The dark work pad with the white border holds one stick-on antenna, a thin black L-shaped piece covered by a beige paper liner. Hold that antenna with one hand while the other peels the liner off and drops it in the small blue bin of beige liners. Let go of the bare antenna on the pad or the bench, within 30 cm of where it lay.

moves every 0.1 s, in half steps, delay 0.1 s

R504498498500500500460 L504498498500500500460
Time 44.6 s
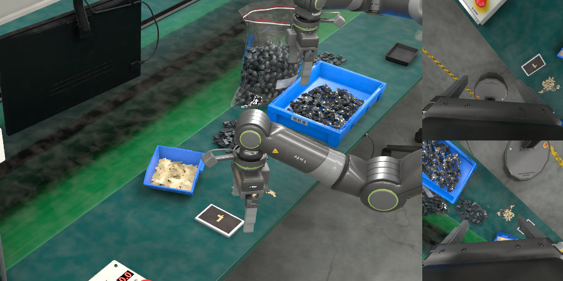C536 R576734655500600500517500401110e631695699 L537755535500600500483500599110e606720522

R494502498499508502460 L501498506504504501460
R482506497498518503460 L498498519512512501460
R470510497497528508500 L494498531519518502500
R464514495496534509500 L493496540522522504460
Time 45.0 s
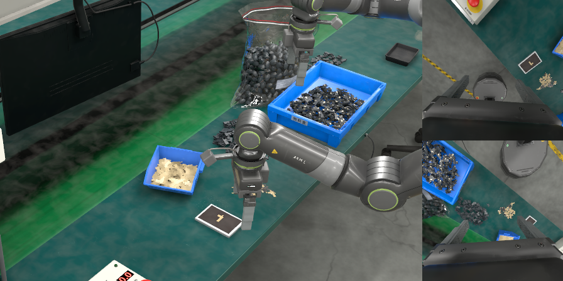C536 R572735654498600498504498400101e630699697 L536755539500600508491492599092e606720522

R462516494494536508460 L493494542526522505460
R462516494495536506460 L495492544526522505460
R462516494495536506460 L496488542526522505460
R463518492495538506460 L496486542528522506467
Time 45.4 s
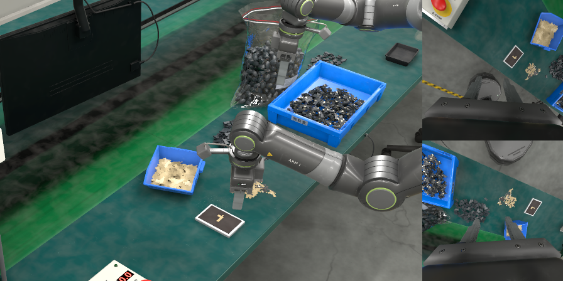C536 R563739653492600496477494403043e627707692 L534753549499596527509473596034e604719521

R463518492494538505473 L496484542530522507500
R466518492494536505500 L496480542528520509500
R467520490495536504500 L496476542528518509500
R468520486493538502500 L497474540528518509500
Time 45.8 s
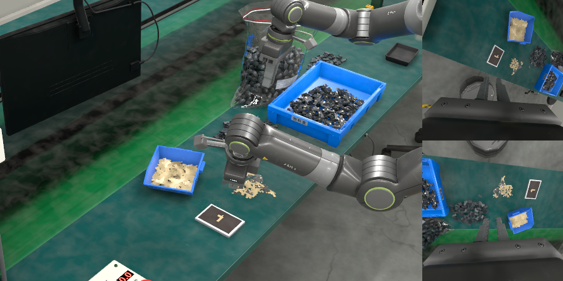C536 R554744652487599494451488414016e623714685 L532749558500588547525455585016e603718520

R469522484493538502500 L496472539528516509500
R469522484494538501500 L497468538530516510500
R470524483494536501500 L498464536532516511500
R470524480494536501500 L496462535532514511500
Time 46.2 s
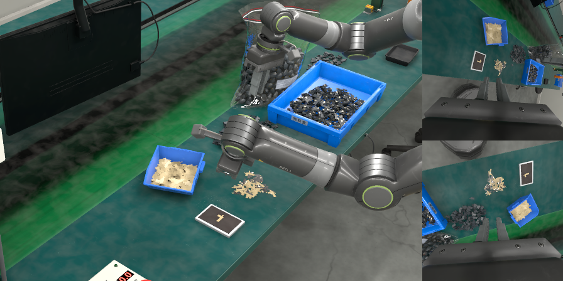C536 R546751648485599493426484435016e619721677 L530742568501573568540438567016e602716518

R472524477494538498500 L496460532530512510500
R474524475494538498500 L497458530532510511500
R473526472494536498500 L496454529533508512500
R476526469494536498500 L494450525532508514500
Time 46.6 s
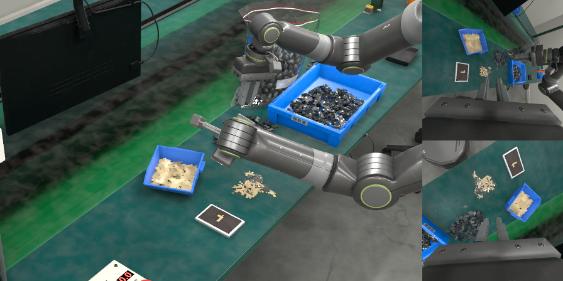C536 R540756643485599492412483456016e614727668 L529734574501558582549429550016e600715517

R478526466495538496500 L493448522530506513500
R479528462495538496500 L493446520532504511500
R480528457495536496500 L491444516533504512500
R481528456495536494500 L489442512533502512500
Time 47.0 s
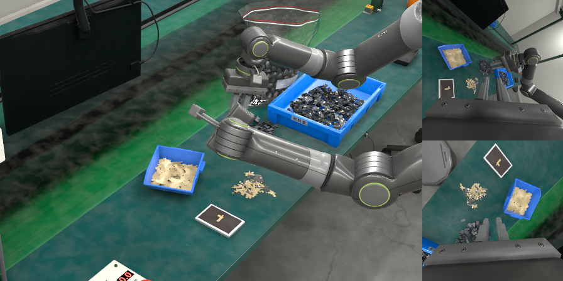C536 R535763635486599492402485484016e610732656 L526722579500537593558424530016e599712516

R483526452496536492500 L488440506533500512500
R484528448498536493500 L488438503533498512500
R487528443499538494500 L486438502533496512500
R489526437499538492500 L484438498533494512500
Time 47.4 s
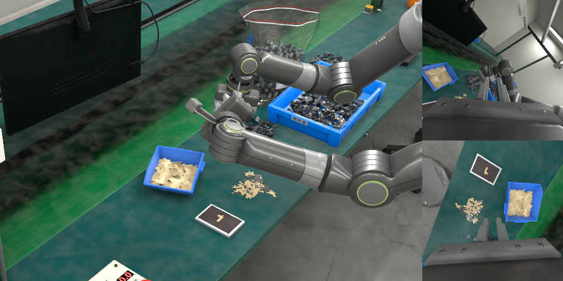C536 R531769624490599493401491512016e605735643 L522710581496512599565425512016e597711514

R492524434499536492500 L482436491533492512500
R494524428500536493500 L481436486532490511500
R497524420503536492500 L479436482532488511500
R499520414504536491500 L477438478533488510500
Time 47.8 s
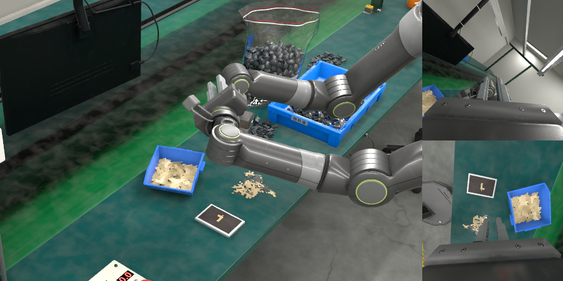C536 R529775608495600496408497539016e602736627 L517696578489487599571430499016e596709513

R504516418506534492500 L478444476530488507500
R506512425505530494500 L481452478524488505500
R507508448502520497500 L489468484516492505500
R504502478
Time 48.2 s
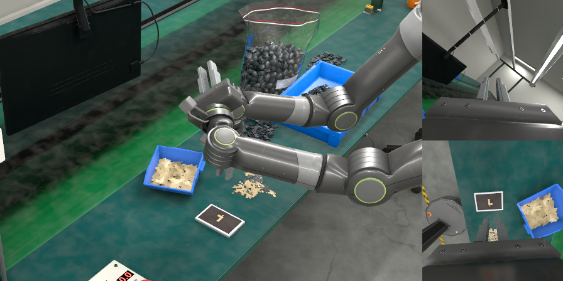C536 R529779593500600500419500559016e600735613 L512686574483469594575434492016e595707512

R502498497
hold
hold
hold
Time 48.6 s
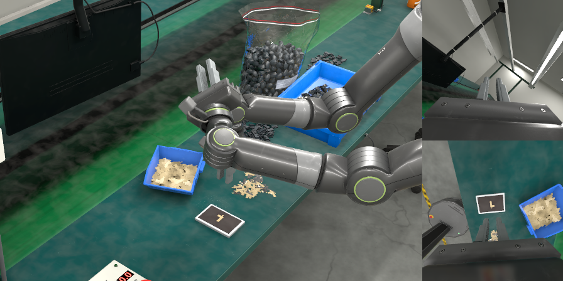C536 R529779592500600500419500559016e600734613 L512686574482469593575434492016e594707512

L507496498
R504496498 L510496497
L511496498
L510496497
hold
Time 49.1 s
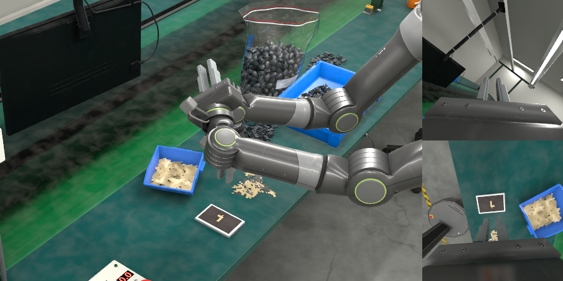C536 R529779592500600500419500559016e600735613 L512686574482469593575434492016e595708512

hold
hold
R503502500 L506502499
R503514500e492512497 L506514499e494508498
R504532498e492530497 L506532499e494526498
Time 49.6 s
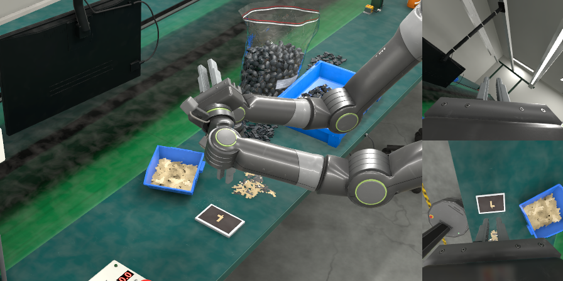C536 R529779592500600500419500559016e600736613 L512686574483469593575434492016e595710512

R504544498e492538497 L504544498e494534498
R501548498e494536498 L504546498e494532498
R503544500e494534498 L504542498e494530498
R503534500e493534500 L506534499e494530498
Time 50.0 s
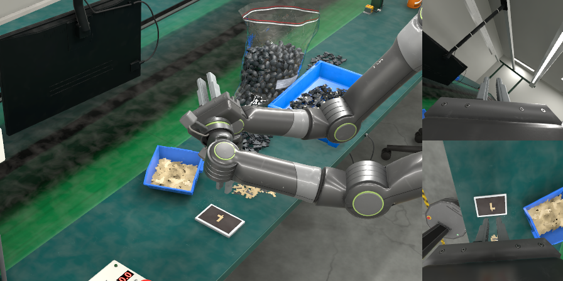C536 R529790592500600500419500559016e600745612 L512697573482469593575434492016e595719512

R503520500e491530498 L506520499e493526500
R503504500
hold
hold
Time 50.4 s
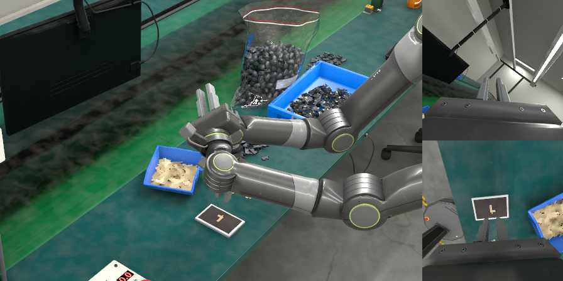C536 R529793592500600500419500559016e600750613 L512701574483469593575434492016e595723512

hold
hold
R499522492
R496544482500498500500
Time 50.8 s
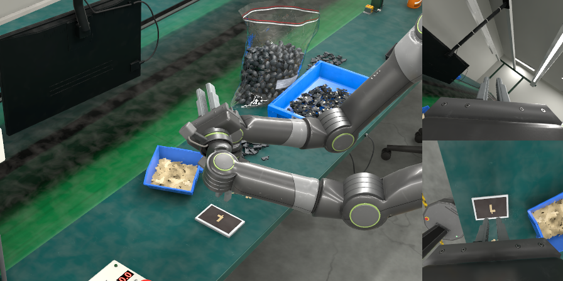C536 R529795592500600500419500559016e600749612 L512701574482469593575434492016e595723512

R495560476
R495564476500496500500
R498552486
R499530494
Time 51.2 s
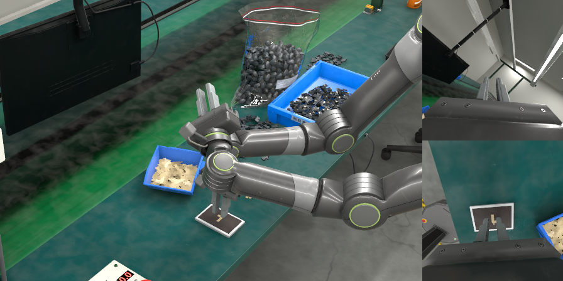C536 R528808588501600500418501557016e598748608 L512701573482469593575434492016e595723512

R502512497
hold
hold
hold
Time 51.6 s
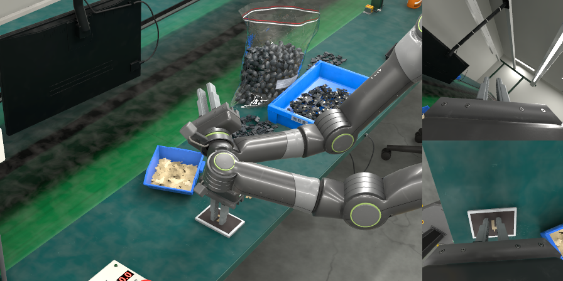C536 R527810587500600500418500557016e598747608 L513701574483469593575434492016e595723512

R503502500
R504500498
R508500499500502500500
R511500498
R513500500500502500500
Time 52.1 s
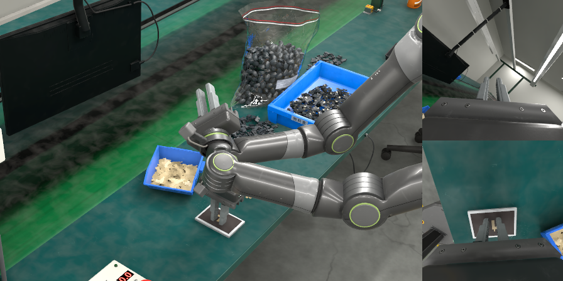C536 R528810587500600500418500557016e599748608 L512701573482469593575434492016e595723512

R513500502
R514500505
R511500508
R512500511
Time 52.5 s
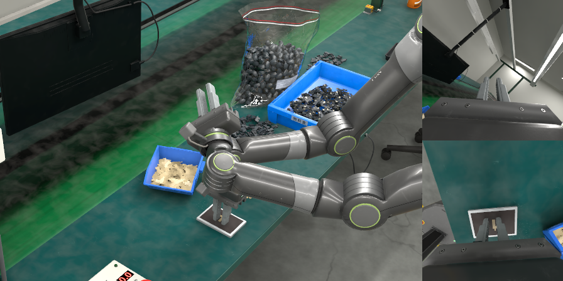C536 R530810588500600500418500558016e600750609 L512701573482469593575434492016e595723512

R513500512
R513500512
R512500511
R512500511
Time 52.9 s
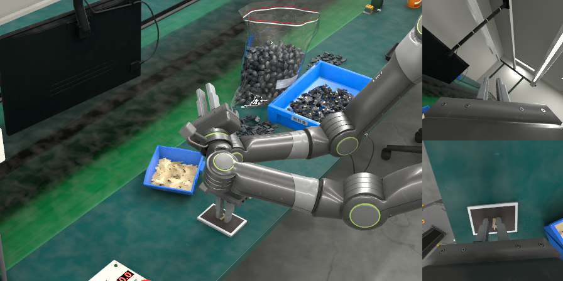C536 R531810590500600500418500558016e602751610 L512701574483469593575434492016e595723512

R512500511
R510500510
R510500510
R510500507
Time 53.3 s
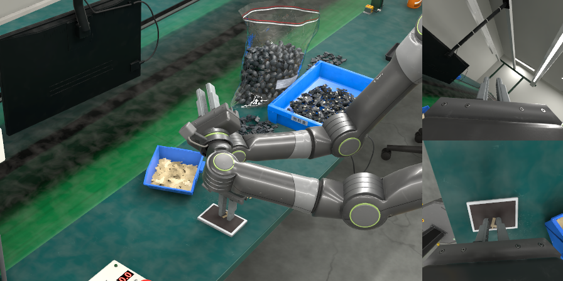C536 R533810593500600500418500558016e604753612 L512701573483469593575434492016e595723512

hold
hold
hold
R500500497
R498500493
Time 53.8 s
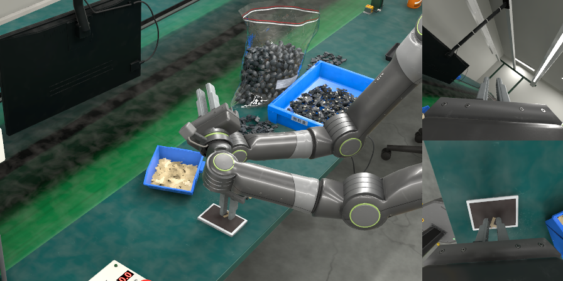C536 R533810593500600500419500558016e605753612 L512701573483469593575434492016e595723512

R499500492
R502500491
R505500494 L504498498
R508500493
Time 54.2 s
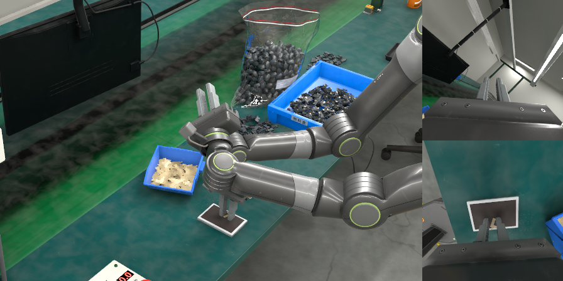C536 R533810592500600500418500558016e604753611 L512701574483469593575434492016e595723512

R511500496
R512500497
R513500500
R513500502
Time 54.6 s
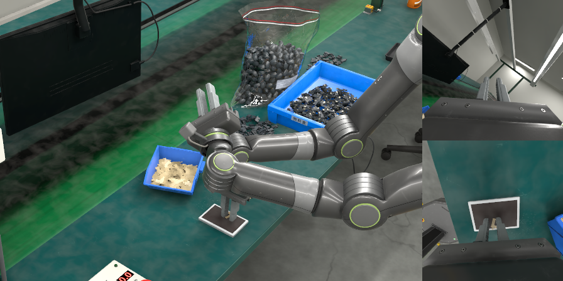C536 R535810591500600500418500558016e606754611 L512701574482469593575434492016e595723512

R515500506
R514500508
R510500507
L504498498
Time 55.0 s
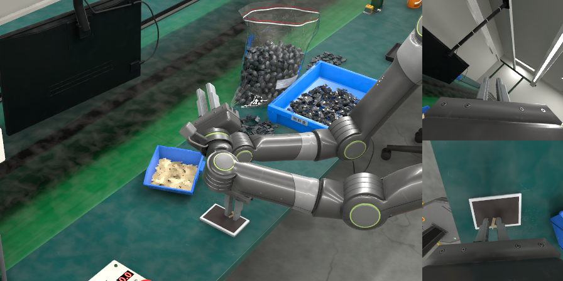C536 R537810593500600500419500558016e608755612 L513701574483469593575434492016e595723512

hold
hold
R500500497
R499498494
R500498493
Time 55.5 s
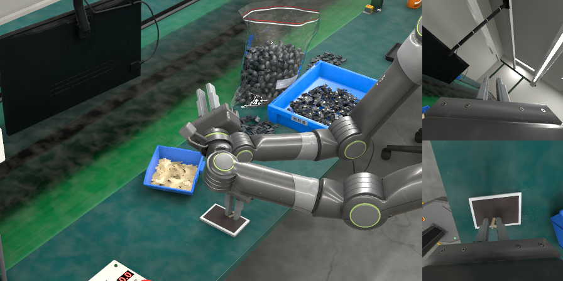C536 R537810593500600500419500558016e608755612 L513701574483469593575434492016e595723512

R502500494
R506500495
R509500494
R509500494 L506498499
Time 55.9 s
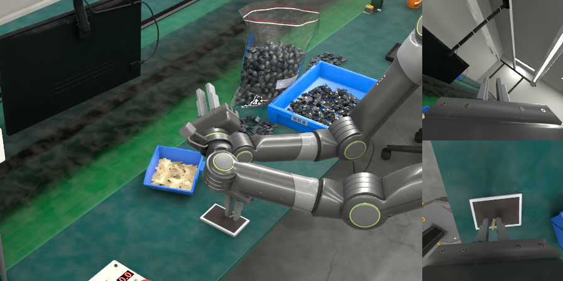C536 R537810592500600500418500558016e609755611 L512701573483469593575434492016e595723512

R510498497
R510498500
R509500502
R509500502
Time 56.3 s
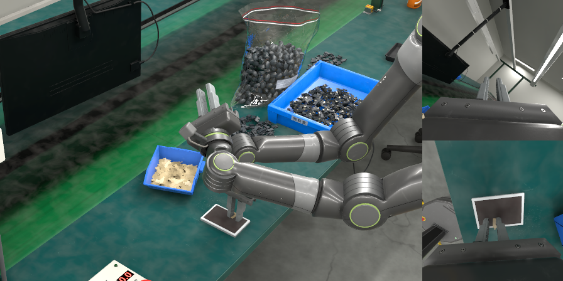C536 R539810592500600500418500558016e610756611 L512701573482469593575434492016e595723512

R508498503
hold
hold
R503498500
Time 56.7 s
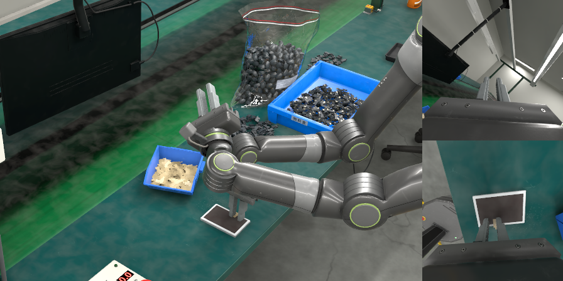C536 R540810592500600500418500558016e611756611 L512701574483469593575434492016e595723512

hold
hold
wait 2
R500498497
R498496499
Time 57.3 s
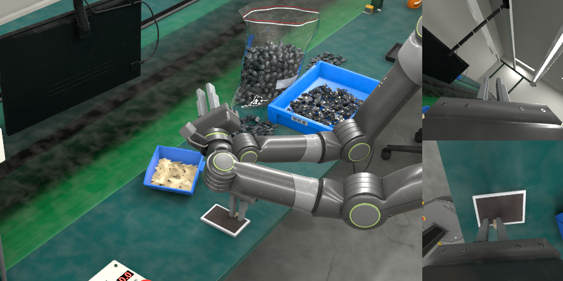C536 R540810592500600500418500558016e611756611 L512701574483469593575434492016e595723512

R498492499
R501488498
hold
hold
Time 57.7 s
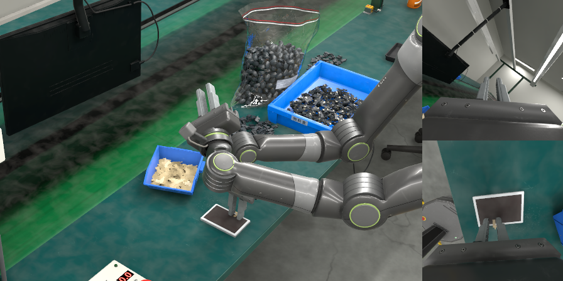C536 R539808592500600500418500558016e610756611 L512701574483469593575434492016e595723512

hold
R511498518500502500500
R519496534
R520498533
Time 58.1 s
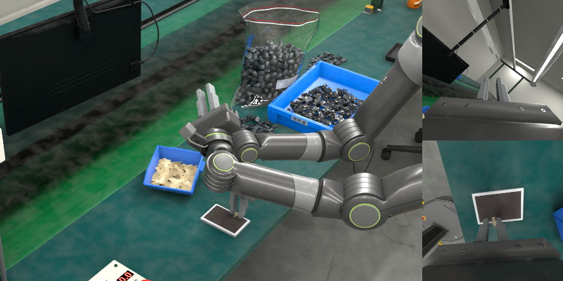C536 R541808596500600500419500559016e612757614 L512701573482469593575434492016e595723512

R518502523
R510506513
R505508504
R501510498
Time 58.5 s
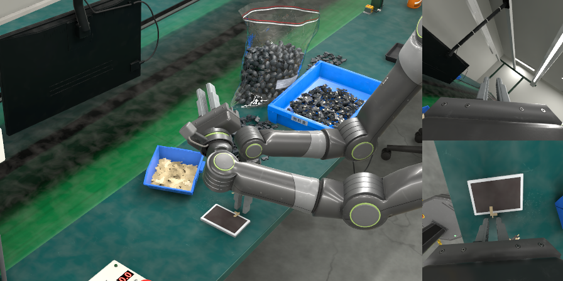C536 R543809599500600500419500559016e615759617 L512701574483469593575434492016e595723512

R500510497
hold
hold
hold
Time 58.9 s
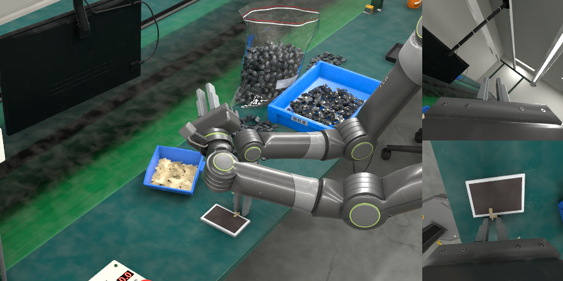C536 R543811599500600500419500559016e614759616 L512701574483469593575434492016e595723512

R504498498500500500494
hold
hold
hold
hold
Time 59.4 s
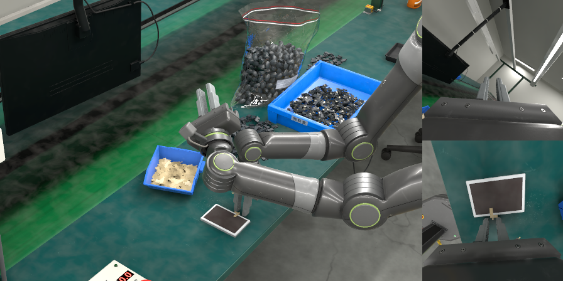C536 R543811599500600500419500559010e615759616 L512701574482469593575434492016e595723512

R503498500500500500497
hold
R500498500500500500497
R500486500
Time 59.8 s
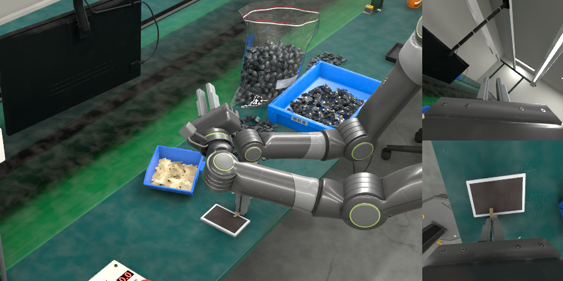C536 R543811599500600500419500559002e614759616 L512701574483469593575434492016e595723512

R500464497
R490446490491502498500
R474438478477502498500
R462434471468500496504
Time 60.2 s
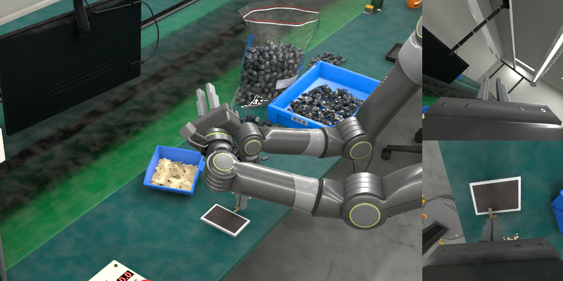C536 R540801597501600492420506559003e610756619 L513701573483469593575434492016e595723512

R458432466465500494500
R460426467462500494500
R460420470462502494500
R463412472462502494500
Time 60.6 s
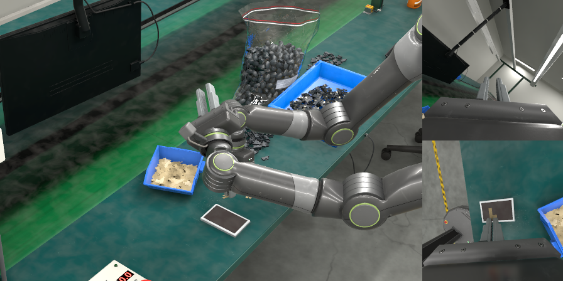C536 R530785590506593465421526555003e598748625 L512701574482469593575434492016e595723512

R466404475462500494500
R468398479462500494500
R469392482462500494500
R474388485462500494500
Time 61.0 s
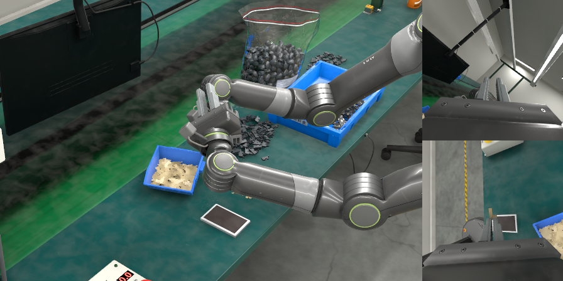C536 R522763585510579440422544545002e587738632 L512701574482469593575434492016e595723512

R477384490464500495500
R482384494465500496500
R485382496465498496500
R487382500465498496500
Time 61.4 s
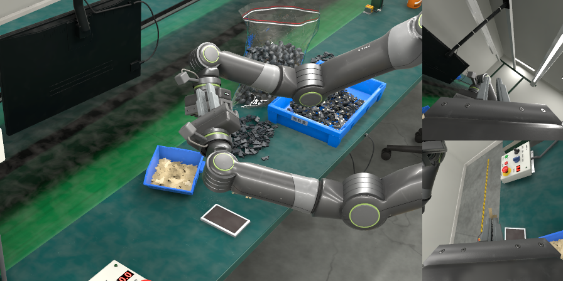C536 R517738584513560421424557531002e580727637 L512701574483469593575434492016e595723512

R491382506468496496500
R495384506470496497500
R498384506468496499500
R503408492474498498500
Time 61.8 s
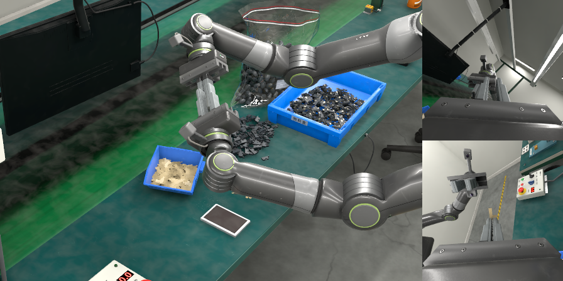C536 R515716586516542411425564516002e575717642 L512701574482469593575434492016e595723512

R508448469483498500500
R512480461490498500500
hold
hold
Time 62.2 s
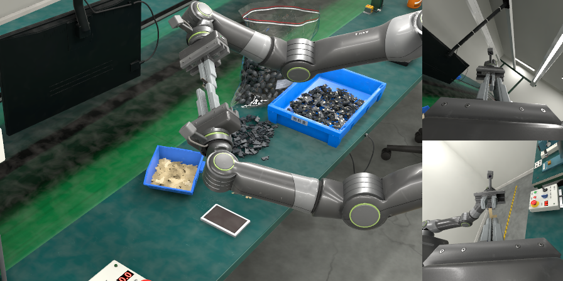C536 R516706581518531407425566507002e574716640 L512701574483469593575434492016e595723512

hold
hold
R504498498
R504498495
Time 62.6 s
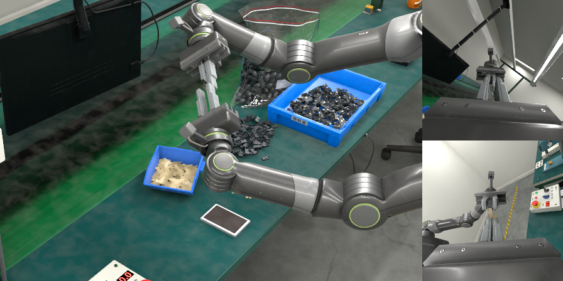C536 R516706581518531407425566508002e574716640 L512701574482469593575434492016e595723512

R505498494
hold
hold
hold
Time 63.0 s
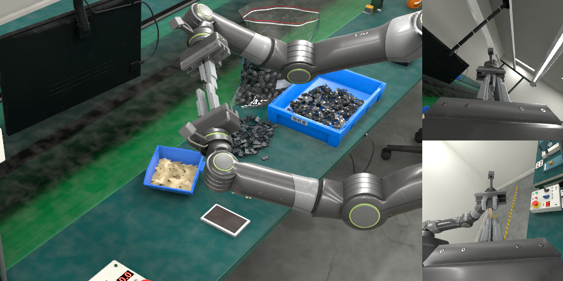C536 R516706580518531407425566508002e574717640 L512701574482469593575434492016e595723512

L504494505493504500500
L502492511486506499500
L498490516481508498500
L498490519478510499500
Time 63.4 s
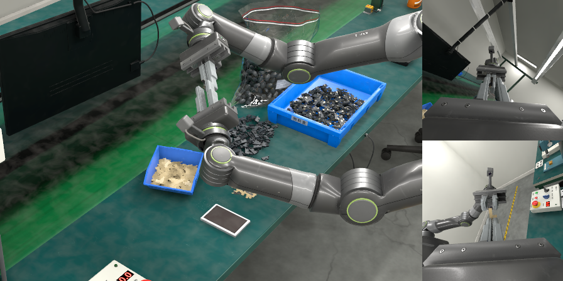C536 R516706580518531407425566508002e574717640 L511700576486477596574433495016e592718512

L499488524486508499500
L501492526493502500500
L504494518497500500500
L506496505
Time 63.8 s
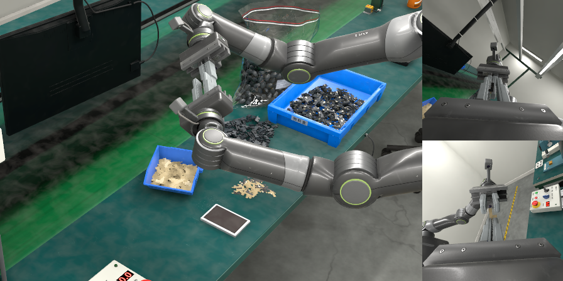C536 R516706581518531407425566508002e574717640 L510699581489485598574433498016e589710514

hold
L508498496500500500497
hold
hold
hold
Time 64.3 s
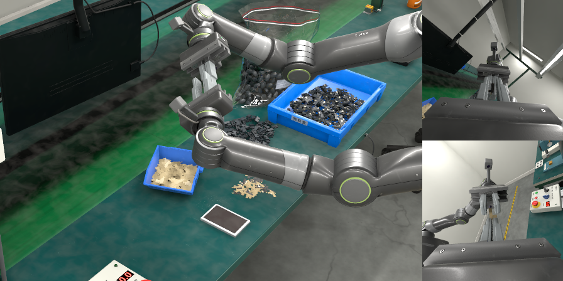C536 R516706580518531407425566508002e574717640 L510699581489485598574433498016e589710514

L507496498502500501497
hold
L507496498500500500497
hold
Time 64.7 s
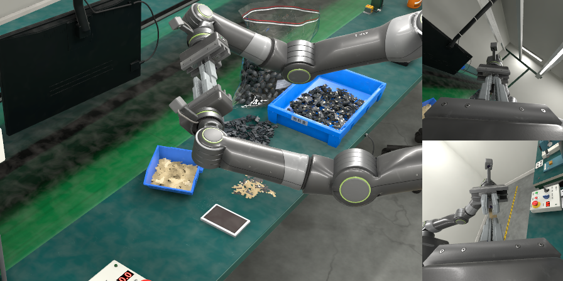C536 R516706580518531407425566508002e574717640 L510699581490484598574433497006e589710514

L507498498500500500497
hold
hold
L510498497500500500507
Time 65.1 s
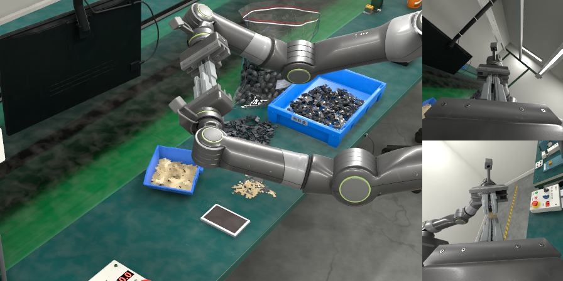C536 R516706580518531407425566508002e574717640 L510699581490484598574433497006e589710514

hold
hold
L507498498
hold
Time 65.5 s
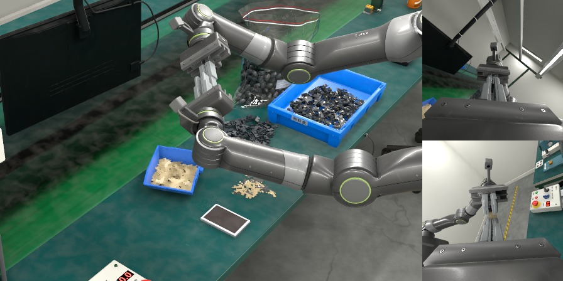C536 R516706580518531407425566508002e574717640 L510699581490484598574433497006e589710514

hold
hold
R504496501507494500500
R504496505514488501500
R502496507517484500500
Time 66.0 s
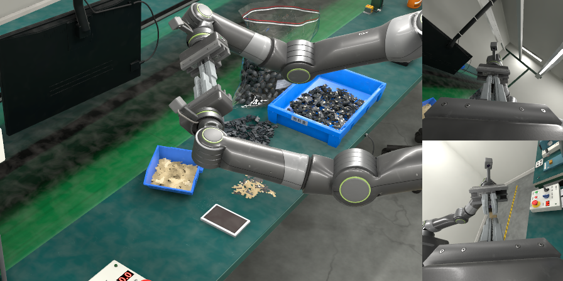C536 R516706581521535409425565508002e572713638 L510699582490484598574433497006e589710514

R502496507517484498500
R502494507516486499500
R504496508514486501500
R507498508510492500500
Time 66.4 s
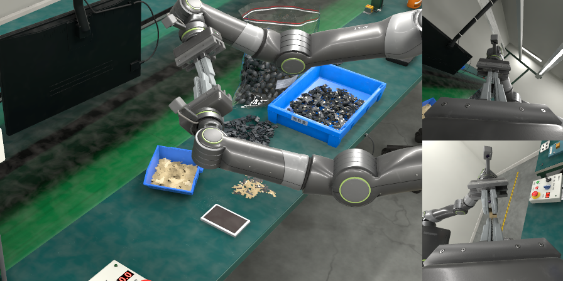C536 R516706583531545417424565507002e568704633 L510699581489484598574433497006e589710514

R508500509
R510502510
R512504511500500500490
R510504513
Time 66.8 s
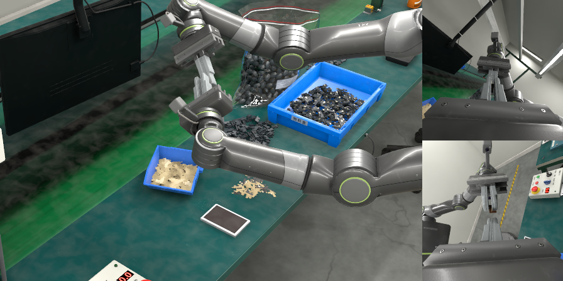C536 R517706585533548419424565507000e568704634 L510699581490485598574433497006e589710514

R509502514499502502500
R507500508
L508496499
hold
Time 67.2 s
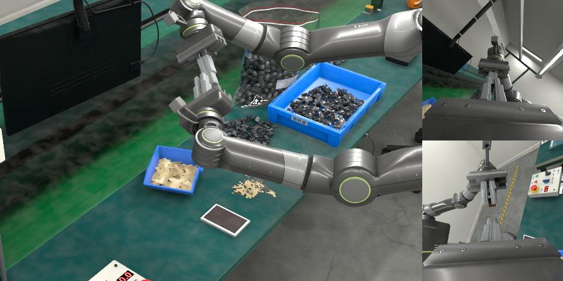C536 R517707588532548418424565507000e569706637 L510699581490485598574433497006e589710514

hold
R506498499
R506498499
hold
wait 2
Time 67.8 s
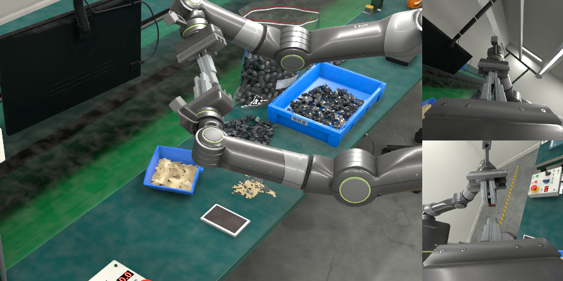C536 R517707588532548418424565507000e569706637 L510699582490485598574433497006e589710514

hold
R494524505507506500500
R480552513513514502500
R472578521518522506500
R468594529521526508500
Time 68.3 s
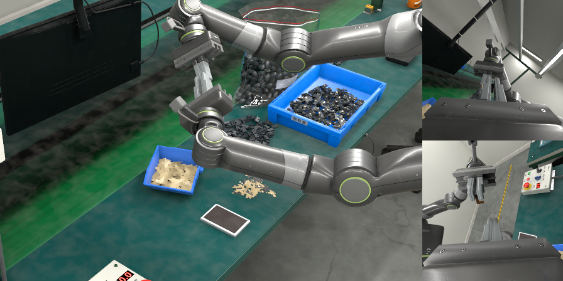C536 R513718590524555420424562520000e571709638 L510699581490485598574433497006e589710514

R468598536524526508500
R470598540526524509500
R474598545527524510500
R477596550528522513500
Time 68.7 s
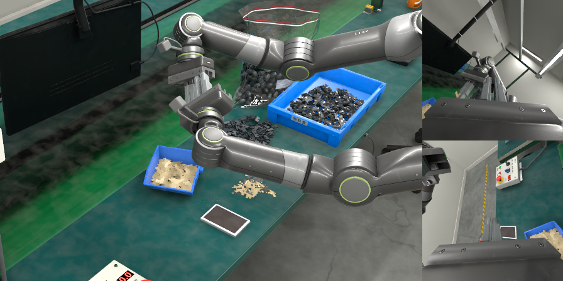C536 R505740600505570429427551545000e575717641 L510699582490485598574433497006e589710514

R483592557528520513500
R486590562530518513500
R488588566530516513500
R491586568532514514500
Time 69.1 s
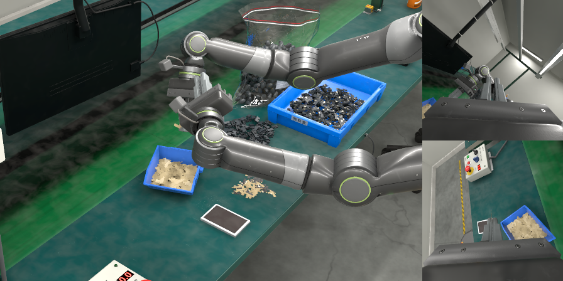C536 R501761614489584446430532564000e580724644 L510699582490485598574433497006e589710514

R495584574532512514500
R499580572532510514500
R502586561527508510500
R503590542518504509500
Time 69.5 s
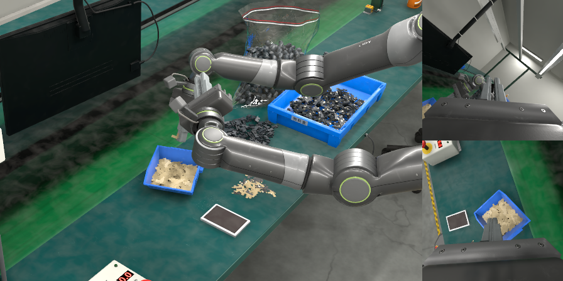C536 R500780629478592468433510574000e586731646 L510699582490485598574433497006e589710514

R503578522511502506500
R504560505
R504530498
R504506498
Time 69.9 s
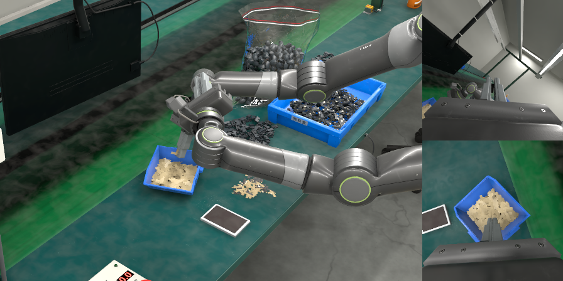C536 R500794632475593472433505574000e587733643 L510699581490485598574433497006e589710514

hold
hold
hold
R504496498
R504496498500500500528
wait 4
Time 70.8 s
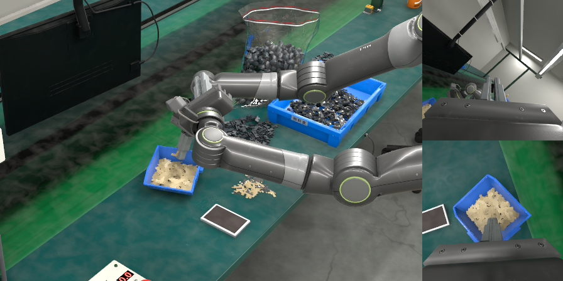C536 R500794632475593472433505575000e587733643 L510699582490485598574433497006e589710514

hold
hold
hold
R504484498
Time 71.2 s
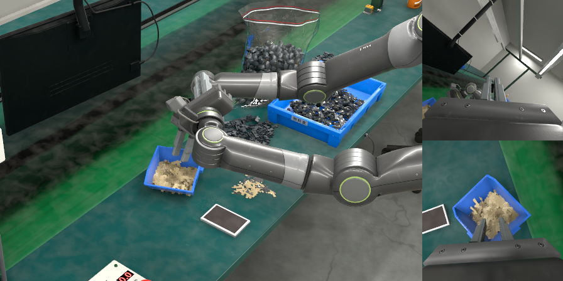C536 R500794632475593472433505575028e587733643 L510699582490485598574433497006e589710514

R504460495
R504436485493502500500
R500420470483500500500
R499416454474500498500
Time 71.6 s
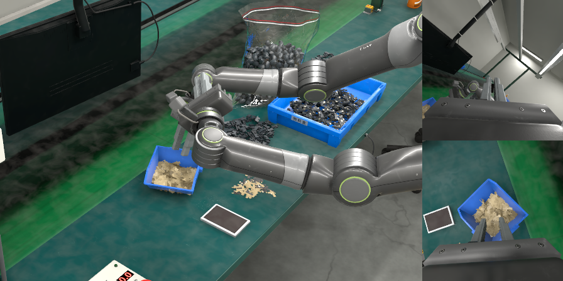C536 R499782629475591467434509574028e587732646 L510699582490485598574433497006e589710514

R499422444470498497500
R500428440465496496500
R501428441465496496500
R505424444465496496500
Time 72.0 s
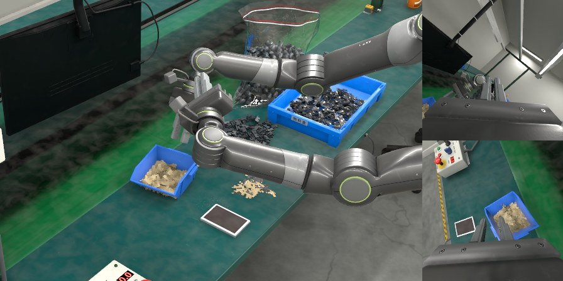C536 R499768618478582447433527569028e584728647 L510699581490484598574433497006e589710514

R508418446465494496500
R510416450465492496500
R513414452465490496500
R516412455465490496500
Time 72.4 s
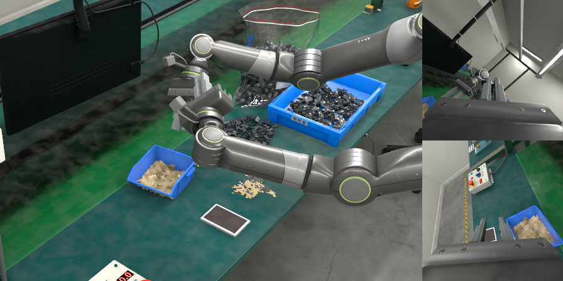C536 R500748606484564425431547554028e582725648 L510699582490485598574433497006e589710514

R518408459467490498500
R522406464467488498500
R525406466467486498500
R527406470468484499500
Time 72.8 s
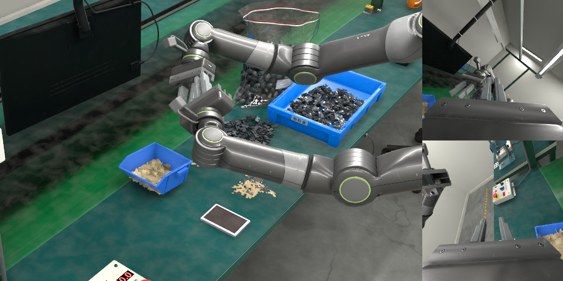C536 R504728598493543410428560534028e580721648 L510699582490485598574433497006e589710514

R531404476470482497500
R534406478470482497500
R535408476471482498500
R531428468477486500500
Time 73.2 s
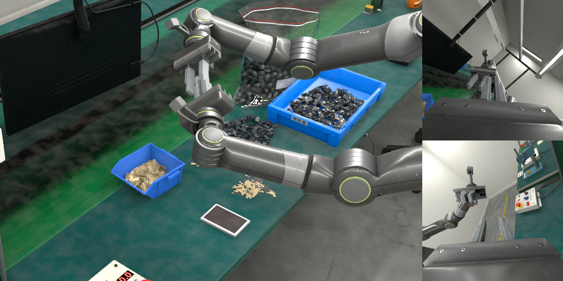C536 R510708593506522403426567510028e578717648 L510699582490485598574433497006e589710514

R524464455486492499500
R514488458493496500500
R507496478
hold
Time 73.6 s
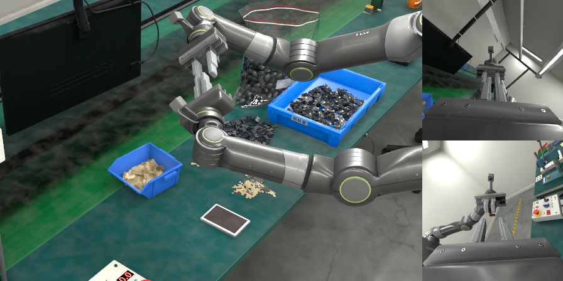C536 R513703586510515402426567502028e577719645 L510699581490484598574433497006e589710514

hold
hold
hold
hold
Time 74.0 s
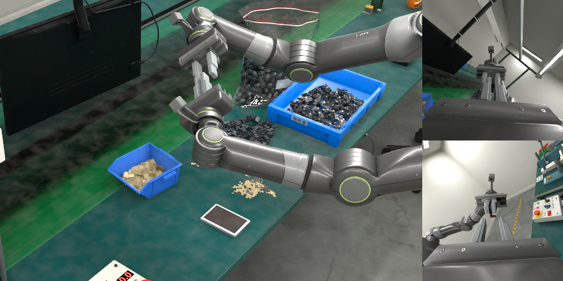C536 R513703586510515402426567502028e577719645 L510699582490485598574433497006e589710515

hold
hold
hold
hold
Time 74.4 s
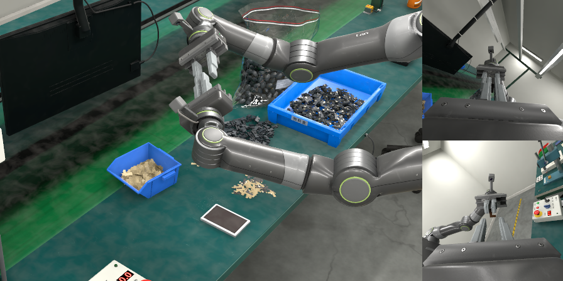C536 R513703586510515402426567502028e577719645 L510699581490485598574433497006e589710514

hold
hold
hold
hold
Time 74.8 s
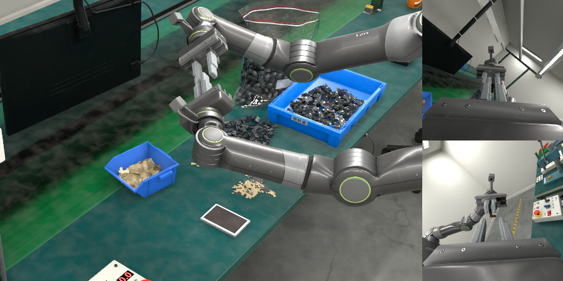C536 R513703586510515402426567502028e577719645 L510699582490485598574433497006e589710514

hold
hold
hold
hold
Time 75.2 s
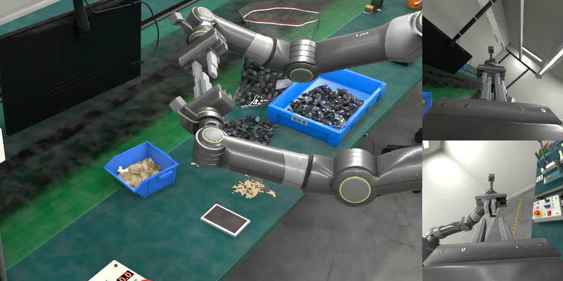C536 R513703586510515402426567502028e577719645 L510699582490485598574433497006e589710514

hold
hold
hold
hold
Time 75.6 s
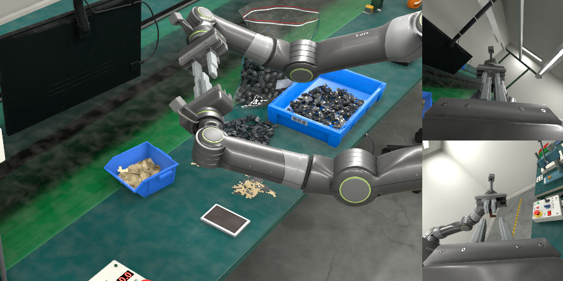C536 R513703586510515402426567502028e577719645 L510699582490485598574433497006e589710514

hold
hold
hold
hold
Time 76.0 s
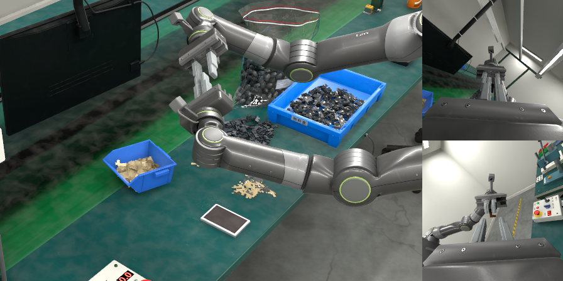C536 R513703586510515402426567502028e577719645 L510699582490485598574433497006e589710514

hold
hold
hold
hold
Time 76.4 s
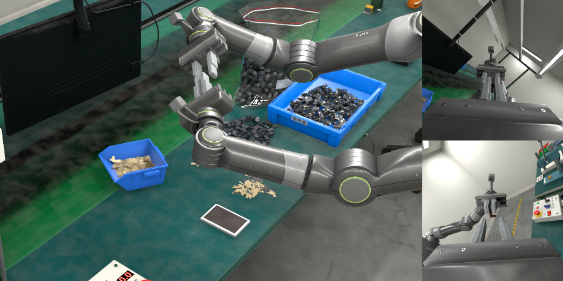C536 R513703586510515402426567502028e577719645 L510699582490485598574433497006e589710514

hold
hold
hold
hold
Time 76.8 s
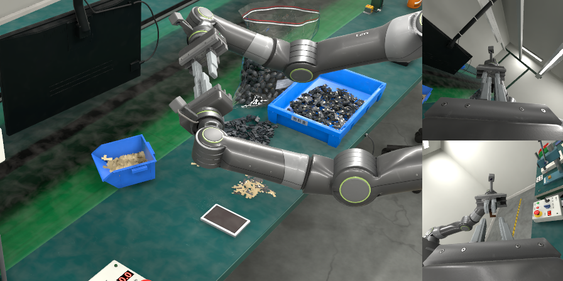C536 R513703586510515402426567502028e577719645 L510699582490485598574433497006e589710514

hold
hold
hold
hold
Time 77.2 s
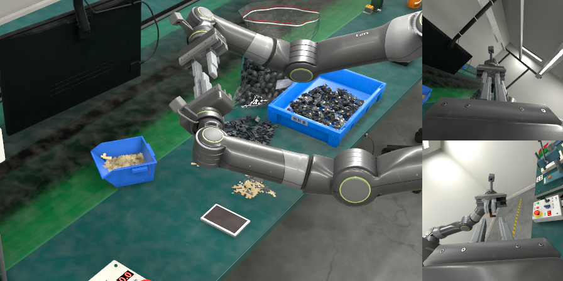C536 R513703586510515402426567502028e577719645 L510699582490485598574433497006e589710514

hold
hold
R506502485
R507506470503500500500
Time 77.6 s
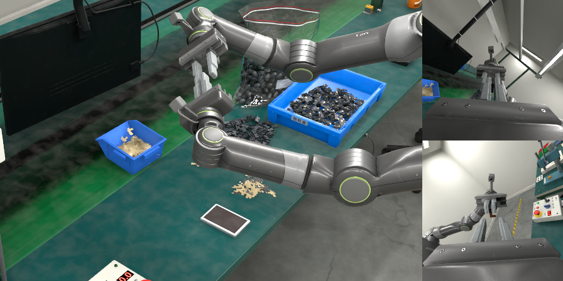C536 R513703586510515402426567502028e577719645 L510699582490485598574433497006e589710514

R508506466
R506500472
R505500484
hold
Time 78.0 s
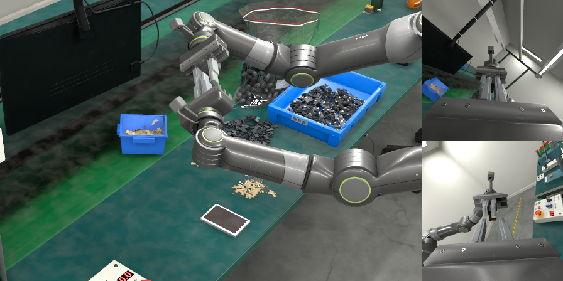C536 R514705580511516402426567503028e577721641 L510699581490484598574433497006e589710514

hold
R504498501500500500497
hold
hold
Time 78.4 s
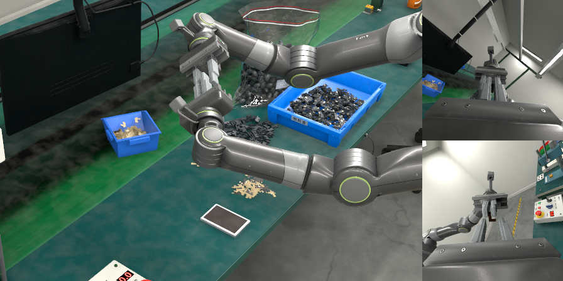C536 R514705580510516402426567503028e577721641 L510699582490485598574433497006e589710515

hold
hold
R504498498500500500497
hold
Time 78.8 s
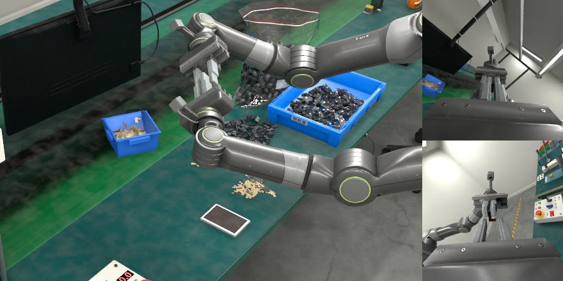C536 R514705580511516402426567503022e577721641 L510699582490485598574433497006e589710515

R504498498500500500497
hold
R504498498500500500497
hold
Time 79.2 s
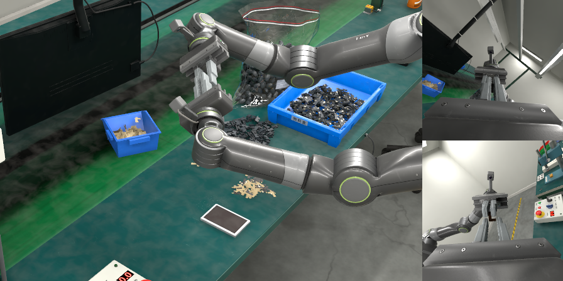C536 R514705580511516402426568503016e577721641 L510699582490485598574433497006e589710514

R504498498502500501497
hold
hold
R504496498500500500497
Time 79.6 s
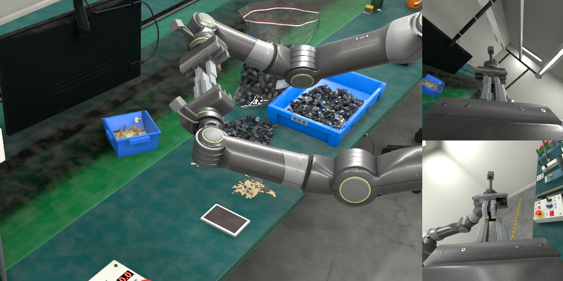C536 R514705580511516402426567503016e577721641 L510699581490484598574433497006e589710514

hold
hold
hold
hold
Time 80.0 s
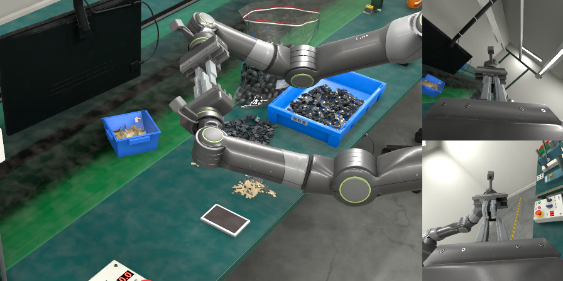C536 R514705580511516402426567503016e577721641 L510699582490484598574433497006e589710514

hold
hold
hold
hold
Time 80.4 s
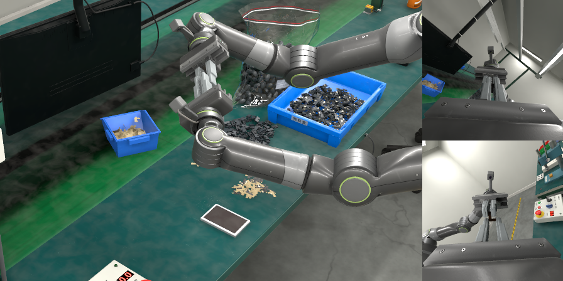C536 R514705580511516402426567503016e577721641 L510699582490484598574433497006e589710514

hold
hold
hold
hold
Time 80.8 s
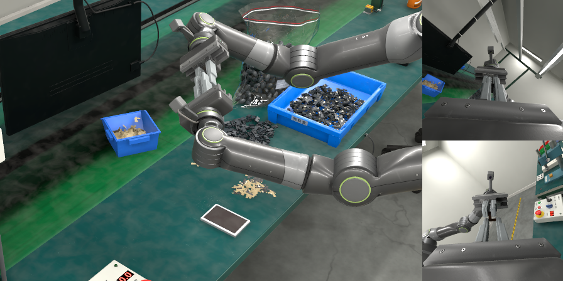C536 R514705580511516402426567503016e577721641 L510699582490484598574433497006e589710514

hold
hold
hold
hold
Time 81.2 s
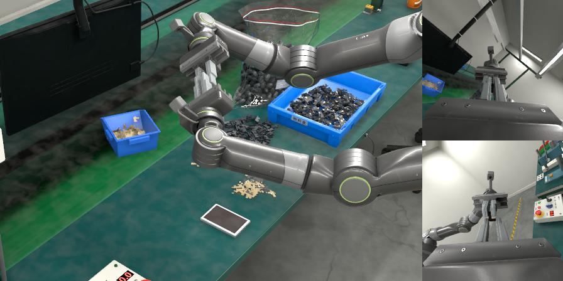C536 R514705580511516402426567503016e577721641 L510699582490484598574433497006e589710514

hold
hold
hold
hold
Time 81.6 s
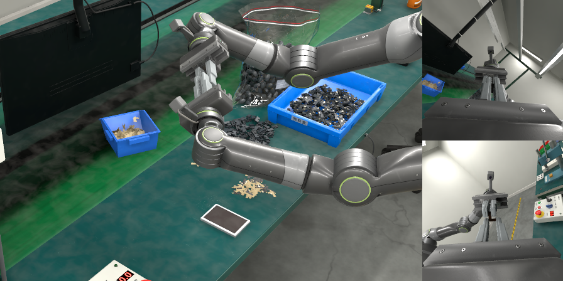C536 R514705580511516402426567503016e577721641 L510699581490484598574433497006e589710514

hold
hold
hold
hold
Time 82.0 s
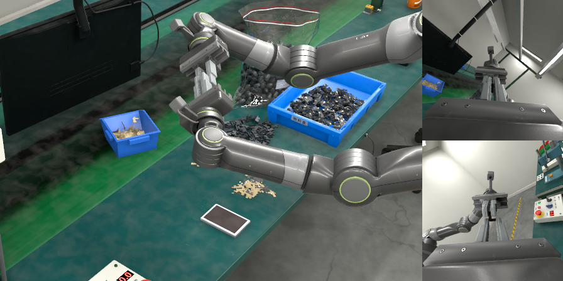C536 R514705580511516402426567503016e577721641 L510699581490484598574433497006e589710514

hold
hold
hold
hold
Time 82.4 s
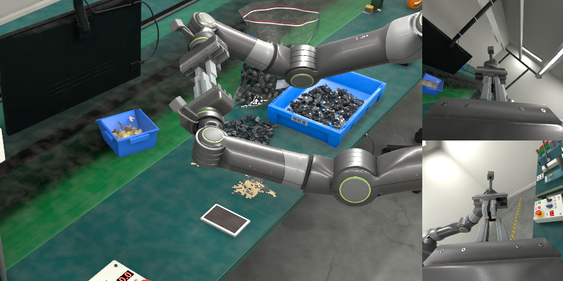C536 R514705580511516402426567503016e577721641 L510699581490484598574433497006e589710514

hold
hold
hold
hold
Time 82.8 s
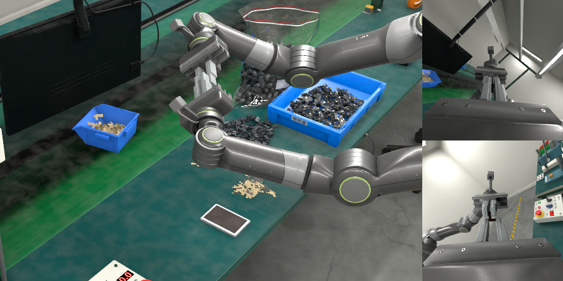C536 R514705580511516402426567503016e577721641 L510699581490484598574433497006e589710514

hold
hold
hold
hold
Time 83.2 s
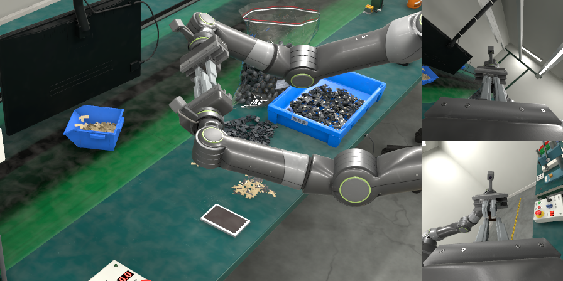C536 R514705580511516402426567503016e577721641 L510699581490484598574433497006e589710514

hold
hold
hold
hold
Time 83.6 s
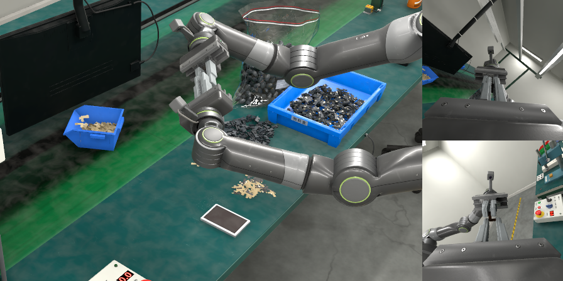C536 R514705580511516402426567503016e577721641 L510699581490484598574433497006e589710514

hold
hold
hold
hold
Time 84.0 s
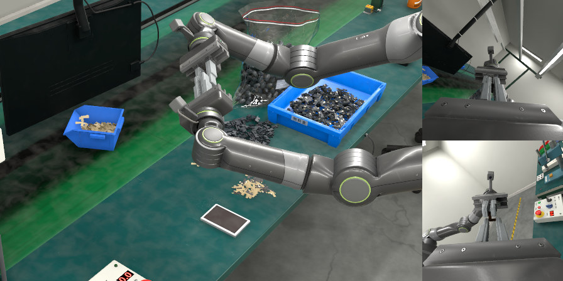C536 R514705580511516402426567503016e577721641 L510699581490484598574433497006e589710514

hold
L507498498499500502510
hold
L507498498500500500500
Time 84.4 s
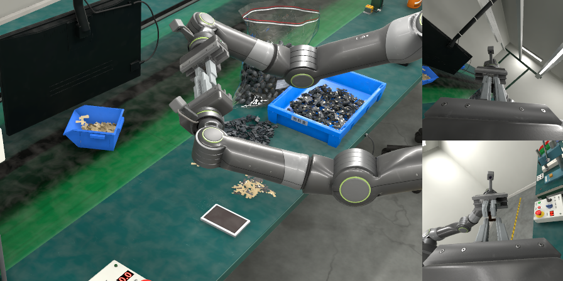C536 R514705580511516402426567503016e577721641 L510699582490485598574433497006e589710514

hold
hold
hold
R503498502 L508496496
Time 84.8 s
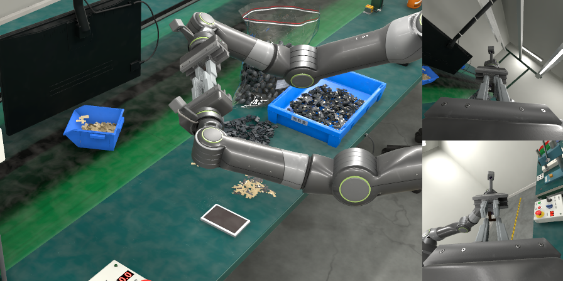C536 R514704580511516402426567503016e577721641 L510699581490485598574433497016e589710514

R501496526
R499504542504500501500 L508498493
R500542530516502502500
R504582508527502500500 L508498493
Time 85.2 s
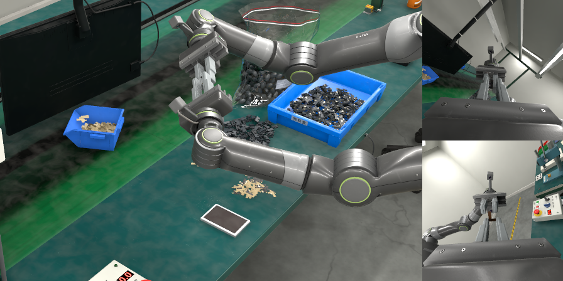C536 R513708586510522403426567507016e578720645 L510699581490485598574433497016e589710514

R510604487533500500500 L507498490
R512606477534500501500 L508498489
R514608478536500502500 L508498489
R516608485538500503500 L509498492
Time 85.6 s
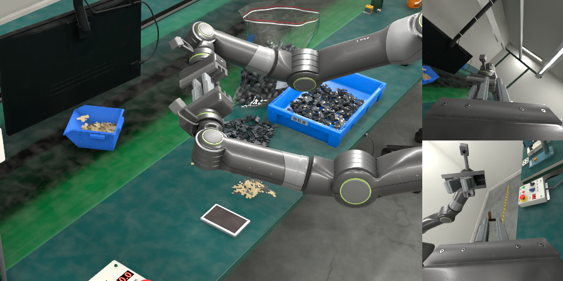C536 R515729584510542410426563522016e581727640 L510699580490485598574433497016e589711513

R520606490538500503500 L509498492
R520600493536500505500 L507498490
R521596496536500505500 L508498489
R523594500538500503500 L508498489
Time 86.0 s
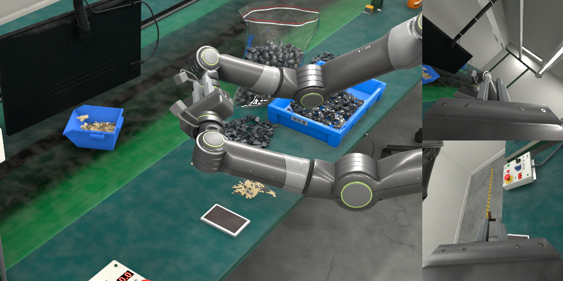C536 R518752582508565425424553538016e585735634 L510699578490485598574433497016e589712512

R525588504538498503500 L507500488
R524584508536498505500 L507498488
R524578511536498505500 L508500489
R528574513536500505500 L508498489
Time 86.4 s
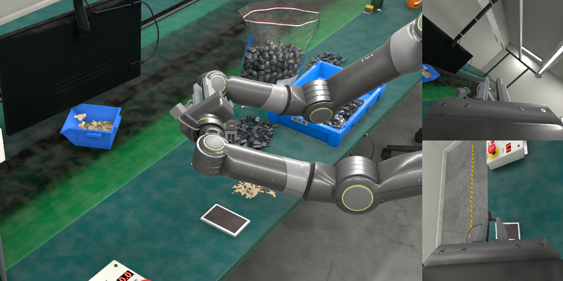C536 R523772583507584446422538550016e591742627 L511699576490485598574433497016e590713511

R526566515538500506500 L507498490
R527560518538498506500 L507498490
R527554520536498505500 L507500490
R530550523536500505500 L507500490
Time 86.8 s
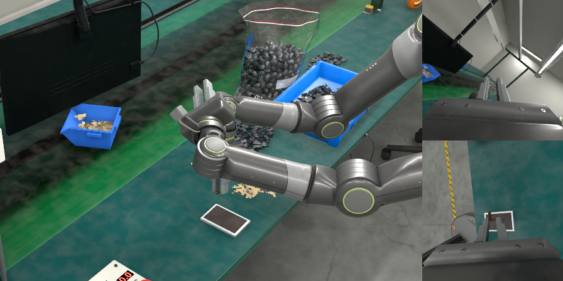C536 R528787587503596471421520557016e598748620 L511700574490485598574433497016e590714510

R532548524538500503500 L507498490
R529550522535500504500 L506498492
R521562516525500504500 L506498492
R511570508513500502500 L506498495
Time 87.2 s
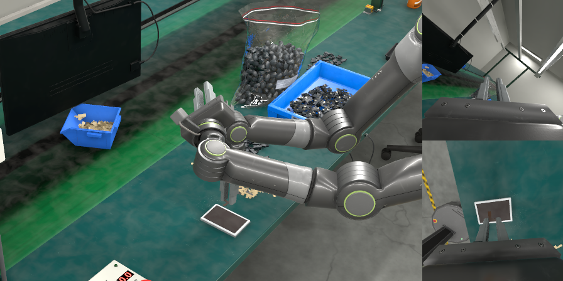C536 R534801592501600498420502560016e605753613 L511700572490485598574433497016e590714509

R505554504 L505500496
R503532502 L505498496
R502512501
hold
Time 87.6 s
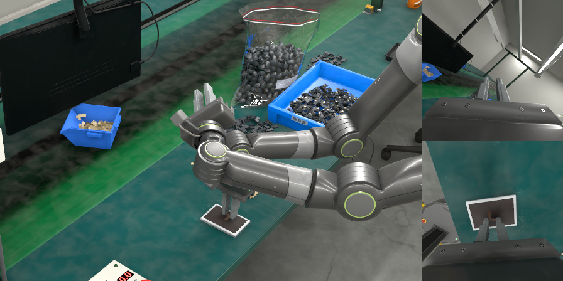C536 R535809593500600500420500560016e606754612 L511700571490485598574433497016e590715509

hold
hold
R503498500
L506498499
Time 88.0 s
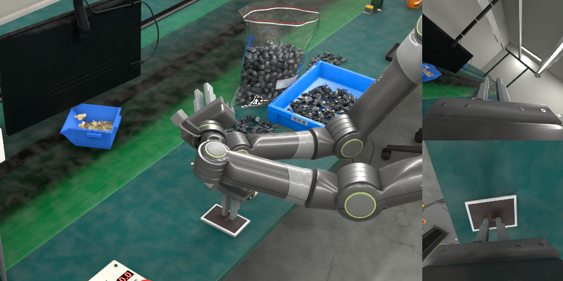C536 R535809593500600500420500560016e606754612 L511700571490485598574433497016e590715509

R502498501
hold
hold
hold
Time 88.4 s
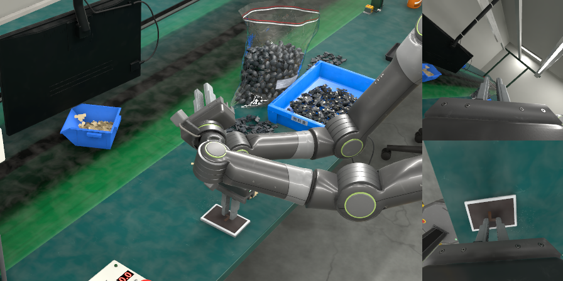C536 R535809593500600500420500560016e606754612 L511700571490485598574433497016e590715509

R501498498500500500513
hold
hold
hold
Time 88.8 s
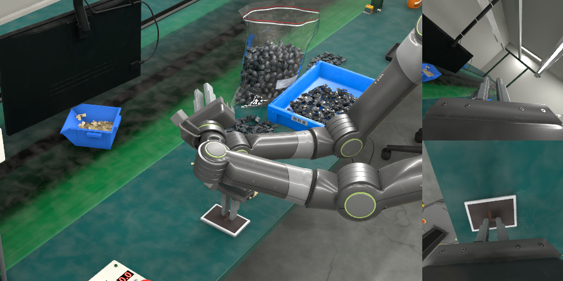C536 R534809593500600500420500560018e606754612 L511700571490485598574433497016e590715509

hold
hold
R503488500
R503468500
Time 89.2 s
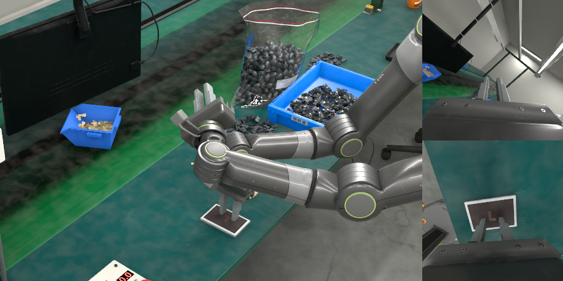C536 R535809593500600500420500560029e606754612 L511700572490485598574433497016e590715509

R503444500
R503422500
R503414500
R503426500
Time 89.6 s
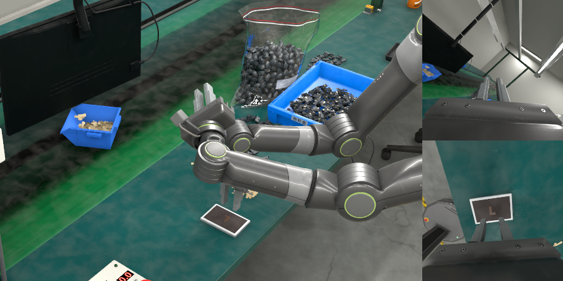C536 R535794593500600500420500560029e604753613 L511700572490485598574433497016e590715509

R501448498
R503476500
R503492500
hold
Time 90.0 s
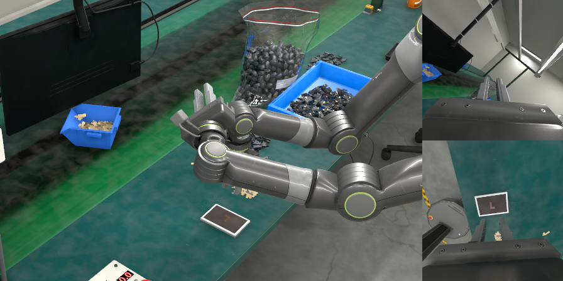C536 R535787593500600500420500560029e603752613 L511700571490485598574433497016e590715509

hold
hold
hold
hold
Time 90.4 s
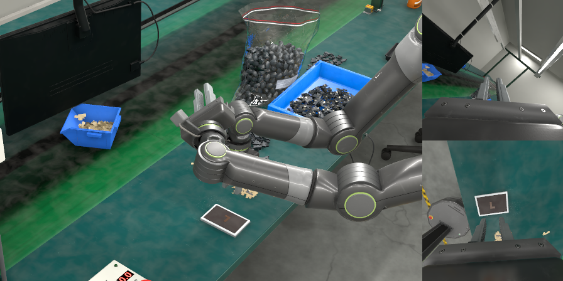C536 R535787593500600500420500560029e603752613 L511700572490485598574433497016e590715509

hold
hold
hold
hold
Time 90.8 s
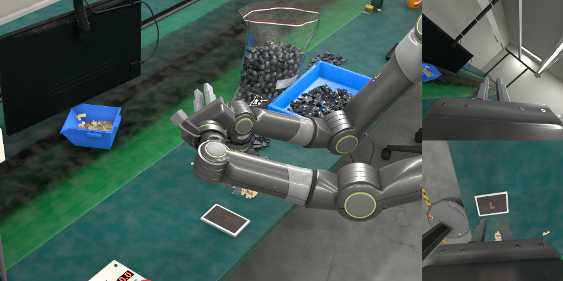C536 R535787593500600500420500560029e603752613 L511700571490485598574433497016e590715509

hold
hold
hold
hold
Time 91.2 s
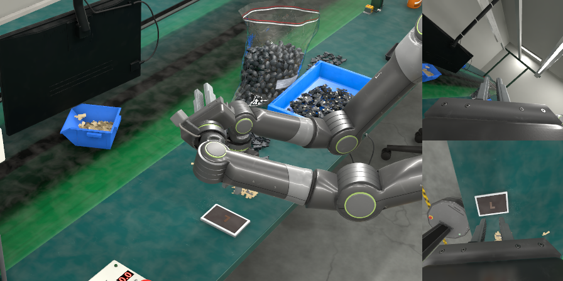C536 R535787593500600500420500560029e603752613 L511700571490485598574433497016e590715509

hold
hold
hold
hold
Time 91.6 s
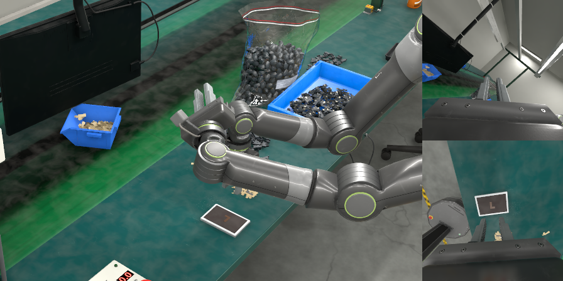C536 R535787593500600500420500560029e603752613 L511700571490485598574433497016e590715509

hold
hold
hold
hold
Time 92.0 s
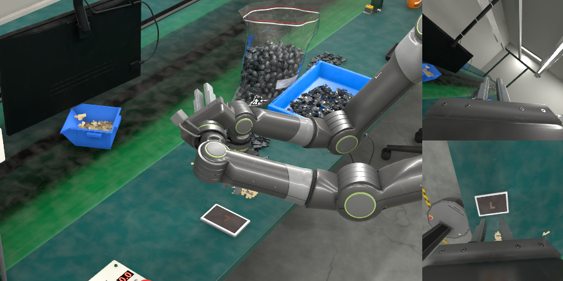C536 R535787593500600500420500560029e603752613 L511700571490485598574433497016e590715509

hold
hold
hold
hold
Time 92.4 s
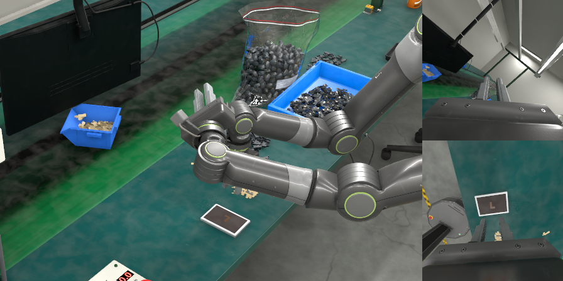C536 R535787593500600500420500560029e603752613 L511700571490485598574433497016e590715509

hold
hold
hold
hold
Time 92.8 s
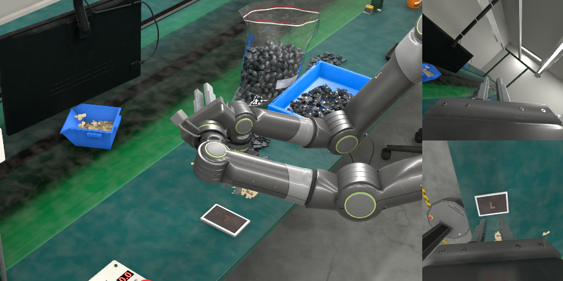C536 R535787593500600500420500560029e603752613 L511700571490485598574433497016e590715509

hold
hold
hold
hold
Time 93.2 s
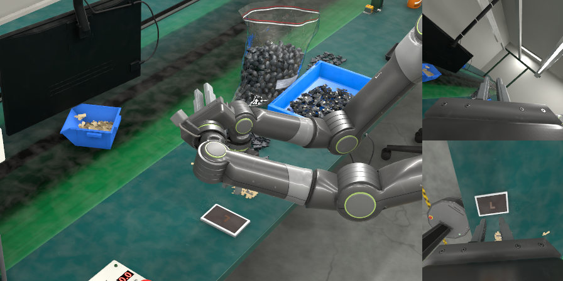C536 R535787593500600500420500560029e603752613 L511700571490485598574433497016e590715509

hold
hold
hold
hold
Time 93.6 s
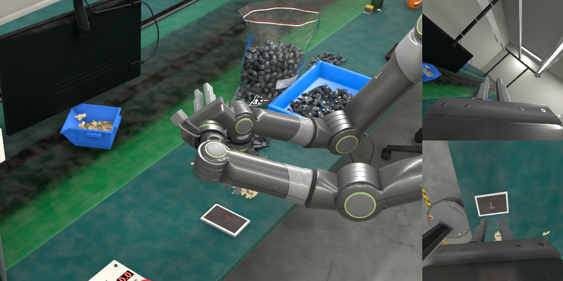C536 R535787593500600500420500560029e603752613 L511700571490485598574433497016e590715509

hold
hold
hold
hold
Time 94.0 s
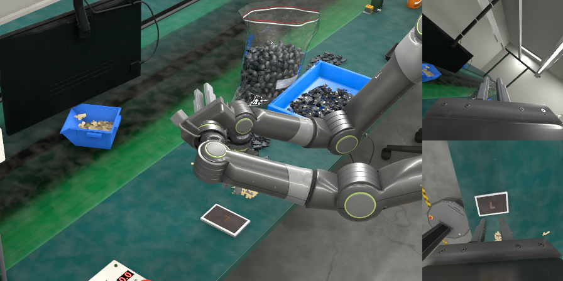C536 R535787593500600500420500560029e603752613 L511700571490485598574433497016e590715509

hold
hold
hold
hold
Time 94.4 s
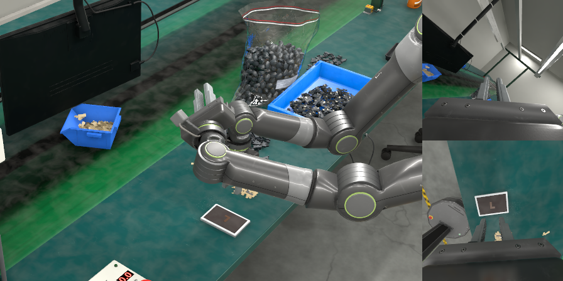C536 R535787593500600500420500560029e603752613 L511700571490485598574433497016e590715509

hold
hold
hold
hold
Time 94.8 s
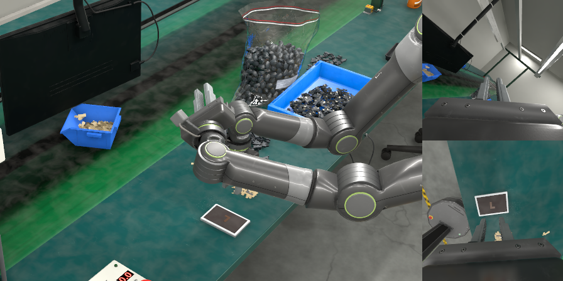C536 R535787593500600500420500560029e603752613 L511700571490485598574433497016e590715509

hold
hold
hold
hold
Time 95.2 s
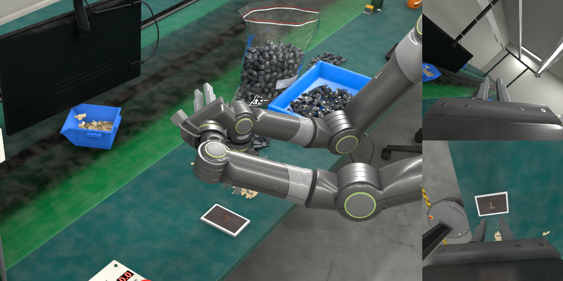C536 R535787593500600500420500560029e603752613 L511700571490485598574433497016e590715509

hold
hold
hold
hold
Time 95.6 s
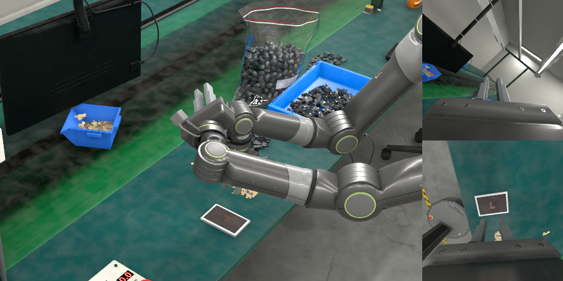C536 R535787593500600500420500560029e603752613 L511700571490485598574433497016e590715509

hold
hold
hold
hold
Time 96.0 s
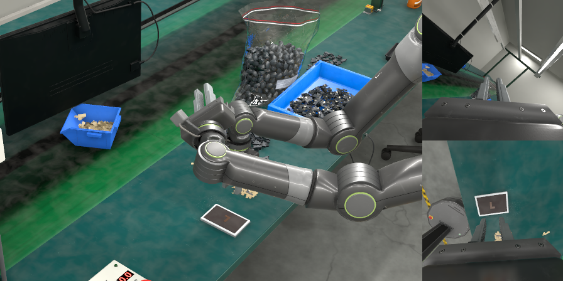C536 R535787593500600500420500560029e603752613 L511700571490485598574433497016e590715509

hold
hold
hold
hold
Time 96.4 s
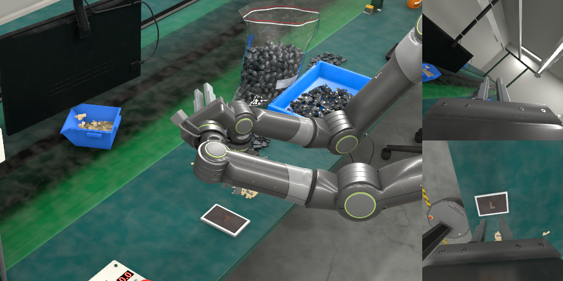C536 R535787593500600500420500560029e603752613 L511700571490485598574433497016e590715509

hold
hold
hold
hold
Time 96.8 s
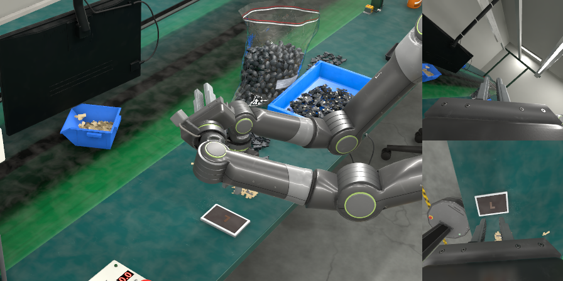C536 R535787593500600500420500560029e603752613 L511700571490485598574433497016e590715509

hold
hold
hold
hold
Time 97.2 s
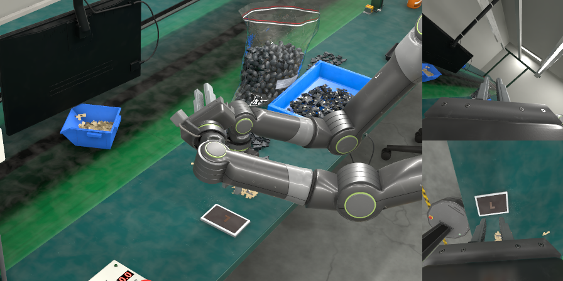C536 R535787593500600500420500560029e603752613 L511700571490485598574433497016e590715509

hold
hold
hold
hold
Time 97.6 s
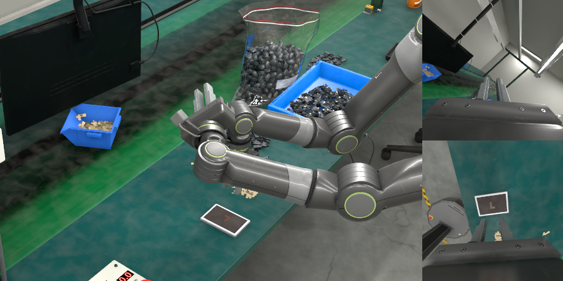C536 R535787593500600500420500560029e603752613 L511700571490485598574433497016e590715509

hold
hold
hold
hold
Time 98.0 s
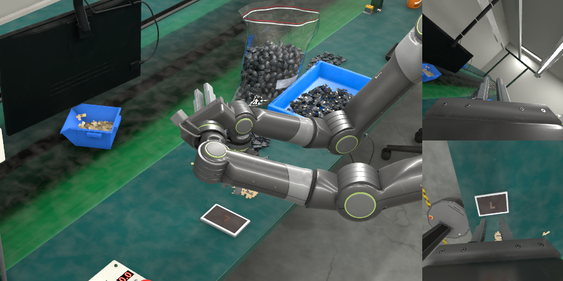C536 R535787593500600500420500560029e603752613 L511700571490485598574433497016e590715509

hold
hold
hold
hold
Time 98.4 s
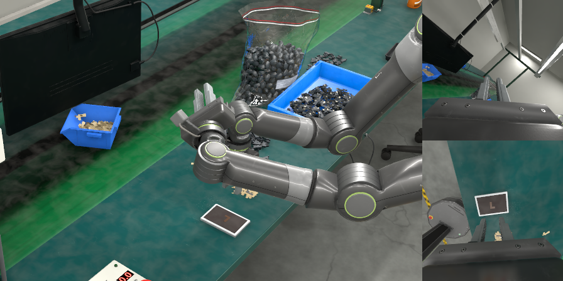C536 R535787593500600500420500560029e603752613 L511700571490485598574433497016e590715509

hold
hold
hold
hold
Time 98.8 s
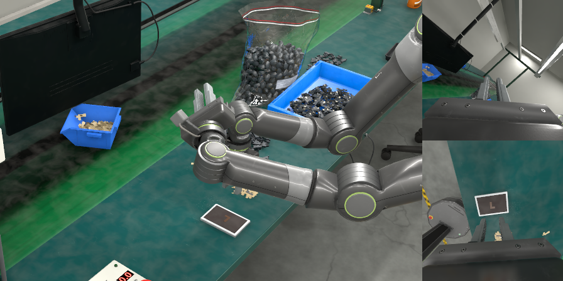C536 R535787593500600500420500560029e603752613 L511700571490485598574433497016e590715509

hold
hold
hold
hold
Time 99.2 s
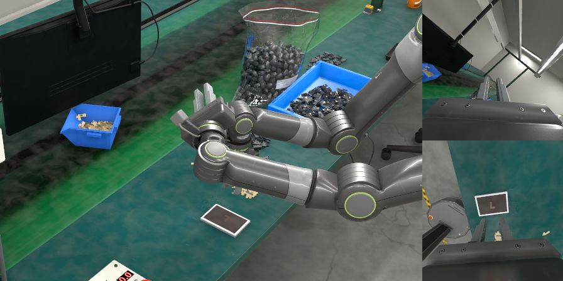C536 R535787593500600500420500560029e603752613 L511700571490485598574433497016e590715509

hold
hold
hold
hold
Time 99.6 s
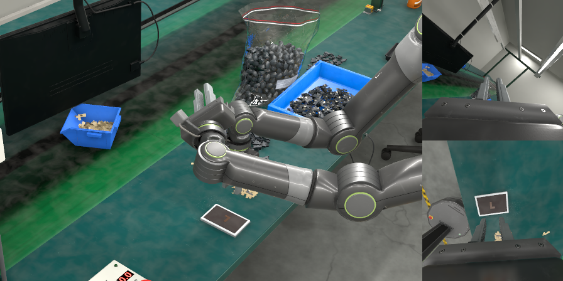C536 R535787593500600500420500560029e603752613 L511700571490485598574433497016e590715509

hold
hold
hold
hold
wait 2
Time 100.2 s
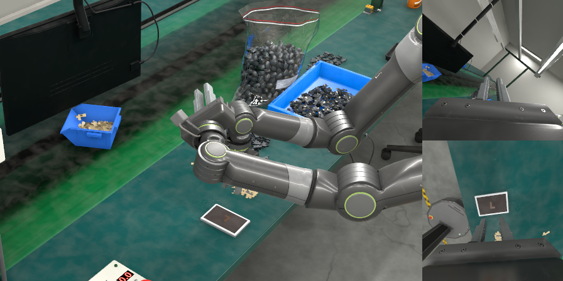C536 R535787593500600500420500560029e603752613 L511700571490485598574433497016e590715509

hold
hold
hold
hold
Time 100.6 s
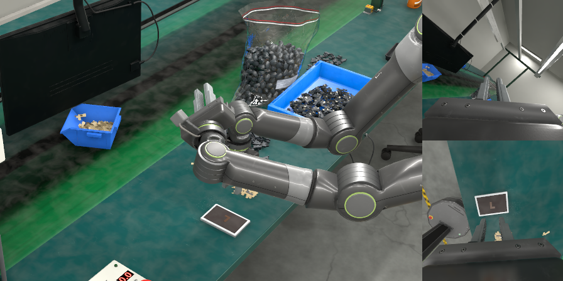C536 R535787593500600500420500560029e603752613 L511700571490485598574433497016e590715509

hold
hold
hold
hold
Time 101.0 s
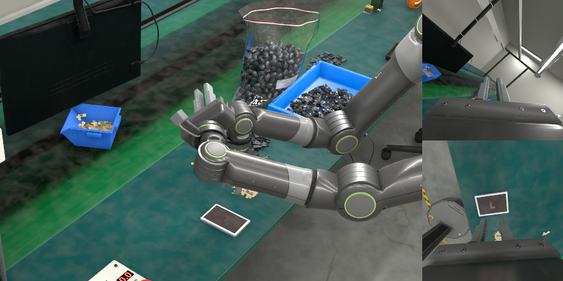C536 R535787593500600500420500560029e603752613 L511700571490485598574433497016e590715509

hold
R476498512496504509540 L511494496
R446498525491508518540 L514492491
R428494536489510524540 L517492490
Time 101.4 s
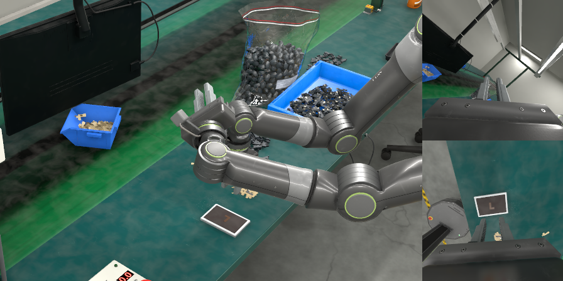C536 R531787595496600498421498562029e601751617 L512700571490485598574433497016e591716508

R420490543487514528540 L521490488
R420484547483516530540 L524486485
R420478550483516530540 L526486482
R423470553483516530531 L529484482
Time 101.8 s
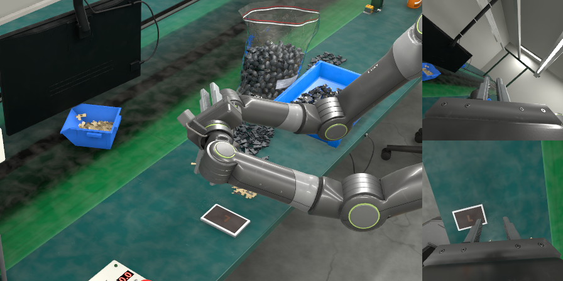C536 R513785604475596488430490570061e596747628 L516697568489485598574433497016e594722506

R426464555483516530500 L530484480
R430460557484518528500 L530482477
R434456558484518528500 L530482477
R437450561484518528500 L531482478
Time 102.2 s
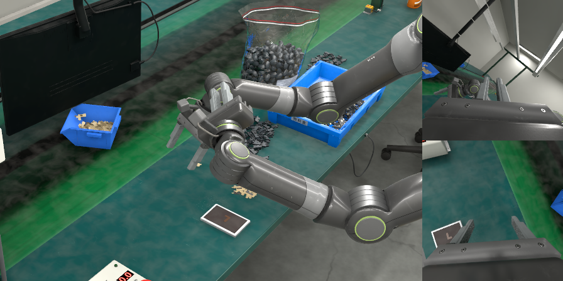C536 R496777617454587481442486580085e593742639 L521694564489485598574433498016e597727503

R441444563484520528500 L531482478
R444440568486520529500 L531482478
R450438570487520528500 L531482478
R455436571485520526500 L531482478
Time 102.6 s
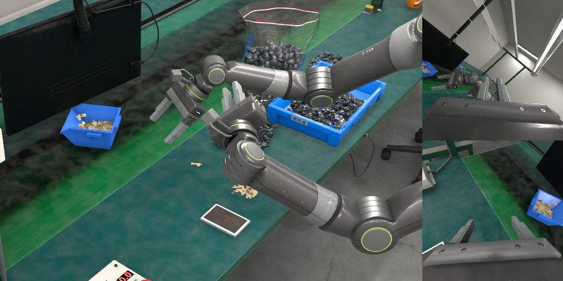C536 R482766631434572480457486589085e592736649 L527691560489485598574433498016e600731500

R458432573484518528500 L531482478
R461428576487518528500 L528482479
R467426578487520528500 L528482479
R473424577487520528500 L527484480
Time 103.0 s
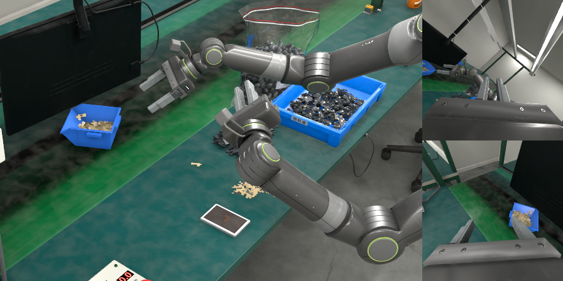C536 R473751648418555483473490596085e591730657 L533687556489485598574433498016e602733497

R477424578488520526500 L526486482
R481422578488518526500 L522488484
R487426578488518526500 L521488486
R491434568490516523500 L517490488
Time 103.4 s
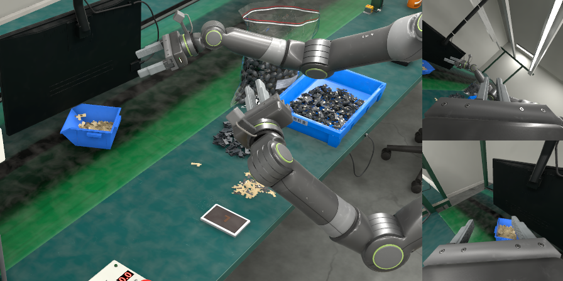C536 R467735666407537491489496599085e591724665 L538685552489485598574433498016e604735494

R496446552492514517500 L513492490
R500466527496508512500
R502486507 L505498496
hold
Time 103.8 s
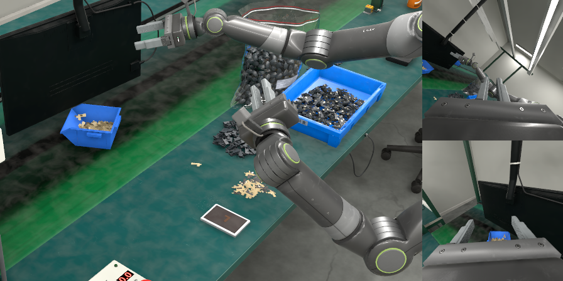C536 R465726676403526497497500600085e591721667 L540683551490485598574433497016e604735493

hold
hold
hold
R505496494 L501498498
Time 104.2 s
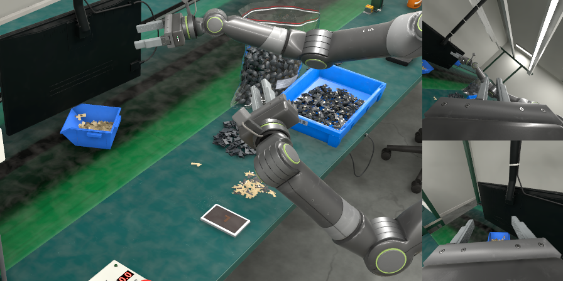C536 R465726676403526497497500600085e591721667 L540683551490485598574433497016e604735493

R506496492
hold
hold
hold
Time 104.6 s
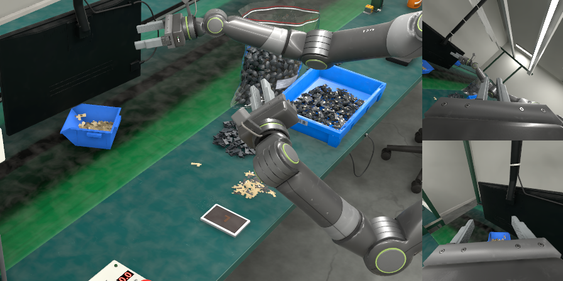C536 R466726675403526497497500600085e591721667 L539683551490485598574433497016e604735493

R504498498 L504500498
R504504498e492504494 L504506498e497504500
R504512498e492514494 L504516498e497514500
R504522498e492524494 L501524498e496522502
R504530498e492532494 L501532498e496530502
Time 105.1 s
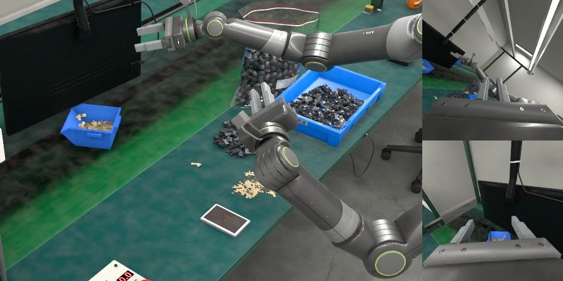C536 R466729675403526497497500600085e591725667 L539687551490485598574433497016e604739493

R505538496e493538492 L504538498e497538500
R505544496e493540492 L504546498e500542503
R504544498e492540491 L504548498e500542503
R504544498e493540492 L504546498e499540502
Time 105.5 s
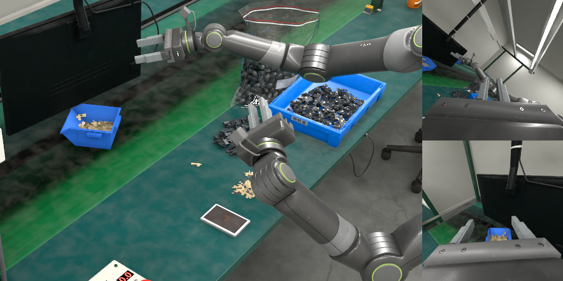C536 R466739675403526497497500600085e591734667 L539697551490485598574433497016e605748493

R504540495e493538492 L504540498e497538500
R505534496e492536494 L504534498e496534499
R504532498e492536494 L504534498e497534500
R504534498e492536494 L502536497e496534499
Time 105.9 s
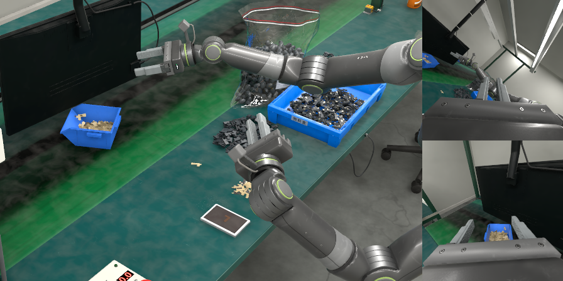C536 R466748675403526497497500600085e591743667 L540706551490485598574433497016e605757493

R505536496e492538494 L501538498e497536500
R505536496e492538494 L503538500e496536502
R504534498e492536494 L504536498e497536500
R504536498e492536494 L504538498e497536500
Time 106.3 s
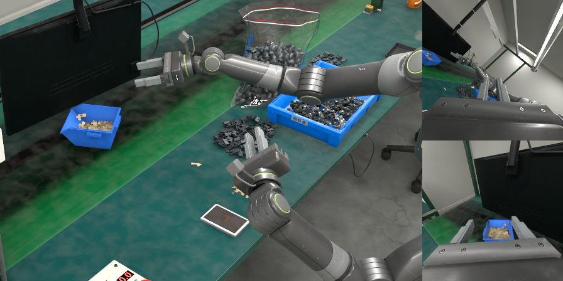C536 R466757675403526497497500600085e591752667 L539715551490485598574433497016e605766493

R504536498e492536494 L504538498e497536500
R502534497e492536494 L503536500e497536500
R502534497e492538494 L501538498e497536500
R505534496e494538495 L502536497e496536499
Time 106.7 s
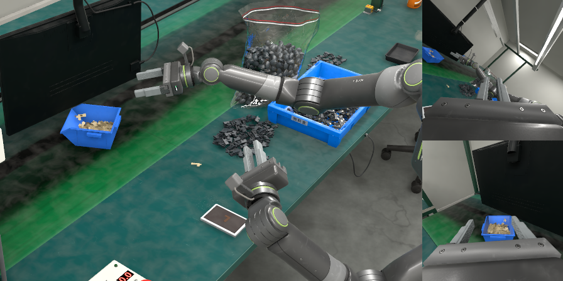C536 R466766675403526497497500600085e591760667 L539724551490485598574433497016e605774493

R505536496e494538495 L504538498e497538500
R504536498e494538495 L504538498e497538500
R504536498e492538494 L504538498e497538500
R504536498e494538495 L501538498e497538500
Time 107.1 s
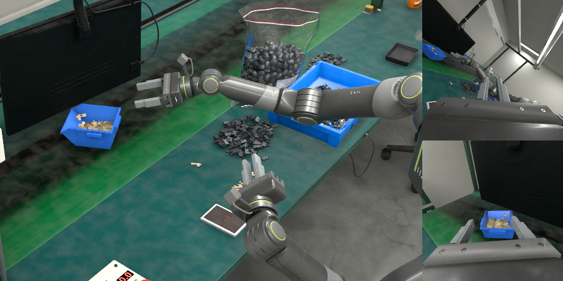C536 R466775675403526497497500600085e591769667 L539732551490485598574433497016e605783493

R504538498e494538495 L503538500e497538500
R504536498e494538495 L504538498e497538500
R502536497e492538494 L504538498e497538500
R502536497e492538494 L502540497e497538500
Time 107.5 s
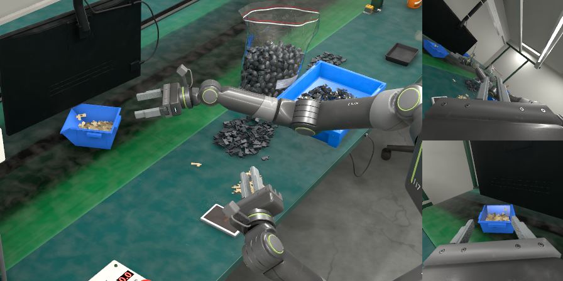C536 R466783675403526497497500600085e591778667 L539741551490485598574433497016e605792493

R504534498e494538495 L501536498e497536500
R504526498e494534498 L503528500e493532500
R504516498e494524498 L503516500e493522500
R504506498e494512495 L504508498e496510499
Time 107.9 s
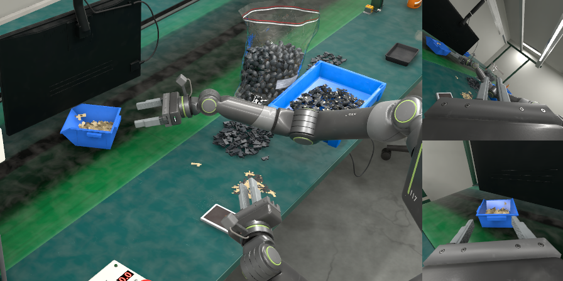C536 R466790675403526497497500600085e591786667 L539748551490485598574433497016e604799493

R504498498
hold
hold
L501500498
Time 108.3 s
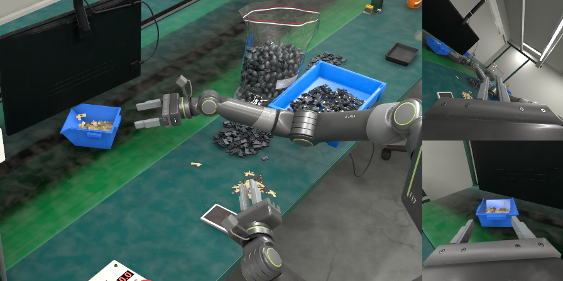C536 R466790675403526497497500600085e591786667 L540748551490485598574433497016e604800493

hold
hold
hold
hold
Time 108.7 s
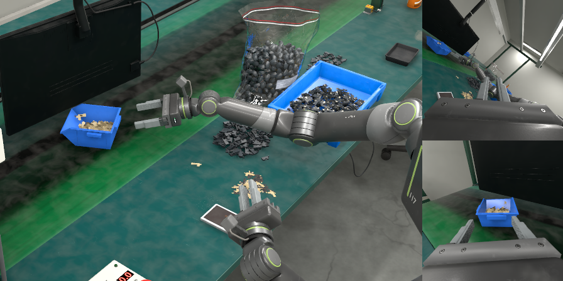C536 R466790675403526497497500600085e591786667 L539748551490485598574433497016e604800493

hold
hold
hold
hold
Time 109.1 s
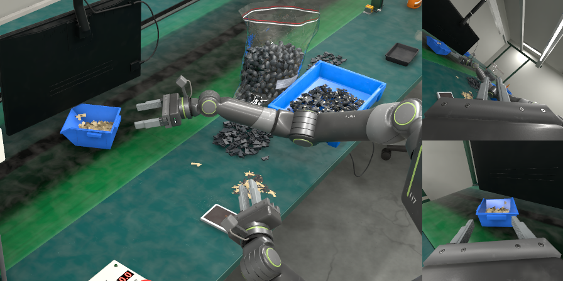C536 R466790675403526497497500600085e591786667 L539748551490485598574433497016e604800493

hold
hold
hold
hold
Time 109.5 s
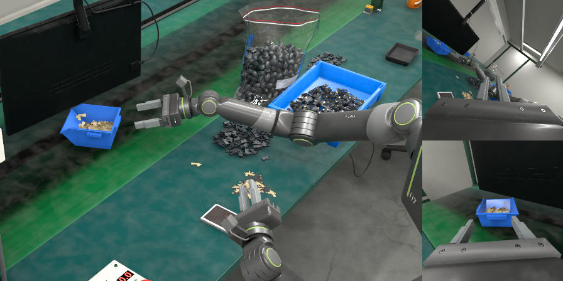C536 R466790675403526497497500600085e591786667 L539748551490485598574433497016e604800493

hold
hold
hold
hold
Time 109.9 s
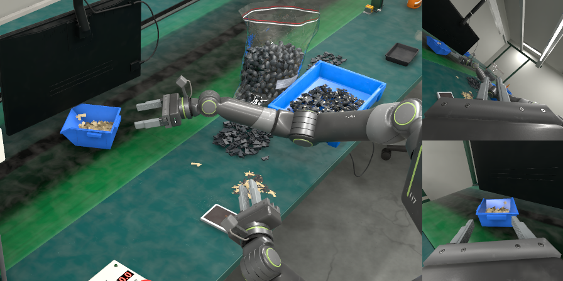C536 R466790675403526497497500600085e591786667 L539748551490485598574433497016e604800493

hold
hold
hold
hold
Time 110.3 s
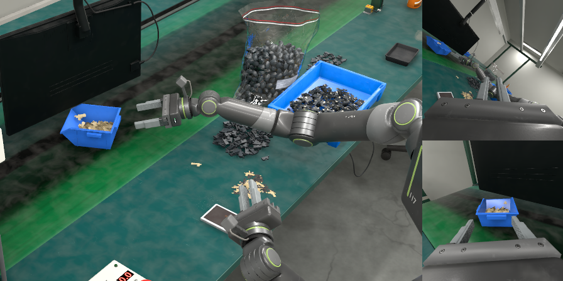C536 R466790675403526497497500600085e591786667 L539748551490485598574433497016e604800493

hold
hold
hold
hold
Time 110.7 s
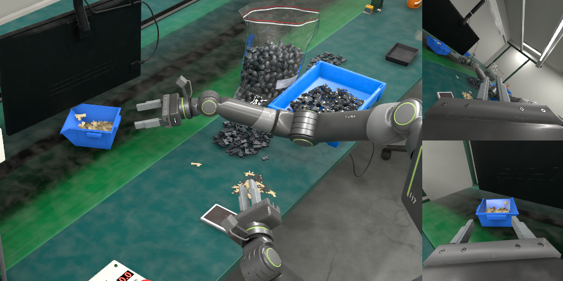C536 R466790675403526497497500600085e591786667 L539748551490485598574433497016e604800493

hold
hold
hold
hold
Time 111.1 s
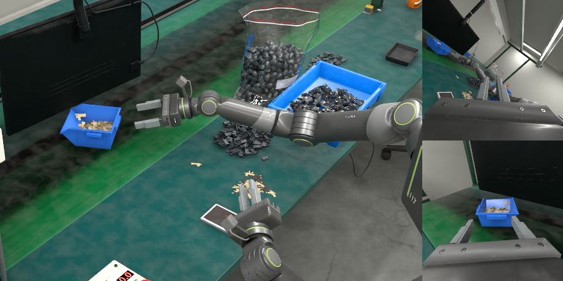C536 R466790675403526497497500600085e591786667 L539748551490485598574433497016e604800493

hold
hold
hold
hold
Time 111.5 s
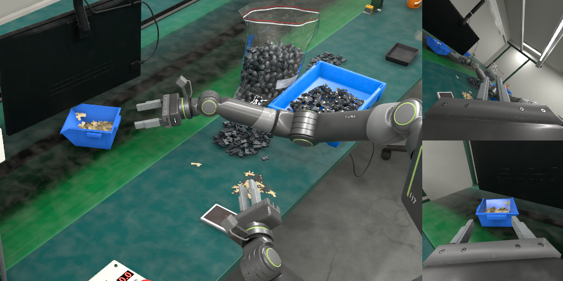C536 R466790675403526497497500600085e591786667 L539748551490485598574433497016e604800493

hold
hold
hold
hold
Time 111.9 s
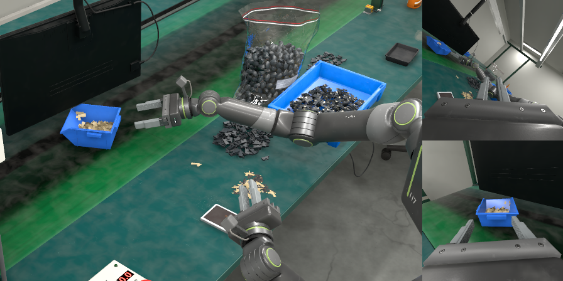C536 R466790675403526497497500600085e591786667 L539748551490485598574433497016e604800493

hold
hold
hold
hold
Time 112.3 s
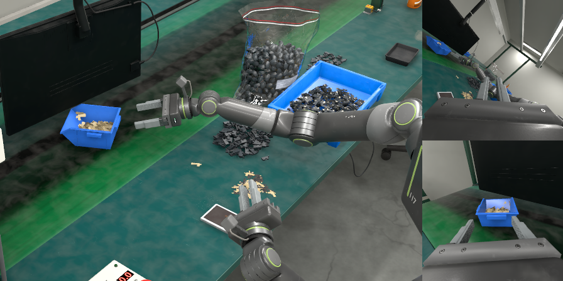C536 R466790675403526497497500600085e591786667 L539748551490485598574433497016e604800493

hold
hold
hold
hold
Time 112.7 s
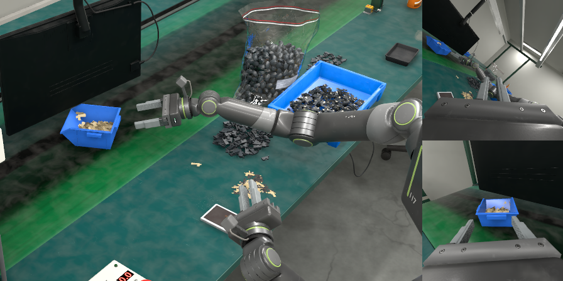C536 R466790675403526497497500600085e591786667 L539748551490485598574433497016e604800493

hold
hold
hold
hold
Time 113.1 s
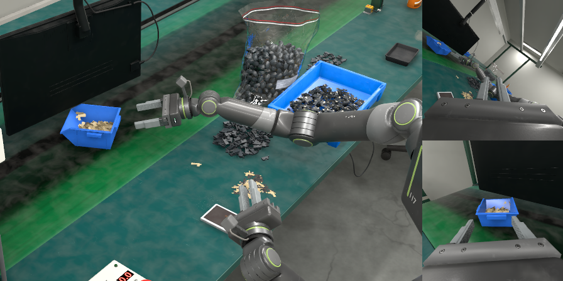C536 R466790675403526497497500600085e591786667 L539748551490485598574433497016e604800493

hold
hold
hold
hold
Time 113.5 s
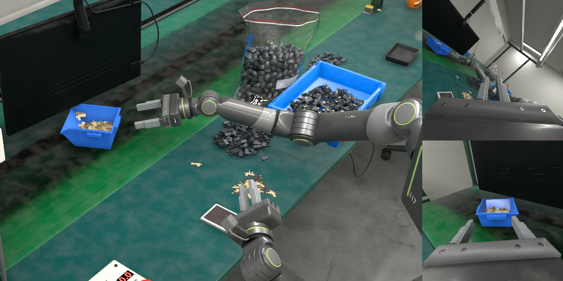C536 R466790675403526497497500600085e591786667 L539748551490485598574433497016e604800493

hold
hold
hold
hold
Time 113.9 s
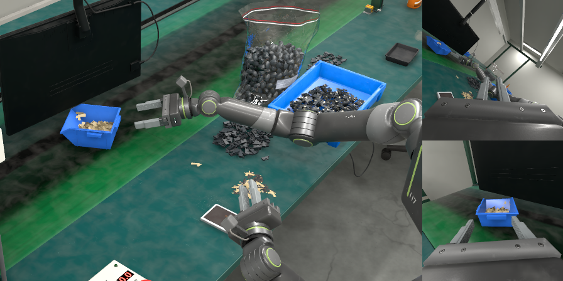C536 R466790675403526497497500600085e591786667 L539748551490485598574433497016e604800493

hold
hold
hold
hold
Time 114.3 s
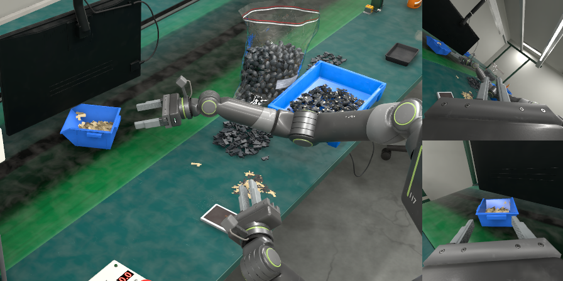C536 R466790675403526497497500600085e591786667 L539748551490485598574433497016e604800493

hold
hold
hold
hold
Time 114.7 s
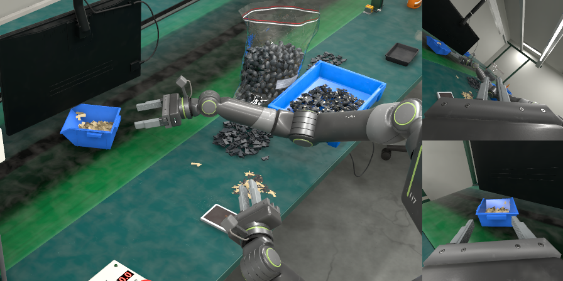C536 R466790675403526497497500600085e591786667 L539748551490485598574433497016e604800493

hold
hold
hold
hold
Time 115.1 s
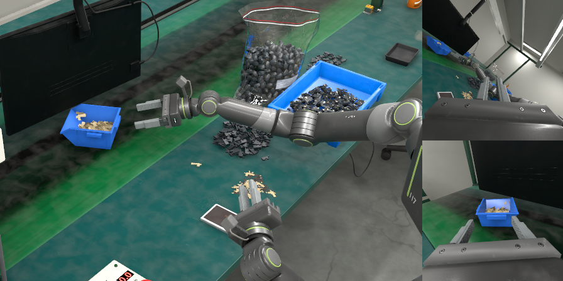C536 R466790675403526497497500600085e591786667 L539748551490485598574433497016e604800493

hold
hold
L503502500
R504494498e492504497 L503508500e499508502
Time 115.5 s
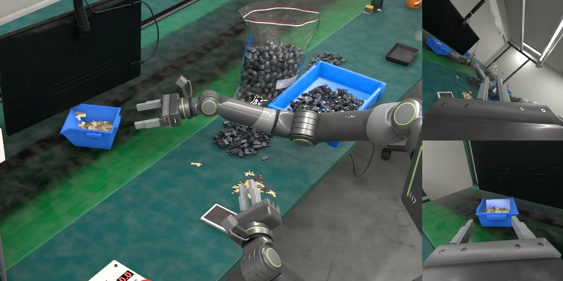C536 R466790675403526497497500600085e591786667 L539749551490485598574433497016e604800493

Re493512500 L504518498e497518500
Re490516500 L502526497e497526500
Re490518500 L501528498e497528500
R502496497e490516500 L501526498e497526500
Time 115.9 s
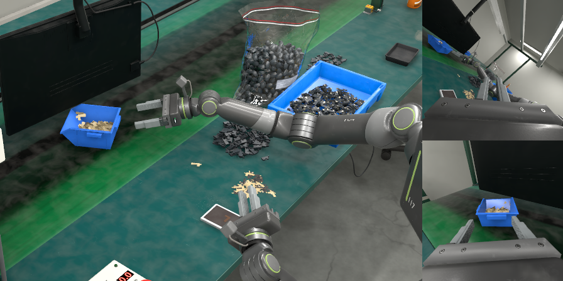C536 R466790675403526497497500600085e591790668 L539755551490485598574433497016e604806493

Re491514498 L504518498e497520500
R504498498 L504510498e497510500
R504496498500500500500
hold
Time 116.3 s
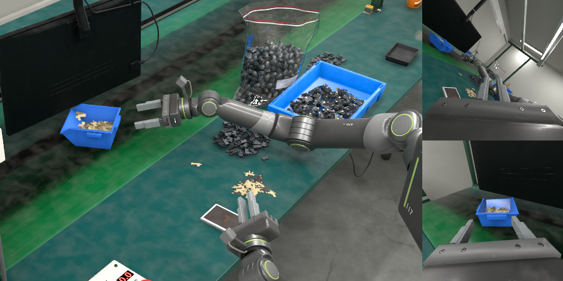C536 R466790675403526497497500600085e590792669 L539757551490485598574433497016e604809493

hold
hold
R488512503500506497500
R471526506500512493500
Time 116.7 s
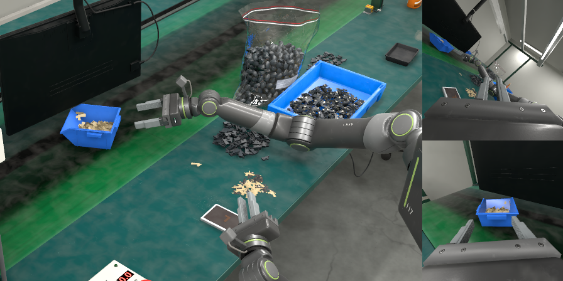C536 R464792676404527500500500600085e589791667 L540757551490485598574433497016e604809493

R458536506499514492500
R456538509499514492500
R465524506502510494500
R477506500
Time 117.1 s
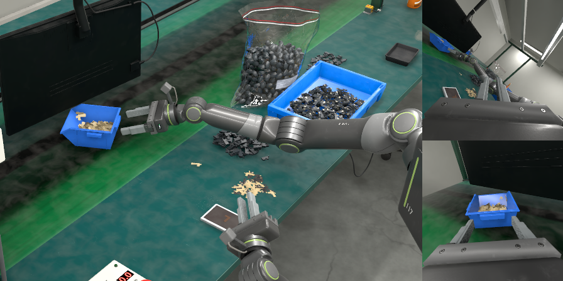C536 R455799678406532507508500600085e579785657 L539757551490485598574433497016e604809493

R483498500
R486498499
hold
R500496497500502500500
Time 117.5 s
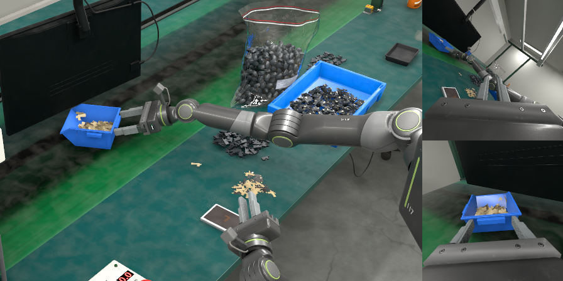C536 R452800679406532508508500600085e574777653 L540757551490485598574433497016e604809493

R501498496500502500494 L498500499
R504494495 L501498498
R507492498500500500500
hold
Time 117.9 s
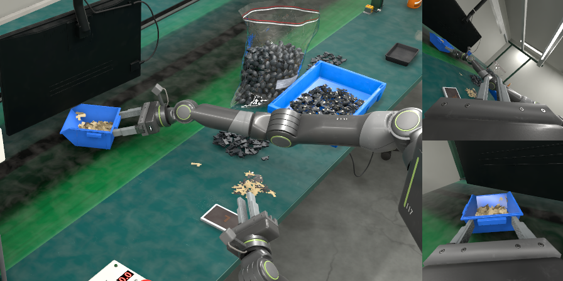C536 R451800678406533508509500600085e573776652 L539757551490485598574433497016e604809493

hold
R508496496500500500494
hold
R508496496500500500494 L502498497
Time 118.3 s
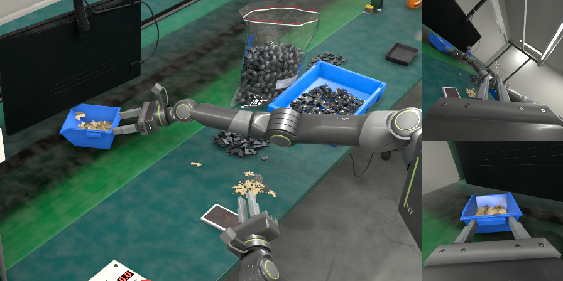C536 R451800678406533508509500600073e573776652 L539757551490485598574433497016e604809493

hold
R507494498500500500494
L503498500
R507494500502500501494
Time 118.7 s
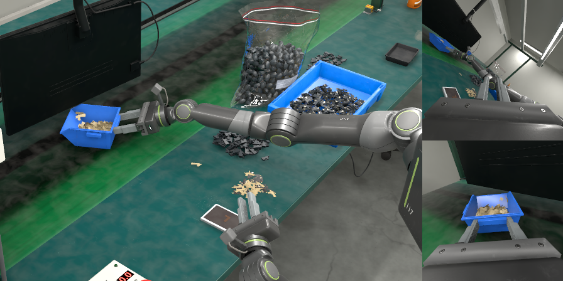C536 R451800678406533508509500600062e573776652 L540757551490485598574433497016e604809493

hold
hold
hold
hold
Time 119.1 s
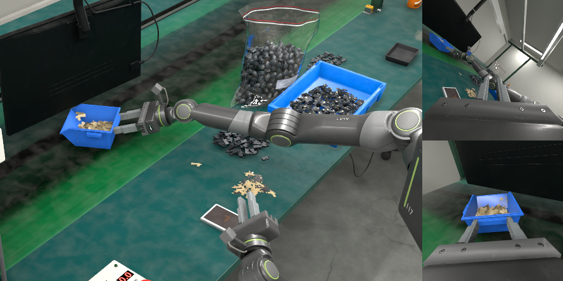C536 R451800678406533508508500600062e573776652 L539757551490485598574433497016e604809493

hold
hold
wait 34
R510494497502498501500
R514494495502496501500
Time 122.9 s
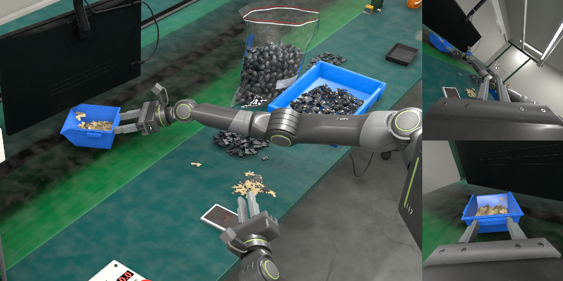C536 R451800678406533507508500600062e573777653 L539757551490485598574433497016e604809493

R520492490500492500500
R528492483499484502500
R534490478499478502500
R537492478502476501500
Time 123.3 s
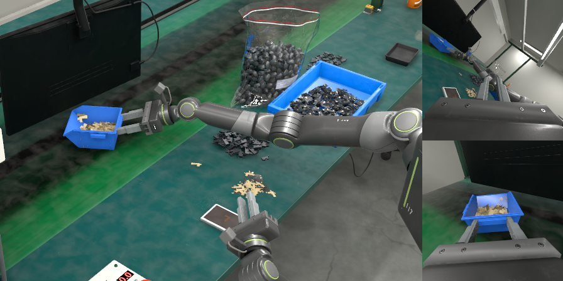C536 R455799676406533498498500600062e579783658 L539757551490485598574433497016e604809493

R538490476502476501500
R539492474499474502500
R538492476499474502500
R538494476502474501500
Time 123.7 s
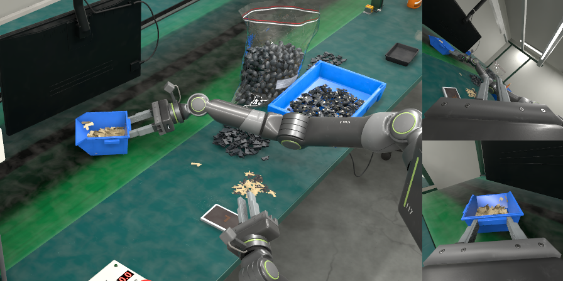C536 R463799670408533477476500597062e585787665 L539757551490485598574433497016e604809493

R538494476502474501500
R536494475499474502500
R535494476499474502500
R537496478499474502500
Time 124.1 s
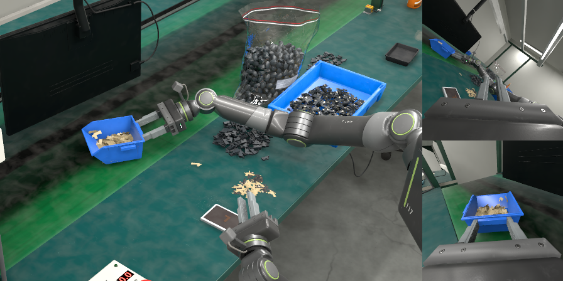C536 R470798666414533461459500591062e589788670 L539757551490485598574433497016e604809493

R538496476500474500500
R535496476502474501500
R535496476500474503500
R536496475499474502500
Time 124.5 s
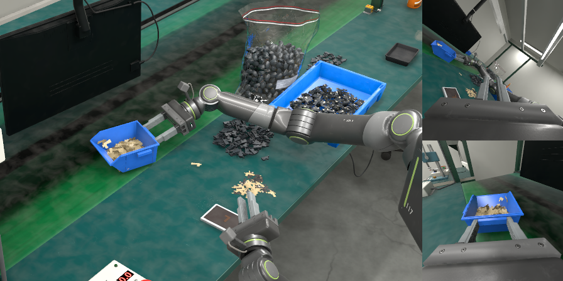C536 R477798661424533445441500581062e590787672 L539757551490485598574433497016e604809493

R536496475500474500500
R535494476500474500500
R537494478499474502500
R537496478499474502500
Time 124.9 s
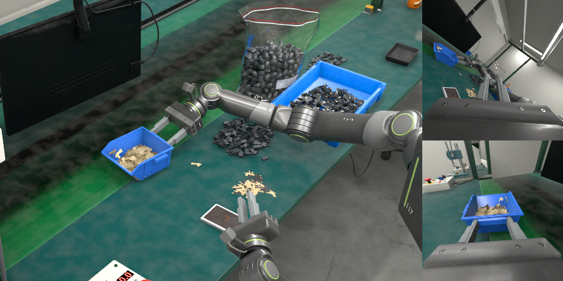C536 R485798656437533430426500567062e590786672 L539757551490485598574433497016e604809493

R536496475500474500500
R536496475500474500500
R536498475500474500500
R536498475499474502500
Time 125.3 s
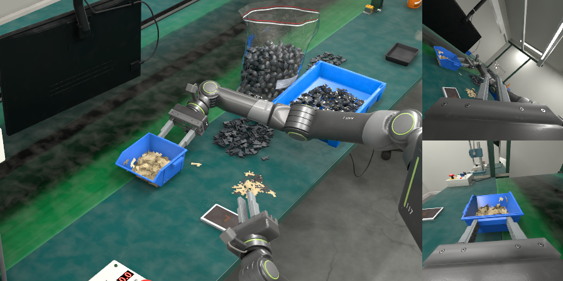C536 R492798651452533418414500550062e588784671 L539757551490485598574433497016e604809493

R535498476499474502500
R535500476500476500500
R531500478500478500500
R526498482500482500500
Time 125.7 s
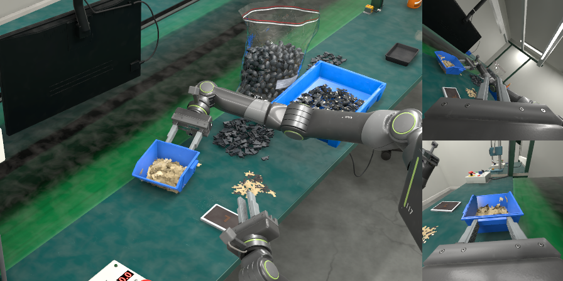C536 R499799647469533411406500533062e585782669 L539757551490485598574433497016e604809493

R518498486500488500500
R512498491500494500500
hold
hold
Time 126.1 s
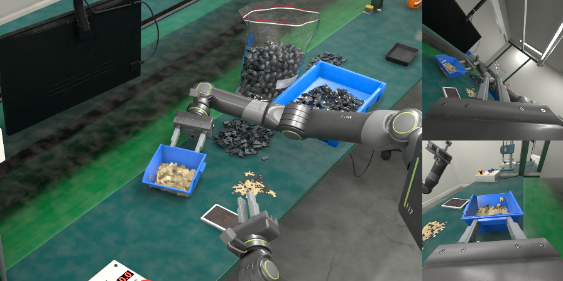C536 R502799645476533409403500525062e584781668 L539757551490485598574433497016e604809493

hold
hold
hold
hold
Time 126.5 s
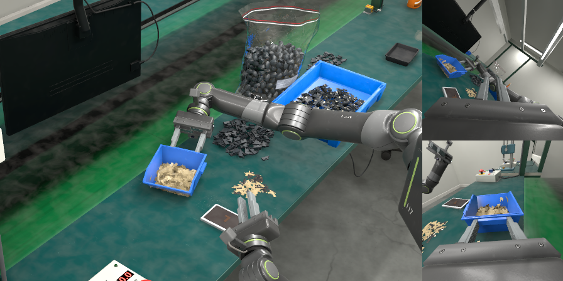C536 R502799645476533409403500525062e584781668 L539757551490485598574433497016e604809493

hold
hold
hold
hold
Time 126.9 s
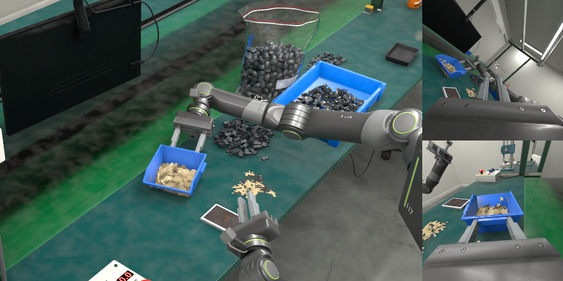C536 R502799645476533409403500525062e584781668 L539757551490485598574433497016e604809493

hold
hold
hold
R505496496
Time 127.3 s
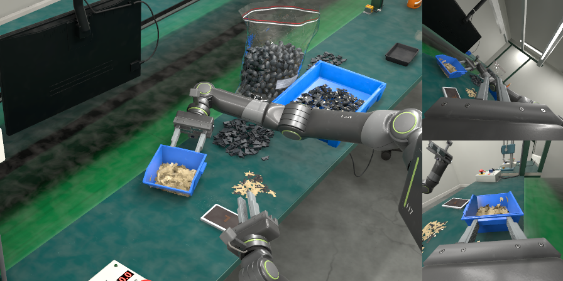C536 R502799645476533409403500525062e584781668 L539757551490485598574433497016e604809493

hold
hold
hold
hold
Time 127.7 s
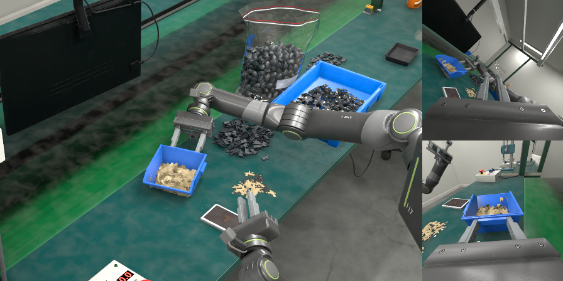C536 R502799644476533409403500525062e584781668 L539757551490485598574433497016e604809493

hold
hold
R505498496500498500500
hold
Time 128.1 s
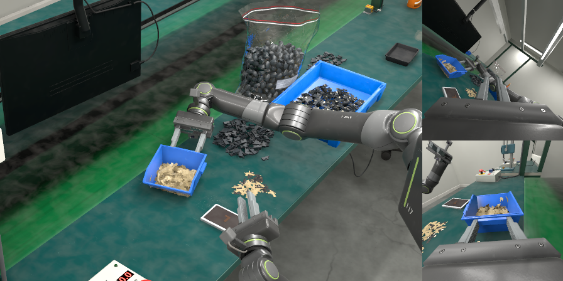C536 R502799645476533409403500525062e584781668 L539757551490485598574433497016e604809493

hold
hold
hold
hold
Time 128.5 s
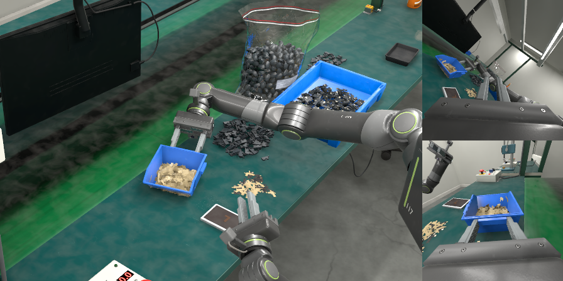C536 R502799644477533408403500525062e583781667 L539757551490485598574433497016e604809493

hold
hold
hold
R505496496500500500500
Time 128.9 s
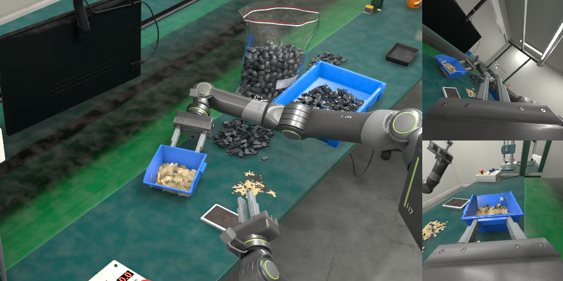C536 R502799644477533408403500525062e583781667 L539757551490485598574433497016e604809493

hold
hold
hold
hold
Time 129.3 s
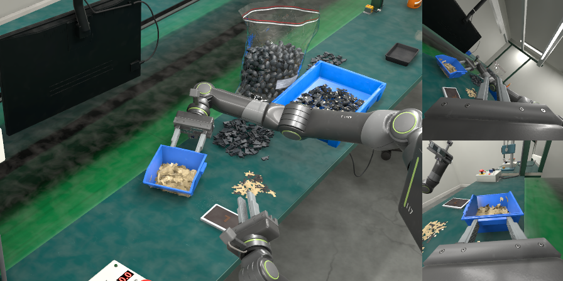C536 R502799644477533408403500525062e584781668 L539757551490485598574433497016e604809493

hold
hold
hold
hold
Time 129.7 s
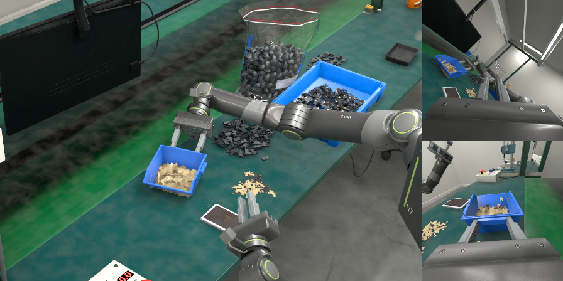C536 R502799644477533408403500525062e584781668 L539757551490485598574433497016e604809493

hold
hold
R504498498500500500520
hold
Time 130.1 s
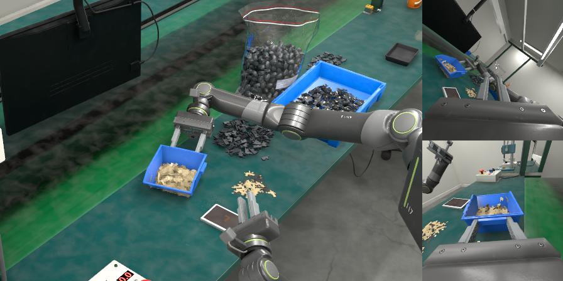C536 R502799644477533408403500525062e584781667 L539757551490485598574433497016e604809493

hold
hold
hold
hold
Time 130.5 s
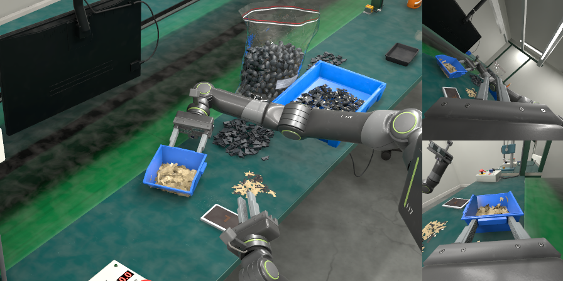C536 R502799644477533408403500525082e583781667 L539757551490485598574433497016e604809493

R508494506
R512492521
R512478527500504500500
R509456522500512500500
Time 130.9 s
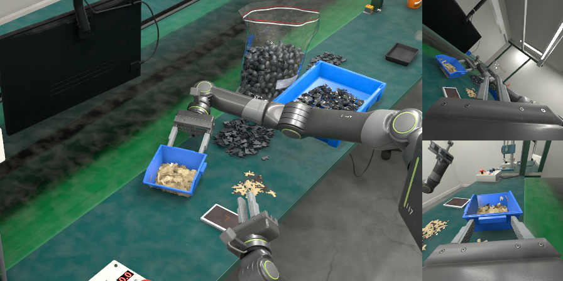C536 R503798648476533408403500525082e584779669 L539757551490485598574433497016e604809493

R506430512502520501500
R505410504502526501500
R504402498499528502500
R502400497497528500500
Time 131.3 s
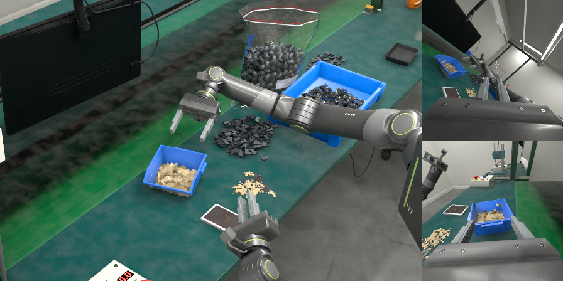C536 R504782650462534414408500540082e595780680 L539757551490485598574433497016e604809493

R502412497497524500500
R502428497499520502500
R503454500500514500500
R503478500
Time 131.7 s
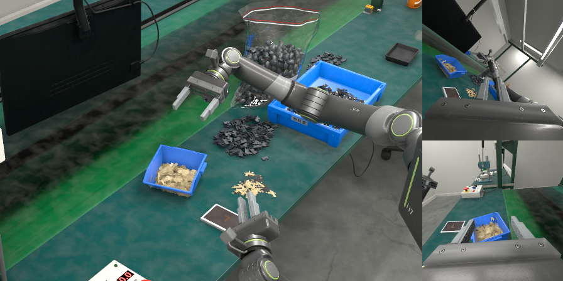C536 R504765650448533421417500555082e600776686 L539757551490485598574433497016e604809493

hold
hold
hold
hold
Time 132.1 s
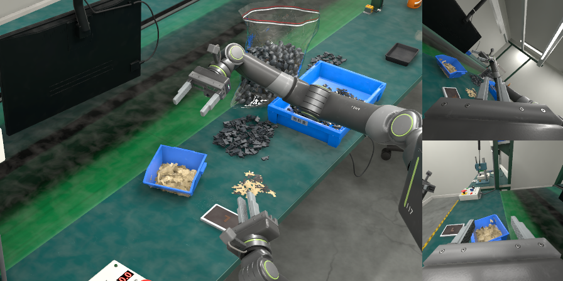C536 R504764650447533422417500556082e600775686 L539757551490485598574433497016e604809493

hold
R502500501
hold
hold
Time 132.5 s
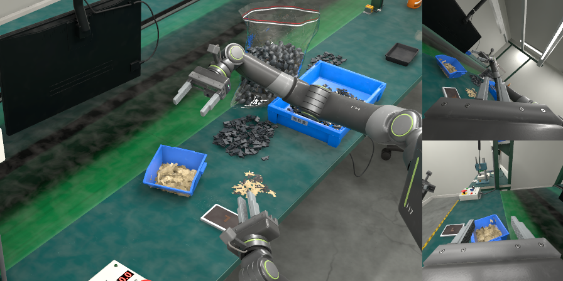C536 R503764650447533422417500556082e600776686 L539757551490485598574433497016e604809493

hold
hold
hold
hold
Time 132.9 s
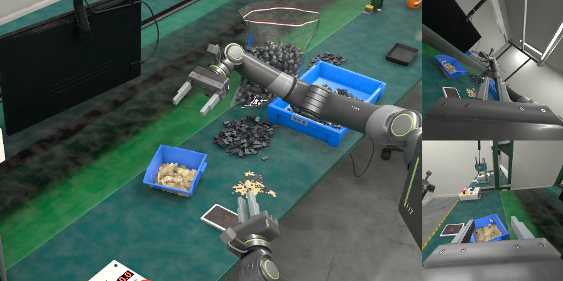C536 R503764650447533422417500556082e600776686 L539757551490485598574433497016e604809493

hold
hold
hold
hold
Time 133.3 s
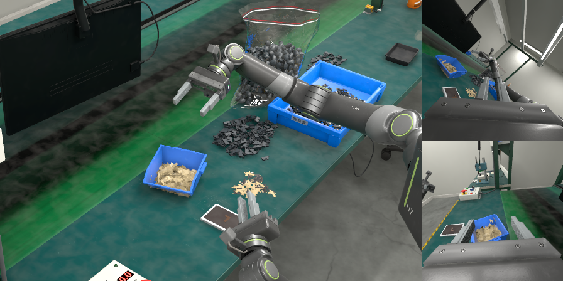C536 R503764650447533422417500556082e600776686 L539757551490485598574433497016e604809493

hold
hold
hold
hold
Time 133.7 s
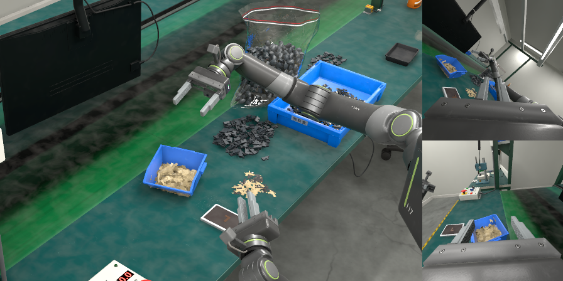C536 R503764650447533422417500556082e600776686 L539757551490485598574433497016e604809493

hold
hold
hold
hold
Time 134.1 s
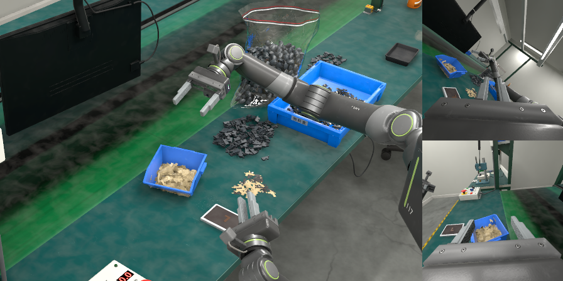C536 R503764650447533422417500556082e600776686 L539757551490485598574433497016e604809493

hold
hold
hold
hold
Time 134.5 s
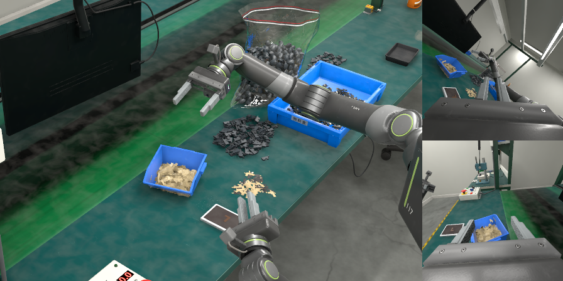C536 R503764650447533422417500556082e600776686 L539757551490485598574433497016e604809493

hold
hold
hold
hold
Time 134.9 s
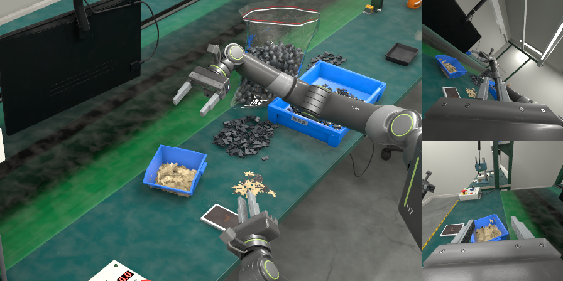C536 R503764650447533422417500556082e600776686 L539757551490485598574433497016e604809493

hold
hold
hold
hold
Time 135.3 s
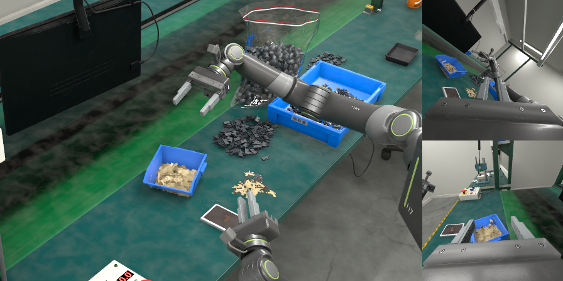C536 R503764650447533422417500556082e600776686 L539757551490485598574433497016e604809493

hold
hold
hold
hold
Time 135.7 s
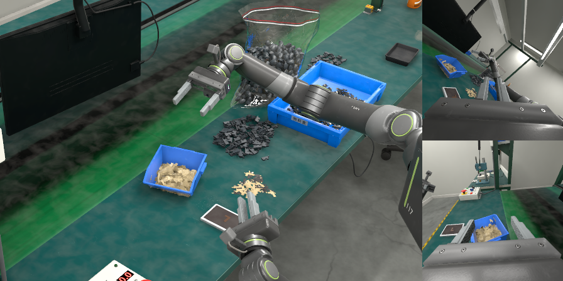C536 R503764650447533422417500556082e600776686 L539757551490485598574433497016e604809493

hold
hold
hold
hold
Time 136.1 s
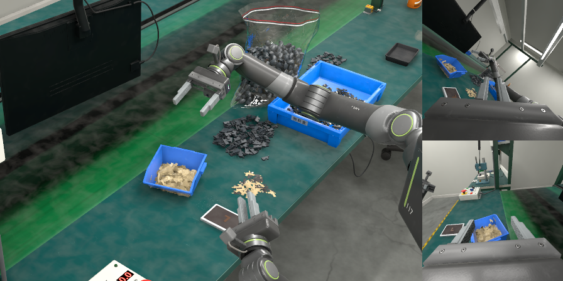C536 R503764650447533422417500556082e600776686 L539757551490485598574433497016e604809493

hold
hold
hold
hold
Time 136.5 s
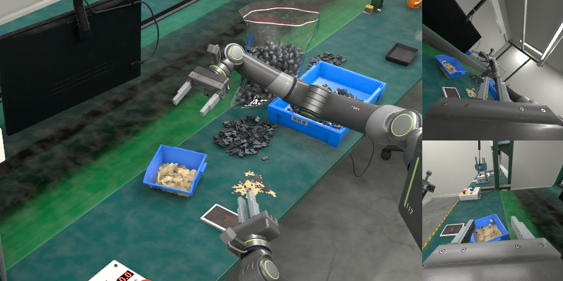C536 R503764650447533422417500556082e600776686 L539757551490485598574433497016e604809493

hold
hold
hold
hold
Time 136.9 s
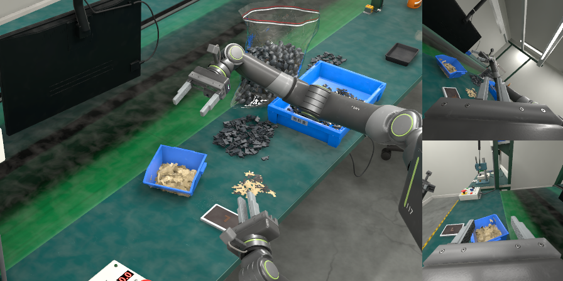C536 R503764650447533422417500556082e600776686 L539757551490485598574433497016e604809493

hold
hold
hold
hold
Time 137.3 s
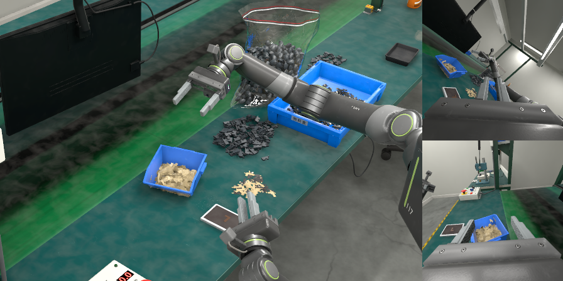C536 R503764650447533422417500556082e600776686 L539757551490485598574433497016e604809493

hold
hold
hold
hold
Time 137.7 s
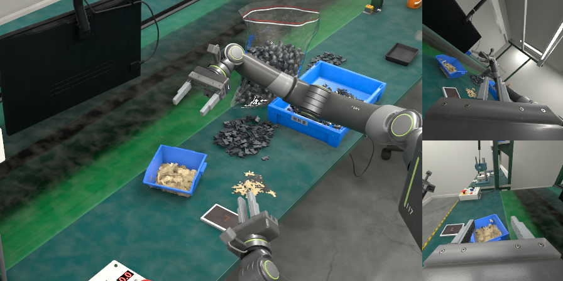C536 R503764650447533422417500556082e600776686 L539757551490485598574433497016e604809493

hold
hold
hold
hold
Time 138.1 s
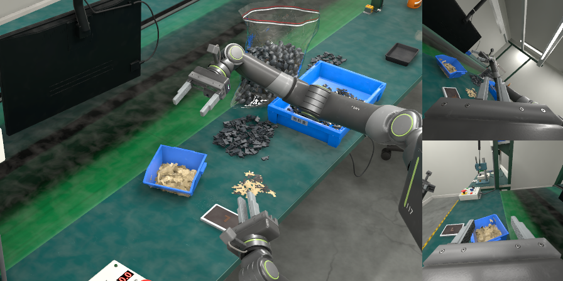C536 R503764650447533422417500556082e600776686 L539757551490485598574433497016e604809493

done
